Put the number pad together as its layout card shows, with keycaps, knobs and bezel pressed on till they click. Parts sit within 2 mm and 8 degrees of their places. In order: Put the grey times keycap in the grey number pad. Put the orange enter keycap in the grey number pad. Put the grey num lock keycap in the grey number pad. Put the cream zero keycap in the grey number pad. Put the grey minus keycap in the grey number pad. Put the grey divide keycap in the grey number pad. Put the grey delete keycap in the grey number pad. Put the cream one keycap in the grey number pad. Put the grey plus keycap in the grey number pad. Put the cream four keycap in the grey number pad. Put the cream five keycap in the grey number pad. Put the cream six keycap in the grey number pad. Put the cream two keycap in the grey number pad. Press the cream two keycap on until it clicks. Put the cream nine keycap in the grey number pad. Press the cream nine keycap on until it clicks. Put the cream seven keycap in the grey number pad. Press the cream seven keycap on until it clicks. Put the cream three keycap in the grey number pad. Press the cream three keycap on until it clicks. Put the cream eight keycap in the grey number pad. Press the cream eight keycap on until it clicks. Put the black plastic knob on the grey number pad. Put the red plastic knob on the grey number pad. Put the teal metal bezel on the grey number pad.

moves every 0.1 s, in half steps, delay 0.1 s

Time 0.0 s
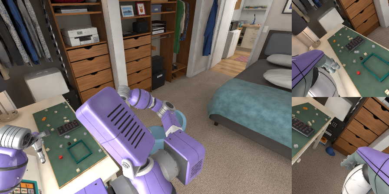C534 R446656437500600500441500581096t515488623i521606624m504606625r487607622e526645426 L379640349500600500559500419096t515512623i521394624m504394625r487393622e378648283

hold
R500496500 L500496500
R500486500e506478498 L500486500e502486500
R500470498e508460496 L502472498e502474498
R502456500e510446496 L502460498e504460496
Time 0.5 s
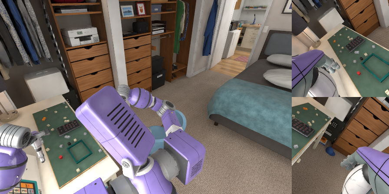C534 R446654437500600500441500581096t515488623i521606624m504606625r487607622e527644426 L379637349500600500559500419096t515512623i521394624m504394625r487393622e378647283

R502452500500500500500e506446494 L500452500e502456502
R500438500e504436494 L500438500502500500500e504446508
R500444498e504440494 L500444500e504450504
R500446500e504442494 L500448498e504450500
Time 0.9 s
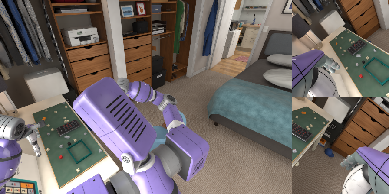C534 R447643437500600500441500581096t515488623i521606624m504606625r487607622e528632424 L379626349500600501559501419096t515512623i521394624m504394625r487393622e379637284

R500458500e506450494 L500458500e504458500
R498454500502500502500e504448494 L500454500500500502500e504456500
R500454500e504450494 L500454500e504454500
R500460500e504456494 L500458500e504460500
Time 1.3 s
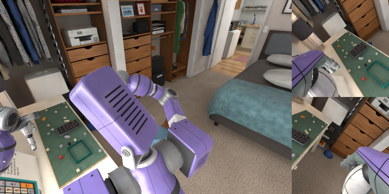C534 R447633437499600501441499581096t515488623i521606624m504606625r487607622e529620423 L379616349499600501559501419096t515512623i521394624m504394625r487393622e379628284

R500464500e504458494 L500462500e504464500
R500460500e502454492 L500462500e504464498
R500458500e504452492 L500460500e506462498
R500456500e504446490 L500454500e506456498
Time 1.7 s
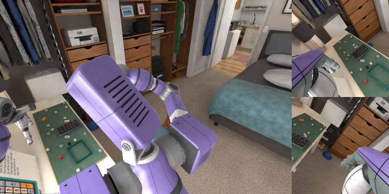C534 R447624437499600501441499581096t515488623i521606624m504606625r487607622e530611422 L379608349499600501559501419096t515512623i521394624m504394625r487393622e380619284

R500460500e504446490 L500458500e506458498
R500466500e504454490 L500468500e506466498
R500478500498500498500e504462490 L500478502e508472494
R498492502e504472492 L498490504498500498500e508482494
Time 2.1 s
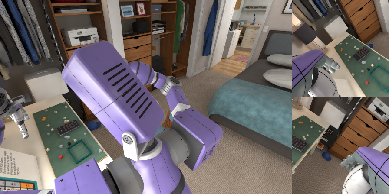C534 R447616437499600501441499581096t515488623i521606624m504606625r487607622e531600420 L379600349499600501559501419096t515512623i521394624m504394625r487393622e382611284

R498502502 Le504494498
R500508502
L500500500
hold
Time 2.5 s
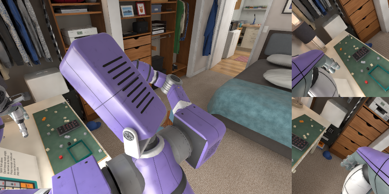C534 R446617437500600500441500581096t515488623i521606624m504606625r487607622e531597419 L379600349500600500559499419096t515512623i521394624m504394625r487393622e382609283

hold
B500500498
B500500493
B500500486
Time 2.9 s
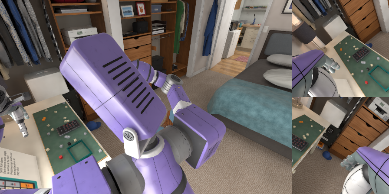C534 R447617438500600500441500581096t515488623i521606624m504606625r487607622e531597419 L379600350500600500559500419096t515512623i521394624m504394625r487393622e382609283

B500499477
B500499469
B501499462
B501499455
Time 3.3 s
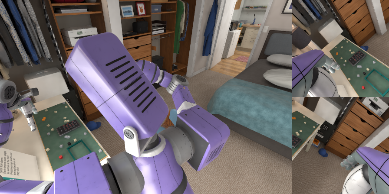C534 R457617442500600500447500585096t515488623i521606624m504606625r487607622e539597417 L383600359500600500553500415096t515512623i521394624m504394625r487393622e382609291

B500499449
B500499441
L502498498 B500499436
B501498430
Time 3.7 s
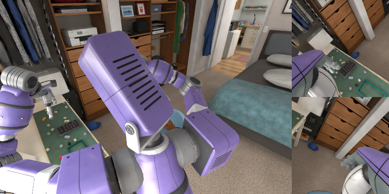C534 R479617448500600500461500592096t515488623i521606624m504606625r487607622e555597412 L393600378500600500539500408096t515512623i521394624m504394625r487393622e382609310

B501498426
B501498423
B500498419
B500498417
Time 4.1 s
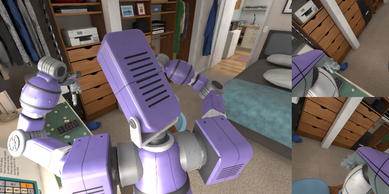C534 R512617452500600500482500598096t515488623i521606624m504606625r487607622e578597400 L413600402500600500518500402096t515512623i521394624m504394625r487393622e387609337

B501498413
B501498411
B501498412
B501498413
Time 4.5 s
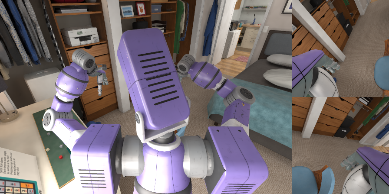C534 R550617447500600500507500600096t515488623i521606624m504606625r487607622e600597380 L441600422500600499493499400096t515512623i521394624m504394625r487393622e400609366

B501498412
B500498415
B500498417
B500498421
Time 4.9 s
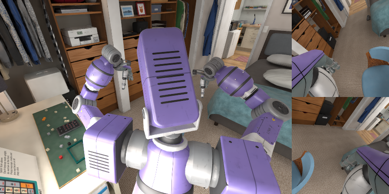C534 R585617432500600500531500595096t515488623i521606624m504606625r487607622e618597356 L474600436500600499469499405096t515512623i521394624m504394625r487393622e420609392

B501498426
B501499429
R500500500 B501499434
B500499440
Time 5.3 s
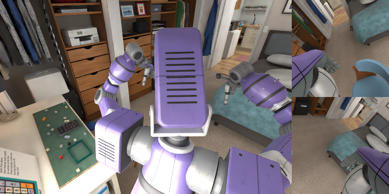C534 R611617413500600500551500586096t515488623i521606624m504606625r487607622e627597331 L504600440500600500449500414096t515512623i521394624m504394625r487393622e442609409

B500499446
B500499453
B501499460
B501499468
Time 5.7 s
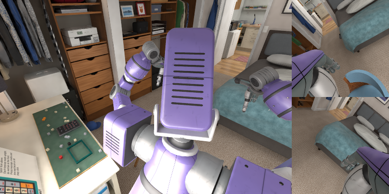C534 R627617396500600500563500578096t515488623i521606624m504606625r487607622e630597311 L525600440500600500437500423096t515512623i521394624m504394625r487393622e460609419

B500499475
B500499482
B500500490
hold
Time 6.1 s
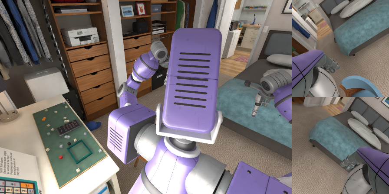C534 R634617388500600500568500573096t515488623i521606624m504606625r487607622e631597302 L534600438500600500432500427096t515512623i521394624m504394625r487393622e470609422

hold
hold
hold
hold
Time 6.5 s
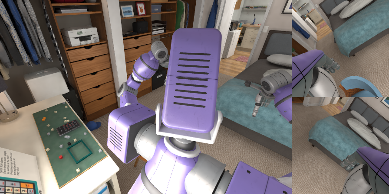C534 R634617388500600500568500573096t515488623i521606624m504606625r487607622e631597302 L534600439500600500432500427096t515512623i521394624m504394625r487393622e470609423

Lm500501500
Li498500500m500515500r500508501
Li496500500m500547485r500538496
Li495500500m501556465r502563471
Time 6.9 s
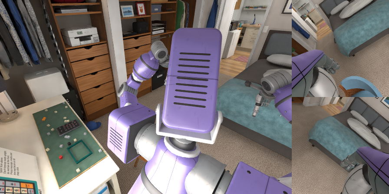C534 R634617388500600500568500573096t515488623i521606624m504606625r487607622e631597302 L534600438500600500432500427096t515512623i520394624m504402625r487398622e470609423

Li496500500m502544453r502555450
Lm502519463r503530453
Lr501506471
hold
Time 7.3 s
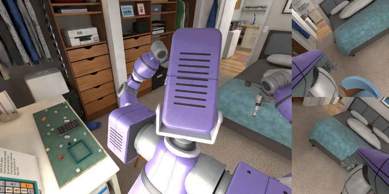C534 R634617388500600500568500573096t515488623i521606624m504606625r487607622e631597302 L534600438500600500432500427072t515512623i516395624m506456578r490460574e470609423

Lr500499495
Rm500499500 Lm500500499
Ri498500500m500485500r500492501
Ri496500500m500453485r500462496
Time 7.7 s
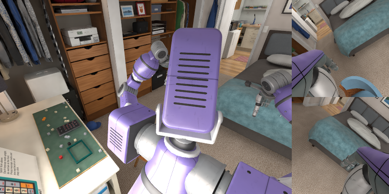C534 R634617388500600500568500573096t515488623i521606624m504606625r487607622e631597302 L534600438500600500432500427072t515512623i515395624m506456575r490460566e470609423

Ri495500500m501444465r502437471
Ri496500500m502456453r502445450
Rm502481463r503470453
Rr501494471
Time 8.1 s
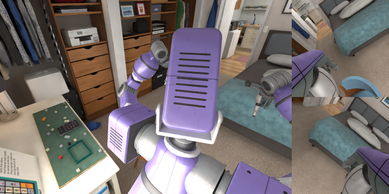C534 R634617388500600500568500573073t515488623i516605624m505546586r489541585e631597302 L535600438500600500432500427072t515512623i515395624m506456574r490460566e470609423

Rr500500490
Rm500500498r500501495
R494500504502498504500t500505501i500490501m500500499 L502504500500504502500t500495501i500510501
R484502511506496510500t500511501i500484501 L504510500498508504500t500489502i500516502e496498500
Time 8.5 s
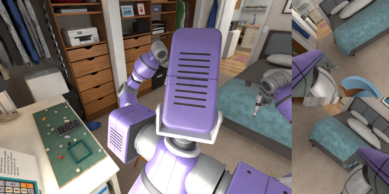C534 R634617388500600500568500573072t515488623i515605624m506544575r490540567e631597302 L535600438500600500431500427072t515512623i515395624m506456574r490460566e470609423

R463502525513494524500t500511501i500484501 L510522500496518508500t500489501i500516501e488496498
R437500540523490541500t500513500i500487500 L514534503494530512500t500487500i500513500e486492497
R412488549532490559500t500513500i500487500 L520544503491542516500t500490500i500511500e488488498
R396476548535490573500t500513500i500487500 L524552503491548520500t500489500i500512500e498488500
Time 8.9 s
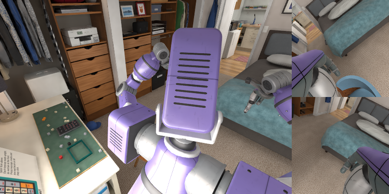C534 R623616395478597511564505577048t515502624i515585625m506544574r490540566e631600303 L537605439492600497421492440048t515498624i515414625m506456574r490460566e469608422

R394450546537494581500t500513500i500488500 L524550501495550522500t500488500i500512500e510488502
R400430542535498587500t500511500i500489500 L524556499497550522500t500489500i500512500e520498505
R417412537533502591500t500510500i500496500 L524554499497548522500t500490500i500505500e530508505
R433396534531506595500t500509500i500496500 L524554499499550522500t500491500i500505500e536508505
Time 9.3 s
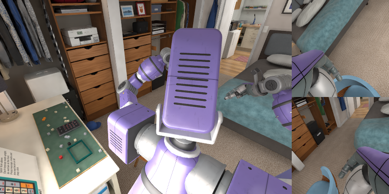C534 R600604405430564531554519582025t515517624i516571625m506544574r490540566e630609306 L541616439476597499407476471027t515485625i516429626m506456574r490460566e470606423

R459390527526508597500t500501500i500496500 L524554499501550522500t500491500e532500505
R481384521524512601500t501515496i502481495m500500498r500500498 L524558497505552522500t501492498i501513497m500500499r500500499e532500505
R507386518520514601500t500502500i500499500m500500501r501500500 L522550499507548520500t500499500i500501500m500500501r500501500
R529386519516516603500t501510498i501492498m500500499r500500499 L522546497507546520500t500496499i500503499m500500501r500501500
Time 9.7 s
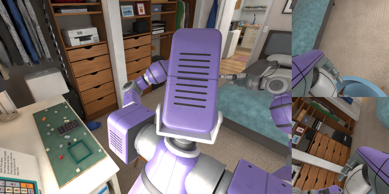C534 R592578411410499543540537584010t516527623i516560623m506544573r490540565e627618311 L545627439462592512408461505013t516474624i516437624m506456574r490460566e477607424

R557400516512518603500t502520494i502485494m500500498r500500498 L518540497505536516500t501483496i502513496m500500498r500500498
R584412513510520604500t500498501i499506501m500500501r500500501 L512528498506524510500t499500500i499497500m500500499r500499500
R606430510508524606500t499492502m500500501r500500501 L506516498504514504500t500503501
R622448510506524606500m500500502e492516506 Lt499509502i498489503m500500501
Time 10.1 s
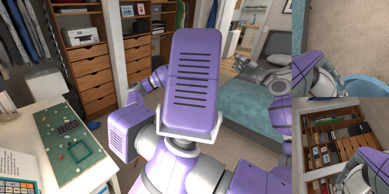C534 R606556414441437551518552584000t516536622i516557623m506544573r490540565e624623314 L548635439457587525416451524004t516467623i516440623m506456573r490460565e483609424

R626474507504526604500e471536529 Lt500504501m500500501r500500501
R630498505500526604500e454548548 L500500500500500500500
R632526501498528602500e448548554
R634556495494532602500e461534539
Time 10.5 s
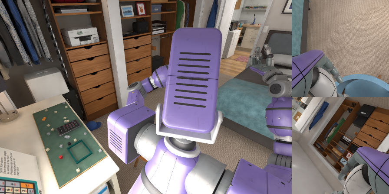C534 R634550416506416554493554584015t515526624i515568625m506544574r490540566e620629318 L548635439458587526416451525015t515474624i515432625m506456574r490459566e484609424

R628582489492534604500e477520519
R617598478490536604500e496504500 L500498500
R599618470488538604500e506500492
R577632461484540599500e510498488
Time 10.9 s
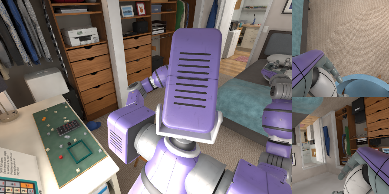C534 R662569412570448549475547585015t515525624i515568625m506544574r490540566e615634322 L548635439458587526416451525015t515474624i515432626m506456574r490459566e484609424

R552644454481540595500e513496486
R528648447477540593500e519488479
R504650438471540591500e529476467
R483640427467538587500e538466457
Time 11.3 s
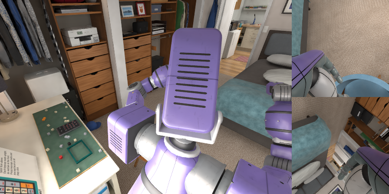C534 R672602402595512528470540587015t515525624i515568625m506544574r490540566e618633319 L548635439458587526416452525015t515474624i515432626m506456574r490459566e484609424

R463632415463540587500e542458451
R443616408459538583500e538454453
R426600399455536578500e534452455
R412582393449534574500e530452455
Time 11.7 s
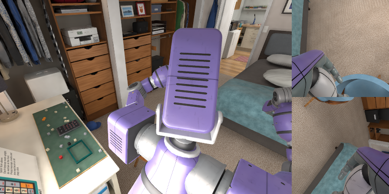C534 R662630383575566492469545584015t515525624i515568625m506544574r490540566e625626309 L548635439458587526416451525015t515474624i515432626m506456574r490459566e484609424

R410560393449528568500e526452459
R416532401450524560500e519452467
R431510421458516549500e513454476
R452500452473510533500e509466486
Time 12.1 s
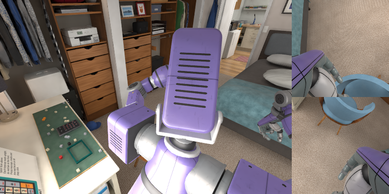C534 R643641360537581455462557573015t515525624i515568625m506544574r490540566e631617300 L548635439458587526416452525015t515474624i515432626m506456574r490459566e484609424

R471496475483506519500e504478492
R486498491494502510500e502490500
hold
R500500500
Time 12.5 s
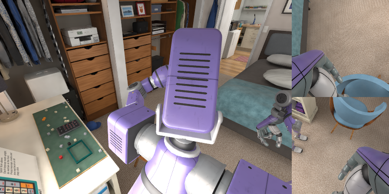C534 R638641355525580445457560568015t515525624i515568625m506544574r490540566e632612298 L548635439458587526416451525015t515474624i515432626m506456574r490459566e484609424

hold
hold
R498502502500498502500
R494504504502492504500
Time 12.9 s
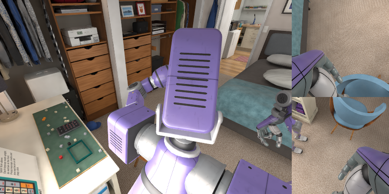C534 R638641355525580446457559568015t515525624i515568625m506544574r490540566e632612298 L548635439458587526416451525015t515474624i515432626m506456574r490459566e484609424

R490508506506486508500
R486510507509482514500e502500492
R480512509511476518500e502496488
R474512511515472521500e502498488
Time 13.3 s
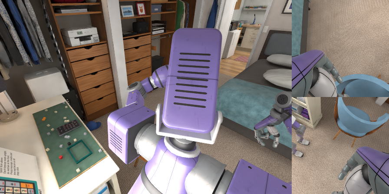C534 R635643356524584452446553565015t515525624i515568625m506544574r490540566e632613298 L548635439458587526416451525015t515474624i515432626m506456574r490459566e484609424

R468514513519468525500e503502486
R463516517523464529500e503502484
R459514519527462531500e503502482
R453508520533462535500e503506480
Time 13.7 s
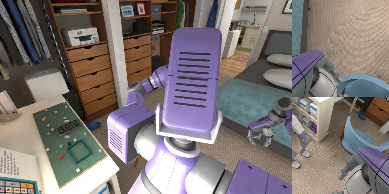C534 R628646360518594470423532555015t515525624i515568625m506544574r490540566e632612295 L548635439458587526416451525015t515474624i515432626m506456574r490459566e484609424

R447504522539464537500e505504476
R445498526545466540500e503506474
R445490528551470540500e503504472
R447482532555476540500e503502470
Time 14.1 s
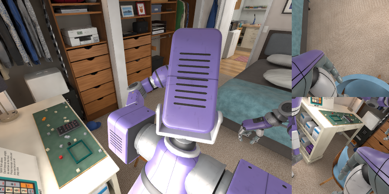C534 R616646366496600500407497537015t515525624i515568625m506544574r490540566e633613291 L548635439458587526416452525015t515474624i515432626m506456574r490459566e484609424

R453474534561484540500e503504468
R463464539565494540500e501506466
R478458541565504538500e501504468
R496454546565516534500e501504466
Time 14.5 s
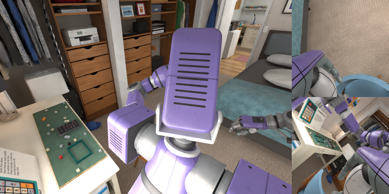C534 R606640375468586540411459518015t515525624i515568625m506544574r490540566e634614285 L548635439458587526416452525015t515474624i515432626m506456574r490459566e484609424

R518454547561528528500e501504468
R540458545557540524500e499504464
R563472542549550520500e497504462
R581490539538558509500e497500466
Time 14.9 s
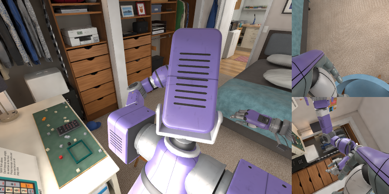C534 R611629386468555577424436514015t515525624i515568625m506544574r490540566e634614278 L548635439458587526416452525015t515474624i515432626m506456574r490459566e484609424

R572508543527560485500e499492476
R536518551516550455500e502474496
R500520554507538428500e505456516
R486520546499530414500e505444524
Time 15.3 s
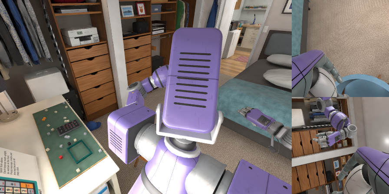C534 R624631397508541591422446531015t515525624i515568625m506544574r490540566e634612274 L549635439458587526416451525015t515474624i515432626m506456574r490459566e484609424

R495512528493528416500e503442522
R515492519489530428500e499442520
R532474511484536443500e497444520
R536468501476536455500e495444520
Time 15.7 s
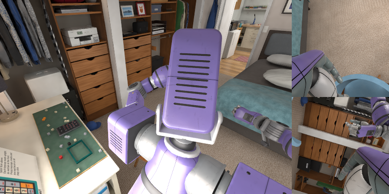C534 R627631402547531582414495551015t515525624i515568625m506544574r490540566e634601278 L548635439458587526416451525015t515474624i515432626m506456574r490459566e484610424

R531482485465532463500e493446520
R527494469455528468500e491446518
R538512455447532482500e491454518
R556536446448544508500e493472522
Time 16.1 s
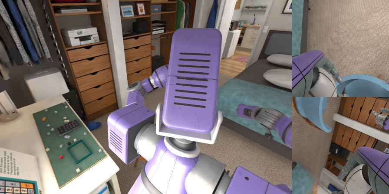C534 R634628397572534560430531565015t515525624i515568625m506544574r490540566e633590282 L548635439458587526416451525015t515474624i515432626m506456574r490459566e484609424

R566548438449556526500e495482524
R561552430453562536500e495488526
R541546427455558540500e497496524
R521532429459552539500e497496522
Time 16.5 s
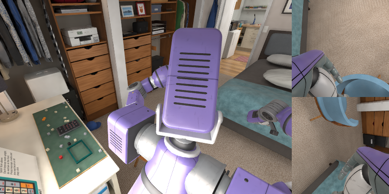C534 R647639382577562515450545574015t515525624i515568625m506544574r490540566e632586286 L548635439458587526416451525015t515474624i515432626m506456574r490459566e484609424

R504528432459546539500e497498524
R492512442465540535500e495490520
R484506447467534535500
R480500455471528531500
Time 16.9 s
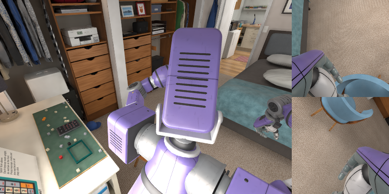C534 R646644367556578474460554574015t515525624i515568625m506544574r490540566e631585290 L548635439458587526416451525015t515474624i515432626m506456574r490459566e484609424

R477496463475522529500
R477490469477520525500
R479488473481516521500
R483490479485510517500
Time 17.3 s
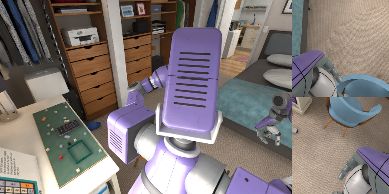C534 R640643358535581453459559570015t515525624i515568625m506544574r490540566e631585293 L548635439458587526416451525015t515474624i515432626m506456574r490459566e484609424

R485492483487508516500
R490494490492506510500
R496496496
R498498498498500502500
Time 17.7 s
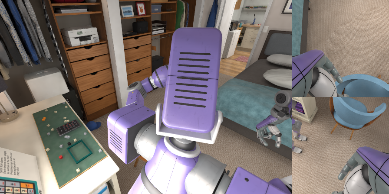C534 R637641355525580445457560568015t515525624i515568625m506544574r490540566e631585294 L548635439458587526416451525015t515474624i515432626m506456574r490459566e484609424

hold
hold
hold
B502500500
B508499500
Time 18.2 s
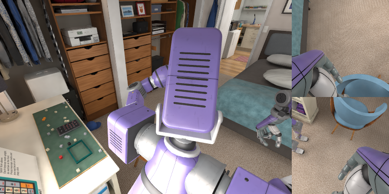C534 R637641355525580445457560567015t515525624i515568625m506544574r490540566e631585294 L548635439458587526416451525015t515474624i515432626m506456574r490459566e484609424

B516498500
B524496500
B532495501
B539494501
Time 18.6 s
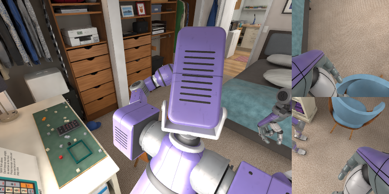C534 R643641359525580445457560567015t515525624i515568625m506544574r490540566e635585298 L554635443458587526416452525015t515474624i515432626m506456574r490459566e488609428

B547493500
B553492500
B558491500
R502502502 B562490501
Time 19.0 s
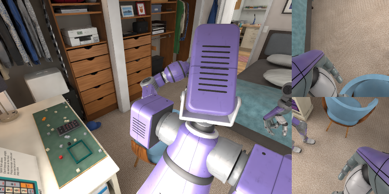C534 R658641372525580445457560567015t515525624i515568625m506544574r490540566e650585309 L570635456458587526416452525015t515474624i515432626m506456574r490459566e502609439

Re498492500 B566490501
B569489501
B571489500
B574489500
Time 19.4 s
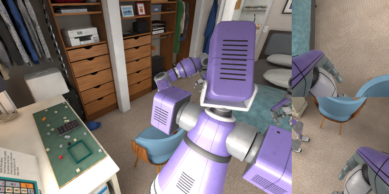C534 R681641390525580445457560567015t515525624i515568625m506544574r490540566e671584327 L592635474458587526416452525015t515474624i515432626m506456574r490459566e524609456

B575489501
B573489501
B571489501
B570489500
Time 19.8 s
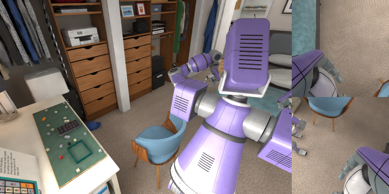C534 R705641409525580445456560567015t515525624i515568625m506544574r490540566e695584346 L616635493457587526416451524015t515474624i515432626m506456574r490459566e548609475

B568489500
B563490500
B559491501
B554492501
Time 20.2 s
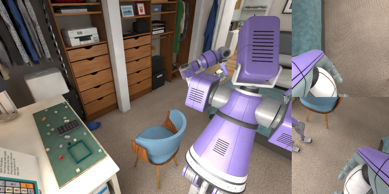C534 R727641427525580445456560567015t515525624i515568625m506544574r490540566e718584364 L638635510457587526416451524015t515474624i515432626m506456574r490459566e570609493

B547493501
B540494500
B532495500
B524496500
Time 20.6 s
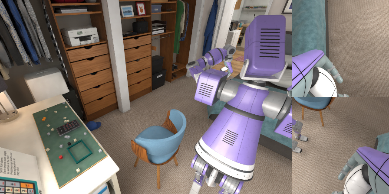C534 R742641439525580445456560567015t515525624i515568625m506544574r490540566e734584377 L652635522457587526416451524015t515474624i515432626m506456574r490459566e586609506

B517498500
B509499500
B504500501
B504499505
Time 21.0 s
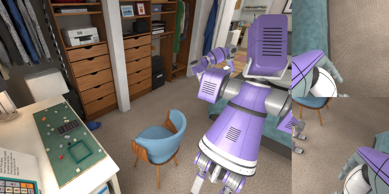C534 R747641443525580445456560567015t515525624i515568625m506544574r490540566e740584382 L657635526457587526416451524015t515474624i515432626m506456574r490459566e592609511

B509499509
B515499514
B520500518
B525499523
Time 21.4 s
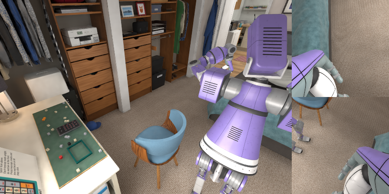C534 R748641449527580446454560566015t515525624i515568625m506544574r490540566e742584387 L656635530457587525415451522015t515474624i515432626m506456574r490459566e592609512

B530499528
B534499532
B538499536
B543499540
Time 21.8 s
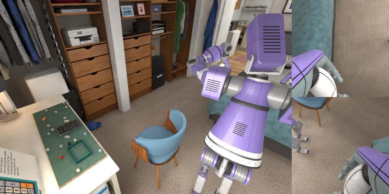C534 R751641468531580449449560562015t515525624i515568625m506544574r490540566e750584404 L653635541455587521414452514015t515474624i515432626m506456574r490459566e590609518

B546500544
B551500548
B554500551
B557499554
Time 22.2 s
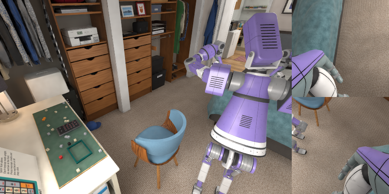C534 R753641500538580453441560555015t515525624i515568625m506544574r490540566e760584435 L646635559452587515413452503015t515474624i515432626m506456574r490459566e587609527

B560500557
B563500559
B566500563
B570500567
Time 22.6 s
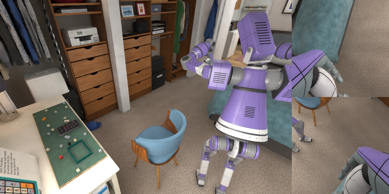C534 R749641539545580460433560544015t515525624i515568625m506544574r490540566e767584475 L634635580451587507413452489015t515474624i515432626m506456574r490459566e582609539

B573501569
B574501570
B574501570
B577501573
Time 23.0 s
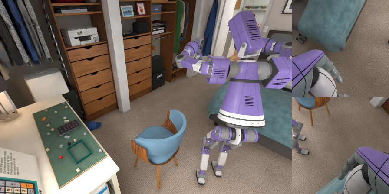C534 R737641585552580469426560530015t515525624i515568625m506544574r490540566e767584525 L616635602450587497417451472015t515474624i515432626m506456574r490459566e573609551

B577501573
B579501575
B579501575
B580501575
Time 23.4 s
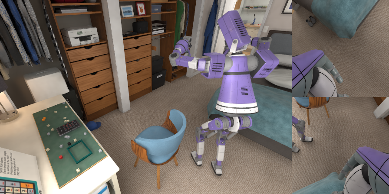C534 R714641630557580481421560514015t515525624i515568625m506544574r490540566e756584577 L592635621452587486425451455015t515474624i515432626m506456574r490459566e560609562

B579501575
B578501574
B577501573
B576501572
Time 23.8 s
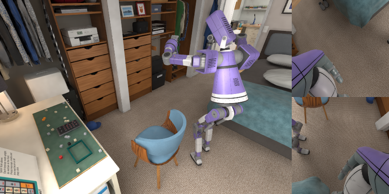C534 R681641669560580494420560496015t515525624i515568625m506544574r490540566e733584627 L563635634456587476437451440015t515474624i515432626m506456574r490459566e546609570

B574501570
B572501568
B571500567
B569500566
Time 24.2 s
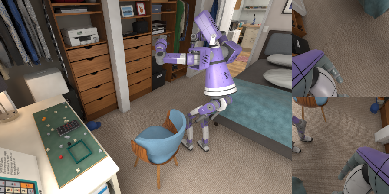C534 R643641699560580506422560480015t515525624i515568625m506544574r490540566e702584669 L535635641462587468450451428015t515474624i515432626m506456574r490459566e530609574

B567500564
B564500561
B561500558
B557500554
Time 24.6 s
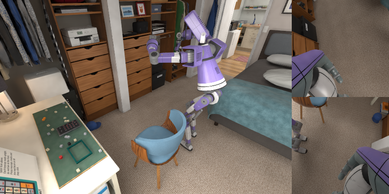C534 R604641719558580517427560466015t515525624i515568625m506544574r490540566e668584700 L509635642468587462464451420015t515474624i515432626m506456574r490459566e516609576

B553500550
B549499547
B545499543
B543499540
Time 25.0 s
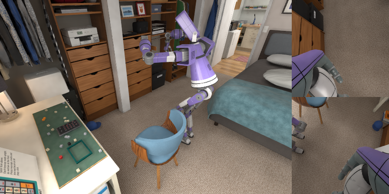C534 R572641729555580525433560456015t515525624i515568625m506544574r490540566e636584720 L488635640474587457476452416015t515474624i515432626m506456574r490459566e505609575

B538499535
B533499531
B528499527
B524500523
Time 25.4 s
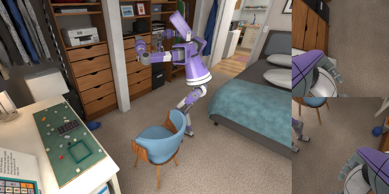C534 R548641734552580530438560450015t515525624i515568625m506544574r490540566e612584732 L474635637479587455484451414015t515474624i515432626m506456574r490459566e497609574

B518500518
B514499513
B509499508
hold
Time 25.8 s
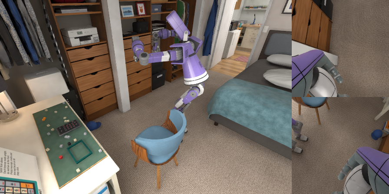C534 R537641735551580533440560447015t515525624i515568625m506544574r490540566e599584737 L467635634481587454488452413015t515474624i515432626m506456574r490459566e493609572

hold
hold
hold
hold
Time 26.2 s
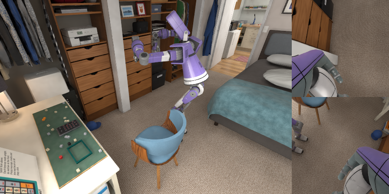C534 R537641734550580533440560447015t515525624i515568625m506544574r490540566e598584737 L468635634481587454489452413015t515474624i515432626m506456574r490459566e492609572

hold
B503500503
B509500510
B517501519
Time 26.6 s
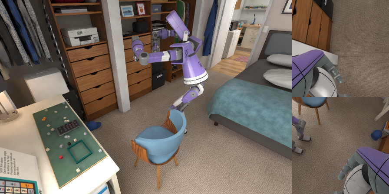C534 R536641735550580533440560447015t515525624i515568625m506544574r490540566e597584738 L467635633481587454489451413015t515474624i515432626m506456574r490459566e492609572

B525501527
B533502535
B539502542
B545503550
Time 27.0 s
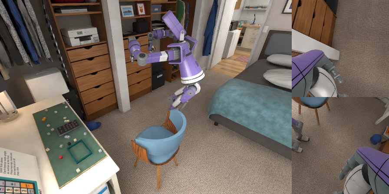C534 R517641734547580537445560442015t515525624i515568625m506544574r490540566e581584741 L457635627485587453496451413015t515474624i515432626m506456574r490459566e488609569

B551504556
B556504561
B561505566
B566506572
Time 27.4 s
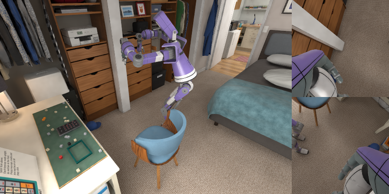C534 R480641728540580545455560434015t515525624i515568625m506544574r490540566e544584746 L438635613493587451511452413015t515474624i515432626m506456574r490459566e479609561

B569506576
B571506578
B573507581
B575508583
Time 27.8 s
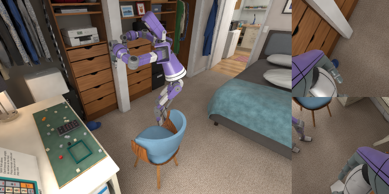C534 R434641711530580552471560425015t515525624i515568625m506544574r490540566e493584742 L418635589504587450529451418015t515474624i515432626m506456574r490459566e469609547

B576508584
B576507582
B575507582
B574507581
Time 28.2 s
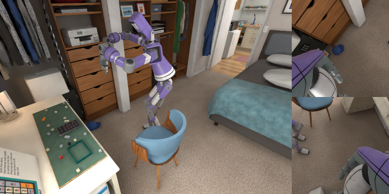C534 R388641680517580558489560421015t515525624i515568625m506544574r490540566e439584725 L402635559515587453548452427015t515474624i515432626m506456574r490459566e462609530

B571507578
B567506573
B562505568
B559505565
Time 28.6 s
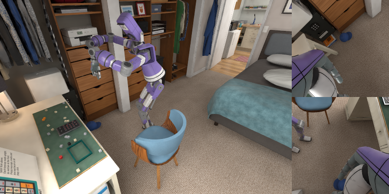C534 R354641644504580560507560420015t515525624i515568625m506544574r490540566e393584698 L394635528526587457563451439015t515474624i515432626m506456574r490459566e459609513

B553504559
B547503551
B542503546
B534502537
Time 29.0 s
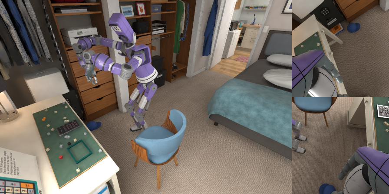C534 R334641612494580560520560423015t515525624i515568625m506544574r490540566e363584670 L393635504532587462572452450015t515474624i515432626m506456574r490459566e459609500

B527501530
B520501522
B512500514
B506500506
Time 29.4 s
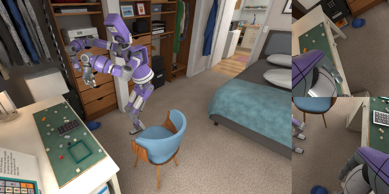C534 R327641595489580559526560424015t515525624i515568625m506544574r490540566e349584654 L393635493535587465576451456015t515474624i515432626m506456574r490459566e460609493

B506500503
B512501504
B523502508
B533503512
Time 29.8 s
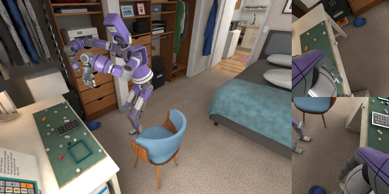C534 R325640592488580559527560425015t515525624i515568625m506544574r490540566e345584650 L393634491535587465577452458015t515474624i515432626m506456574r490459566e460609491

B542504515
B550505518
B557506521
B564507523
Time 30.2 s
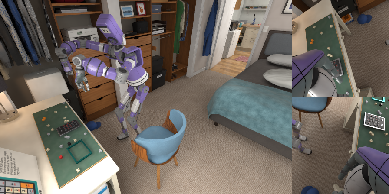C534 R312641574485580558531560426015t515525624i515568625m506544574r490540566e332584635 L385635476537587467578452461015t515474624i515432626m506456574r490459566e452609481

B568507525
B571507525
B571507526
B572508526
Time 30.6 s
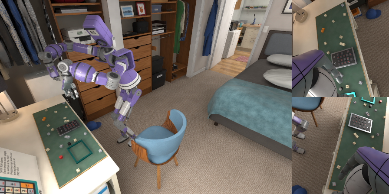C534 R293641545481580557536560428015t515525624i515568625m506544574r490540566e309584608 L373635452539587470581451467015t515474624i515432626m506456574r490459566e441609462

B570508526
B569507525
B565507524
B559506521
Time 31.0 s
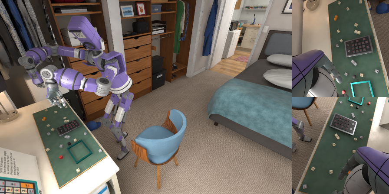C534 R277641513477580556541560431015t515525624i515568625m506544574r490540566e288584577 L363635426542587473583452473015t515474624i515432626m506456574r490459566e429609442

B553505519
B547504517
B539504514
B530503511
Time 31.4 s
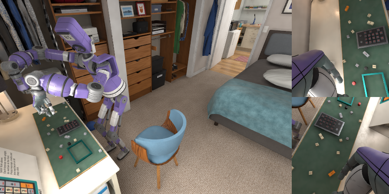C534 R266641490474580554545560434015t515525624i515568625m506544574r490540566e273584553 L357635408543587475584451477015t515474624i515432626m506456574r490459566e422609426

B519502507
B510501504
hold
hold
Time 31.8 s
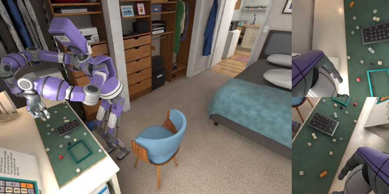C534 R263641482473580554546560435015t515525624i515568625m506544574r490540566e267584543 L355635401544587476585451479015t515474624i515432626m506456574r490459566e419609419

hold
hold
hold
L488514508502494502500t500498500i500502500
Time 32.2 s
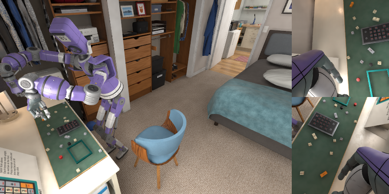C534 R263641482473580554546560434015t515525624i515568625m506544574r490540566e267584543 L355635402543587476585451479015t515474624i515432626m506456574r490459566e419609419

L473534519504484506500t501493499i501507499m500500499r500500499
L451566536505470514500t500496499i500504499m499500500
L432590550505456520500t500501500i500499500m500500501r500501500
L422604565505448524500t499503501m500500501
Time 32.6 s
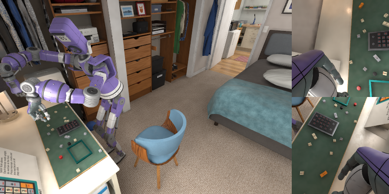C534 R263641482473580554546560434015t515525624i515568625m506544574r490540566e267584543 L348644407541590485590458491008t516470624i516437625m506457574r490459566e418613419

L415610575505442526500
L413608577503438528500
L411606573499440530500r500499500
L407616575495440530500
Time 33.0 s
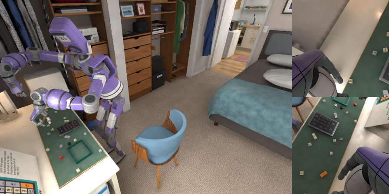C534 R263641482473580554546560434015t515525624i515568625m506544574r490540566e267584543 L330667422527596502592474529013t515473625i516434625m506456575r490460566e414627422

L407624575493440528500e440588546
L411632575491442528500e432594560
L420624565489448524500e433588568
L442602550489462518500
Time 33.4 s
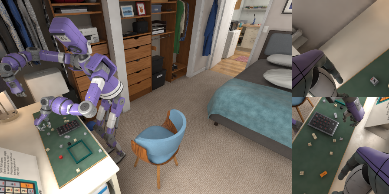C534 R263641482473580554546560434015t515525624i515568625m506544574r490540566e267584543 L311692437507600504576492565013t515473625i516433625m506456575r490459566e402644431

L463568531492476512500
L484540513
L496520504
hold
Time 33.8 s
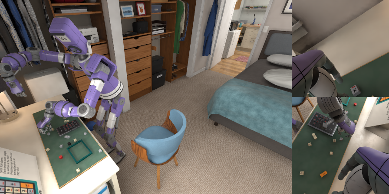C534 R263641482473580554546560434015t515525624i515568625m506544574r490540566e267584543 L304705443500600501565499576013t515473625i516433625m506456575r490459566e394655441

hold
L500500500
hold
L498502502
L494510508
L487520514
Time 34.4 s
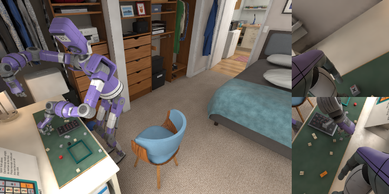C534 R263641482473580554546560434015t515525624i515568625m506544574r490540566e267584543 L304706443500600500565500576013t515473625i516433625m506456575r490459566e394656441

L485528515
L490528512
L496522506
L500512502
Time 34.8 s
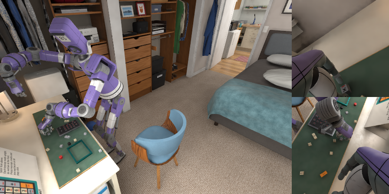C534 R263641482473580554546560434015t515525624i515568625m506544574r490540566e267584543 L301711446500600500565499576013t515473625i516433625m506456575r490459566e391658444

hold
L500502500
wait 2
L500502500
L500504500
L500506500
Li499500500
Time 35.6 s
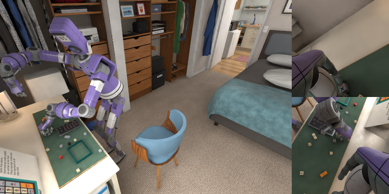C534 R263641482473580554546560434015t515525624i515568625m506544574r490540566e267584543 L301712446500600500565500576013t514473625i516434625m506456575r490459566e391658445

hold
Lt501500499
L502504500
L502500500
L502498502
hold
Lt500500501
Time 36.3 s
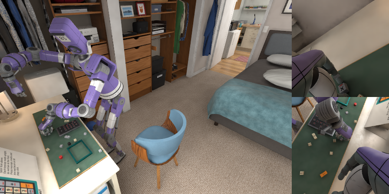C534 R263641482473580554546560434015t515525624i515568625m506544574r490540566e267584543 L301712446500600500565500576013t515473624i515434625m506456575r490459566e391658445

L498498500
hold
hold
hold
R504510506498508498500t500501500 Lt500494500i501505500
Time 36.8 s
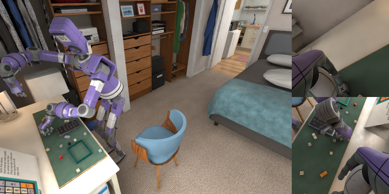C534 R263641482473580554546560434015t515525624i515568625m506544574r490540566e267584543 L301712446500600500565500576013t515473625i515434625m506456575r490459566e391658445

R507522514494520498500t500506499i500495499m500500499r500500499
R511544526488538496500t500501500i499500500m499500500r500500501 Lt500494500i501505500
R513562534482556495500t500506499i500495499m500500499r500500499 Lt500494500i500505500
R515576541478568495500t500498501i500501501m500500501r500500501 Lt500495500i500505500
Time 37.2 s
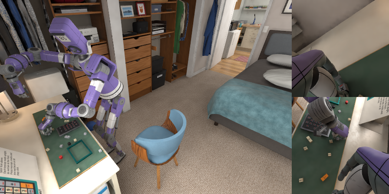C534 R265647485485583553533555423011t515529624i515566625m506544574r490540566e266586548 L301712446500600500565500576005t515468625i516438626m506457575r490459566e391658445

R514578543476574499500t500503500i500497500m501500500r500500499e493530596 Lt500496499i500504499
R515584541474578501500t500497501i500502501m500500501r500500501 Lt501491497i501509497m500500497r500500498
R511586534474576505500 Lt501486495i502513495r500500497
R507592532476576507500 Lt501485495i502513495m500500497
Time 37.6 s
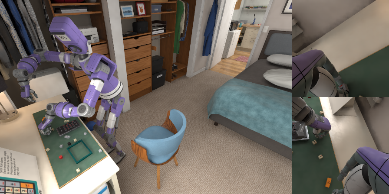C534 R269664493510592539488540409011t515529624i515565625m507543574r490540566e264593567 L301712446500600500565500576003t515466625i515440626m506456573r490459565e391657445

R501582524478576511500 L500498500t502484495i503515495m500500497r500500497
R497580518479576515500 L500484500m500500497r500500497e498498488
R494582512481576517500e498536500 L500470500m500500497e499492484
R488586504483578519500 L502460502498510500500m500500497r500500497
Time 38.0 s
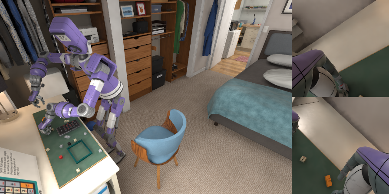C534 R270682497517597517439524425013t515527625i516567626m506544575r490540566e265602578 L301710446500600500565500576003t515465625i517440626m506456570r490459561e391657445

R482582495487576524500 L504456502500522500500
R482582491491572524500 L512464502500540500500m500500497r500499497
R482572489493566522500 L518470505500558500500
R486552493495550518500e502542432 L522482509500570500500m500500497r500499498
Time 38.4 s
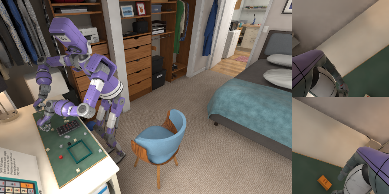C534 R266699496507600502407507465013t515527625i515567626m506544575r490540566e263611568 L303702447500600499580500560003t515465625i517440626m506456566r490459558e394654440

R490534498500532512500 L522492511502578500500
R494516500 L524498513502580500500m500499498r500499498e538452459
R498508500500506502500 L524500513502582500500
L522500511502582500500
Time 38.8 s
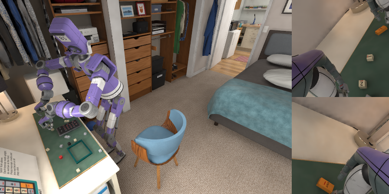C534 R264705495500600500401500484013t515527625i515567626m506544575r490540566e264618559 L308700449500600499599500510003t515465625i517440626m506456564r490458556e403646431

R500500500 L522500511502582500500
L520500511500580500500
L522500511500582500500
L522500511502582500500
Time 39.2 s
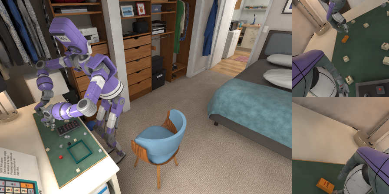C534 R264705495500600500401500485013t515527625i515567626m506544575r490540566e264618559 L312700452500600499589500454003t515465625i517440626m506455564r490457556e404637426

L522500513502582498500
L522500513502582498500
L522498513500582498500
L524500513500582498500
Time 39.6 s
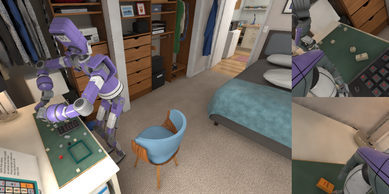C534 R264705495500600500401500485013t515527625i515567626m506544575r490540566e264618559 L317700454499600500549500413003t515465625i517440626m506455564r490457556e398636427

L524502513500582498500
L524502513500582498500e443492516
L522502511500582498500e443486516
L522500511500582498500t503485495m500500499r500499500e445488518
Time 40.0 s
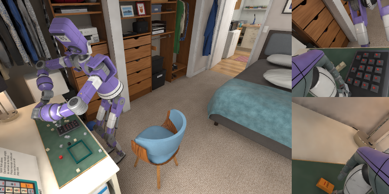C534 R264705495500600500401500485013t515527625i515567626m506544575r490540566e264618559 L322700456499600500492500400003t515465625i517440626m506455564r490457556e388636430

L522502511500580498500e449490520
L520502511498574498500
L518504511498568498500
L514506509498552498500
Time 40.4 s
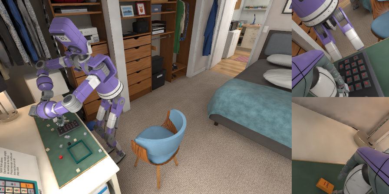C534 R264705495500600500401500485013t515527625i516567626m506544575r490540566e264618559 L326700459499600500441500419003t516465625i517440626m506455563r490456556e379634433

L510506504498534500500
L506506502500516500500
L502504500
hold
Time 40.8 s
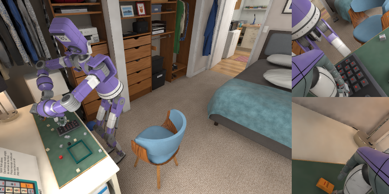C534 R264705495500600500401500485013t515527625i515567626m506544575r490540566e264618559 L328701459499600500425500434003t516465625i517440626m506455563r490456556e375634435

hold
hold
R500510488 L500506500500494500500
R503520478 L500512500500492500500
R503528478 L500516498500494500500
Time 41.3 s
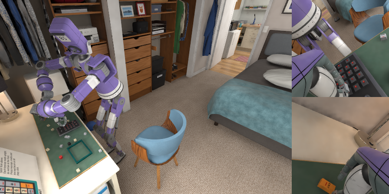C534 R264707494500600500401500484013t515527625i516567626m506544575r490540566e264618558 L328702460500600500427500432003t516465625i517440626m506455563r490456556e375634436

R503528484 L498514498
R500522492 L500512500500498500500
R500514498 L500510500
R498506500 L500510500
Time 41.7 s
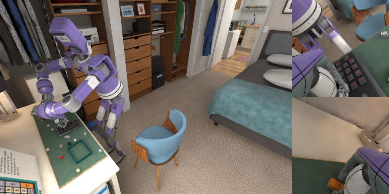C534 R265712491500600500401500485013t515527625i516567626m506544575r490540566e265622553 L328705459500600500429500430003t516465625i517440626m506455563r490456556e375636436

L500512500
L500514500
Ri499500500 L502516500
L502516500
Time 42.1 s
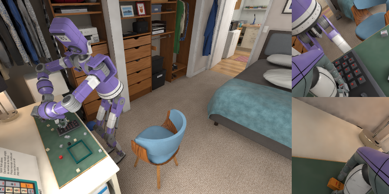C534 R265712491500600500401500485013t515527625i515566626m506544575r490540566e265622553 L328706459500600500429500430003t516466625i517440625m506455563r490456556e375636437

hold
Lt500484495
L500514500
hold
R500498500502498500500i500501500
hold
R500498498
hold
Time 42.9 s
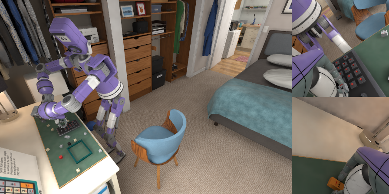C534 R265712491500600501401500484013t515527625i515567626m506544575r490540566e265622553 L328706459500600500429500430003t515466625i517440625m506455563r490456556e375636437

hold
Rt500506500i500494500 L500504500t500492498i500507498
L502492500t500501500i500501500
L502482500i500499500
Rt500505500i501494500 L502474498t500501500i500498500e504482490
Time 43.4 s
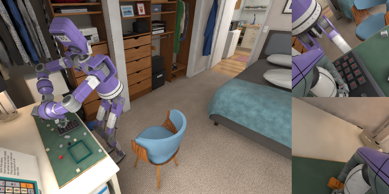C534 R265712491500600501401500484008t515531625i515563626m506544575r490540566e265622553 L328705459500600500429500430004t515467625i516440626m506455563r490456556e376636436

Rt500505500i501494500 L505478486500492500500t500502500i500498500
Rt500504499i501495499m500500499r500500499 L509488470500482500500t500506500i499494500m500501504r500502504
Rt501509496i502491496m500500497r500500497 L516494439500464500500r500503506
R500500500t501514494i502486494 L523494407500448500500m500501508r500503506
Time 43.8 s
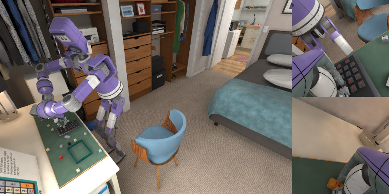C534 R265712491500600500401500484004t515533625i516560627m506544575r490540566e265622553 L329701457500600500433500426008t515469625i516437626m506455563r490457556e378633434

Rt501515495m500500497r500500497 L528496387500436500500i499499500m500500505r500501506
R500498500m500500497r500500497 L530500383500432500500r500500505e559490472
R500492500m500500497r500500497 L532512385500434500500m500500502e549494480
R502482500500498500500t502514496m500500497r500500497 L530522389500440500500m500500502e532502491
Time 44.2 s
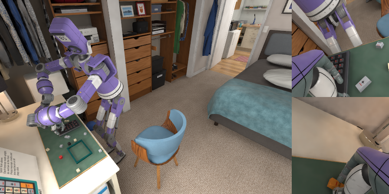C534 R265712491500600500401500484003t515534624i516559625m506544571r490540563e265622553 L334700435500600500469500405013t515473625i515433626m507456570r490460564e390632428

R512476498500490500500 L519528419500456500500e510508500
R524476497500480500500m500500497r500501497 L508526444498472500500m500500502
R550482492500460500500e496484506 L499518474498488500500m500500502
R571486485500442500500e498486502
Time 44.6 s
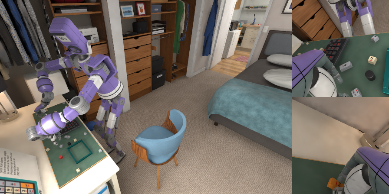C534 R267707490500600500403500477003t515534624i516559625m506544568r490541559e264620555 L338705417500600500503500400013t515473625i515433626m507456572r490459566e393633427

R589492481500426500500m500500497r500501498e498488500 L498502498
R597496482500422498500e500502506 L500502500500500500500
R601498480500416498500e502508508
R595496479500418498500m500501498r500501499e502506502
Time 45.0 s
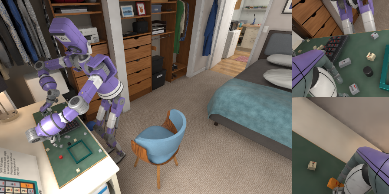C534 R284705487499600500425500434003t515534624i516559625m507544565r490542557e264618555 L338706416500600500504500400013t515473625i515433626m507457574r490459566e392633428

R593490477500418498500e500502498
R595484477500416498500e499490486
R593478477498418498500e499476468
R597478478498416498500e502476456
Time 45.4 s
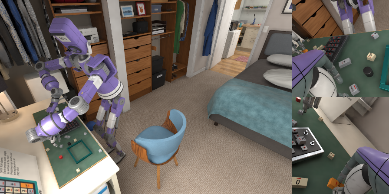C534 R304703483499600501474501403004t515534624i516559625m507545563r490543556e264618554 L338706416500600500504500400013t515473625i515433626m507457574r490459566e392633428

R597488480500418498500e506480440
R593496479500420498500e515470418
R591502479500422500500
R581504481500432500500
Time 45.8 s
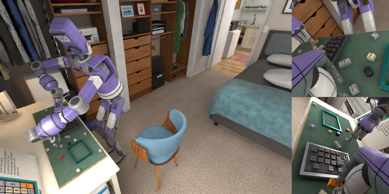C534 R324700478500600500533500405004t515534624i516559625m507545563r490543556e265613541 L338706416500600500504500400013t515473625i515433626m507457574r490459566e392633428

R561506486502450498500
R538504491500468498500
R518504497500484498500
R506504500
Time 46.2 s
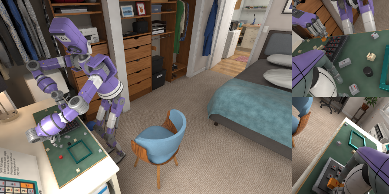C534 R337701475500600500565500424004t515534624i516559625m507545563r490543556e271606524 L338706416500600500504500400013t515473625i515433626m507457574r490459566e392633428

hold
hold
hold
R502504500500502500500 L510508500
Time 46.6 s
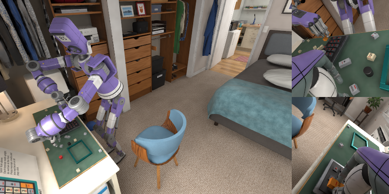C534 R337702475500600500567500426004t515534624i516559625m507545563r490543556e272606523 L338706416500600500504500400013t515473625i515433626m507457574r490459566e392633428

R502510500500506500500 L518516503
R502514500 L520524503500502500500
R502514500 L514524501
R500512500 L508520500
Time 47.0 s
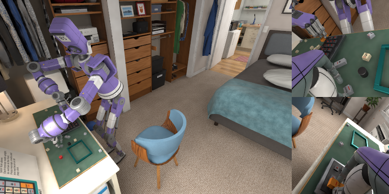C534 R338704475500600500565500424004t515534624i516559625m507545563r490543556e271609524 L341710416500600500503500400013t515473625i515433626m507457574r490459566e394635428

R500510500 L504512500
R500510500
R502510500 L500502500
R500512502
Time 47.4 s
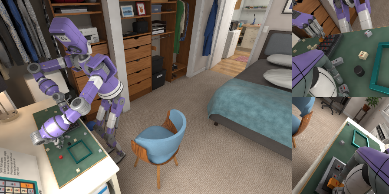C534 R338706475500600500565500424004t515533624i516559625m507545563r490543556e271611524 L342712416500600500503500400013t515473625i515433626m507457574r490459566e394636428

R500516502
hold
Rt503515495i502488496
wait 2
R500500502t502508498i501494498 Lt500494500i500506500
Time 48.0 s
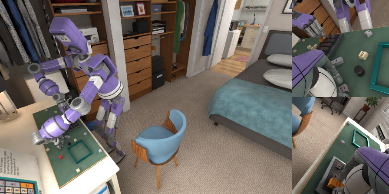C534 R338706475500600499565499424004t515533624i516559625m507545563r490543556e272612524 L342712416500600500503500400013t515473625i515433626m507457574r490459566e394636428

R500488502t499500500i500499500
R502478502t500499500i500501500 Lt500494500i501506500
R500470502500502500500t500498500i500501500 Lt500495500i501506500
R488476504500508500500t500497500i500502500 Lt500497499i501504499
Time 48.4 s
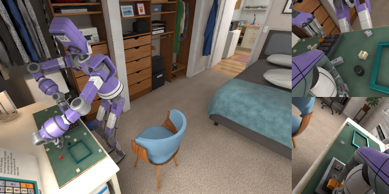C534 R338704475500600500565500424005t515532624i516560625m507545563r490543556e271610524 L342712416500600500503500400006t515468625i515438626m507457574r490459566e394636428

R476486507500518500500t500495500i499506500m500499505r500498504 L500500500t500492497i501509497m500500499r500500499
R454492512500536500500m500499504r500499505e476516561 Lt501487495i502513495m500500497r500500497
R435494520500552500500m500499508r500499505e471528585 Lt501485495i502514495
R425498523500562500500i500502500m500500504r500499506e475534593 Lt502485495m500500497r500500497
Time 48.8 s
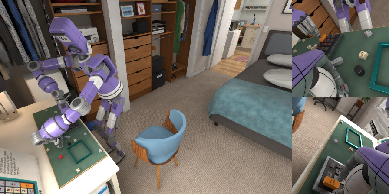C534 R333700477500600500554500416011t515528624i515564625m507544566r490541559e268610531 L342712416500600500503500400004t515467624i516441625m507456573r490459565e394636428

R427504521500560500500m500501504r500499505 L500498500m500500497r500500497
R441516516500546502500m500500502r500499504 L498488498m500500497
R464526511500528502500m500500502 L498478502500498500500m500500497r500500497
R484526505500514500500m499500502r500500501 L495468516500490500500
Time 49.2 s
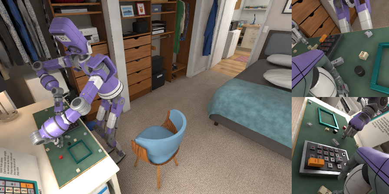C534 R319701481500600500517500401013t515527624i515567625m507544571r490540565e264616549 L341711416500600500503500400003t515466624i516441625m507456569r490459561e394636428

R496520502m499500502 L493462536500478500500m500500497r500499497
L487460570500458500500
R500504500m500500502 L482460599500442500500e591488485
L480474621502430500500m500500497r500499498e586492491
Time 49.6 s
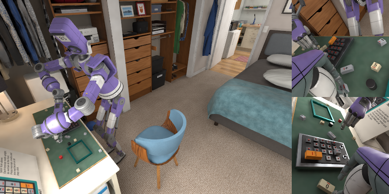C534 R317705482500600500511500401013t515527624i515567625m506544573r490540566e265620551 L340704423500600499519499402003t515466624i516441625m507456566r490459558e404634425

L478492623502430502500e564500500
L480504603504442502500e542506504
L488504564502464502500
L495508532502482502500
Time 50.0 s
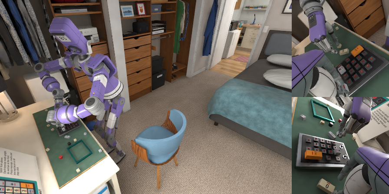C534 R317705482500600500511500401013t515527624i515567625m506544574r490540566e265620551 L335700447501600499561499421003t515466624i516441625m507456563r490458556e418632424

L498506512
hold
hold
hold
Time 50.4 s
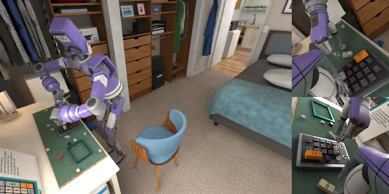C534 R317705482500600500511500401013t515527624i515567625m506544574r490540566e265620550 L335701451500600500567500426003t515466624i516441625m507456563r490458556e419633424

R510510500 L500506500500496500500
R520520501 L500512502500494500500
R520526503 L502516502500494500500
R516526501 L500514502
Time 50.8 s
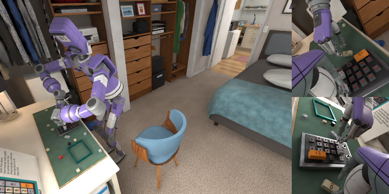C534 R319708482500600500511500401013t515527624i515567625m506544574r490540566e265623550 L335703451500600500569500427003t515466624i516441625m507456563r490458556e419634425

R508520500 L500512500
R502512500 L498512500
L498512500
L500512500
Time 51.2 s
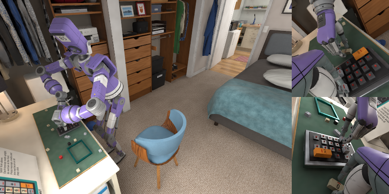C534 R320712482500600500511500401013t515527624i515567625m506544574r490540566e266626549 L335706451500600500569500428003t515466624i516441625m507456563r490458556e419635425

L500514500
L502516500
L502516500
hold
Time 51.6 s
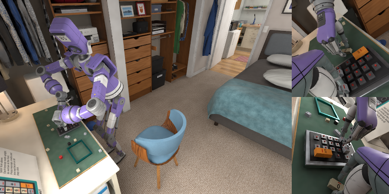C534 R321712482500600500511500401013t515527624i515567625m506544574r490540566e267627549 L334706451499600500570501428004t516467624i516441625m507456563r490458556e419636425

hold
Rt500504500i500496500 L502504498t501492498i501506498m500499500
L502492498t500499500i500499500m500500501
Rt500504500i500496500 L500480498t500501500m500501500
Rt500504500i500496500 L502472498t500502500i500499500m500501500
Ri500496500 L514476495500492500500t500503500i500499500
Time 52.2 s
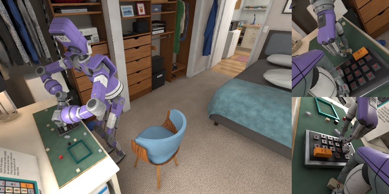C534 R320712482500600500511500401008t515531624i515563625m506544574r490540566e266627549 L335704451500600500569500428005t516468624i516440625m507456563r490458556e419635425

Rt500503500i500496500 L532486491500480500500t500505500i499494500m500501503r500501504
Rt500501500i500499500 L561494482500460500500m499500507r500502506
Rt501506498i501494498m500500499r500500499 L587498477500442500500m499500505r500502508
Rt501511496i502489496m500500497r500500497 L607502472500430500500i500498500m500500503
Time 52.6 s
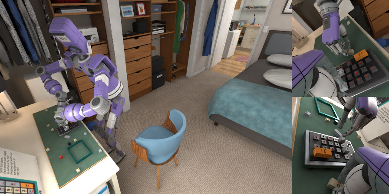C534 R320712482500600500511500401005t515532625i515561626m506544574r490540566e266627549 L341701449500600499579500439011t515472624i515436625m507457566r490459559e429632425

Rt501514495i502487495 L607504474502430500500m500499504r500500504
Rt501513496m500500497r500500497e503516514 L573504483502452500500
R500500498t501513496i502487496m500500497r500500497e509534532 L526502495m500499504
Rm500500497e512546544 Lr500500501
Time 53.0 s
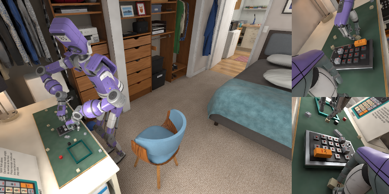C534 R321711482500600500511500401003t515534624i516559625m506544572r490541563e267628550 L361701444499600500598501479013t515473624i515434625m507457571r490460565e452625432

Ri502488496m500500497r500500497e516548545 Lm500500502
Re518550545
Rm500500497r500501497e521548541
Re525548541
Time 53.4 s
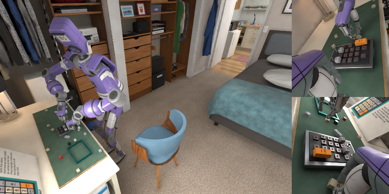C534 R321712482500600500511500401003t515534624i516559625m506544568r490541559e270637558 L361701444500600500598500480013t515473624i515433625m507456574r490460566e452625432

Re527544537
Rm500500497r500501498e531546537
Re533546533
Re537546531
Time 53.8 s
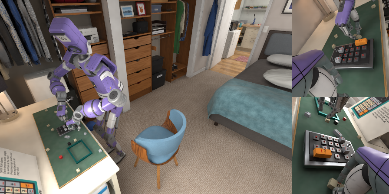C534 R320712482500600500511500401003t515534624i516559625m506544566r490542557e275646566 L361701444500600500598500480013t515473624i515433625m507456574r490460566e452625432

R502494500e531536525 L514504497500490500500
R502478502e514514513 L550516488500464500500
R504464500500496502500 L575522483500450500500
R506456496500488502500 L569518484500458500500
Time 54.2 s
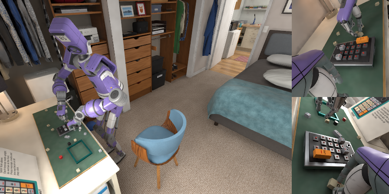C534 R321710482501600500511500401003t515534624i516559625m506544564r490542556e281653571 L365703443500600500599500490013t515473624i515433625m507456574r490460566e456623434

R512458492500472500500 L540510489500474500500
R520466489500452500500 L516506495
R529476485500436500500 L504504498
R533486483500424500500 L500502500
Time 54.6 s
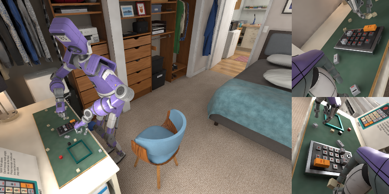C534 R323702481499600500530500405003t515534624i516559625m506544564r490542556e277649568 L375705441500600500599500511013t515473624i515433625m507456574r490460566e463620438

R535494481500418498500
R537498481502416498500
R535500481502416498500
R537500479500414500500
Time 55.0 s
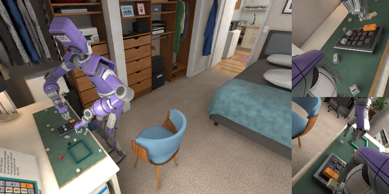C534 R330700477499600500577500436003t515534624i516559625m506544564r490542556e273643554 L375706441500600500599500511013t515473624i515433625m507456574r490460566e463620438

R537500479500416500500
R539498479500416500500
R539500479500416500500
R539502479500416500500
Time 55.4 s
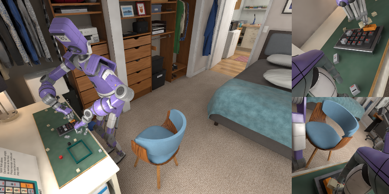C534 R338700473500600500600500491003t515534624i516559625m506544564r490542556e277642535 L375706441500600500599500511013t515473624i515433625m507456574r490460566e463620438

R537502479500418500500
R533504481500424500500
R529504485500434500500e555488426
R520506489500454502500
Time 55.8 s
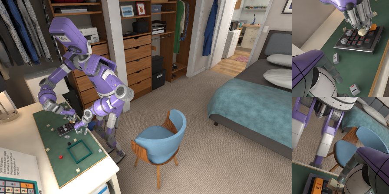C534 R345700469500600500588500548003t515534624i516559625m506544564r490542556e288642516 L375706441500600500599500511013t515473624i515433625m507456574r490460566e463620438

R510506492500474502500
R504504498500488500500
R502502500
R500502500
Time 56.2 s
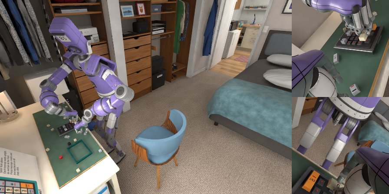C534 R348701467500600500574500567003t515534624i516559625m506544564r490542556e294640508 L375706441500600500599500511013t515473624i515433625m507456574r490460566e463620438

R500502500
hold
hold
R500506500500502500500 L500510510500498500500
R502510500500506500500 L499518518
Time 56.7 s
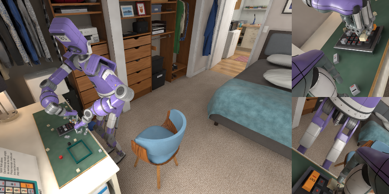C534 R348701467500600500574500567003t515534624i516559625m506544564r490542556e294641508 L375706441500600500599500511013t515473624i515433625m507456574r490460566e463620438

R502514500 L497524520
R502512500 L497524514
R500512500t503514496m500501499r500501500 L500522508
R500510500 L500512502
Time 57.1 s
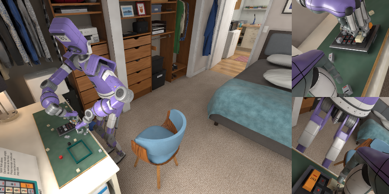C534 R349704468500600500576500565003t515534624i516559625m506544564r490542556e295642509 L374710444500600500599500512013t515473624i515433625m507456574r490460566e462623438

R500510500 L500506500
R500512500
R500514500
R500516500
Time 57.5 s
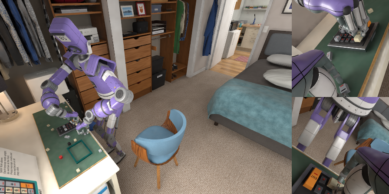C534 R349705467500600500576500565004t516534624i516559625m506546563r490543556e295643509 L374712444500600500599500512013t515473624i515433625m507456574r490460566e461624438

L500500500
Rt501513496
R500512502
hold
R500510502t500510497i501491497 Lt500498500i500502500
R500502502t500504499i500497499 Lt500496500i500504500
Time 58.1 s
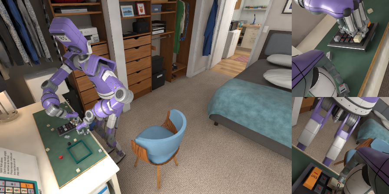C534 R349706467500600500576500565004t516534624i516559625m506545563r490543556e296643509 L374712444500600500599500512013t515473624i515433625m507456574r490460566e461624438

R500490502t500499500i500501500
R498478500i500502500 Lt499496500i500504500
R498472502t501499500i500502500 Lt499497500i500504500
R489478514500506500500t500496500i499504500m500500502r500499502 Lt499497500i500504500
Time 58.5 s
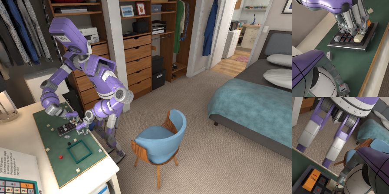C534 R349703467500600500576500565006t516532624i516560625m506545563r490543556e295642509 L374712444500600500599500512007t515469624i515438625m507456574r490460566e462624438

R475488529500512500500i499505500m500501504r500499505e463490531 Lt500496500i500505500
R452492554500522500500t499496500m500499505r500497507 Lt501497499i501503499
R431494578500530500500m500498508r500498507 Lt501492497i501508497m500500498r500500498
R416500597502538500500m500497505 Lt501487495i502513495m500500497r500500497
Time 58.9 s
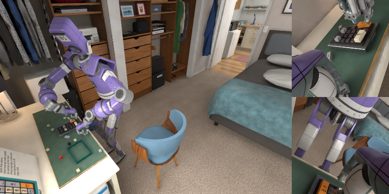C534 R342700476500600499583501556012t515528624i515566625m507545567r490541562e287640516 L374712444500600500599500512005t515468624i516440626m507456574r490460566e462624438

R408506607502542500500i500501500m500500503r500500503 L500498502t501486496
R404520611502544498500m500500502e440482664 L500488500m500500497r500500497
R404532607500542498500m500500502e458474661 L498478500m500500497r500500497
R402528609500544500500m500500502r500500501e474462661 L492472502500510500500m500500497
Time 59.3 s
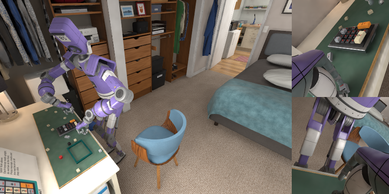C534 R323703497500600500596500529013t515528624i515567625m507543572r490540565e272639546 L374710444500600500599500512003t515466624i516441625m507456570r490460562e462624438

R406514607500542500500m500500502 L486470505500522500500m500500497r500500497
R406504607502544500500 L472468509500542500500
R408504605502542500500 L459472515500560498500m500500497r500499497
R404502605500544500500 L449476518500576500500e441506462
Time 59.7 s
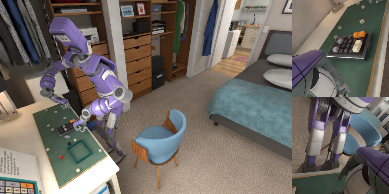C534 R303705520500600500600500498013t515527624i515567625m507543574r490540566e269629579 L370704446500600500600500491003t515466624i516441625m507456567r490460559e461621437

R408502603500542500500 L445482522500582500500t502487496m500500497r500499498
R412502601502540500500 L439488522500586500500
R420502595502536500500 L437494524502588500500
R441502568500526500500 L439496522502586500500m500499498r500499499
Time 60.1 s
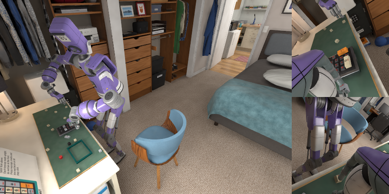C534 R285706541500600500595500469013t515527624i515567625m507543574r490540566e275616600 L358701450500600499578499437003t515466624i516441625m507456564r490458557e446624429

R460500545500518500500 L441498524500586500500
R483500521 L441498524500586500500e373522483
R496500508 L441500522500584500500e368514493
L439500522500586500500e364512503
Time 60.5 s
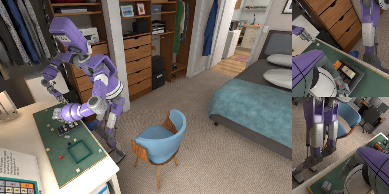C534 R278706549500600500591500458013t515527624i515567625m507543574r490540566e278610606 L346700455500600500527500404004t515466624i516441625m507455562r490457556e423631424

L439502522498588500500e361510515
L441500522498586500500e363506527
L441498520498584500500e368498539
L445500520498578500500e382494546
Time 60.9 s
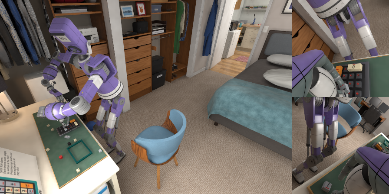C534 R278706549500600500591500458013t515527624i515567625m507543574r490540566e278610606 L334700459500600500466500406003t515466624i516441625m507455562r490457556e394633427

L451502518498570500500e398494548
L466504513498552500500e429496539
L478506507500532500500e457498526
L490506504500516500500
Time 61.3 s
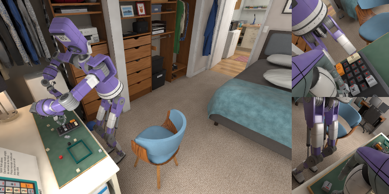C534 R278706549500600500591500459013t515527624i515567625m507543574r490540566e278610606 L325700463500600500428500430003t515466624i516441625m507455562r490457556e373632436

L498506502
hold
hold
hold
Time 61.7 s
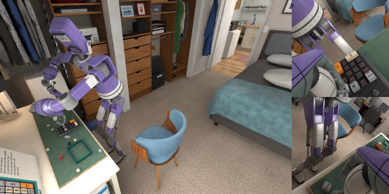C534 R278706549500600500591500459013t515527624i515567625m507543574r490540566e278610606 L324701463500600500426500433003t515466624i516441625m507455562r490457556e371632438

R504508508 L500506500500496500500
R505518514500498500500 L500512502500494500500
R507526516500496500500 L500516502500494500500
R506526512 L500514500
R504522506 L500512500
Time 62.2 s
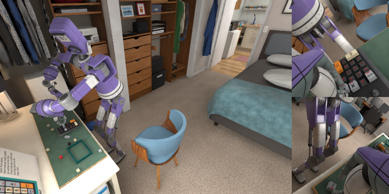C534 R279709551500600500592500460013t515527624i515567625m507543574r490540566e278611606 L324703463500600500428500431003t515466624i516441625m507455562r490457556e371633438

R502512502 L500510500
R502506500 L500512500
L500514500
L502516500
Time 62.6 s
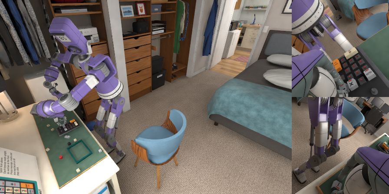C534 R280712552500600500592500460013t515527624i515567625m507543574r490540566e277612605 L324705463500600500428500431003t515466624i516440625m507455562r490457556e371634439

R498500498 L502518498
hold
hold
hold
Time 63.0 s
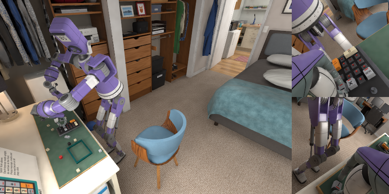C534 R280712552500600500592500460013t515527624i515567625m507543574r490540566e277612605 L324706463500600500428500431004t515466624i516440625m507455562r490457556e371635439

Rt500504500i500497500 L502502498t501494498i501507498
L502490498t500499500i500501500
Rt500504500i500497500 L502480498t500501500i500499500
Rt500504500i500497500 L502472498t500501500i500498500
Ri500497500 L510478494500490500500t500502500i500498500
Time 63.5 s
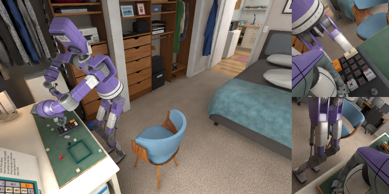C534 R279712552500600500592500460008t515531624i515565625m507543574r490540566e277612605 L324704463500600500428500431005t515467624i516440625m507455562r490457556e371634438

Rt499503500i500497500 L522488487500478500500t500505500i499495500m500500502r500501504
Rt500504500i501496500 L545492472500460500500i499495500m500501507r500502506e572494457
Rt500501500i500499500 L566492456500442500500t500504500m500501505r500502508e608492444
Rt501506498i501494498m500500498r500500498 L580496449500428500500i500498500m499501508e634494447
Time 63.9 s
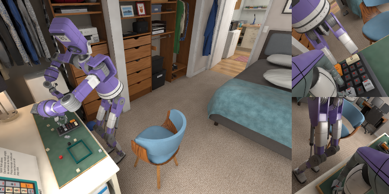C534 R279712552500600500592500460004t515534624i515562625m507543574r490540566e277612605 L329701460500600500439499420011t515471624i515436625m507455565r490459559e380632432

R502498500t501512496i501489496m500500497r500500497 L588500447502420500500r500500504e654494458
R502490500t502513495i502487495 L590500445502418500500m499500505r500500502e659488474
R502482498t501513496i502487496m500500497r500500497 L588504443502418500500e654484490
R506476488500508500500m500500497r500500497 L588512441502418500500m500500502e648482503
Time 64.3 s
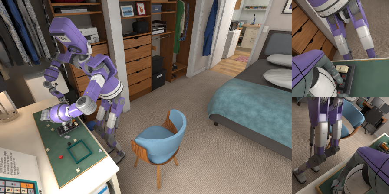C534 R280711552500600500592500460002t515535624i516561625m507543572r490540564e277612605 L346700449500600499490499401013t515473624i515433625m506457572r490460565e409631423

R515478473500518500500t501513496i502488496m500500497 L586522441502420500500e637482517
R528480445500534500500m500500497r500500497 L586524441500420500500e627476527
R541484419500546500500 L584518441500420500500
R549492406500554500500m500500497r500501497 L582512445500424500500
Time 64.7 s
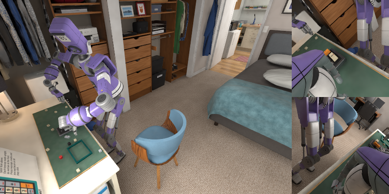C534 R283706546500600500586500448002t515535624i516561625m507544569r490540560e278610607 L364704437500600500547500412013t515473624i515433625m506457574r490460566e438626426

R554498402500558500500 L578506445500426500500
R549500408500554500500m500500497r500501498 L570502453500434500500
R543498418498548500500 L560500458500444500500
R539500425498544500500m500501498r500501498 L553500464500450502500
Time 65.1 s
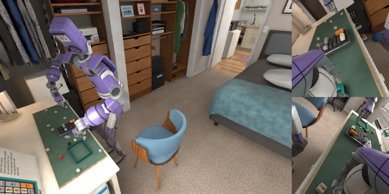C534 R293706527500600501560501420002t515535624i516561625m507544565r490541558e276614603 L380705426500600500585500448013t515473624i515433625m506457574r490460566e457619434

R537500431498540500500 L551500466500452502500
R539502429498542500500 L555502466500450500500
R541502425498544500500e494560456 L557500464500448500500
R543500422500546500500 L559500462500446500500
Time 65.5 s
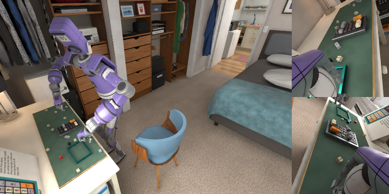C534 R301706512500600501534500406003t515535624i516561625m507545564r490542556e274623597 L392705418500600500598500482013t515473624i515433625m506457574r490460566e466613439

R551492408500556502500 L572500453500434500500
R556484402500562502500 L578500449500428500500
R551476406498558502500 L574500455500436500500
R543476418498552502500 L559502462498448498500
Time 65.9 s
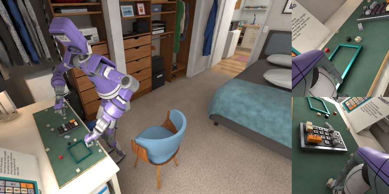C534 R311704494500600501497501400003t515535624i516561625m507545564r490542556e276642583 L406705409499600501596500527013t515473624i515433625m506457574r490460566e472606445

R541480421500550502500e544582392 L549502466498456498500
R547490412500554500500e563580370 L537502475500466500500
R554498402502558500500 L527502483500476500500
R554504402502558502500e597562363 L512504492500486500500e506504506
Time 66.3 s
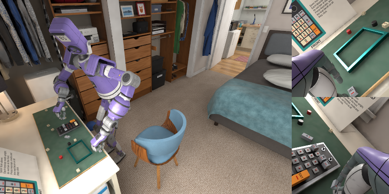C534 R320700476500600499460499408003t515535624i516560625m507545564r490542556e285660560 L416705402499600500583500556013t515473624i515433625m506457574r490460566e473601446

R551504410502554502500e599536378 L502502498e506508506
R539502431500540502500e577510413 Le504502504
R526512459502526500500
R511506480500512502500 L498500502498500498500
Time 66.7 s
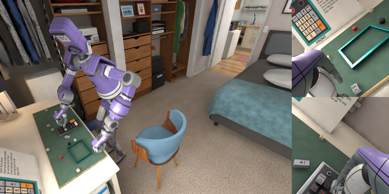C534 R330701457500600500430500429003t515535624i516560625m507545564r490542556e304669536 L418706401499600501579500561013t515473624i515433625m506457574r490460566e474602447

R504504494
R500504500
R500502500500500500500
Rt503513495m499501499r500501500
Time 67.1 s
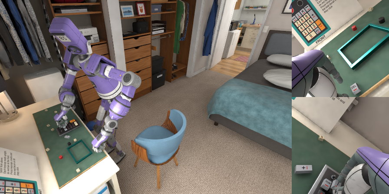C534 R331701455500600500426500433003t515535624i516560625m507545564r490542556e307670532 L418706401500600500579500561013t515473624i515433625m506457574r490460566e474603447

hold
R500502502
R498506502500504500500 L494508508
R498512504500506500500t500513496 L487518516
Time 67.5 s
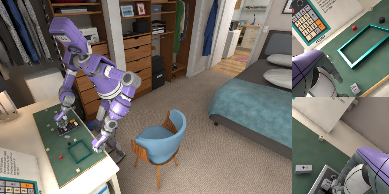C534 R331702455500600500426500433003t517535624i516561625m506546563r490543556e307670533 L418706401500600500579500561013t515473624i515433625m506457574r490460566e475603447

R498514504500506500500 L485524517500502500500
R498514502 L488526512
R500512500 L494520508
R500512500 L498512502
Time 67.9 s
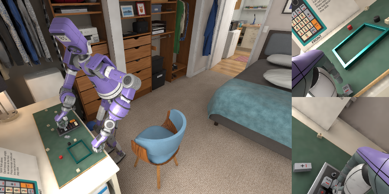C534 R331704455500600500423500436003t516535624i516561625m506546563r490543556e308671533 L415710404500600500580500560013t515473624i515433625m506457574r490460566e474606447

R500510500 L502506500
R498510502
R498514500
R500516500
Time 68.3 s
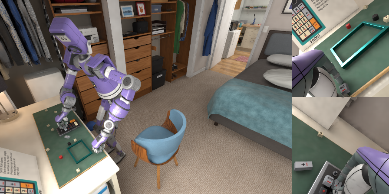C534 R331706456499600500423499436003t515535624i516560625m506546563r490543556e308671534 L415712404500600500580500560013t515473624i515433625m506457574r490460566e474608447

R500514500
hold
hold
R498502500t502507498i501495498 Lt500496500i500504500
R500490500t501500500i500499500
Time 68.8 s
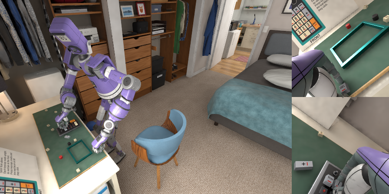C534 R331706456499600499423499436003t515534624i516560624m506546563r490543556e309671534 L415712404500600500580500560013t515473624i515433625m506457574r490460566e474608446

R500480500t500499500i500501500 Lt500496500i500504500
R498472500500502500500t499498500i500501500 Lt500496500i500505500
R490476506500508500500t499498500i500502500
R476486509500520500500t500494500i500504500m500498504r500498504 Lt500497500i500505500
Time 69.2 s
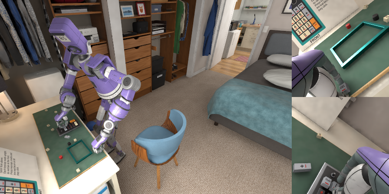C534 R331703456500600500423500436005t515533624i516561624m506546563r490543556e308671533 L415712404500600500580500560007t515469624i515438625m506457574r490460566e474608447

R451492518500540500500t500495500m500497505r500497506e498500502 Lt500499499i500503499
R433494528502558500500i499503500m500499505r500498507e500502504 Lt501493498i501507497m500500498r500500499
R423496529500564500500i499502501m500500503r500499506e535522515 Lt502488496i502512495m500500497r500500497
R421498531500566500500m500500502r500500505e595544523 Lt502486496i502512496
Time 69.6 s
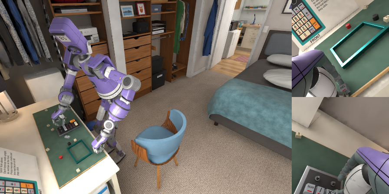C534 R322700459500600500409500458011t515528624i516565625m506543567r490541561e308671534 L415712404500600500580500560005t515468624i516440625m506457574r490460566e474608447

R417504537500572500500m500500502e624544515 L500494500m500500497r500500497
R410508543502576502500m500500502e610524492 L500484500m500500497r500500497
R408518543502578502500m500500502e577506477 L492478508m500500497
R413526539502574502500m500500502e541494469 L481476519i502512496m500500497r500500497
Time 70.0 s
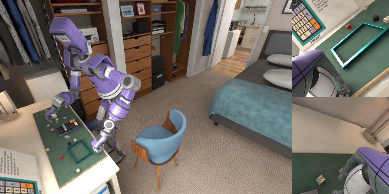C534 R305700466501600499400501507013t515528624i515567626m506543569r490541566e328678536 L415710404500600500580500560003t515467624i516441625m506456570r490460562e474607447

R431526528502558502500m500500502e515490471 L461478539500498500500
R455518518502538502500m500500502e505492478 L440482558m500500497r500499497
R476510509500522504500m500500502 L417486573500498500500
R490506504m500500502 L407492581500498500500m500500497r500499498
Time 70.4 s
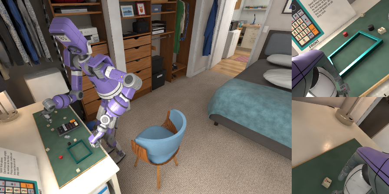C534 R290705473501600500412501547012t515528624i515567626m506543571r490541566e334677530 L408706412500600500579500561003t515467624i516441625m506456567r490459559e476606449

L403496581500496502500
Rm500501502 L403498573m500499497r500499499
L397498570502496500500
L390496566
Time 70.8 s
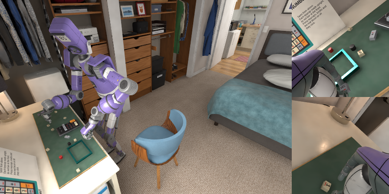C534 R289706473500600500414500551012t515528624i515567626m506543573r490541566e334676530 L388705428500600500578501562004t515467624i516441625m506456564r490458557e467611440

L383488572500498500500
L383474582500496500500e366546439
L389472594e346550452
L394484602500498500500e335560472
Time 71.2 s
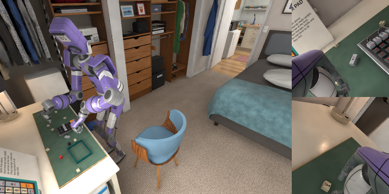C534 R289706473499600500414500550013t515528624i515567626m506543574r490541566e334677530 L364702443500600500577500564004t515467624i516441625m506455563r490458556e444621427

L416498609500498500500e346570496
L442502610500496500500e365572517
L467506593e399562526
L480508557e439540524
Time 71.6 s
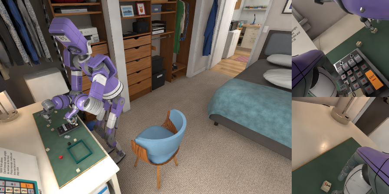C534 R289706473499600500414500550013t515528624i515567626m506543574r490541566e334677530 L347700465500600501575500566004t515467624i516441625m506455563r490458556e413634424

L489508528
L496504508500500500500
hold
L500502500
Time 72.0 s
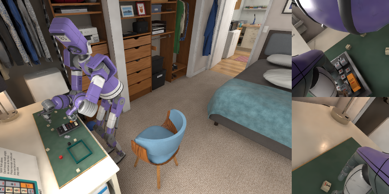C534 R289706473499600500414500550013t515528624i515567626m506543574r490541566e334677530 L344701473500600500575500567004t515467624i516441625m506455563r490458556e404640428

hold
hold
R498502498
R494508492e484496497 L500504498500496500500
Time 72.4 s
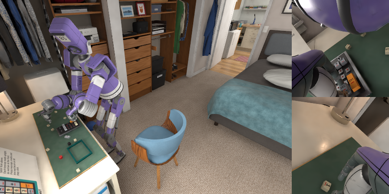C534 R289706473500600500414500550013t515528624i515567626m506543574r490541566e334677530 L344702473500600500575500567004t515467624i516441625m506455563r490458556e404640428

R491516484500498500500e472494497 L500510496500492500500
R489524484500496500500e468494499 L500514498
R492526488e472496501 L500514498
R496520494e478498503 L500512498
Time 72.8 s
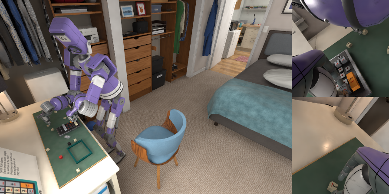C534 R287709470499600500413499549013t515528624i515567626m506543574r490541566e329676530 L344704473500600500572500569004t515467624i516441625m506455563r490458556e404641429

R500510498e484500503 L500510498
R500504500 L500512500
L500512502
L500512502
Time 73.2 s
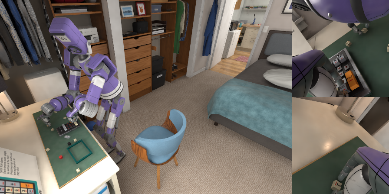C534 R287711470500600500413500549013t515528624i515567626m506543574r490541566e326675530 L344706473499600500572500569004t515467624i516441625m506455563r490458556e405642429

L500516500
hold
hold
L502502500500500498500t501490497i501509497r500499499
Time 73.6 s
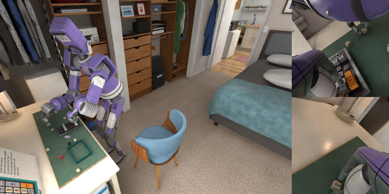C534 R287711470500600500413500549013t515528624i515567626m506543574r490541566e326675530 L344706473499600500572501569004t515467624i516441625m506455563r490458556e405642429

L502492500t500497499i500503499r500499500
L502480502t500501500i500499500r500501500
L502470498t500502500r500501501
L505474486t500503500i500499500e509476486
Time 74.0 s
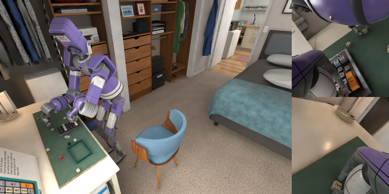C534 R287711470500600500413500549013t515528624i515567626m506544574r490541566e326676530 L344703473500600500572500569004t515467624i516441625m506455563r490458556e405642429

L509488466t500505500i499494500m500501504r500501504e527468481
L524494435500502500500r500501505e567452474
L539494405500504500500i499495500m500501508r500502506e605436474
L556496390500506500500m500500505r500501506e631428483
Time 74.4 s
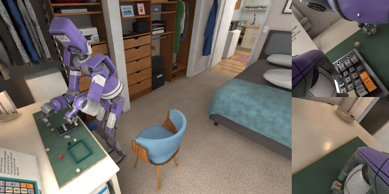C534 R287711470500600500413500549013t515528624i515567626m506543574r490541566e326675530 L347701463500600500573500569011t515472624i515436625m506456566r490459560e411635425

L568504384500506500500t500501501m500500504e640430499
L574514385500506500500m500500502e633440517
L576522387500504500500m500500502r500500501e617452528
L572520393500504500500m500500502e597462534
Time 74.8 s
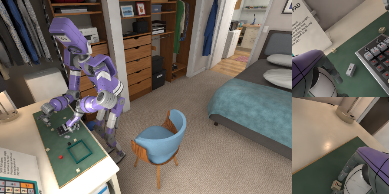C534 R287711470500600500413500549013t515528624i515567626m506544574r490541566e326675530 L361702439500600500576500565013t514473625i515434625m507457571r490460565e438622424

L563510406500504500500m500500502e573466531
L543502430500504502500m500500502
L526502455
R500502500 L511500478
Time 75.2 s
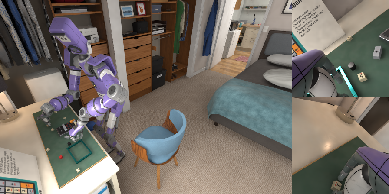C534 R287711470500600500413500549013t515528624i515567626m506543574r490541566e326675530 L372704422500600500578500563013t514473625i515434625m507457573r490460566e454615430

hold
hold
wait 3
L500502502
hold
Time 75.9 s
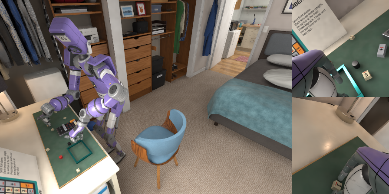C534 R287712470500600500413500549013t515528624i515567626m506544574r490541566e326675530 L373704420499600500577500563013t514473625i515434625m507457574r490460566e455614431

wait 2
Rt500504501i500494500
hold
Rt500504500i501494500
Rt500506500i501494500
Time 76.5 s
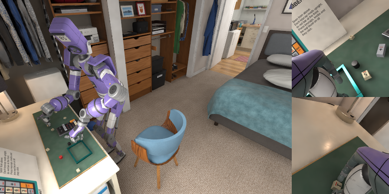C534 R287712470500600500413500549008t515530625i515563626m506544574r490541566e326675530 L373704420499600500577500563013t514473625i515434625m507457574r490460566e455614431

Rt500506500i501494500
Rt500502499i500497499
Rt501507497i501492497m500500498r500500499
Rt501513495i502487495m500500497r500500497
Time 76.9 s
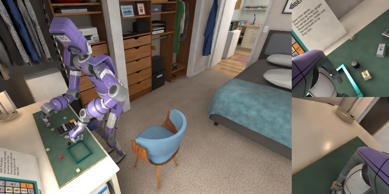C534 R287711470500600500413500549005t515532625i516560626m506544574r490541566e326675530 L373704420499600500577500563013t514473625i515434625m507457574r490460566e455614431

R500494500t501515495i502486495
R500482502t501515495m500500497r500500497
R504472500500494500500i502486495m500500497r500500497e508502498
R512468498502486500500m500500497e516504501
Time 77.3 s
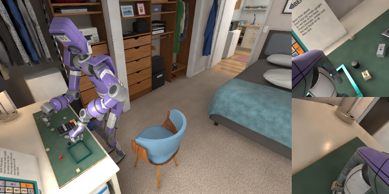C534 R287710470500600500413500549003t515533624i516559626m506544571r490541563e326675530 L373704420499600500577500563013t514473625i515434625m507457574r490460566e455614431

R524468497502470500500t502514496m500500497r500500497e505508516
R536466495500448500500e487512538
R546474496500432498500m500500497r500501497e480514553
R556480494500422498500e480514557
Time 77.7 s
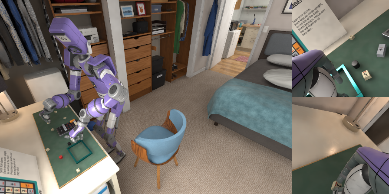C534 R292703469499600500404499529003t515533624i516559626m507544568r490541560e326677534 L373704420499600500577500563013t514473625i515434625m507457574r490460566e455614431

R558488492500418500500m500500497r500501498e478510557
R560494492500416500500e474508557
R562496492500414498500m500500497r500501498e470502555
R564498492500416498500
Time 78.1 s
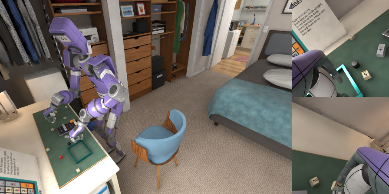C534 R304700468499600500404499471003t515533624i516559626m507544565r490542557e322679545 L373704420499600500577500563013t514473625i515434625m507457574r490460566e455614431

R562500490500416498500e474496541
R562502490500416498500
R562500490500414498500
R560498490498416498500
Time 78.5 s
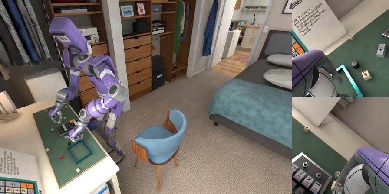C534 R317700466499600501438500422003t515533624i516559626m507544563r490543556e316678554 L373704420499600500577500563013t514473625i515434625m507457574r490460566e455614431

R562500490498414498500
R562500488500414498500
R562500488500416498500
R560500488500416498500
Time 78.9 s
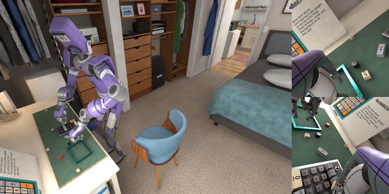C534 R330700464499600500494500400003t515533624i516559626m507544563r490543556e307675555 L373704420500600500577500563013t514473625i515434625m507457574r490460566e455614431

R556502490500418498500
R552504490500424498500
R542504492500438496500
R528504493500458496500
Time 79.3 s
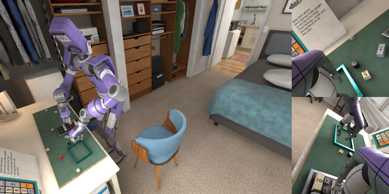C534 R342700463499600500550501413003t515533624i516559626m507544563r490543556e299670548 L373704420500600500577500563013t514473625i515434625m507457574r490460566e455614431

R514504497500476498500
R508504498
R502502498
hold
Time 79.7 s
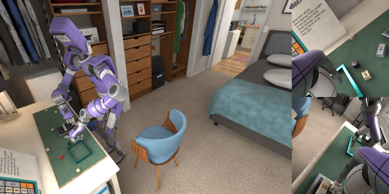C534 R347701462500600500567500426003t515533624i516559626m507544563r490543556e298668544 L373704420500600500577500563013t514473625i515434625m507457574r490460566e455614431

hold
hold
R498506500500504500500
R498512500500506500500
R500514500500506500500
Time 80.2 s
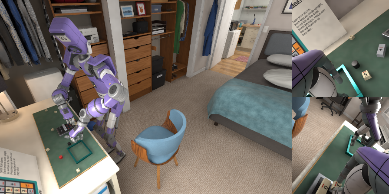C534 R346702462500600500566500425003t515533624i516559626m507544563r490543556e298668544 L373704420499600500577500563013t514473625i515434625m507457574r490460566e455614431

R500512500
R502512500
R502512502
R500510500
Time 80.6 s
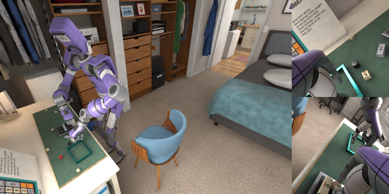C534 R347705462500600500564500423003t515533624i516559626m507544563r490543556e299669545 L373704420499600500577500563013t514473625i515434625m507457574r490460566e455614431

R498512500
R500514500
R500516502
hold
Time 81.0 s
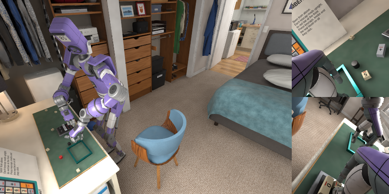C534 R347706462500600499564499423003t515533624i516558625m507544563r490543556e299669545 L373704421499600500577500563013t514473625i515434625m507457574r490460566e455614431

R500514502
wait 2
R500502502t502511497i502490497m500501500
R500490502t501504499i501496499m500501500
R500480500t500499500i500501500m500499500
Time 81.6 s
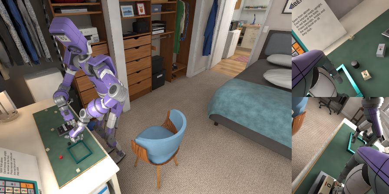C534 R347705462500600499564500423004t515533624i516559626m507545563r490543556e299669545 L373705420500600500577500563013t514473625i515434625m507457574r490460566e455614431

R498472502t500498500m500499500 L498498502500498500500
R488474510500502500500t500497500i500502500 L488500510500490500500
R471486519500506500500t500494500i499507500m500499503r500499504 L471502517500478500500
R441492534500510500500i499507500m500499507r500499505 L441502534500458498500
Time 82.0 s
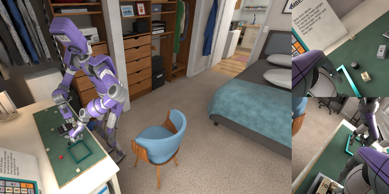C534 R345701463500600500563500423006t515531624i516560625m507544563r490543556e298668545 L372705422499600500574500567013t514473625i515434625m507457574r490460566e454615431

R414496549502516500500t500497500m500500505r500499505 L414500549500438498500e372552455
R396498560500520500500m500500503r500499506 L402492560500428500500e341560462
R385500570500522500500m500500502r500499505 L404484561498428500500e333560480
R381510574500522500500r500499504 L428492547498446500500e368550497
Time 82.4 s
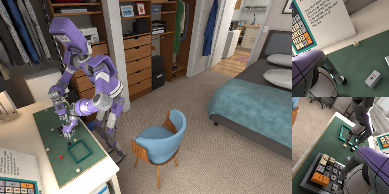C534 R327700473500600500554500416013t515527624i515567625m507543569r490541563e290664559 L355704431499600501539500592013t514473625i515434625m507457574r490460566e431624423

R381520574500522500500m499500502 L453506530500464500500
R383526572502522500500m499500502r500500501 L480516513500482498500
R385524568502522500500m500500502 L494516504
R383516570500522500500m500500502
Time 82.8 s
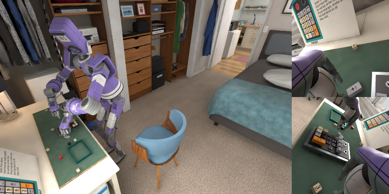C534 R303704489500600500540500408013t515527624i515567625m506543571r490540566e283653581 L346705437500600500517500598013t514473625i515434625m507457574r490460566e412632424

R379508574500522500500m500500502
R385500570500522500500 L500500500
R383500570500522500500m500501502
R383502570500522500500
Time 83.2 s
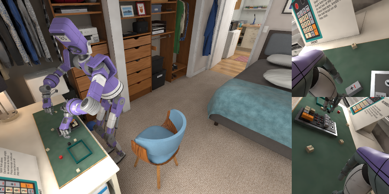C534 R278705503500600500525500403013t515527624i515567625m506542573r490540566e280639595 L346706437500600500518500598013t514473625i515434625m507457574r490460566e411633424

R387502570502522500500
R393500568502522500500
R408500561500520502500
R432500544500514502500
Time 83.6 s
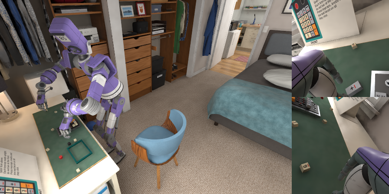C534 R256705518500600500509500400013t515527624i515567625m506543574r490540566e279628602 L346706437500600500518500598013t514473625i515434625m507457574r490460566e411633424

R457502526500508500500
R480502511
R494502504
hold
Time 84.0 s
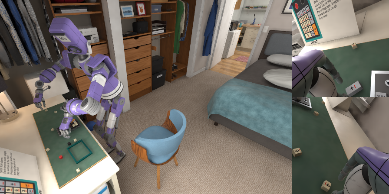C534 R247705523500600500504500400013t515527624i515567625m506543574r490540566e279626603 L346706437500600500518500598013t514473625i515434625m507457574r490460566e411633424

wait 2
L490508502
L482518503
L482526503
L486526503
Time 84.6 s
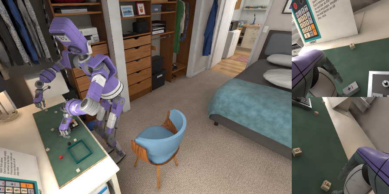C534 R247705523500600500504500400013t515527624i515567625m506543574r490540566e279626603 L345707437500600500518500598013t514473625i515434625m507457574r490460566e410634425

L492522502
L496514500
hold
hold
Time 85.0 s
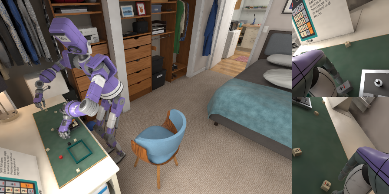C534 R247705523500600500504500400013t515527624i515567625m506543574r490540566e279626603 L343712437500600500518500598013t514473625i515434625m507457574r490460566e407637426

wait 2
Lt500496500i500501501
Lt500494500i500504501
Lt501494499
Lt501494500i501507500
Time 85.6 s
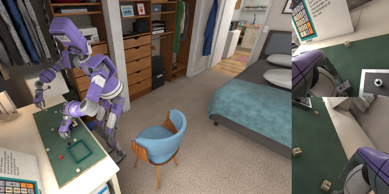C534 R247705523500600500504500400013t515527624i515567625m506543574r490540566e279626603 L343712437500600500518500598008t515469625i515435626m507457574r490460566e408637426

Lt500495500i501508500
Lt500501500i501504499
Lt500495498i501507497
Lt501489496i502512495m500500497r500500497
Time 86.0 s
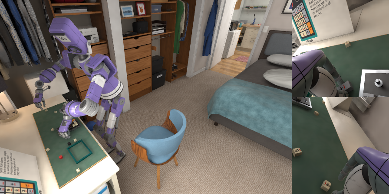C534 R247705523500600500504500400013t515527624i515567625m506543574r490540566e279626603 L343712437500600500518500598005t515468625i516440626m507457574r490460566e408637426

Lt502484494i502514495
Li502513496m500500497r500500497e516522511
Lt502485495m500500497r500500497e531546523
Li502514495m500500497e539560531
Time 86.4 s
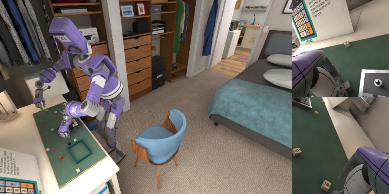C534 R247705523500600500504500400013t515527624i515567625m506543574r490540566e279626603 L343712437500600500518500598003t515466624i515440626m507456571r490460563e408638427

Lt501487496m500500497r500500497e537562535
Le535560541
R500500500 Lm500500497r500499497e530558545
Le526558549
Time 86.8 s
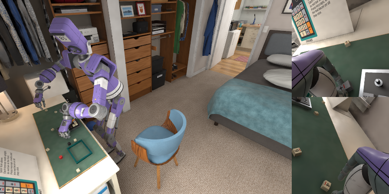C534 R247705523500600500504500400013t515527624i515567625m506543574r490540566e279626603 L343712437500600500518500598003t515466624i516440626m507456568r490460559e416650434

Le522558555
Lt502486496m500500497r500499498e520556559
Le516554565
Le512552566
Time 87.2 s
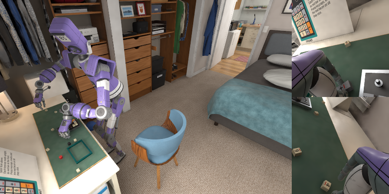C534 R248705523500600500504500400013t515527624i515567625m506543574r490540566e279626603 L343712437500600500518499598003t515466624i516440625m507456564r490459557e421662445

L498500500m500499499r500498499e505550572
Le501548578
Le497544582
Le493540584
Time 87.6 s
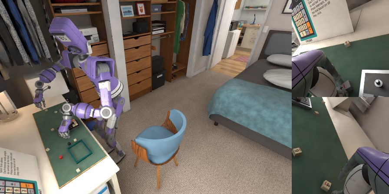C534 R248705523500600500504500400013t515527624i515567625m506543574r490540566e279626603 L342712437500600501518499598003t515466624i516440626m507455563r490457555e422673459

Le487536590
L502492500e486522564
L502480500
L502468500
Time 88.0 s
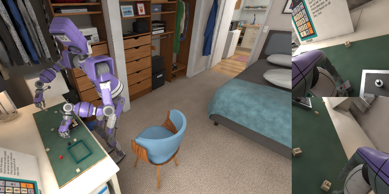C534 R247705523500600500504500400013t515527624i515567625m506543574r490540566e279626603 L343711437500600500518500598003t515466624i516440625m507455563r490456555e420679476

L500464500
L498466504500506500500
L496468508500516500500
L493474518500536500500
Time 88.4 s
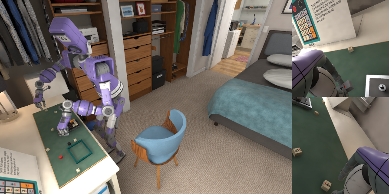C534 R247705523500600500504500400013t515527624i515567625m506543574r490540566e279626603 L343704438500600500521500598003t515466624i516440625m507455563r490456555e419679475

L489480528500556500500
L485488535500574500500e550480458
L483494539500582500500e552472450
L482498541502584500500
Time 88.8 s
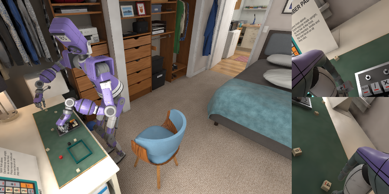C534 R248705523500600500504500400013t515527624i515567625m506543574r490540566e279626603 L340700444500600499559500581003t515466624i516440625m507455563r490456555e425677469

L482498541502586500500
L482502541502586500500
L482502541502586502500
L482502541502586502500
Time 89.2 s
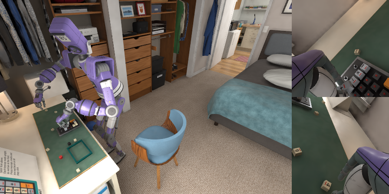C534 R248705523500600500504500400013t515527624i515567625m506543574r490540566e279626603 L337700452501600499595500532003t515466624i516440625m507455563r490456555e432670459

L482500541502586500500
L482500541502586500500
L482502541502588500500
L483502539502584500500
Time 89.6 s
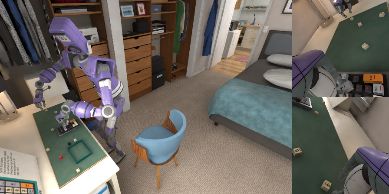C534 R248705523500600500504500400013t515527624i515567625m506543574r490540566e279626603 L333700461500600499596499472003t515466624i516440625m507455563r490456555e430663448

L481502535502576500500
L485504527502558500500
L489506518502542500500
L496506508502522500500
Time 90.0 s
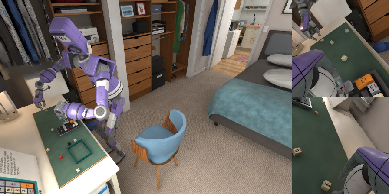C534 R247705523500600500504500400013t515527624i515567625m506543574r490540566e279626603 L330701468500600499571500430003t515466624i516440625m507455563r490456555e419660442

L500502504
hold
hold
hold
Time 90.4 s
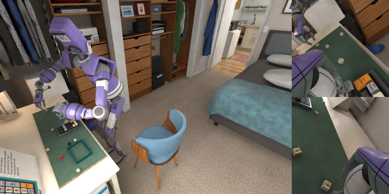C534 R248705523500600500504500400013t515527624i515567625m506543574r490540566e279626603 L330701468500600500567500425003t515466624i516440625m507455563r490456555e417660442

hold
R510510500e498496500 L500508498
R518520499500498500500 L500514498500498498500
R518526499 L500516498
R514526501500498500500 L498512500
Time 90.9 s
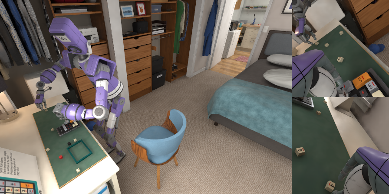C534 R250708522500600500505500400013t515527624i515567625m506543574r490540566e279626603 L330703468500600500567500426003t515466624i516440625m507455563r490456555e417660442

R508520500 L498512500
R504512500 L500510500
R500506500 L500512500
L500512500
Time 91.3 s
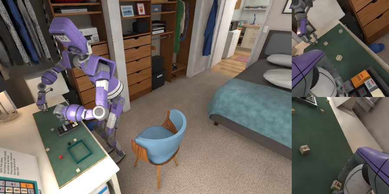C534 R251712523500600500506500400013t515527624i515567625m506543574r490540566e280629603 L330705468500600500567500426003t515466624i516440625m507455563r490456555e417661443

L502514500
L502516500
L502516500
hold
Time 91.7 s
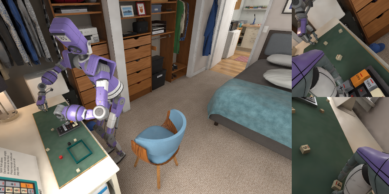C534 R251712523500600500506500400013t515527624i515567625m506543574r490540566e280629603 L330706468500600500567500426003t516466624i516441625m507455563r490456555e417661443

hold
Rt500505500i500495500 L502504500t500493498i501507498
L502494500500500500500t500499500i500500501
Ri500495500 L500480500t500501500i500499500
Rt500504500i501494500 L502472498500498500500t500502500i500499500
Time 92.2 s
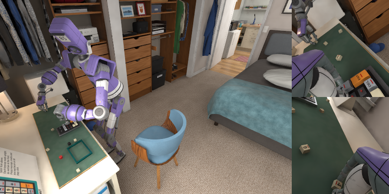C534 R251712523500600500506500400007t515531624i515563626m506543574r490540566e280629603 L330705468500600500567500426005t515467624i515439626m507455563r490456555e417661443

R500498500t500504500i501494500 L508474488500490500500t500502500i500499499
Rt500501500i501496500 L521486475500478500500t500505500i499494500m500500502r500502503
Rt501505499i501495498 L540494451500456500500m500501507r500503506
Rt501510497i501490496m500500497r500500497 L559498430500436500500t500504500m499500505r500502507
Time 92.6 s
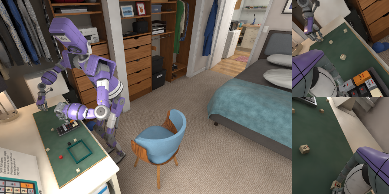C534 R251712523500600500506500400005t515532625i516560626m506543574r490540566e280629603 L333701465500600500575500434009t515470624i515436625m507455564r490458557e420659442

Rt502515495i502487495 L569500412500420500500m499500503r500502506
Rm500500497 L576502405500412500500m500502504r500501505
R500492500t501515495i502486495m500500497r500500497 L573506407500412500500m500502504
R502482498m500500497 L575514407500412500500m500501504
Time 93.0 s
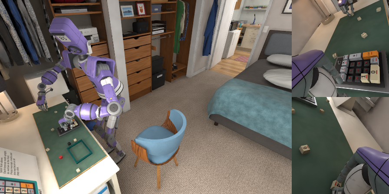C534 R251712523500600500506500400003t515533624i516559625m506544571r490540563e280629603 L347701447500600500599500485013t515473624i515433626m507457570r490460565e442654443

R512474490500498500500m500500497r500500497 L571520411500416500500
R529476479500494500500 L563524422498424500500m500499502
R553480462500488500500m500500497r500501497 L546520442498442500500
R576486447502482500500 L527512463498464500500
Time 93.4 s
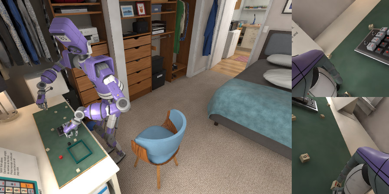C534 R255707520500600500508500400003t515533624i516559625m507544568r490541560e279626603 L361705429500600500591500541013t515473624i515433626m506457573r490460565e456650450

R594492433500480500500 L513506480500482500500m500499501
R605498426500478500500m500500497r500501498
R609502426500478498500
R609502426500476498500
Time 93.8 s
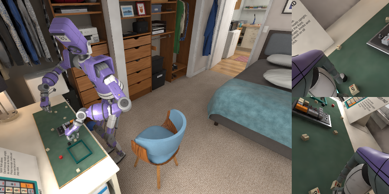C534 R275705506500600500523500403003t515533624i516559625m507544565r490542557e279633599 L363706426499600500586500551013t515473624i515433626m507456574r490460565e458651452

R609502426500476500500m500501498r499501499
R609498424500478500500
R611488422500478500500
R609478422500476500500
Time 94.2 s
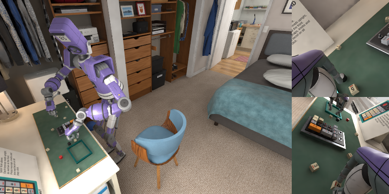C534 R297705490500600501538501408004t515533624i516559625m507545563r489543556e281648587 L363706426499600500586500551013t515473624i515433626m507456574r490460565e458651452

R605476426498478500500
R605480426498478500500
R607488424500476500500
R605494424500478500500
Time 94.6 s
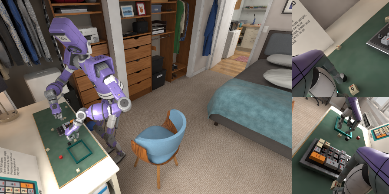C534 R319701474499600500553500415004t515533624i516559625m507545562r489543556e286660567 L363706426500600500586500551013t515473624i515433626m507456574r490460565e458651452

R599500430500480498500
R588502437500480498500
R564504454500486500500
R541504471498492500500
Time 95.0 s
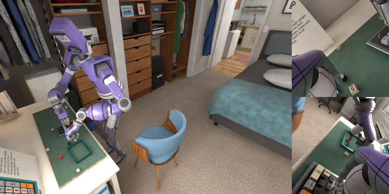C534 R339701460500600501565500424004t515533624i516559625m507545562r489543556e294665546 L363706426500600500586500551013t515473624i515433626m507456574r490460565e458651452

R518504489498496500500 L500500500
R504504498
hold
hold
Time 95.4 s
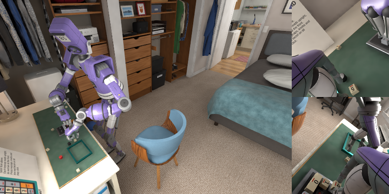C534 R342702458500600500567500426004t515533624i516559625m507545562r489543556e297666541 L363706426499600500586500551013t515473624i515433626m507456574r490460565e458651452

R500500500
Rt503514495
L500502502
R500504500500504500500 L496508508
R500510500500508500500 L491516514
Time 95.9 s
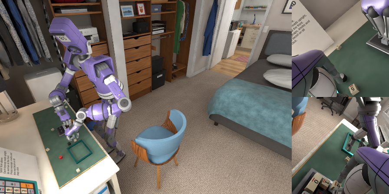C534 R342702458500600500567500426004t516533624i516559625m507545562r489543556e297666541 L363706426499600500586500551013t515473624i515433626m507456574r490460565e458651452

R500512500 L491524516
R500512500 L493524514
R500512500 L496518508
R500512500 L498512502
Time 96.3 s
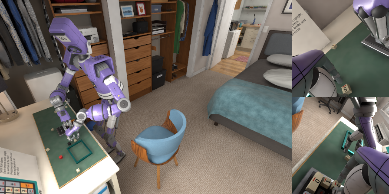C534 R342704458500600500564500423004t516533624i516559625m507545562r489543556e298667542 L362710429499600500586500551013t515473624i515433626m507456574r490460565e456655455

R500510500 L500504498500498500500
R500512502
R500514502 L500500500
R500516502t500514496
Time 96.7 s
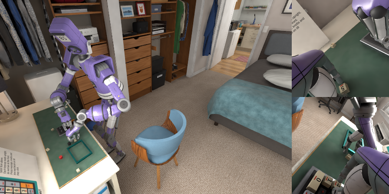C534 R342706458500600500564500423004t516533624i516558625m507545562r489543556e298668542 L361711429500600500585500552013t515473624i515433626m507456574r490460565e456656455

hold
R500514502
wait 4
L500498496
hold
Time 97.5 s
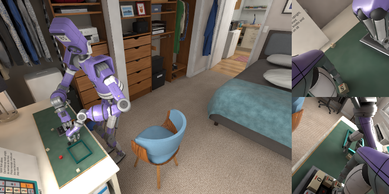C534 R342706458500600499564500423004t516532624i516558625m507545562r489543556e298668543 L361711429500600500585500552013t515473624i515433626m507456574r490460565e456656455

hold
hold
R500504502t500508498i501494498 L498502498t500495500i501506500
R502492502t500499500i500499500 L498504498
R500482500i500501500 Li501506500
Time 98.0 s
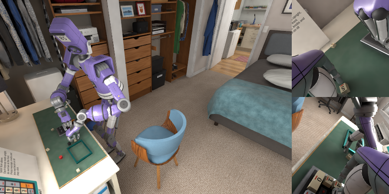C534 R343706458500600500564500423004t516532624i516558625m507545562r489543556e298668543 L361711429500600500585500552012t515472624i515434626m507456574r490460565e456656455

R498472502t500498500i500501500 Lt500496500i501506500
R488476510500506500500t500498500i500502500 Lt500496500i500506500
R471486523500514500500t500496500i499507500m500499504r500498504 Lt500498500i500503499
R444494546500526500500r500499505 Lt501493498i501508497m500500499r500499499
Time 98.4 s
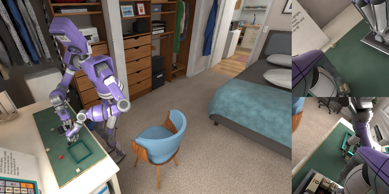C534 R342701459500600500563500423007t515530624i516560625m507545562r489543556e297667543 L361712428499600500585500552005t515468625i516440626m507456574r490460565e456656455

R424496565500536500500t500498500m500499508r501499505 Lt501487496i502512495m500500497r500500497
R405498581500544500500i500502500m499500505r501499506 Lt501485495i502514495
R397502588500548500500 Lt501484495i502515495m500500497r500500497
R399514590500548500500m500500502r500499504 Lm500500497r500500497
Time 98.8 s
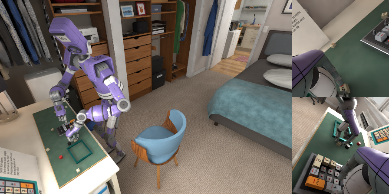C534 R327700471500600500543500410012t515527624i515566625m507543569r490541562e291665561 L361712428499600500585500552004t515467624i516442625m507456572r490460563e456656455

R397528590502550500500m500500502 L500498500i503515495m500500497
R399530592502550500500m500500502 L500490500t502485495m500500497r500500497
R401522592500550500500m500500502r500500501 L500480500498502498500
R397512594500552500500m500500502e490420600 L498474502500510498500m500500497r500499497
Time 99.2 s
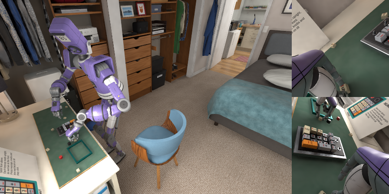C534 R306704490500600500509500400013t515527624i515566625m506544572r490540565e289657587 L361711429499600500585500552003t515467624i517442626m507456569r490460560e456655455

R395502592500550500500m500500502 L496472510500520500500
R401498584502546502500 L491474516500540500500
R413498575502540502500 L485476523500558500500m500500497r500499499
R434500556500530502500 L481480527500572500500
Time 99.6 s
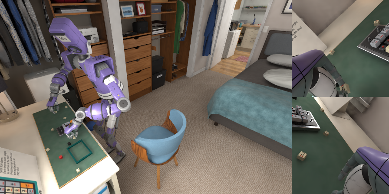C534 R285705509500600500474500404013t515527624i515566625m506543574r490540566e287639605 L360705431500600500592500538003t515467624i517441626m507456566r490459557e457651451

R457500536500520500500 L479486531502578500500
R477502517 L479488531502580500500t503486495m500499499r500499499e465492469
R492502506502504500500 L477488531502580500500
L477490531502580500500
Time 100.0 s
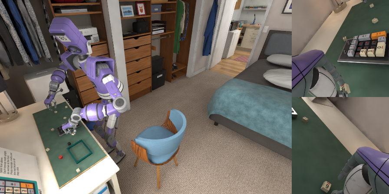C534 R275705517500600500459500409013t515527624i515566625m506543574r490540566e286630610 L357702436500600499599499486003t515467624i517441626m507456563r490458556e452645442

L479492529502580500500
L479494531502580500500
L477494531500580500500
L477496531500580500500
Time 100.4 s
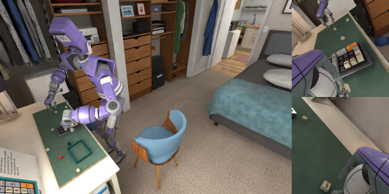C534 R275705517500600500458500409013t515527624i515566625m506543574r490540566e286630610 L352700443500600500576500434004t516467624i517442626m507455563r490457556e440648438

L477498531500580500500
L477500531500580500500
L479500529500580498500
L479500529500580498500
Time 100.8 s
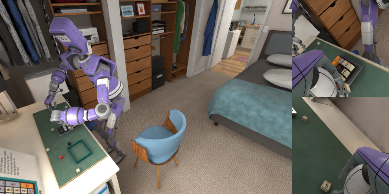C534 R275705517500600501458500409013t515527624i515566625m506543574r490540566e286630610 L347700450499600500527500404004t516467624i517442626m507455563r490457556e423651435

L477500529500580500500
L477502531498580500500e412488499
L479502533498580500500e414466491
L479502531500576500500e416450485
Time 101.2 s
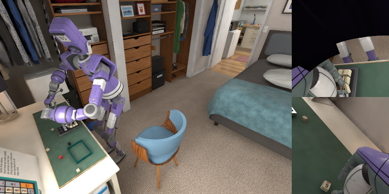C534 R275706517500600501458500409013t515527624i515566625m506543574r490540566e286630610 L343700456500600500471500404004t516467624i517442626m507455563r490457556e404651435

L481504525500564498500e424448489
L487506520500548498500e442460496
L492504512500530500500e466478501
L498504504500516500500
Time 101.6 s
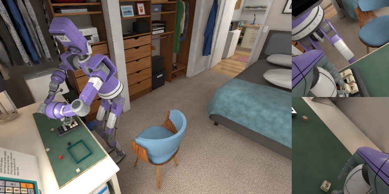C534 R275705517500600500458500409013t515527624i515566625m506543574r490540566e286630610 L339701461500600500430500428004t516467624i517442626m507455563r490457556e389641433

L500504502
hold
hold
hold
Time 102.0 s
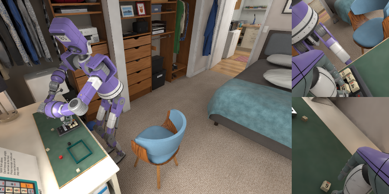C534 R275705517500600500458500409013t515527624i515566625m506543574r490540566e286630610 L339701462500600500425500433004t516467624i517442626m507455563r490457556e387640433

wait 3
Lt503486496
hold
hold
R508510496 L500506504500492500500
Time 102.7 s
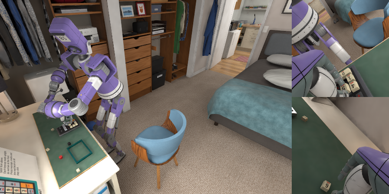C534 R275706517500600500458500409013t515527624i515566625m506543574r490540566e286630610 L339701462500600500426500433004t516467624i517442626m507455563r490457556e387640433

R518518493 L500512506500484500500
R520524491 L500514504500486500500
R514524493 L500514500
R506520496 L500514500500498502500
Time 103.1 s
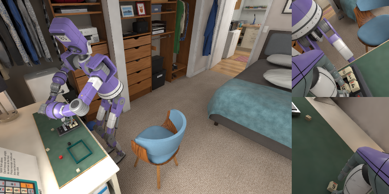C534 R278709516500600500458501409013t515527624i515566625m506543574r490540566e288635609 L339704463500600500431500427004t517467624i517442626m507455563r490457556e388642433

R502512500 L500512500
R500506500 L500512500
L500516500
L500520500
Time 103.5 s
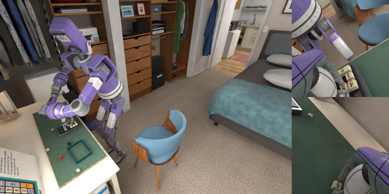C534 R278712516500600500458500409013t515527624i515566625m506543574r490540566e290638609 L339705462500600500432500427004t517467624i517441626m507455563r490457556e388642434

L500518498
hold
Lt500486495
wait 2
Rt500504500i500496500 L500506498t500493498i500508497
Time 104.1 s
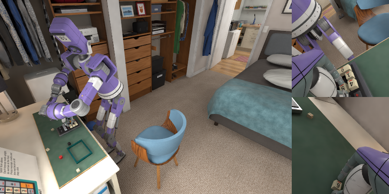C534 R278712516500600500458500409013t515527624i515566625m506543574r490540566e290638609 L339706463500600500431500427004t516467624i517442626m507455563r490457556e388643434

L500494498t501500500i500500501
Ri500496500 L500480498t500501500i500499500
Rt499503500i500496500 L500472498500498500500t501502500i501499500
Rt499503500i500496500 L504476494500492500500i500499499
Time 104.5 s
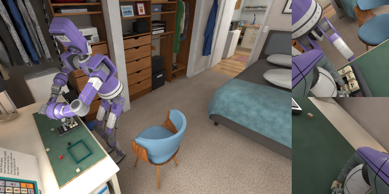C534 R278712515500600500458500409007t516531624i515563625m506543574r490540566e290638609 L339703463500600500432500427005t516468624i517440626m507455563r490457556e388643433

Rt499503500i500495500 L508486488500480500500t500506500i499492499m500500502r500501503
Rt501500500i500499500 L519492475500460500500t499504500m500502506r500501505
Rt501505498i501494498m500500499r500500499 L527494463500442500500i499495500m500501504r500501506
Rt502511497i502490496m500500497r500500497 L532496455500430500500m500501508r500501506e587492477
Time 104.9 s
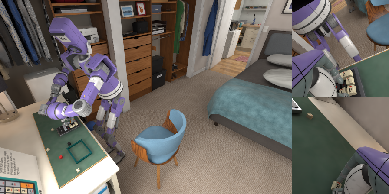C534 R278711516500600500458500409005t515532624i515560626m506543574r490540566e290638609 L342700459500600499448499415013t516473624i516434625m507456566r490458559e394641431

R500498500t501514495i502487495 L534498451502424500500i499500500m500500503r500501505e597488482
R500490500m500500497r500500497 L534498449502422500500r500501504
R502482500500498500500t501514496m500500497r500500497 L536500449500420500500m499500502
R508478494500490500500t501513496m500500497 L536502451500422500500
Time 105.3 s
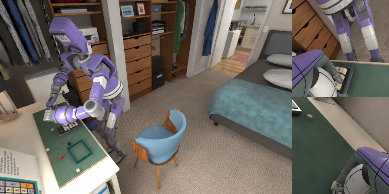C534 R278710515500600500458500409003t515533624i516559625m506544571r490541563e290638609 L348700449500600500500500400013t515473624i515433625m507456571r490460565e413640427

R514474487500478500500m500500497r500500497 L536504449500420502500
R531478473500458500500m500500497r500500497 L534510449500422502500m500500502
R543484464500442500500 L534516449500424500500
R552492456500428500500m500500497r500501497 L534516449500426500500e574474513
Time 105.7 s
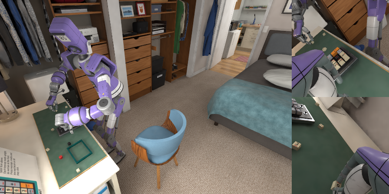C534 R283706512500600500479500402003t515533624i516559625m507544567r490541559e286633607 L355701438500600500554500416013t515473624i515433625m506457573r490460566e433637429

R554496450500422500500 L530512455500434502500e564472512
R558500444500416498500m500500497 L525510467500450502500
R560500444500416498500m500501498r500501499 L517506481500468502500
R562500446500416498500 L508504490500486500500
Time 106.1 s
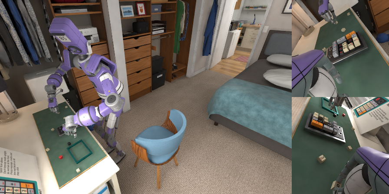C534 R294705501499600501534501406003t515533624i516559625m507544564r490542557e281638597 L361703430500600500584500446013t515473624i515433625m506457574r490460566e446632431

R560496450498418498500
R560490450498418498500
R562484448500416500500
R562478446500416500500
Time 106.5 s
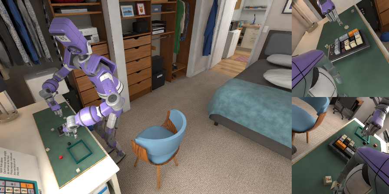C534 R307704491500600500581500441004t515533624i516559625m507545563r490542556e279649579 L362704430500600500586500449013t515473624i515433625m506457574r490460566e448631432

R560478448500418500500
R560484446500418500500
R560492446500420502500
R560496446500418500500
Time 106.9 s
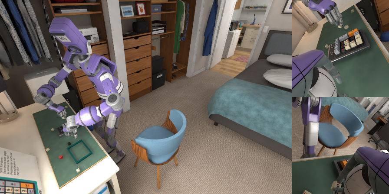C534 R319700480500600500600500496004t515533624i516559625m507545563r490542556e280653552 L362704430500600500586500448013t515473624i515433625m506457574r490460566e448631432

R558500450500420500500
R556502454500426500500
R554502458500430502500e550474394
R539504469500450502500e533466419
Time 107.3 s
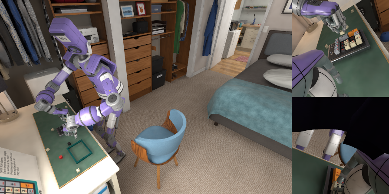C534 R331700470501600500587499550004t515533624i516559625m507545563r490542556e289652526 L362704430500600500586500448013t515473624i515433625m506457574r490460566e448631432

R523506479500468500500e518468449
R508508490500486500500e505478474
Re498486490
hold
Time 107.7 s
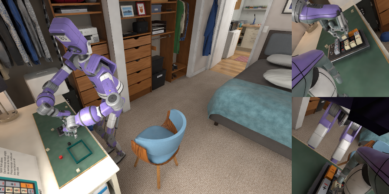C534 R335701466500600500574500567004t515533624i516559625m507545563r490542556e294646513 L362704430500600500586500448013t515473624i515433625m506457574r490460566e448631432

hold
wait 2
R502506502500504500500
R504512502500508500500
R504516502
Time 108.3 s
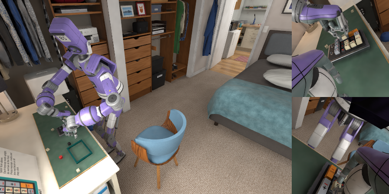C534 R336702466500600500575500566004t515533624i516559625m507545563r490542556e293646513 L362704430500600500586500448013t515473624i515433625m506457574r490460566e448631432

R500514500
R500512500
R500510500
R500510500
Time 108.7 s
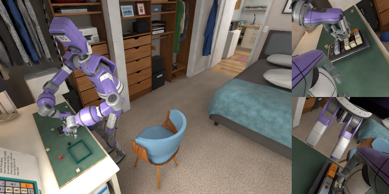C534 R336705466500600500577500564004t515533624i516559625m507545563r490542556e294647514 L362704430500600500586500448013t515473624i515433625m506457574r490460566e448631432

R500512500
R500516500
R500518500
hold
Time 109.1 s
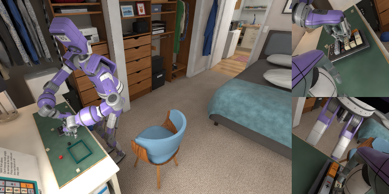C534 R336706466500600500577500564004t515533624i516559625m507545563r490542556e294648514 L362704430500600500586500448013t515473624i515433625m506457574r490460566e448631432

hold
hold
R500502500t501507498i501494498
R500492502t500501500i500500501
R500480500t500499500i500501500
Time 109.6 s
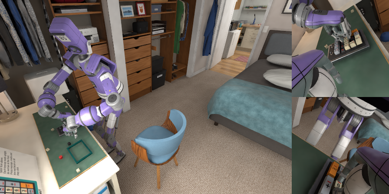C534 R336706466500600500577500564004t515533624i516559625m507545563r490542556e294648514 L362704430500600500586500448013t515473624i515433625m506457574r490460566e448631432

R498472500500502500500t500499500i500502500
R490476506500510500500t500498500i500502499
R478486511500522500500t500496500i499505500m500498503r500499504
R459494521500542500500t500496500i499505500m500498505r500498506e454500556
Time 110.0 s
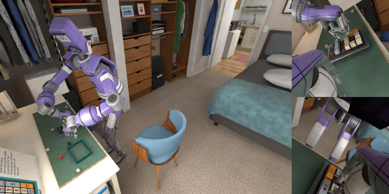C534 R335701467500600500579500562006t515532624i516560625m507545563r490542556e292647515 L362704429500600500586500448013t515473624i515433625m506457574r490460566e448631432

R441496532500560500500i499504501m500499508r500498508
R426494541500574498500i500503501
R420494547500582498500m500500504r500500504
R420502547500584500500t500499501m499500502
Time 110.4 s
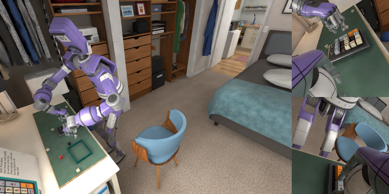C534 R324700472500600500596500527012t515528624i515566625m507543570r490540564e282647531 L362704429500600500586500448013t515473624i515433625m506457574r490460566e448631432

R418510545500584500500m499500502
R416518543500584500500m500500502
R418520543500582500500e486478616
R422518541500576500500m500501502e490472604
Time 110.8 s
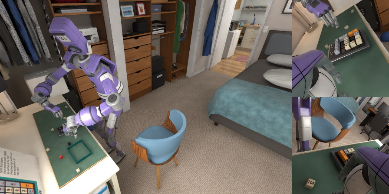C534 R307701482500600500595500468013t515527625i515567626m506543573r490540566e274646558 L362704430500600500586500448013t515473624i515433625m506457574r490460566e448631432

R431510536498568500500m500501501
R449506526498552500500
R467502517500534500500
R484502507500516500500
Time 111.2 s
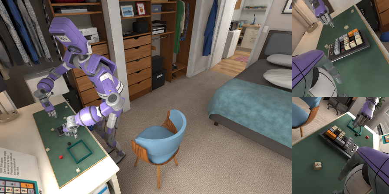C534 R293704489500600500568500427013t515527625i515567626m506544574r490540566e273641576 L362704430500600500586500448013t515473624i515433625m506457574r490460566e448631432

hold
hold
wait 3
R502500500
hold
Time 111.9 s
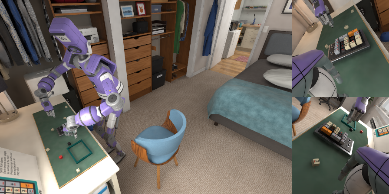C534 R291704490500600500563500422013t515527625i515567626m507544574r490540566e273640579 L362704430500600500586500448013t515473624i515433625m506457574r490460566e448631432

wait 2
Lt500501501i500498501
Lt499509502i499489502
Lt499523502i499475501
Lt500533500i500469499
Lt501530497i501472496
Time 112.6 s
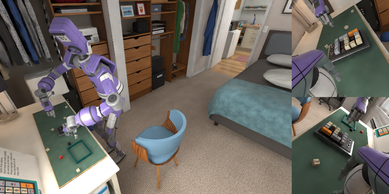C534 R292704490500600500563500423013t515527625i515567626m507544574r490540566e273640579 L362704430500600500586500448027t514482626i514422627m506457574r490460566e448631432

hold
Lt500508498
hold
hold
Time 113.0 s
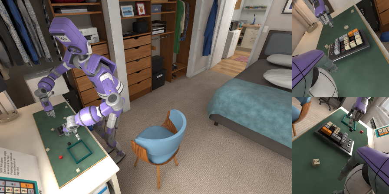C534 R292704490500600500563500423013t515527625i515567626m507544574r490540566e273640579 L362704430500600500586500448069t515511623i515398625m506457574r490460566e448631432

hold
L486498505500498500500t500494501i500505500
L470496511t500489501i500511500
L443490522500496500500t500485501i500510500
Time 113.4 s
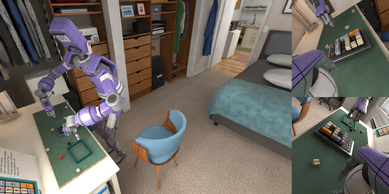C534 R292704490500600500563500423013t515527625i515567626m507544574r490540566e273640579 L360703430500600500586500449065t515509624i515402626m506457574r490460566e447632432

L419486531500494500500t500487497
L398488540500492500500t500488491i500506491
L392494542500490500500t501487483i500511483
L390502544500490500500i501511483e406532493
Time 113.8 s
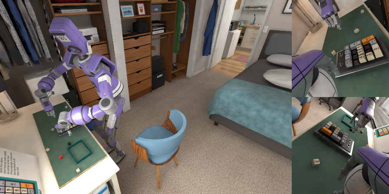C534 R292704490500600500563500423013t515527625i515567626m507544574r490540566e273640579 L343701437500600500588500453041t515491619i515414622m506457574r490460566e437637429

L388506542498492502500t501490490i501509489
L390508540498492502500t501489496i502510497
L390508542500492500500t501489499i501511500
L399512538500492500500t500497500i500501500
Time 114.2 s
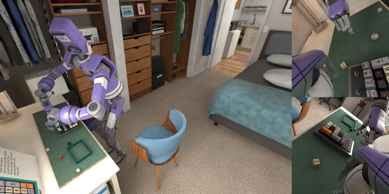C534 R292704490500600500563500423013t515527625i515567626m507544574r490540566e273640579 L320703446500600500591500459021t517478606i517428608m506457574r490460566e416644429

L411520535500492502500t500499499i500501499m500500499r500500499
L433524526498494502500t500502500i501503500m500499500r500500501
L457524516498496502500t500499500r500500501
L480518507t500497500i500504500m500500501r500500501
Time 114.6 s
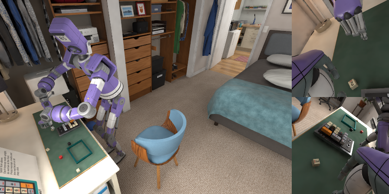C534 R292704490500600500563500423013t515527625i515567626m507544574r490540566e273640579 L303707452501600500593500463017t517476606i518432608m506456574r490460566e398649434

L494514502i499500500
L500508500500500500500i500503499m500500499r500500499
L502504500t501500500i500501500m499500500
Lt500500499i500502500m500500499
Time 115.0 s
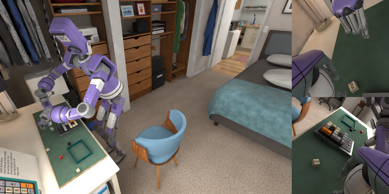C534 R292704490500600500563500423013t515527625i515567626m507544574r490540566e274640579 L301709453500600500593500464012t517473606i518435607m506456574r490460566e396650436

Lt501496499i501504499m500500499r500500498
L502502500t500499500i500499500m500500501r500500501
L504508508t500499501m500500501r500500501
L505516516
L505524518
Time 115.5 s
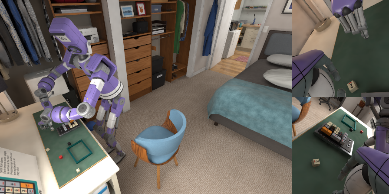C534 R292704490500600500563500423013t515527625i515567626m507544574r490540566e273640579 L302709453500600500593500464010t518471606i518435607m506457574r490460566e396651436

L503524514
L502520508
L502512502
L500506500
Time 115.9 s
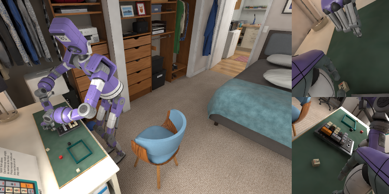C534 R292704490500600500563500423013t515527625i515567626m507544574r490540566e273640579 L302714456500600500593500464011t517471606i518434608m506457574r490460566e396653438

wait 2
L500500500
hold
Rt500496501i499506501
Rt500484502i499518502
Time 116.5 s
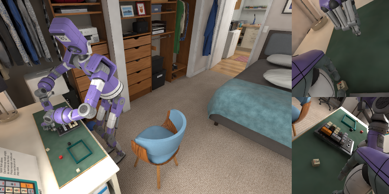C534 R292704490500600500563500423014t515527625i515567626m507544574r490540566e273640579 L302715456500600500593500463011t517471606i518434608m506457574r490460566e396653438

Rt500471501i499530500
Rt500467498i500532497
Rt501475496i501522496
hold
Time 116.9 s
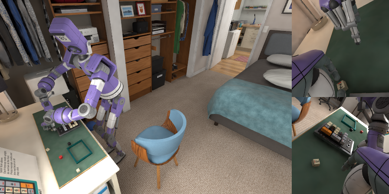C534 R292704490500600500563500423060t515496625i514600625m506544574r490540566e273640579 L302715456500600500593500464011t517471606i518434608m506457574r490460566e396653438

hold
hold
R500502512500502500500t500507501i500497501 Lt500497500i500502500
R499502526500504500500t500513502i500492502 Lt500495500i500505500
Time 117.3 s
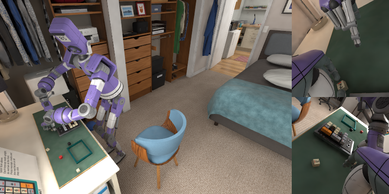C534 R292704490500600500563500422072t515488623i515606624m506544574r490540566e273640579 L302715456500600500593500464011t517471606i518434608m506457574r490460566e396653438

R498504546500506500500t500515500i500489501
R498504560500508500500t500513495i500488501 Li500505500
R499506570500510500500t500511489i500489494 Li501505500
R499506572500510500500t501512484i500488488 Lt500501500i501505500
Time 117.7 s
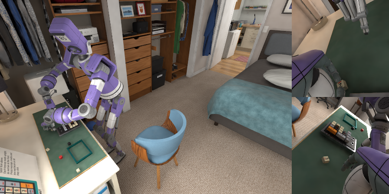C534 R291705500500600500559500420047t516506622i515592625m506544574r490540566e274636587 L302715456500600500593500464004t517467607i518439608m506457574r490460566e396653438

R499508572500510498500t500509487i500488483 Lt500501499i500502499r500500499
R500508568500510498500t501511491i501490487 Lt500498498i500503498m500500497r500500497
R499506570500510500500t500510496i501490493 Lt501496497
R499504570500510500500t501506499i502490498 L500498500t501494498i501505498m500500497r500500497
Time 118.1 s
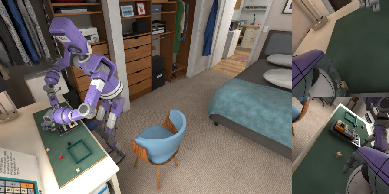C534 R291706515500600500553500415026t516519607i516577608m506544574r490540566e276626598 L302715456500600500593500464004t517468606i518441608m506457573r490460565e396653438

R497506572500508500500t501508500i501495500 L500486500m500500497r500500497
R497508570502508500500i501495500 L500474500m500500497e500484488
R498508552502508500500t500499500i500499500 L500468500m500500497r500500497
R499508534t499497499i500496499m500500498r500500499 L500468500m500500497r500500497
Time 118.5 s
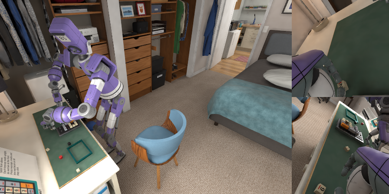C534 R291707530500600500548500412014t517528607i517569608m506544574r490540566e278614606 L302711456500600500593500464004t518467607i518441608m506456569r490460561e397652437

R501506516t500499500i500497500m499500500r500500501 L504468502500506500500
R500504506t500503500i500498500 L508466502500514500500m500500497r500499497
Rt501503500i500500501m500500501r500500501 L516474505500524500500
Rt500502499i500497499r500500499 L522480507500534500500m500500497
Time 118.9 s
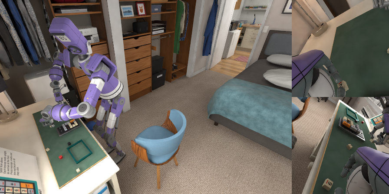C534 R291709533500600500546500411013t517527606i517566607m506544574r490540566e279611607 L304704457500600500591500457004t518467607i518441608m506456566r490459558e397649435

Rt500501500i500499500r500500499 L526490507502538498500m500499498r500499499
Rt500501500i500498499 L526496507502538498500
Ri500501501r500500501 L526500505500538500500
L526500505500540500500
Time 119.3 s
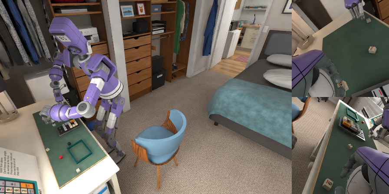C534 R291709533500600500546500411011t517528606i518564607m506544574r490540565e279611607 L309703458500600500576500435004t518467607i518441608m506456563r490458556e398646433

L526500505500540500500
L524500507500538500500
L526500507500538498500
L526498507500538498500
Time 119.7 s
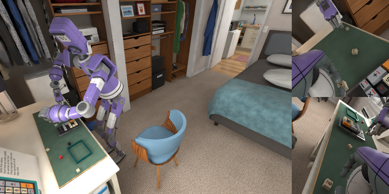C534 R291709533500600500546500411011t517529606i518565608m506544574r490540566e279611607 L314703460499600500555500416004t518467607i518441608m506456563r490458556e398645432

L526500507500538500500
L526500507500538500500
L528500507500538498500
L526500507500540498500e486490497
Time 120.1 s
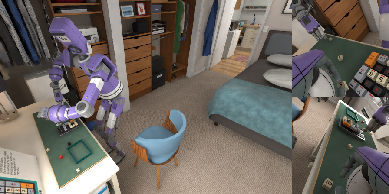C534 R291709533500600500546500411011t517529606i518565608m506544574r490540566e279611607 L320702461499600500530500405004t518467607i518441608m506456563r490458556e396645432

L526502505500538498500e486490497
L526502505500540500500
L526500505500538500500
L526500507500538498500
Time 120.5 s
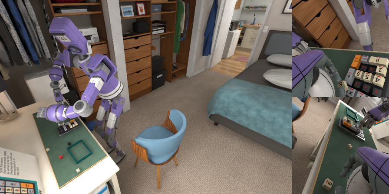C534 R291709533500600500546500411011t517529606i518565608m506544574r490540566e279611607 L325703462499600500502500400004t518467607i518441608m506456563r490458556e394643432

L526500509500538498500
L526500509500538500500
L526500507500538500500
L526500507500540498500
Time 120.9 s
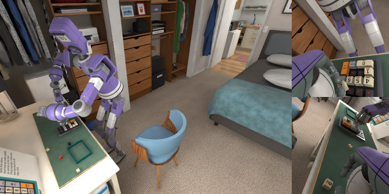C534 R291709533500600500546500411011t517529606i518565608m506544574r490540566e279611607 L331703464499600500475500403004t518467607i518441608m506456563r490458556e392643432

L526500507500540498500
L526500507500538500500
L526500507500538500500e492490498
L526500507500538500500
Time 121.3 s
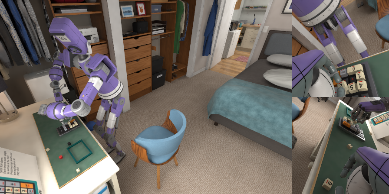C534 R291709533500600500546500411011t517529606i518565608m506544574r490540566e279611607 L336703465500600500449500414004t518467607i518441608m506456563r490458556e390642433

L526504507500538498500
L526506507500536498500
L520506503500528500500
L512506502500520500500
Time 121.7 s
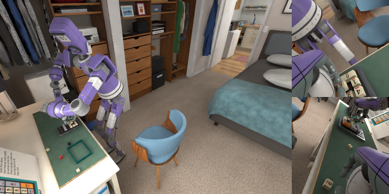C534 R291709533500600500546500411011t517529606i518565608m506544574r490540566e279611607 L342703466500600500428500431004t518467607i518441608m506456563r490458556e389641433

L506506500
L502504502
L500502500
hold
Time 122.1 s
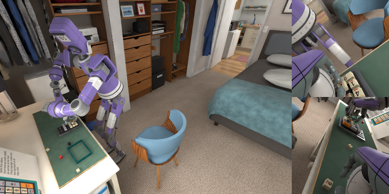C534 R291709533500600500546500411011t517529606i518565608m506544574r490540566e279611607 L343704467500600500424500435004t518467607i518441608m506456563r490458556e389642433

hold
L500506502
L500512502
L500514502500498500500
L500512500
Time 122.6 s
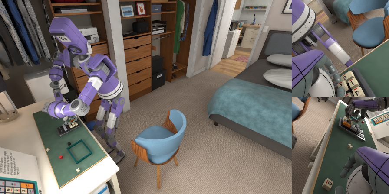C534 R291709533500600500546500411011t517529606i518565608m506544574r490540566e279611607 L343706467500600500424500435004t518467607i518441608m506456563r490458556e388642433

L500510500
L500510500
hold
hold
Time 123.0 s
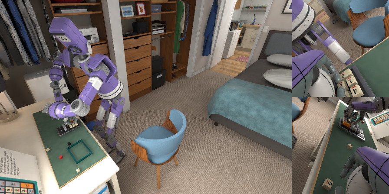C534 R291709533500600500546500411011t517529606i518565608m506544574r490540566e279611607 L343708467500600500424500435004t518467607i518441608m506456563r490458556e388643434

R500500500 Lt500496498i501504498r500499499
L500504500t500499499i500501499r500499500
Lt500501500i500499500r500501500
L500502500t500502500r500501501
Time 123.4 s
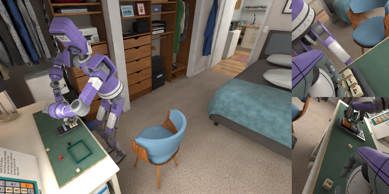C534 R291709533500600500546500411011t517529606i518565608m506544574r490540566e279611607 L343708467500600500424500435004t518467607i519441608m506456563r490457556e388643434

L500498500t500503500i500498500
L500494498t500503501i499497501
L500492498500502500500t500502500i499496500m500500501r500500501
L500492498t499500500m500501505r500501505
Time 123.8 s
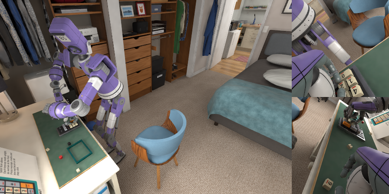C534 R291709533500600500546500411011t517529606i518565608m506544574r490540566e279611607 L343707467500600500424500435008t518470607i518439608m506456563r490458557e388643434

L500496498t500499500m500500506r500501505
L500498498t500499500m500500506r500501506
Lm500500506r500501505
Lm500501505
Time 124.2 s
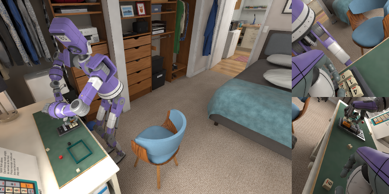C534 R291709533500600500546500411011t517529606i518565608m506544574r490540566e279611607 L343706466500600500424500435009t518470607i518436607m506456569r490459562e388643434

R502502500 L502500502500500498500
R508510504 L512498508508500490500m500500502r500500501
R516518509 L521496517515500483500
R518524511 L518500513513500484500
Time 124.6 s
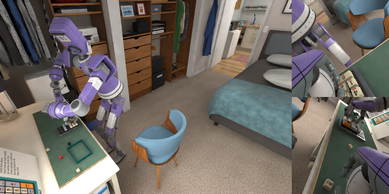C534 R292709533500600500546500411011t517529606i518565608m506544574r490540566e279611607 L344706467503600502424503435008t518470607i518436608m506457574r490460565e388643434

R516526509 L508506504
R508520504500498500500 L502510500
R502512500 L500512500
R500506500 L500512500
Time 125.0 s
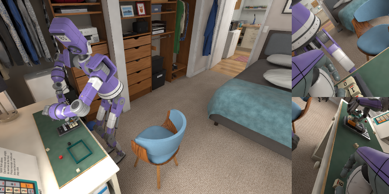C534 R295714535500600500547500412011t517529606i518565608m506544574r490540566e279614607 L346707469509599508424512436009t518470607i518436608m506457574r490460566e388644435

L500514500
L502514500t500501501
Lt500502502
hold
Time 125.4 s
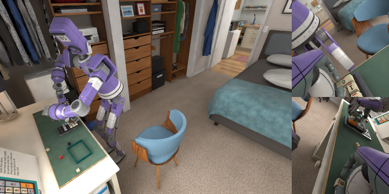C534 R295715535500600500547500412011t517529606i518565608m506544574r490540566e279615607 L346708469509599507424511436007t518468604i518436608m506457574r490460566e388645435

Lt500503503
Lt500503504
Lt500504504
R498498498
Lt499504504
Lt499504505
Lt499505505
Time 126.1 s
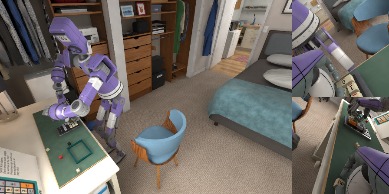C534 R294715534500600500547500412011t517529606i518565608m506544574r490540566e279615607 L346708469508599507424511436007t517468605i518436608m506457574r490460566e388645435

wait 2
Rt500505501i500495500 L502498502t500508505i500499500
L502486502t500509505
Rt500504500i501494499 L500476500t499508504i500499500e498486492
Rt500502500i501494500 L500472498t500502500
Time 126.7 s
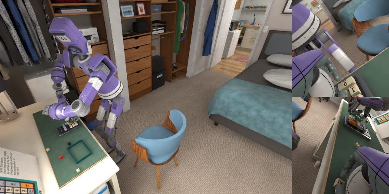C534 R294715534500600500547500412005t517533607i518561608m506544574r490540566e279615607 L346706469509599507424512436015t517475610i518435608m506457574r490460566e388644435

Ri501495500 L504480492500494500500t500496497
Rt500499499i500499499r500500499 L509492486500486500500t500495496
Rt500502497i500498497m500500498r500500498 L513500474500476500500t500496497
Rt501504497i501497497m500500497r500500497 L517502463500468500500
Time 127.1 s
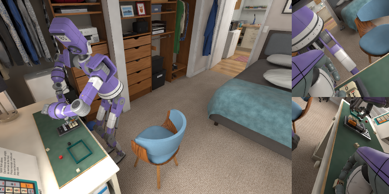C534 R294714534500600500547500412005t517532607i518559608m506544574r490540566e279614607 L347702467508599508429511431012t517473607i518435608m506457574r490460566e390642433

Rt501504498r500500497 L520502457500462502500
R500498500t501504498i501494498m500500497r500500497 L522500457498460502500
R500490500t500504498m500500497r500500497 L522500457498460502500
R500480498m500500497r500500497 L522502457500462500500
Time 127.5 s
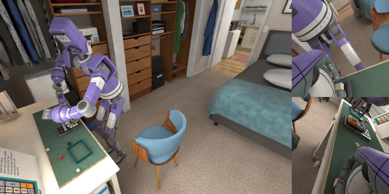C534 R294714534500600500547500412004t518533606i519559608m506544570r490540562e279614607 L351702458505599509450510414011t517472606i518435608m506457574r490460566e401641429

R507474484m500500497r500500497 L522502455500462500500
R515474469500496500500 L522502455498462500500e554484490
R528480441500494500500m500500497r500501497 L522502455498460500500
R539486421500492500500 L522504457498462502500
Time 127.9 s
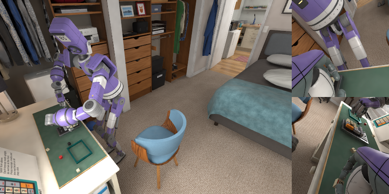C534 R296709530500600500549500413004t518533607i518559608m506544567r490540559e279613607 L355703449503600509475509404011t517472606i518435608m506457574r490460566e412639427

R543492410500490500500m500500497r500501498 L522508457498460502500
R547496408500490500500 L522512457498460500500
R545500410500490500500m500501498r500501499e494582438 L520514459500462500500
R545500414500490500500 L520514459500462500500
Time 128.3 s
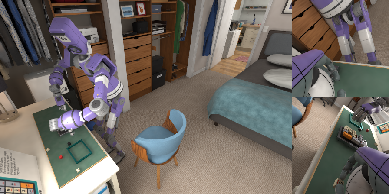C534 R306708511500600500554500416004t518533607i518559608m506544564r490542557e277629599 L360705440500600508503508400011t517472606i518435608m506457574r490460566e423637427

R545492414498490500500 L520514457498462500500
R549484414500492500500 L522512457498462500500
R549478410500490500500 L522508457498460500500
R549478410500490500500 L524506457498460500500
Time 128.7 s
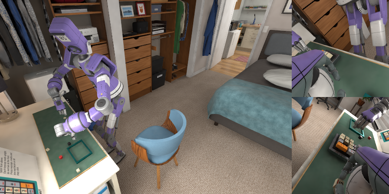C534 R315706493500600500560500420005t518533607i518559608m506545563r490542556e277644583 L364707431498600507530508405011t517472606i518435608m506457574r490460566e431637428

R547482410498490500500 L522504455498460500500
R545490410498490500500 L522500457498462500500
R547498410500490500500 L520500459498462500500e534482503
R547504414500492500500 L519500461498462500500e532480503
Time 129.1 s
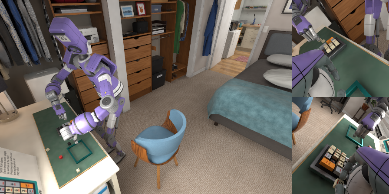C534 R325703475500600500566500425005t518533607i518559608m506545563r490542556e280654563 L368708422497600505556506417011t517472606i518435608m506457574r490460566e439635429

R538504433500494500500 L520500459498460500500
R524504457498496500500 L520498459500460500500
R511504480 L522500457500460500500
R502502494 L520500457498462500500
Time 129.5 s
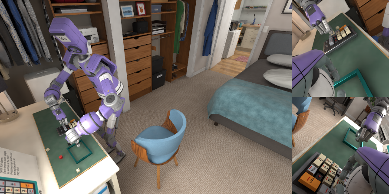C534 R332704462500600500569500427005t518533607i518559608m506545563r490542556e285658547 L372708413496600504577506436011t517472606i518435608m506457574r490460566e445631430

R500502500 L520502457498462498500
R500502500 L520502459498462498500
L520502457500462498500
L520500457500462500500
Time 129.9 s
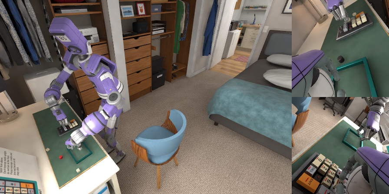C534 R332704462500600500569500427005t518533607i518559608m506545563r490542556e285658546 L376708404496600502591504460011t517472606i518435608m506457574r490460566e449629432

L520500457498460500500
L522500459498460498500
L522500459500462498500
L522500457500462498500
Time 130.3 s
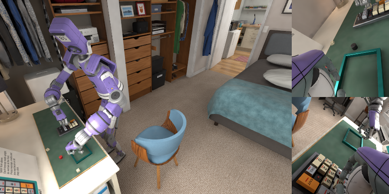C534 R332704462500600500569500427005t518533607i518559608m506545563r490542556e285658546 L380708395497600501599503487011t517472606i518435608m506457574r490460566e453627433

L520500459498462500500
L520500459498460500500
L520500459500462498500
L520498457500462498500e500486496
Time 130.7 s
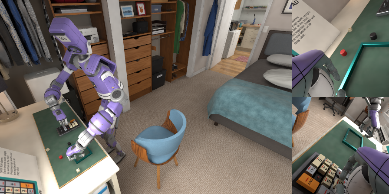C534 R332704462500600500569500427005t518533607i518559608m506545563r490542556e285658546 L385708386497600500599503515011t517472606i518435608m506457574r490460566e455626434

L520498457500462498500
L522500457500462498500
L522502457500460498500
L520500457500460500500
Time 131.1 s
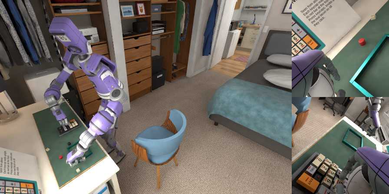C534 R332704462500600500569500427005t518533607i518559608m506545563r490542556e286658546 L389708378499600500591501541011t517472606i518435608m506457574r490460566e455624433

L520500457500460500500
L518502459500464498500
L513502466500472498500
L509502476498480500500
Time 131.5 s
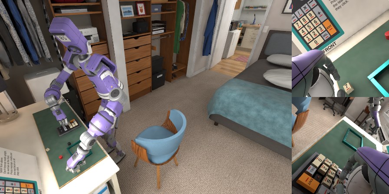C534 R332704462500600500569500427005t518533607i518559608m506545563r490542556e286658546 L393708369500600500577500564011t517472606i518435608m506457574r490460566e454623432

L504504490498490500500
hold
hold
hold
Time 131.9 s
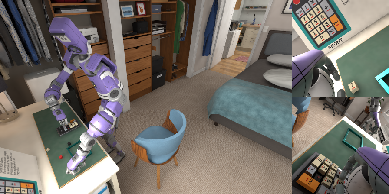C534 R332704462500600500569500427005t518533607i518559608m506545563r490542556e286658546 L393708367500600499572501569011t517472606i518435608m506457574r490460566e453623432

R500506502
R500512504500502500500
R500516504
R498514500500502500500
R500512500
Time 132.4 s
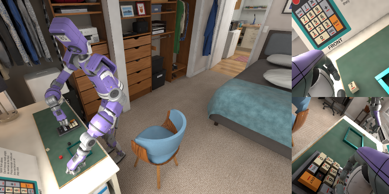C534 R332706462500600500568500427005t518533607i518559608m506545563r490542556e286659547 L393708367500600499572501569011t517472606i518435608m506457574r490460566e453623432

R500508500
hold
hold
hold
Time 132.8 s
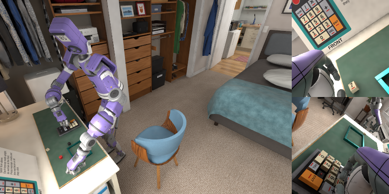C534 R331708462500600500568500426004t518533607i518559608m506545563r490542556e286659547 L393708367500600499572501569011t517472606i518435608m506457574r490460566e453623432

hold
R500502502
Rt499504498i501493496r500501499
hold
hold
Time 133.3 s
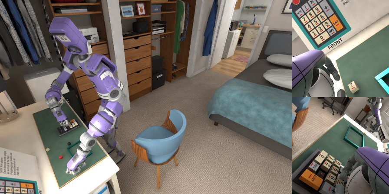C534 R331708462500600500568500426004t518533606i518559608m506545563r490543556e286659547 L393708367500600499572501569011t517472606i518435608m506457574r490460566e453623432

R500504500t500502499i501496498
Rt501500500i500499500r500499501 L500500500
R498502502t500499500i500501500
R498500502t500498500i500502500
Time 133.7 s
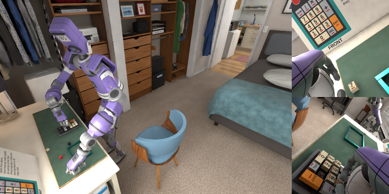C534 R331708462500600500568500426004t518533606i518559608m506545563r490543555e286659547 L393708367500600499572501569011t517472606i518435608m506457574r490460566e453623432

R500496502t500496501i500503500
R500492500t500496501
R498490498500498500500t500498500i499503500m500499502r500499502
R498492496500496500500t500500499m500499506r500499505
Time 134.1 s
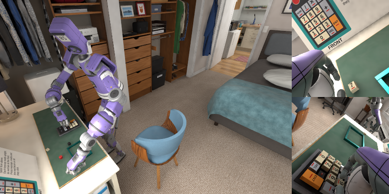C534 R331707463500600500568500426009t518530607i518562608m506545563r490542556e286659547 L393708367500600499572501569011t517472606i518435608m506457574r490460566e453623432

R498496498i500501499m500498507r500499505
Rt500501500m500499507r500499506
Rm500500505r500499505
Rm500501504
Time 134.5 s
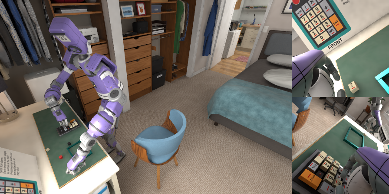C534 R331706462500600500569500428009t518530606i518564608m506543570r490541562e286658547 L393708367500600499572501569011t517472606i518435608m506457574r490460566e453623432

R502500498498500498500r500500502 L500502500
R512498488490500492500r500500501 L494510506502498500500
R521498479483500483500 L486518513
R517502483486500487500 L483522515
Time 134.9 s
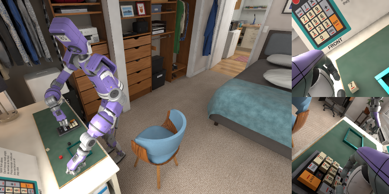C534 R332706461502600497569496428009t518530606i518564608m506544574r490540565e286659547 L393709367500600500572500569011t517472606i518435608m506457574r490460566e453624432

R504506494 L490522512
R502510500 L494520506
R500512500 L498514502
R500512500
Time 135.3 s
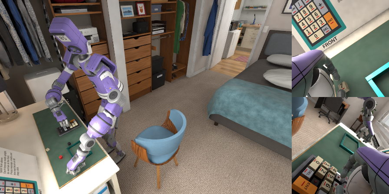C534 R334707459508599491569488428009t518530606i518564608m506544574r490540566e288660548 L391714369500600500572500570011t517472606i518435608m506457574r490460566e451626432

R500514500
R500514500
hold
Rt500498502
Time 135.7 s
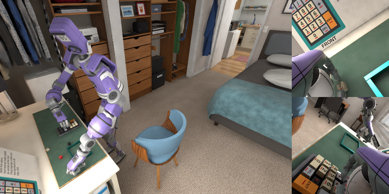C534 R334708459508599491569488428008t518531604i518564608m506544574r490540566e288661548 L391714370500600500572500570011t517472606i518435608m506457574r490460566e451626432

Rt500498503
hold
Rt500498504 L500500498
R502504500t499496504i499502500 Lt500497500i500505500
R500492500t499495504 L500502498
R500482500t499495503 Lt500497500
R498472500 Lt500497500i500505500
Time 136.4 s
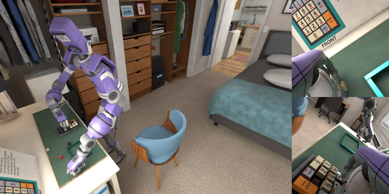C534 R334707459508599491569489428011t517529607i517565608m506544574r490540566e288661548 L391715369500600500572500570008t517470606i518438608m506457574r490460566e451626432

R498474506500496498500t500501499 Lt500497500i500505500
R492484512500492500500t501502498 Lt500497500
R481496523502482502500 Lt500501499i500501499
R473500537504472504500 Lt501498498i501503498m500500498r500500499
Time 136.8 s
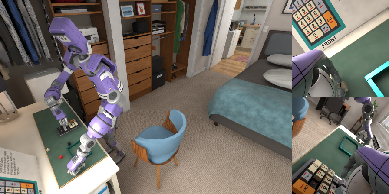C534 R333703460508599492570488430013t517527608i517566608m506544574r490540566e286659548 L391714369499600500572500570004t517468607i518441609m506457574r490460566e451626432

R464502545504466504500 Lt501496497i501505497m500500497r500500497
R464502547504464504500 Lm500500497
R462502547504464504500 Lt500495497i501506497m500500497r500500497
R462502547504464504500 Lt500495498m500500497r500500497
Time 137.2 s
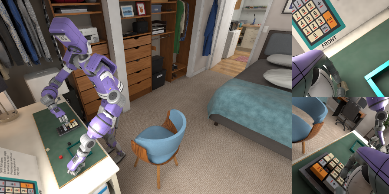C534 R327703469506600495585492447012t518528607i517566608m506544574r490540566e281654551 L391714369500600500572500570004t518468607i518441608m506457572r490460563e451626432

R460500549504462504500 L500496500m500500497
R460502547504462506500 L500486500m500500497r500500497
R460510547504464506500 L496478508
R464518547502464506500e486484509 L485474521t500495497m500500497r500499497
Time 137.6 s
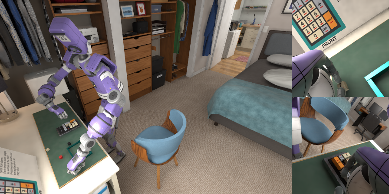C534 R319703479504600498596496471012t518528607i517566608m506544574r490540566e278650554 L391713370500600500572500570004t518468607i518441608m506456568r490460560e451626432

R468524543502468504500 L470476545
R475524531502478504500 L457482568m500500497r500499498
R485520519502486502500 L447488586500502500500
R494512510 L443496590m500499498r500499499
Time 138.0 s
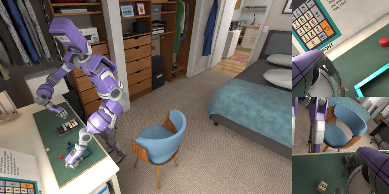C534 R312707487501600500600499493012t518528607i517566608m506544574r490540566e276648556 L385709378500600500572500570004t518468607i518441608m506456565r490459557e455623433

R498506502 L441500592500502500500e496508500
L438500596500504500500
L443496594m500499499r500499499
L444500596
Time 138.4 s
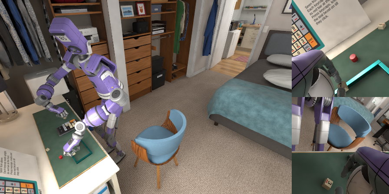C534 R311709488500600500600500495012t518528607i517566608m506544574r490540566e276648556 L373708397500600499573501568004t518468607i518441608m506455563r490458556e455625433

L445500594502502500500
L443500594
L443494592500504500500
L442486596
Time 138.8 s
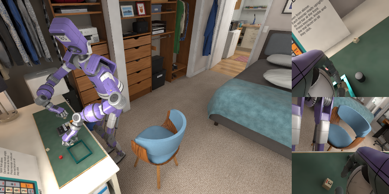C534 R311709488500600500600500495012t518528607i517566608m506544574r490540566e276648556 L362707417500600500574500567005t518468607i518441608m506455562r490457556e451632433

L443480592e450540496
L443476590500502500500e440540496
L441482590500504500500e432548500
L445494592e428556507
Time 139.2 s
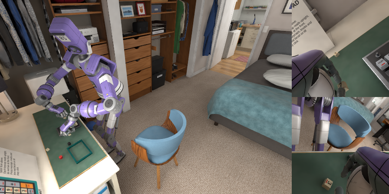C534 R311709488500600500600500495012t518528607i517566608m506544574r490540566e276648556 L350704436499600500575501566005t518468607i518441608m506455562r490457556e441640433

L453502578
L464504561500502500500
L479506535
L491506514
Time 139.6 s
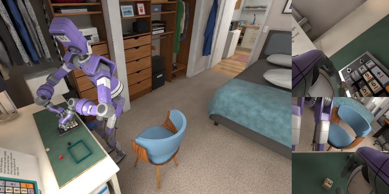C534 R311709488500600500600500495012t518528607i517566608m506544574r490540566e276648556 L340703452499600500576501565005t518468607i518441608m506455562r490457556e428651435

L498506504
hold
hold
hold
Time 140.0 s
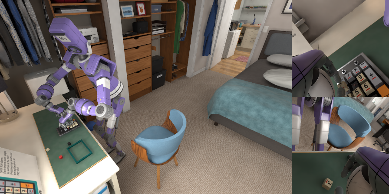C534 R311709488500600500600500495012t518528607i517566608m506544574r490540566e276648556 L339704454500600500576501565005t518468607i518441608m506455562r490457556e426652436

L500506498500502500500
L500512498500504500500
L500514498
L500514498500502500500
L500510500
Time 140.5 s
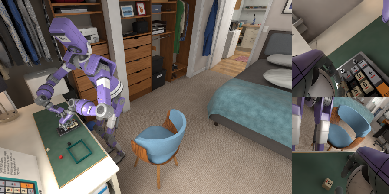C534 R311709488500600500600500495012t518528607i517566608m506544574r490540566e276648556 L339706454500600500577501563005t518468607i518441608m506455562r490457556e427652436

L500508502
hold
L500502500
hold
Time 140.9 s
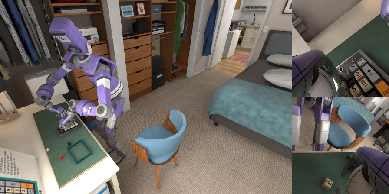C534 R311709488500600500600500495012t518528607i517566608m506544574r490540566e276648556 L339708454500600500578501563005t518468607i518441608m506455562r490457556e427653437

hold
Lt500497499i501503499
L500504500t500501500i500501500
Li500499500
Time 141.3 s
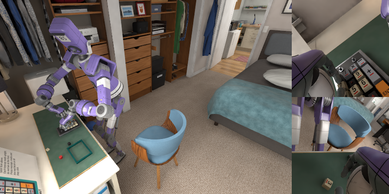C534 R311709488500600500600500495012t518528607i517566608m506544574r490540566e276648556 L339708454499600500578501563005t518468607i519441608m506455562r490457556e427653437

L500502500t500502500i499498500
L502498500t500503500i499496500
L502494500t500504501
L500492502500498500500t500502500i500496500m500500501r500500501
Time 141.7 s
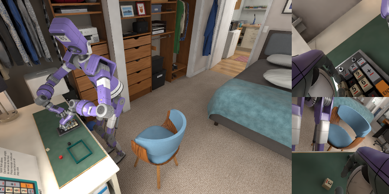C534 R311709488500600500600500495012t518528607i517566608m506544574r490540566e276648556 L339707454500600500578500563008t518470607i518439608m506455562r490457556e427653437

L500494502500496500500t500499500m500501505r500501505
L500496502m500502507
Lm500502507r500501505
Lm500501507r500501505
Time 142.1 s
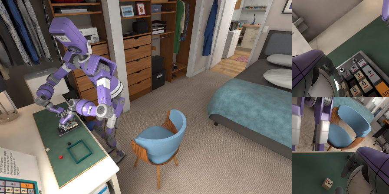C534 R311709488500600500600500495012t518528607i517566608m506544574r490540566e276648556 L339706454500600500577501564009t518470607i518436608m506456568r490458560e427653437

Lm500500505r500501505
R500502502 L498500498r500501504
R502508510 L488498490492500510500
R501518518 L479498481485500517500
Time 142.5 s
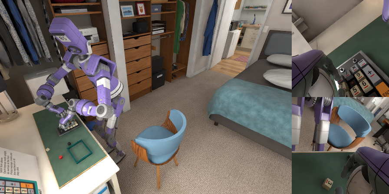C534 R311709489500600500600500495012t518528607i517566608m506544574r490540566e276648557 L339706454499600499577501564009t518470607i518436608m506457574r490459565e427653437

R501524520 L482504487487500516500
R499526514 L492508496
R500520508 L500510500e498498500
R502512504 L500512500
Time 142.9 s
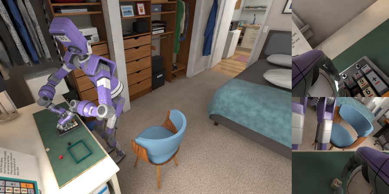C534 R311714492500600500600500495012t518528607i517566608m506544574r490540566e277649559 L335707452491599492576512564008t518470607i518436608m506457574r490460566e427655438

L500514500
R500502498 L502516500
R498502498
hold
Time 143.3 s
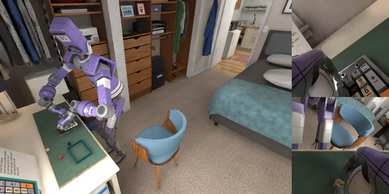C534 R312715492500600500600500495012t518528607i517566608m506544574r490540566e277650560 L336708452490599492576512564007t517468605i518436608m506457574r490460566e427654438

Lt501502503
L500512498t501503503
hold
Lt501503504
hold
R498498498 Lt501504505
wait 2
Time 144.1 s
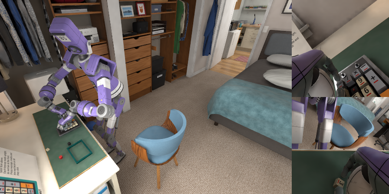C534 R311715492500600500600500495012t518528607i517566608m506544574r490540566e277650559 L336708452491599493576512564007t517469605i518436608m506457574r490460566e427654438

R500500498
hold
Lt502505505
Rt500504500i501495500 L502508498
L502496498
Ri501495500 L502484500
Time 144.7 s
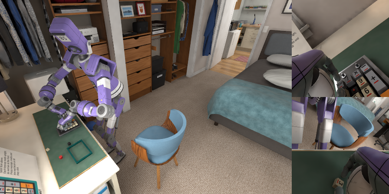C534 R311715492500600500600500495011t518528607i517565608m506544574r490540566e277650559 L336707452491599493576512564008t518469606i518436608m506457574r490460566e427654438

Rt500503500i500495500 L502472502
Ri500495500 L506472494t499500499
Ri500495500 L515482485500500498500t499497497
Rt500499499i500499499 L533492471502500496500
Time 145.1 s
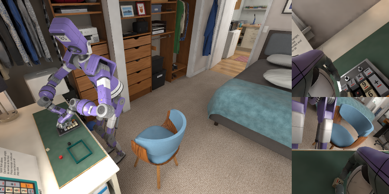C534 R311714492500600500600500495004t518532607i518559608m506544574r490540566e277650559 L336703451491599492576512564012t519473610i518436608m506457574r490460566e428653437

Rt501502497i501497497m500500498r500500499 L550494458506500494500t499497498
R500502500t501504497i501496497m500500497r500500497 L562496446506502494500e565440482
Rm500500497 L564496444506502494500
R500494500t500505498i501494498m500500497r500500497 L566502444506500492500
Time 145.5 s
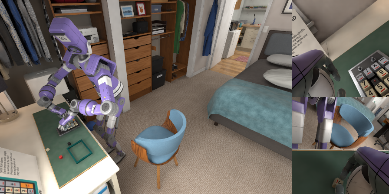C534 R311715492500600500600500495004t518532606i518559608m507544572r490540565e277650559 L345701443494600495577508564009t517470607i518436608m506457574r490460566e438645434

R500482502m500500497r500500497 L568510444506500492500
R504470498500502500500m500500497 L560512450504502494500
R510464492500508500500t499505497m500500497r500500497 L543510466504502496500
R521462481500518500500 L523506481
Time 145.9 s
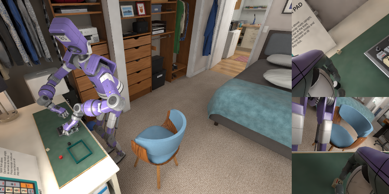C534 R312711492500600500600500495004t518532607i519559608m507544569r490540561e276649560 L359703432499600499577502563008t517470607i518436608m506457574r490460566e450633434

R533464469500528500500m500500497r500501497 L508504492
R543470462500534500500 L502502498
R547480464500536500500m500500497r500501498
R549488462500536500500
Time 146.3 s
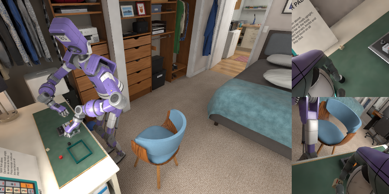C534 R318704486500600500597500477004t518532607i518559609m507544565r490541558e276649559 L362704430500600500578500563008t517470607i518436608m506457574r490460566e452631434

R547496462498536500500m500501498r500501499
R545500462498536500500
R545502464500538500500
R545504464500536498500e519520479
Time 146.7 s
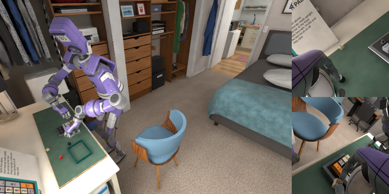C534 R327703478499600500588501453004t518533607i518559609m507545563r490542556e279653555 L362704430500600500578500563008t517470607i518436608m506457574r490460566e452631434

R547506464500536498500
R539504467498532500500
R529504477498524500500
R517506485498514500500
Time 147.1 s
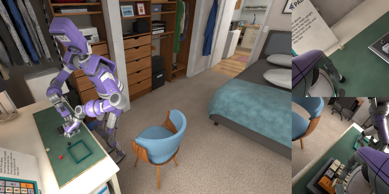C534 R337703471500600500574500432005t518533607i518559609m507545563r490542556e284657551 L362704430500600500578500563008t517470607i518436608m506457574r490460566e452631434

R508506494
hold
hold
hold
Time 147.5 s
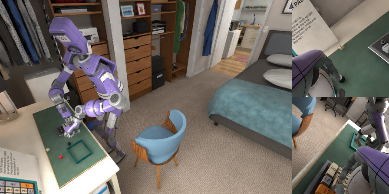C534 R339704469500600500569500428004t518533607i518559609m507545563r490542556e286659550 L362704430500600500578500563008t517470607i518436608m506457574r490460566e452631434

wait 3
R500500502
hold
Rt500504498i501494496r499501499
hold
R500502500
R500506498500504500500
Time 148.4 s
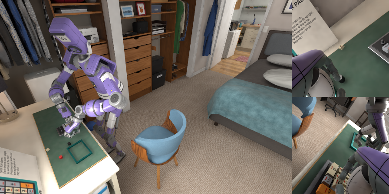C534 R339704469500600500569500428005t518532607i518559608m507545563r489543556e286659550 L362704430500600500578500563008t517470607i518436608m506457574r490460566e452631434

R500510498500506500500
R500512498
R498512498
R500510500
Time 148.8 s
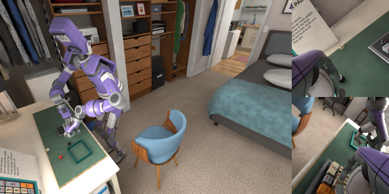C534 R339706469500600500567500426005t518532607i518558608m507545563r489543555e287660551 L362704430500600500578500563008t517470607i518436608m506457574r490460566e452631434

R502508500
hold
R500502500
hold
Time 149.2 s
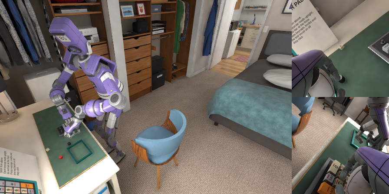C534 R339708469500600500567500426005t518532607i518558608m507545563r489543555e287661551 L362704430500600500578500563008t517470607i518436608m506457574r490460566e452631434

hold
R500502500t500502499i500497499
R500504500t500499500i500499500
Ri500501500
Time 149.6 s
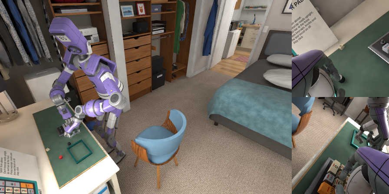C534 R339708469500600500567500426005t518532607i518558608m507545563r489543555e287661551 L362704430500600500578500563008t517470607i518436608m506457574r490460566e452631434

R500500500t500498500i500502500
R500496500t500497500i500503500
R500492502t500496501i500503500
R498490502500498500500t500499500i500503500m500499503r500499503
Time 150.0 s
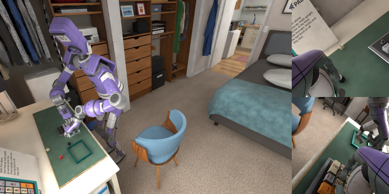C534 R339707469500600500567500426007t518530607i518560608m507545563r489543555e287661551 L362704430500600500578500563008t517470607i518436608m506457574r490460566e452631434

R498492502500496500500m500499506r501497506
R500496502500496500500t500502499i499502500r501498507
Rm500500506r501498506
Rm500500506r500500505
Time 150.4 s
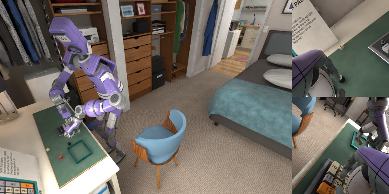C534 R339706469500600500569500427009t518529607i518563608m507544568r490541561e286660551 L362704430500600500578500563008t517470607i518436608m506457574r490460566e452631434

hold
R500500498r500500502
R510498488490500492500
R521496481483500483500
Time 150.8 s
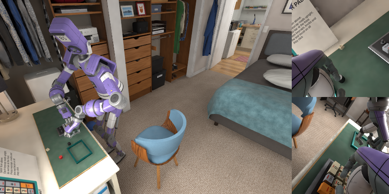C534 R339706469500600500569500428009t518530607i518564608m507544573r490541566e286660551 L362704430500600500578500563008t517470607i518436608m506457574r490460566e452631434

R517502485487500486500
R506508492
R500510498
R500512500
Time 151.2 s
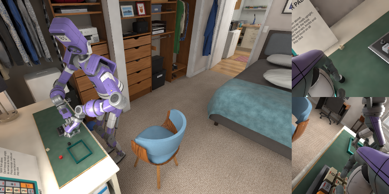C534 R342706466508599492569488428009t518530606i518564608m507544574r490540566e288662552 L362704430500600500578500563008t517470607i518436608m506457574r490460566e452631434

R500512500
R500514502
hold
R500512502500500500500t500499502
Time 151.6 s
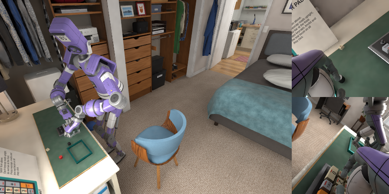C534 R342708466508599491569488428008t517531605i518564608m507544574r490540566e288662552 L362704430500600500578500563008t517470607i518436608m506457574r490460566e452631434

R500510500
Rt500498503
R500508500 L498500498t500502500i499499500
R500498500 L488500492500508500500
R500486500t500497504 L475500483500520500500
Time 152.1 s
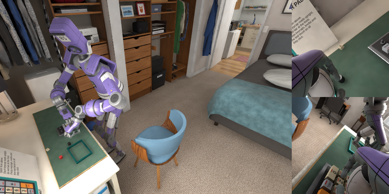C534 R342708466508599491569488428008t517531605i518564608m507544574r490540566e288662553 L362704430500600500578500563009t517470607i518435608m506457574r490460566e452631434

R500474500 L453500470500538498500
R496470502t500499500 L433500458500554498500
R486480505t500501498 L422502451500562500500e431488463
R478492511502500500500 L416504449500564502500e414476457
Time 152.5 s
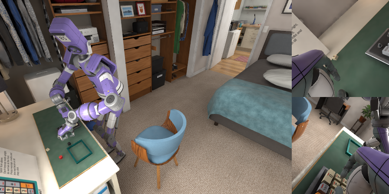C534 R341703466508599491569488428010t517529608i518564608m507544574r490540566e287661552 L351704423501600500593499537011t517472607i517435608m506457574r490460566e446631431

R461496519502502502500 L416504449500562502500e403478460
R445496528502504502500 L422506451500558500500
R431494534504504504500 L426508455500556500500
R415492539506504504500 L426512457500558500500
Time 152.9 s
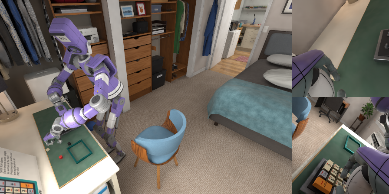C534 R332702471507599492567490427009t517530607i518564608m507544574r490540566e283658557 L334705413501600500600499495011t517472607i517435608m506457574r490460566e427628423

R396492544506504504500 L423518459500558502500
R390502548506504504500 L441516470500546502500
R386516554506504504500 L459510478500532502500
R396522552506504504500 L484506487498514500500
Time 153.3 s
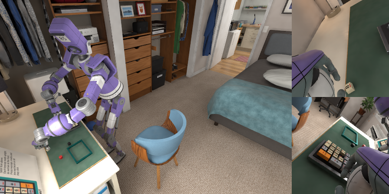C534 R311701481503600496565495425009t517530607i518564608m507544574r490540566e277648569 L320708406500600501591500460011t517472607i517435608m506457574r490460566e404635425

R402518546506504506500
R427510533506504504500 L500502498498500500500
R453502522
R476500511
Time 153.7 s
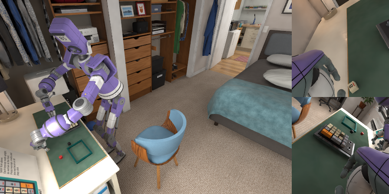C534 R294704489500600500563499423009t517530607i518564608m507544574r490540566e274642578 L319709405500600500590500456011t517472607i517435608m506457574r490460566e398636427

R492500504 L502500500
hold
hold
hold
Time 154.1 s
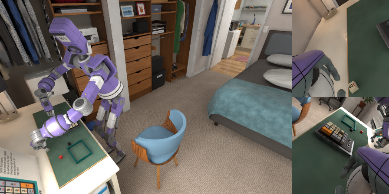C534 R291704490500600500563500423009t517530607i518564608m507544574r490540566e274641579 L319709405500600500590500456011t517472607i517435608m506457574r490460566e398636427

L504508508
L507518516500498500500
L509524518
L508524512500498500500
L504520508
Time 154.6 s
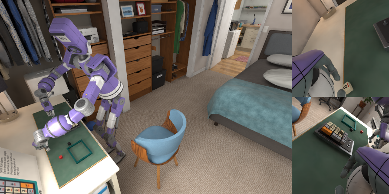C534 R291704490500600500563500423009t517530607i518564608m507544574r490540566e274641579 L320712407500600500590500457011t517472607i517435608m506457574r490460566e400637427

L500514504
hold
hold
L500500498
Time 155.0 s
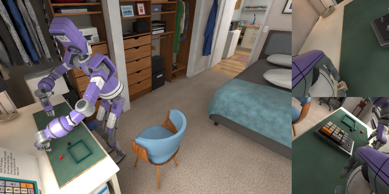C534 R291704490500600500563500423009t517530607i518564608m507544574r490540566e274641579 L321715408500600500590500457011t517472607i517435608m506457574r490460566e400639428

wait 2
Lt500497500i500503500
Lt501495500i501505500
Li501505500
Lt500497500i501505500
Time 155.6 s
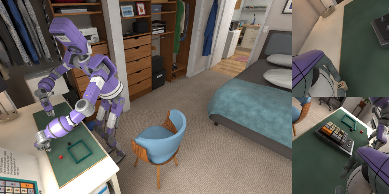C534 R291704490500600500563500423009t517530607i518564608m507544574r490540566e274641579 L321715408500600500590500457006t518468607i518438608m506457574r490460566e400639428

Li501505500
Lt500503499i500501499
Lt500500498i500502498r500500499
Lt500496497i500504497m500500497r500500497
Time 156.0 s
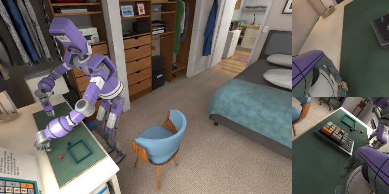C534 R291704490500600500563500423009t517530607i518564608m507544574r490540566e274641579 L321714408500600500590500457005t518469607i519441608m506457574r490460566e400639428

L500498500t501494498i501505498
L500490500m500500497r500500497
L502480502t500496498i501506498m500500497r500500497
L505472516500504500500m500500497
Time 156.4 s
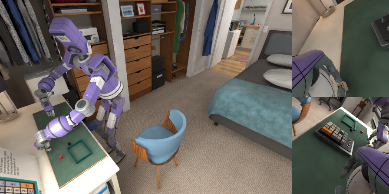C534 R291704490500600500563500423009t517530607i518564608m507544574r490540566e274641579 L321713408500600500590500457004t518468607i519441608m506457571r490459562e401638428

L511468536500510500500m500500497r500500497e531476485
L518462567500516500500e543470484
L523458593502520500500i501506497m500500497r500499497
L526470603502524500500
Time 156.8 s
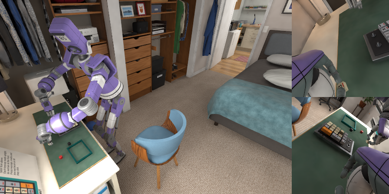C534 R291704490500600500563500423009t517530607i518564608m507544574r490540566e274641579 L323706418500600499587500450004t518468607i518441608m507457567r490459559e407634425

L530484603502526500500
L528494599500526500500m500499498r500499498
L528500599502526498500e516496499
L528502601502526498500e508496498
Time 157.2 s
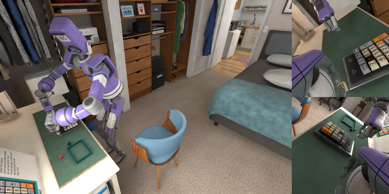C534 R291704490500600500563500423009t517530607i518564608m507544574r490540566e274641579 L329703439500600499577500436004t518468607i518441608m507456564r490458557e415632424

L526500597502524500500m500499498r500499499e506500500
L521502577500518500500
L514506553502512500500
L507508528502506500500
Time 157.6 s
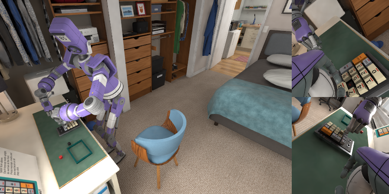C534 R291704490500600500563500423009t517530607i518564608m507544574r490540566e274641579 L334703456500600499566500425005t518468607i518441608m507455562r490457555e417631424

R500500500
hold
hold
L498508500
L498512500500498500500
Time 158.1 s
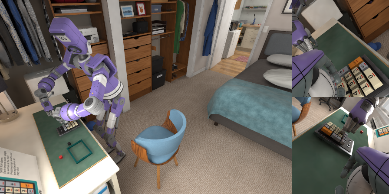C534 R291704490500600500563500423009t517530607i518564608m507544574r490540566e274641579 L335704459500600500565500424005t518468607i518441608m507455562r490457555e417632424

L500514502
L500512502500498500500
L500510500
L498508498
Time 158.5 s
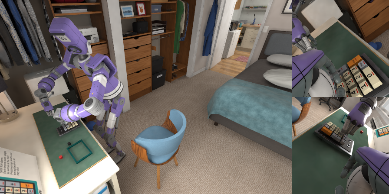C534 R291704490500600500563500423009t517530607i518564608m507544574r490540566e274641579 L335707459500600500566500425005t518468607i518441608m507455562r490457555e416634424

hold
hold
L500504500i501504498
L502504500t500499499i500502499
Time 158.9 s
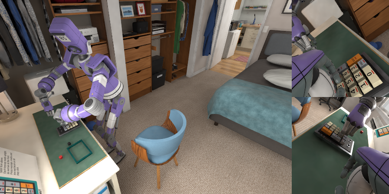C534 R291704490500600500563500423009t517530607i518564608m507544574r490540566e274641579 L334708459500600500566500425005t518468607i518442608m507455562r490457555e416634425

Lt500501500i500499500
L502502500t500502500i500499500
L502498500t500503500i500498500
L502494500t500504501i499497501
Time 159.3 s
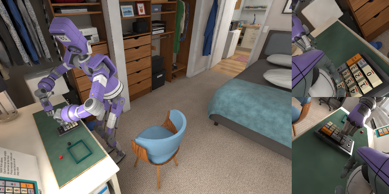C534 R291704490500600500563500423009t517530607i518564608m507544574r490540566e274641579 L335708459500600500566500425006t518468607i518441608m507455562r490457555e416634425

L500492498500502500500t500502500i499495500m500501502r500501502
L500492496500504500500t500499500m500501506r500501505
L500496496i500498499m500500507r500503507
Lm500500506r500502507
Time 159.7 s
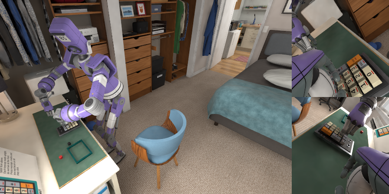C534 R291704490500600500563500423009t517530607i518564608m507544574r490540566e274641579 L335706459500600500565500424010t518471607i518436608m507456564r490458557e416634424

Lm500500506r500501505
Lt500500499m500501505r500500503
L498500502r500500502
L490498512510500508500
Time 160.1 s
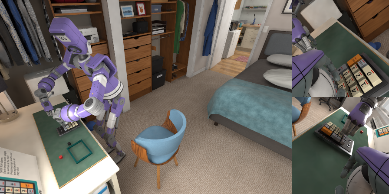C534 R291704490500600500563500423009t517530607i518564608m507544574r490540566e274641579 L335706458500600500564500424009t518470607i518436607m507456572r490460565e416634424

L483496521517500515500
L487502516514500513500
L494506506506500506500
L498510502
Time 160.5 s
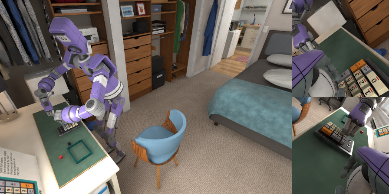C534 R291704490500600500563500423009t517530607i518564608m507544574r490540566e274641579 L332706461493599508564511424009t518470606i518436607m507457574r490460566e417637426

L500512502
L500514500
L500514500
L502514502t500501502
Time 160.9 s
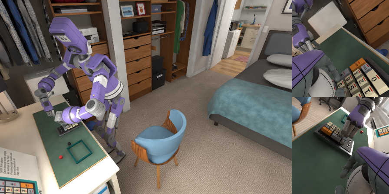C534 R291704490500600500563500423009t517530607i518564608m507544574r490540566e274641579 L332708461492599509564512424008t518469605i518436607m507457574r490460566e417638426

Lt499501503
Lt499502503
Lt499502504
L500510502
L500500502t500503504
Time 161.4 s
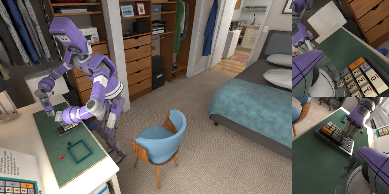C534 R292704490500600500563500423009t517530607i518564608m507544574r490540566e274641579 L332708461492599508564511424007t518469604i518436607m507457574r490460566e417638426

L498488502e498490494
L498476502t500503503
L498466500
L500460500t500499499
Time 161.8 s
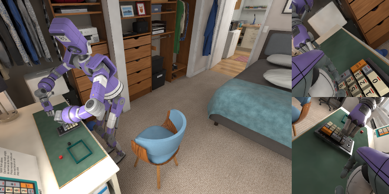C534 R291704490500600500563500423009t517530607i518564608m507544574r490540566e274641579 L332705462492599509564512424010t518471608i518436607m507457574r490460566e417636425

L500458500t500499498
L500472500
Lt500499499
hold
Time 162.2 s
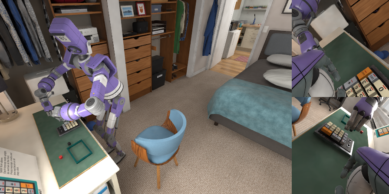C534 R291704490500600500563500423009t517530607i518564608m507544574r490540566e274641579 L332698462492599509564512424009t518470607i518436607m507457574r490460566e418633424

hold
Lt500501501i499499503
Lt501506508i498491511
Lt501521517i497475517
Lt501534516i498466513
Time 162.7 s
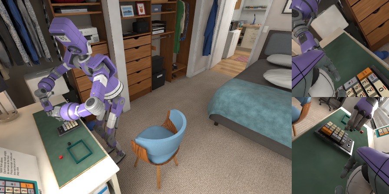C534 R291704490500600500563500423009t517530607i518564608m507544574r490540566e274641579 L332698462492599509564512424015t518473611i516431615m507456574r490460566e418633424

Lt500533509i500472506
Lt497523500
Lt497511498i501493498
Lt497505499
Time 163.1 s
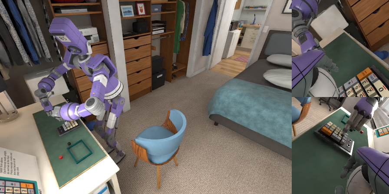C534 R291704490500600500563500423009t517530607i518564608m507544574r490540566e274641579 L332698462492599509564512424067t517509624i515398625m507456574r490460566e418633424

Li500497499
hold
hold
hold
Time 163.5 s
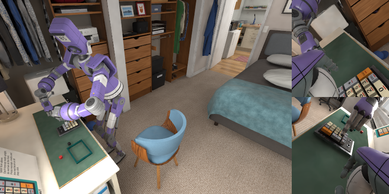C534 R291704490500600500563500423009t517530607i518564608m507544574r490540566e274641579 L332698462492599509564512424072t515512623i515395624m507456574r490460566e418633424

Lt500497501i500501500
L504500492500506500500t500489502i500506502
L509502480498512498500t500484501i500511501
L515504463498524498500i500515501
L522502447496534498500t500491500i500512500
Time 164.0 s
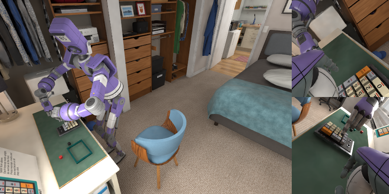C534 R291704490500600500563500423009t517530607i518564608m507544574r490540566e274641579 L333698460493599509561511421060t515503625i515400625m507456574r490460566e418633424

L530504433496542496500t500490500i500511500
L533504427494544496500t500486500i500512500e478486495
L535502425494546498500t500488500i500512500
L535502427494546498500t500490500i500512500
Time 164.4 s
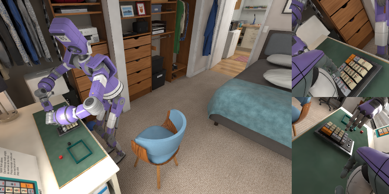C534 R291704490500600500563500423009t517530607i518564608m507544574r490540566e274641579 L339699447497600507537508407038t515489625i515416626m507456574r490460566e415632424

L535510425494548498500t500491500i500510500
L533520425492548498500i500505500
L531524431492544498500t500498500i500504500
L530524437492540498500
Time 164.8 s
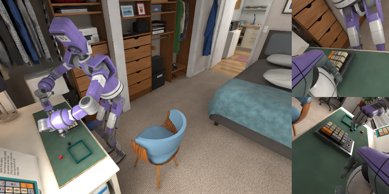C534 R291704490500600500563500423009t517530607i518564608m507544574r490540566e274641579 L346701432499600504505504400020t515477625i516429626m507456574r490460566e409631423

L524516453494530500500t500496499i500507499m500500499r500500499
L515512469496520500500t500498499i500502499m499500500r500500501e482492499
L507506484496510498500t500498500i499499500m500500501e490492500
L502502494m500500501r500500501
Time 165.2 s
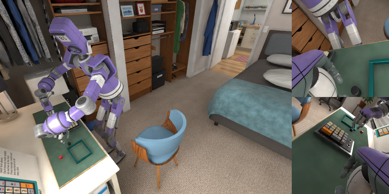C534 R291704490500600500563500423009t517530607i518564608m507544574r490540566e274641579 L351704421500600501483501402015t515475624i516434625m506456573r490460565e404630424

hold
hold
hold
L506510498
L514522497
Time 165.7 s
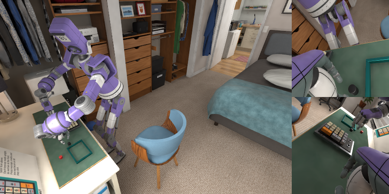C534 R291704490500600500563500423009t517530607i518564608m507544574r490540566e274641579 L351704421501600500481500402016t515475625i515431625m506456574r490460566e404630424

L516528497
L512528498
L506522500
L502514502
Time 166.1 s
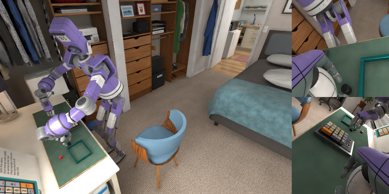C534 R291704490500600500563500423009t517530607i518564608m507544574r490540566e274641579 L354709420501600500481500402016t515475625i515431625m506456574r490460566e404632424

hold
hold
hold
Lt500494500i500505500
hold
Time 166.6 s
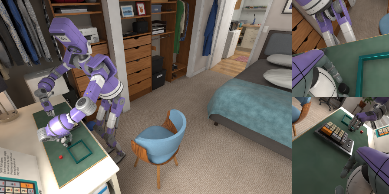C534 R291704490500600500563500423009t517530607i518564608m507544574r490540566e274641579 L354711420501600500481500402016t515475625i515431625m506456574r490460566e404633425

Li501506500
Lt500495500i501506500
Lt500496500i501506500
Lt500499500i500502500
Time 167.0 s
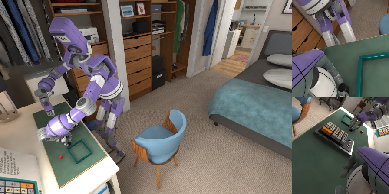C534 R291704490500600500563500423009t517530607i518564608m507544574r490540566e274641579 L354711420501600500481500402008t515469625i516437626m506457574r490460566e404633425

Lt501493498i501507498m500500499r500500499
Lt501487495i502513495m500500497r500500497
Lt502482494i503517494
Lm500500497r500500497
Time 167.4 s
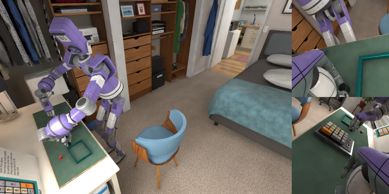C534 R291704490500600500563500423009t517530607i518564608m507544574r490540566e274641579 L354711420501600500481500402006t515468624i516439625m507456573r490460565e404633425

L500494500t501482494i502517494m500500497r500500497
L500486498m500500497r500500497
L494476504500498500500m500500497r500500497
L483470517500494500500
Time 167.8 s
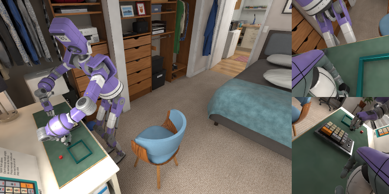C534 R291704490500600500563500423009t517530607i518564608m507544574r490540566e274641579 L354709420501600500481500402005t515467624i515439625m507456569r490460561e405633425

L462462543500486500500t502483494m500500497r500499497
L437456570500478500500e492486496
L417464589500472502500e478490499
L406480601502470502500m500500497r500499498e464502507
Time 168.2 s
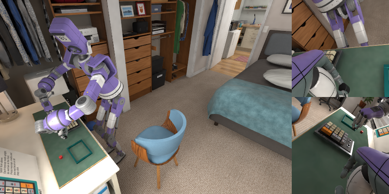C534 R291704490500600500563500423009t517530607i518564608m507544574r490540566e274641579 L344701431501600499493499400005t515467624i515439625m507456566r490459558e405630424

L404496603502468500500e454514512
L406502599502468500500e447518518
L421504581500474502500m500499499r499499499e453516518
L448504552500482502500e470510513
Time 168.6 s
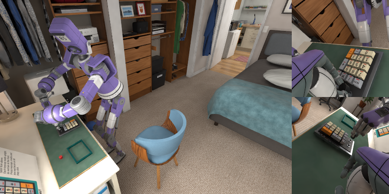C534 R291704490500600500563500423009t517530607i518564608m507544574r490540566e274641579 L325700451501600500514500401005t515467624i515439625m507456564r490458556e396632426

L473508527
hold
L498502502500498502500
hold
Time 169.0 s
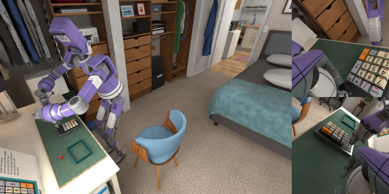C534 R291704490500600500563500423009t517530607i518564608m507544574r490540566e274641579 L320701456500600500520500402005t515467624i515439625m507455563r489457556e391633428

hold
hold
L500504500
L500508500
L500510500
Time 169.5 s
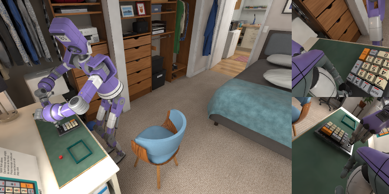C534 R291704490500600500563500423009t517530607i518564608m507544574r490540566e274641579 L320701456500600500521500402005t515467624i515439625m507455563r489457556e392634428

L500510500
L500512500
L500514500
L500516500
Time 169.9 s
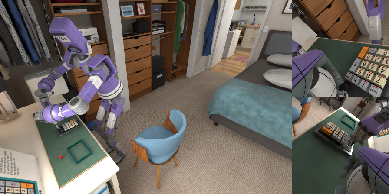C534 R291704490500600500563500423009t517530607i518564608m507544574r490540566e274641579 L320704456500600500521500402005t515467624i515439625m507455563r489457556e391635428

L500518500
L500518502
L502520502
hold
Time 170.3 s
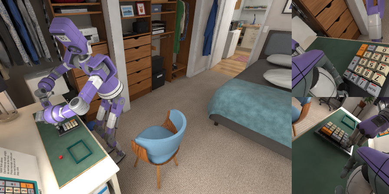C534 R292704490500600500563500423009t517530607i518564608m507544574r490540566e274641579 L320706456500600500521500402006t515468624i515439625m507455563r489457556e391636429

L502516500
hold
L502510502
L502508502t502487496i502512496
L502496500t501496499i501504499
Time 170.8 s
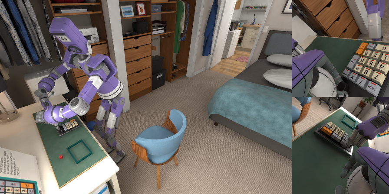C534 R291704490500600500563500423009t517530607i518564608m507544574r490540566e274641579 L320707456500600500521500402005t515467624i516440625m507455563r489457556e391637430

L502482500t500501500i500499500
L502472500t500501500i500499500
L502464498t500501500i500499500
L509476486500494500500t500502500i500498500
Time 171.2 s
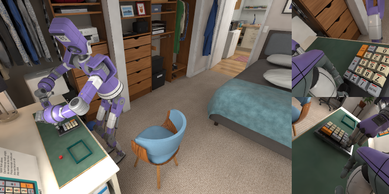C534 R291704490500600500563500423009t517530607i518564608m507544574r490540566e274641579 L320704456500600500521500402008t515469624i516438625m507455563r489457556e391636429

L515486469500484500500t500505500i499494500m500502503r500501504e529484485
L528492439500468500500t500505500m500502505r500501505
L541492411502454500500i500495500m500501507r501501505
L554496390502444500500i500498500r501501505
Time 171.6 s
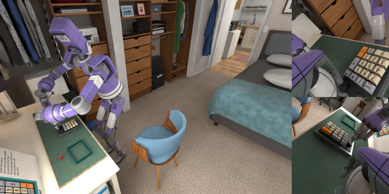C534 R291704490500600500563500423009t517530607i518564608m507544574r490540566e274641579 L323700450500600499532499405013t514473624i515434625m507457566r489458559e398632426

L558502380500440500500t500501500r501501505e589486487
L561514374500438500500m499500502r500501504e580488493
L561526374500438500500m499500502r500501503e568494500
L561526376500438500500
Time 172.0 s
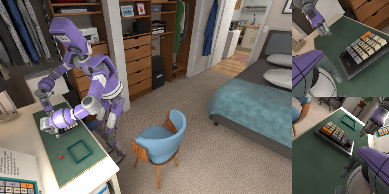C534 R291704490500600500563500423009t517530607i518564608m507544574r490540566e274641579 L334701426500600500568500426016t514474624i515431625m507457570r490459565e416630423

L561516376498438500500m500500502
L558508386498442500500m500500502
L550500396498448500500
L533498425500462500500m500499502
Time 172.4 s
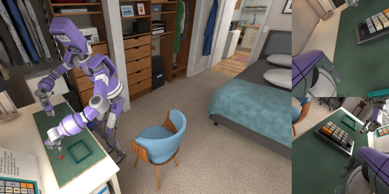C534 R291704490500600500563500423009t517530607i518564608m507544574r490540566e274641579 L347704401500600500593500462016t514475624i515431625m506457573r490460566e426630424

L522500451500476500500e504492498
L511500476
L504500490498496500500
hold
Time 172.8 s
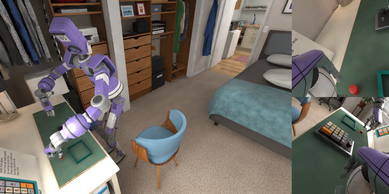C534 R291704490500600500563500423009t517530607i518564608m507544574r490540566e274641579 L352704389500600501598500481016t514475624i515431625m506456574r490460566e428629424

hold
hold
L502508510
L503518518
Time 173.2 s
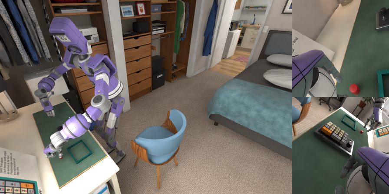C534 R291704490500600500563500423009t517530607i518564608m507544574r490540566e274641579 L352704389500600500598500482016t514475624i515431625m506456574r490460566e428629424

L503528520
L501528514
L502524510
L500514504
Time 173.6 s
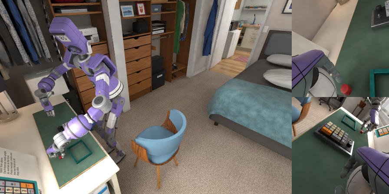C534 R291704490500600500563500423009t517530607i518564608m507544574r490540566e274641579 L353710392500600500598500481016t514475624i515431625m506456574r490460566e429631425

L500508500
hold
L500500500
hold
Lt501499500i500503500
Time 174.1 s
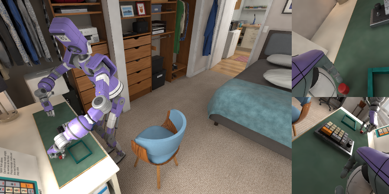C534 R291704490500600500563500423009t517530607i518564608m507544574r490540566e274641579 L353711393500600500598500481016t514475624i515431625m506456574r490460566e429632425

Lt501496500i500505500
hold
Li500505500
Lt500497501i500505500
Li501505500
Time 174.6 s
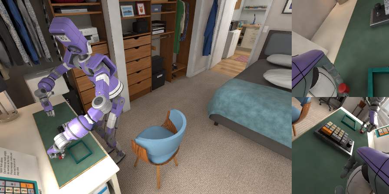C534 R291704490500600500563500423009t517530607i518564608m507544574r490540566e274641579 L353711393500600500598500481010t515471624i515436625m506456574r490460566e429632425

Lt500497500i501505500
Lt500497499i501504499
Lt501490497i501510497m500500497r500499498
Lt501484495i502515494r500500497
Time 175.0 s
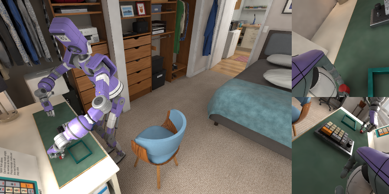C534 R291704490500600500563500423009t517530607i518564608m507544574r490540566e274641579 L353711393500600500598500481008t515470625i516439626m506456575r490460566e429632425

L500500500t501483495i502516494m500500497
L500490500t502482495i503517494m500500497r500500497
L500480502500502500500t502482494m500500497r500500497
L493476514500506500500m500500497
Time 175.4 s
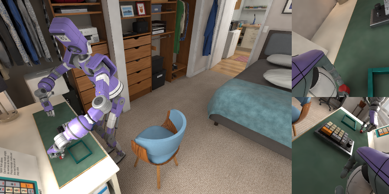C534 R291704490500600500563500423009t517530607i518564608m507544574r490540566e274641579 L353710393500600500598500481006t515469624i516441625m506456571r490460563e429631425

L485478531500512500500m500500497r500500497
L470480563500522500500
L459482591500530500500m500500497r500499497e492490494
L450482612502536500500e482492493
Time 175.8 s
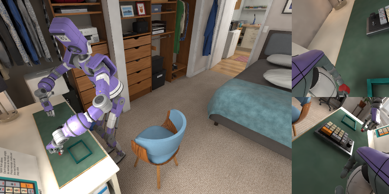C534 R291704490500600500563500423009t517530607i518564608m507544574r490540566e274641579 L350706399500600500596500473005t515468624i516440626m506456568r490460559e430629425

L448480620502540500500t502484495m500500497r500499498e472496493
L443478624500542500500e460500493
L441478626500544500500m500500497r500499499e448504492
L446486618500540500500e442508496
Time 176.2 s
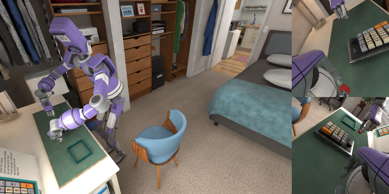C534 R291704490500600500563500423009t517530607i518564608m507544574r490540566e274641579 L339702424500600500585500447005t515468624i516440626m506456565r490459557e425628423

L454498608502536500500e440512500
L467504579502526500500m500499500r499499499
L478506549502516500500
L489504522500508500500
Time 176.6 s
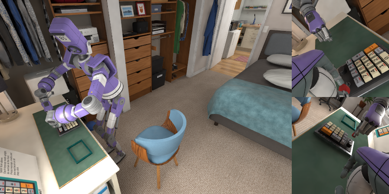C534 R291704490500600500563500423009t517530607i518564608m507544574r490540566e274641579 L329700445500600500569500428006t516468624i516440626m507456563r490458556e414630423

L496504508
L498502502500500500500
L500500500
hold
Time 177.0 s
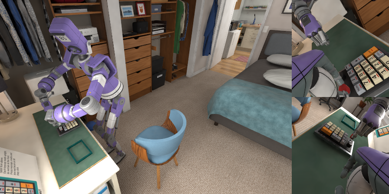C534 R291704490500600500563500423009t517530607i518564608m507544574r490540566e274641579 L328701448500600500567500425006t516468624i516440626m507455563r489457556e411631423

hold
L498502500
L496506502
L496510502
L498512500
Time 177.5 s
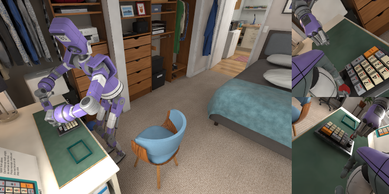C534 R291704490500600500563500423009t517530607i518564608m507544574r490540566e274641579 L328701448500600500567500425006t516468624i516440626m507455563r489457556e411631423

L498514500
L498516500
L500518500
L500516500
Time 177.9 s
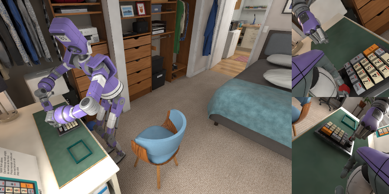C534 R291704490500600500563500423009t517530607i518564608m507544574r490540566e274641579 L327704449500600500567500425006t516468624i516440626m507455563r489457556e410633424

L500520500
L500524500
hold
L502520500
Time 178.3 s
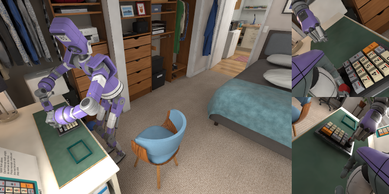C534 R292704490500600500563500423009t517530607i518564608m507544574r490540566e274641579 L327706449500600500567500426006t516469624i516441625m507455563r489457556e410634425

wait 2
L502504500t500491498i501509498
L502490500t501500500i500501500
L502480500t500501500i500499500
L502468500t500502500i500499499
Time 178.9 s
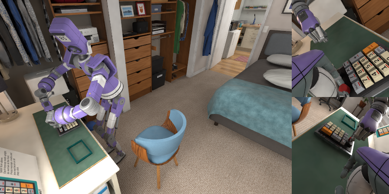C534 R291704490500600500563500423009t517530607i518564608m507544574r490540566e274641579 L327705449500600500567500425007t516470624i516440626m507455563r489457556e410634424

L502458500t500502500i500499499
L500458500t499506500i499493500m500501503r500501503
L500472502t499504500i499492500r500501505e500480494
Lm500501507
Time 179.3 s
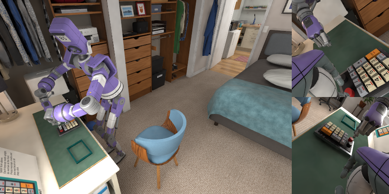C534 R291704490500600500563500423009t517530607i518564608m507544574r490540566e274641579 L327698449500600500567500426011t516472624i516438625m507455563r489457556e412630423

Lm500500505r501501505
Lm500500504r501501505
Li500499500m500502503
Lt499507501i500490500m499501507r500500503
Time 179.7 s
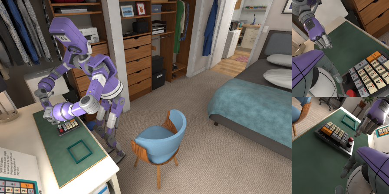C534 R291704490500600500563500423009t517530607i518564608m507544574r490540566e274641579 L327696449500600500567500426017t516475624i515431625m507456570r490459563e412629423

Lt498527501i500474499m498491526r499501513
Lt500547493i500452489m497455543r497477542
Lt500550484i506450482m498428535r496433546
Lt499537482m498428514r497413526
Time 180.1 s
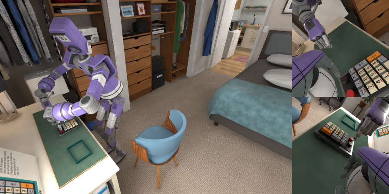C534 R291704490500600500563500423009t517530607i518564608m507544574r490540566e274641579 L327696449500600500567500425057t514499626i515406624m505448597r489459580e412629423

Lt499518487i505483490m501455496r500431500
Lt501506494m501477492r502473493
Lt501502497m501489495r501489494
L502500498500498500500t501498502i500504503m500499502r500500502
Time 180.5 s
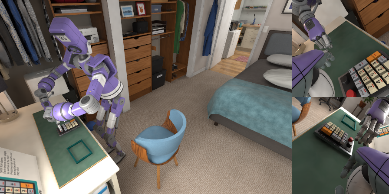C534 R291704490500600500563500423009t517530607i518564608m507544574r490540566e274641579 L327696449500600500567500425096t514535608i521370607m504376611r487374607e412629423

L510500490500490500500t500492507i500510508m500509508r500506506
L525502479500478500500t500489509i500513511m500512510r500512509
L549504460500456500500t500488508i500512509m500512509r500512509
L570508443500438502500i500507504m500505504r500505504
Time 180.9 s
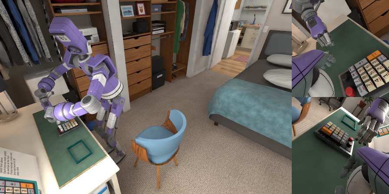C534 R291704490500600500563500423009t517530607i518564608m507544574r490540566e274641579 L329696447500600500572500431096t515529613i521378614m504379616r488378612e415628422

L585516431500424502500t500495503i500505503m500504503r500504503
L593526423502416502500t500497502m500502501r500502501
L599534424502412502500t500504498i500503502m500503501
L601536426500414502500t500506496i500501500m500501500
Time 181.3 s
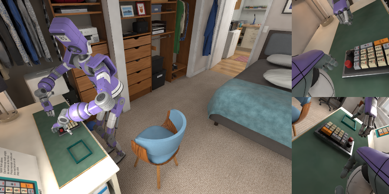C534 R291704490500600500563500423009t517530607i518564608m507544574r490540566e274641579 L346700433499600500597501475096t515520619i521386620m504385621r488385617e438625425

L599528422500412500500t500501499
L595516419500414500500t500496501i500502500m500501500
L585508423498420502500t500489505i500505502m500503501
L577506429498426502500t500498501i500499500m500499500
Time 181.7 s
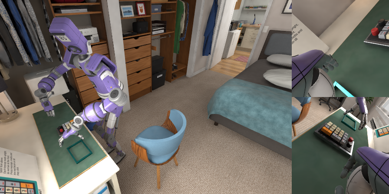C534 R291704490500600500563500423009t517530607i518564608m507544574r490540566e274641579 L366705417498600500593501536096t515522617i521388620m504387621r488386618e455623433

L554504448498446500500t500498501i500499500m500501500
L535502467498464500500t500494502i500503501m500502500
L515502485498482500500t500501500i500499500m500499500
Li500498499
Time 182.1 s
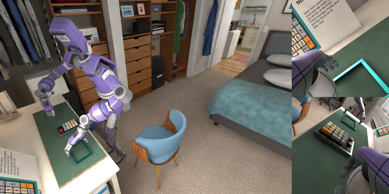C534 R291704490500600500563500423009t517530607i518564608m507544574r490540566e274641579 L378706406498600498572503570096t515517620i521389621m504388622r488386618e461621437

hold
hold
hold
L500498500
hold
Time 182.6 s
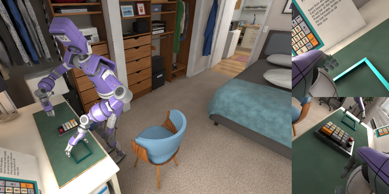C534 R291704490500600500563500423009t517530607i518564608m507544574r490540566e274641579 L379706405498600498570503572096t515519619i521387620m504386622r488386618e461621437

L498498498
L498498498
hold
hold
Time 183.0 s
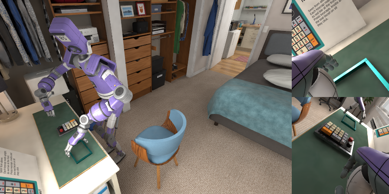C534 R291704490500600500563500423009t517530607i518564608m507544574r490540566e274641579 L378706405498600498570503572096t515519619i521387620m504386622r488386618e461621437

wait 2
L500510500
L500522500
L500532502e488512494
L498532502502502500500
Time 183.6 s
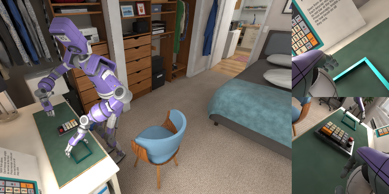C534 R291704490500600500563500423009t517530607i518564608m507544574r490540566e274641579 L378707405498600498570503572096t515519619i521387620m504386622r488386618e460622437

L498524500
L500514500
L500506500
hold
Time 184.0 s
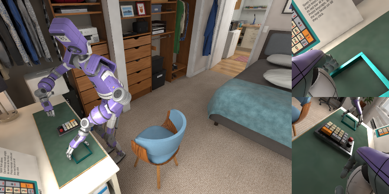C534 R291704490500600500563500423009t517530607i518564608m507544574r490540566e274641579 L378713405498600499570502571096t515519619i521387620m504386622r488386618e458624436

hold
Lt500495503i500504503m500506503r500506503
hold
Lt500494503i500506503m500506503
Lt501497501i500508503m500505501r500504502
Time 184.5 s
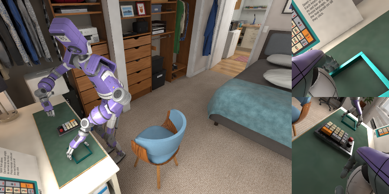C534 R291704490500600500563500423009t517530607i518564608m507544574r490540566e274641579 L378713405498600498570502571096t515517621i521389622m504390624r488390620e458624436

Lm500505501r500504501
Lt501492503i500503501m500502500r500506501
Lt500479505i500507502m500503500
Lt500467506i500513503m500506501r500504501
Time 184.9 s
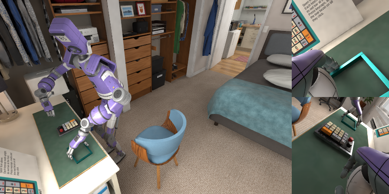C534 R291704490500600500563500423009t517530607i518564608m507544574r490540566e274641579 L378713405498600498570503571096t515517621i521393624m504394625r488395621e458624436

Lt500464506i500515504m500508501r500505501
Lt500466505i500516504m500509501r500507502
Lt500467505
hold
Lr501506502
L498498498
L498490498
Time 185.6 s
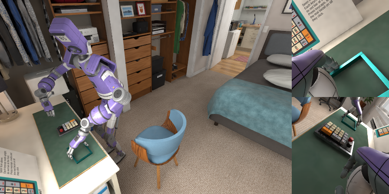C534 R291704490500600500563500423009t517530607i518564608m507544574r490540566e274641579 L378713405498600499570502571096t515514622i521393624m504394625r487394621e458624436

L498482498
L500478498
L496476506498504500500
L487476516498514500500t499468505r500505501
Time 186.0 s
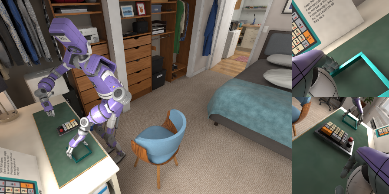C534 R291704490500600500563500423009t517530607i518564608m507544574r490540566e274641579 L378710405498600499570502571096t515514622i521393624m504394625r488394622e459623436

L469474539500532500500
L450470564502554500500
L431466586500572500500
L424470597500580500500
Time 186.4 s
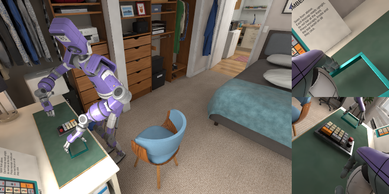C534 R291704490500600500563500423009t517530607i518564608m507544574r490540566e274641579 L372704413498600499584503554096t515514622i521393624m504393625r488393621e459621435

L418478605502584500500
L416490607502586500500e429514463
L416498607500588500500t498469505r501506502
L418502605500588500500
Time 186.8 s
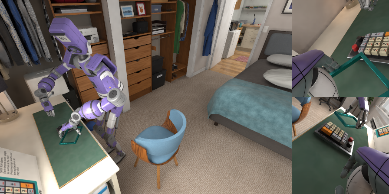C534 R291704490500600500563500423009t517530607i518564608m507544574r490540566e274641579 L356700433498600500600502498096t515514622i521393624m504393625r488393621e450623430

L424504601502584500500
L428500595502578500500
L439498580502564500500
L460500553500542500500
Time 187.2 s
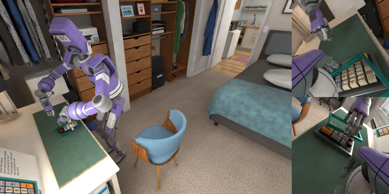C534 R291704490500600500563500423009t517530607i518564608m507544574r490540566e274641579 L340701455498600502581502441096t514514622i521393624m504393625r488393622e427628424

L479502527500524502500e458504498
L492502510
L498502500500502500500
hold
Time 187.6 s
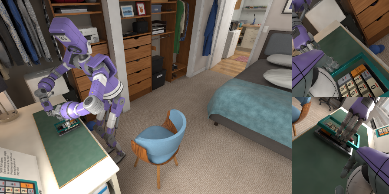C534 R291704490500600500563500423009t517530607i518564608m507544574r490540566e274641579 L334701462498600502567503426096t514514622i521393624m504393625r488393622e417630423

hold
hold
L500508500500500498500
L500518500
L500524500500500498500i499515504m501510502
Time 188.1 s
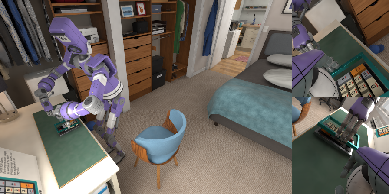C534 R291704490500600500563500423009t517530607i518564608m507544574r490540566e274641579 L334702462499600502567502426096t514514622i521393624m504393625r488393622e416630423

L500522500
L500518500
L500512500
L500508500
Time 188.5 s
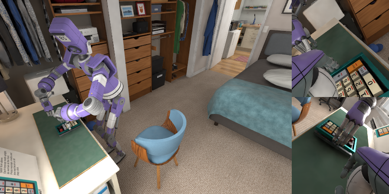C534 R291704490500600500563500423009t517530607i518564608m507544574r490540566e274641579 L334706462500600502567502426096t514514622i521393624m504393625r488393622e415633424

L500506500
hold
hold
L502502498
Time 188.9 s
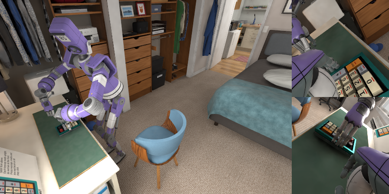C534 R291704490500600500563500423009t517530607i518564608m507544574r490540566e274641579 L334707462500600502567501426096t514514622i521393624m504393625r488393622e415633424

L504502498502502500500t500469505m500510501r500506501
L504504498
L502504498
L500504500
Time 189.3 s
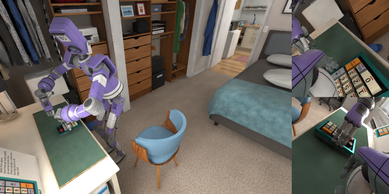C534 R291704490500600500563500423009t517530607i518564608m507544574r490540566e274641579 L335708462500600503566502425096t514514622i521393624m504393625r488393621e415634424

L500508500
L500510500
L500512500
hold
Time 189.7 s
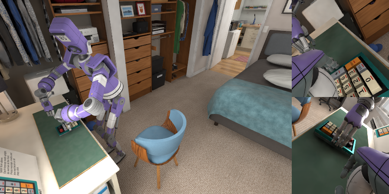C534 R292704490500600500563500423009t517530607i518564608m507544574r490540566e274641579 L334708462500600503566502425096t515514622i521393624m504393625r488393621e415634425

hold
L502502500t500485504i500508503m500505501r500503501
L502494500t500499500i500500501m500500501r500499500
L502482500t500501499i500499499m500499499
L504470498t500502499i500499499m500499499r500498499
L510466488500498500500t500503498i500497498m500498498r500498499
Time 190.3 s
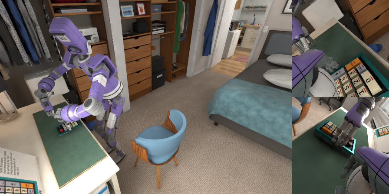C534 R291704490500600500563500423009t517530607i518564608m507544574r490540566e274641579 L335707462500600503566502425096t514514622i521393623m504392625r487392621e415633424

L521466475500496500500t500506497i500494497m500494497r500493496
L542460453498494500500i500496498m500495497
L565454432498492500500e578456497
L579458419498490500500t501501499r500499499e588454503
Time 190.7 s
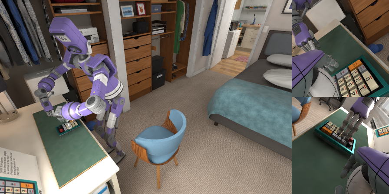C534 R291704490500600500563500423009t517530607i518564608m507544574r490540566e274641579 L339699457500600502568501427096t514519619i521388621m504388622r487387618e422629423

L581468415498490500500e584460511
L579482415500490498500
L569494420500492498500
L552502440498494498500
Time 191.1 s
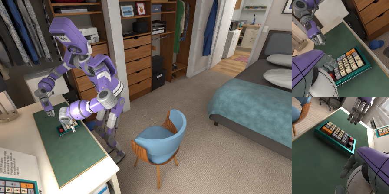C534 R291704490500600500563500423009t517530607i518564608m507544574r490540566e274641579 L355692439499600501573501432096t516520619i521387620m504387621r487386617e440620425

L531500465498496500500
L513500484
L504500494
L500500498500500498500
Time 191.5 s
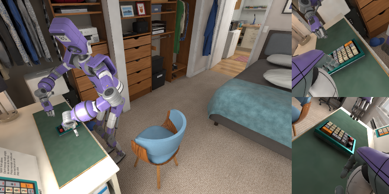C534 R291704490500600500563500423009t517530607i518564608m507544574r490540566e274641579 L363692430499600500575500434096t516520618i521387620m504387621r487386617e446619427

L500500500
hold
hold
hold
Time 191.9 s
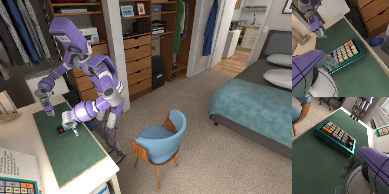C534 R291704490500600500563500423009t517530607i518564608m507544574r490540566e274641579 L363692430500600500575500434096t516520618i521387620m504387621r487386617e446619427

hold
hold
hold
hold
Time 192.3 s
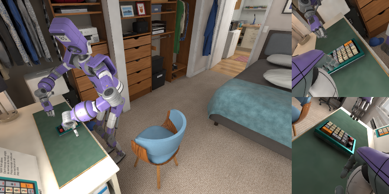C534 R291704490500600500563500423009t517530607i518564608m507544574r490540566e274641579 L363692430500600500575500434096t516520618i521387620m504387621r487386617e446619427

hold
hold
hold
hold
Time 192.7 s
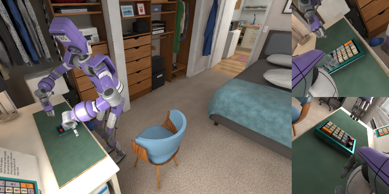C534 R291704490500600500563500423009t517530607i518564608m507544574r490540566e274641579 L363692430500600500575500434096t516520618i521387620m504387621r487386617e446619427

done
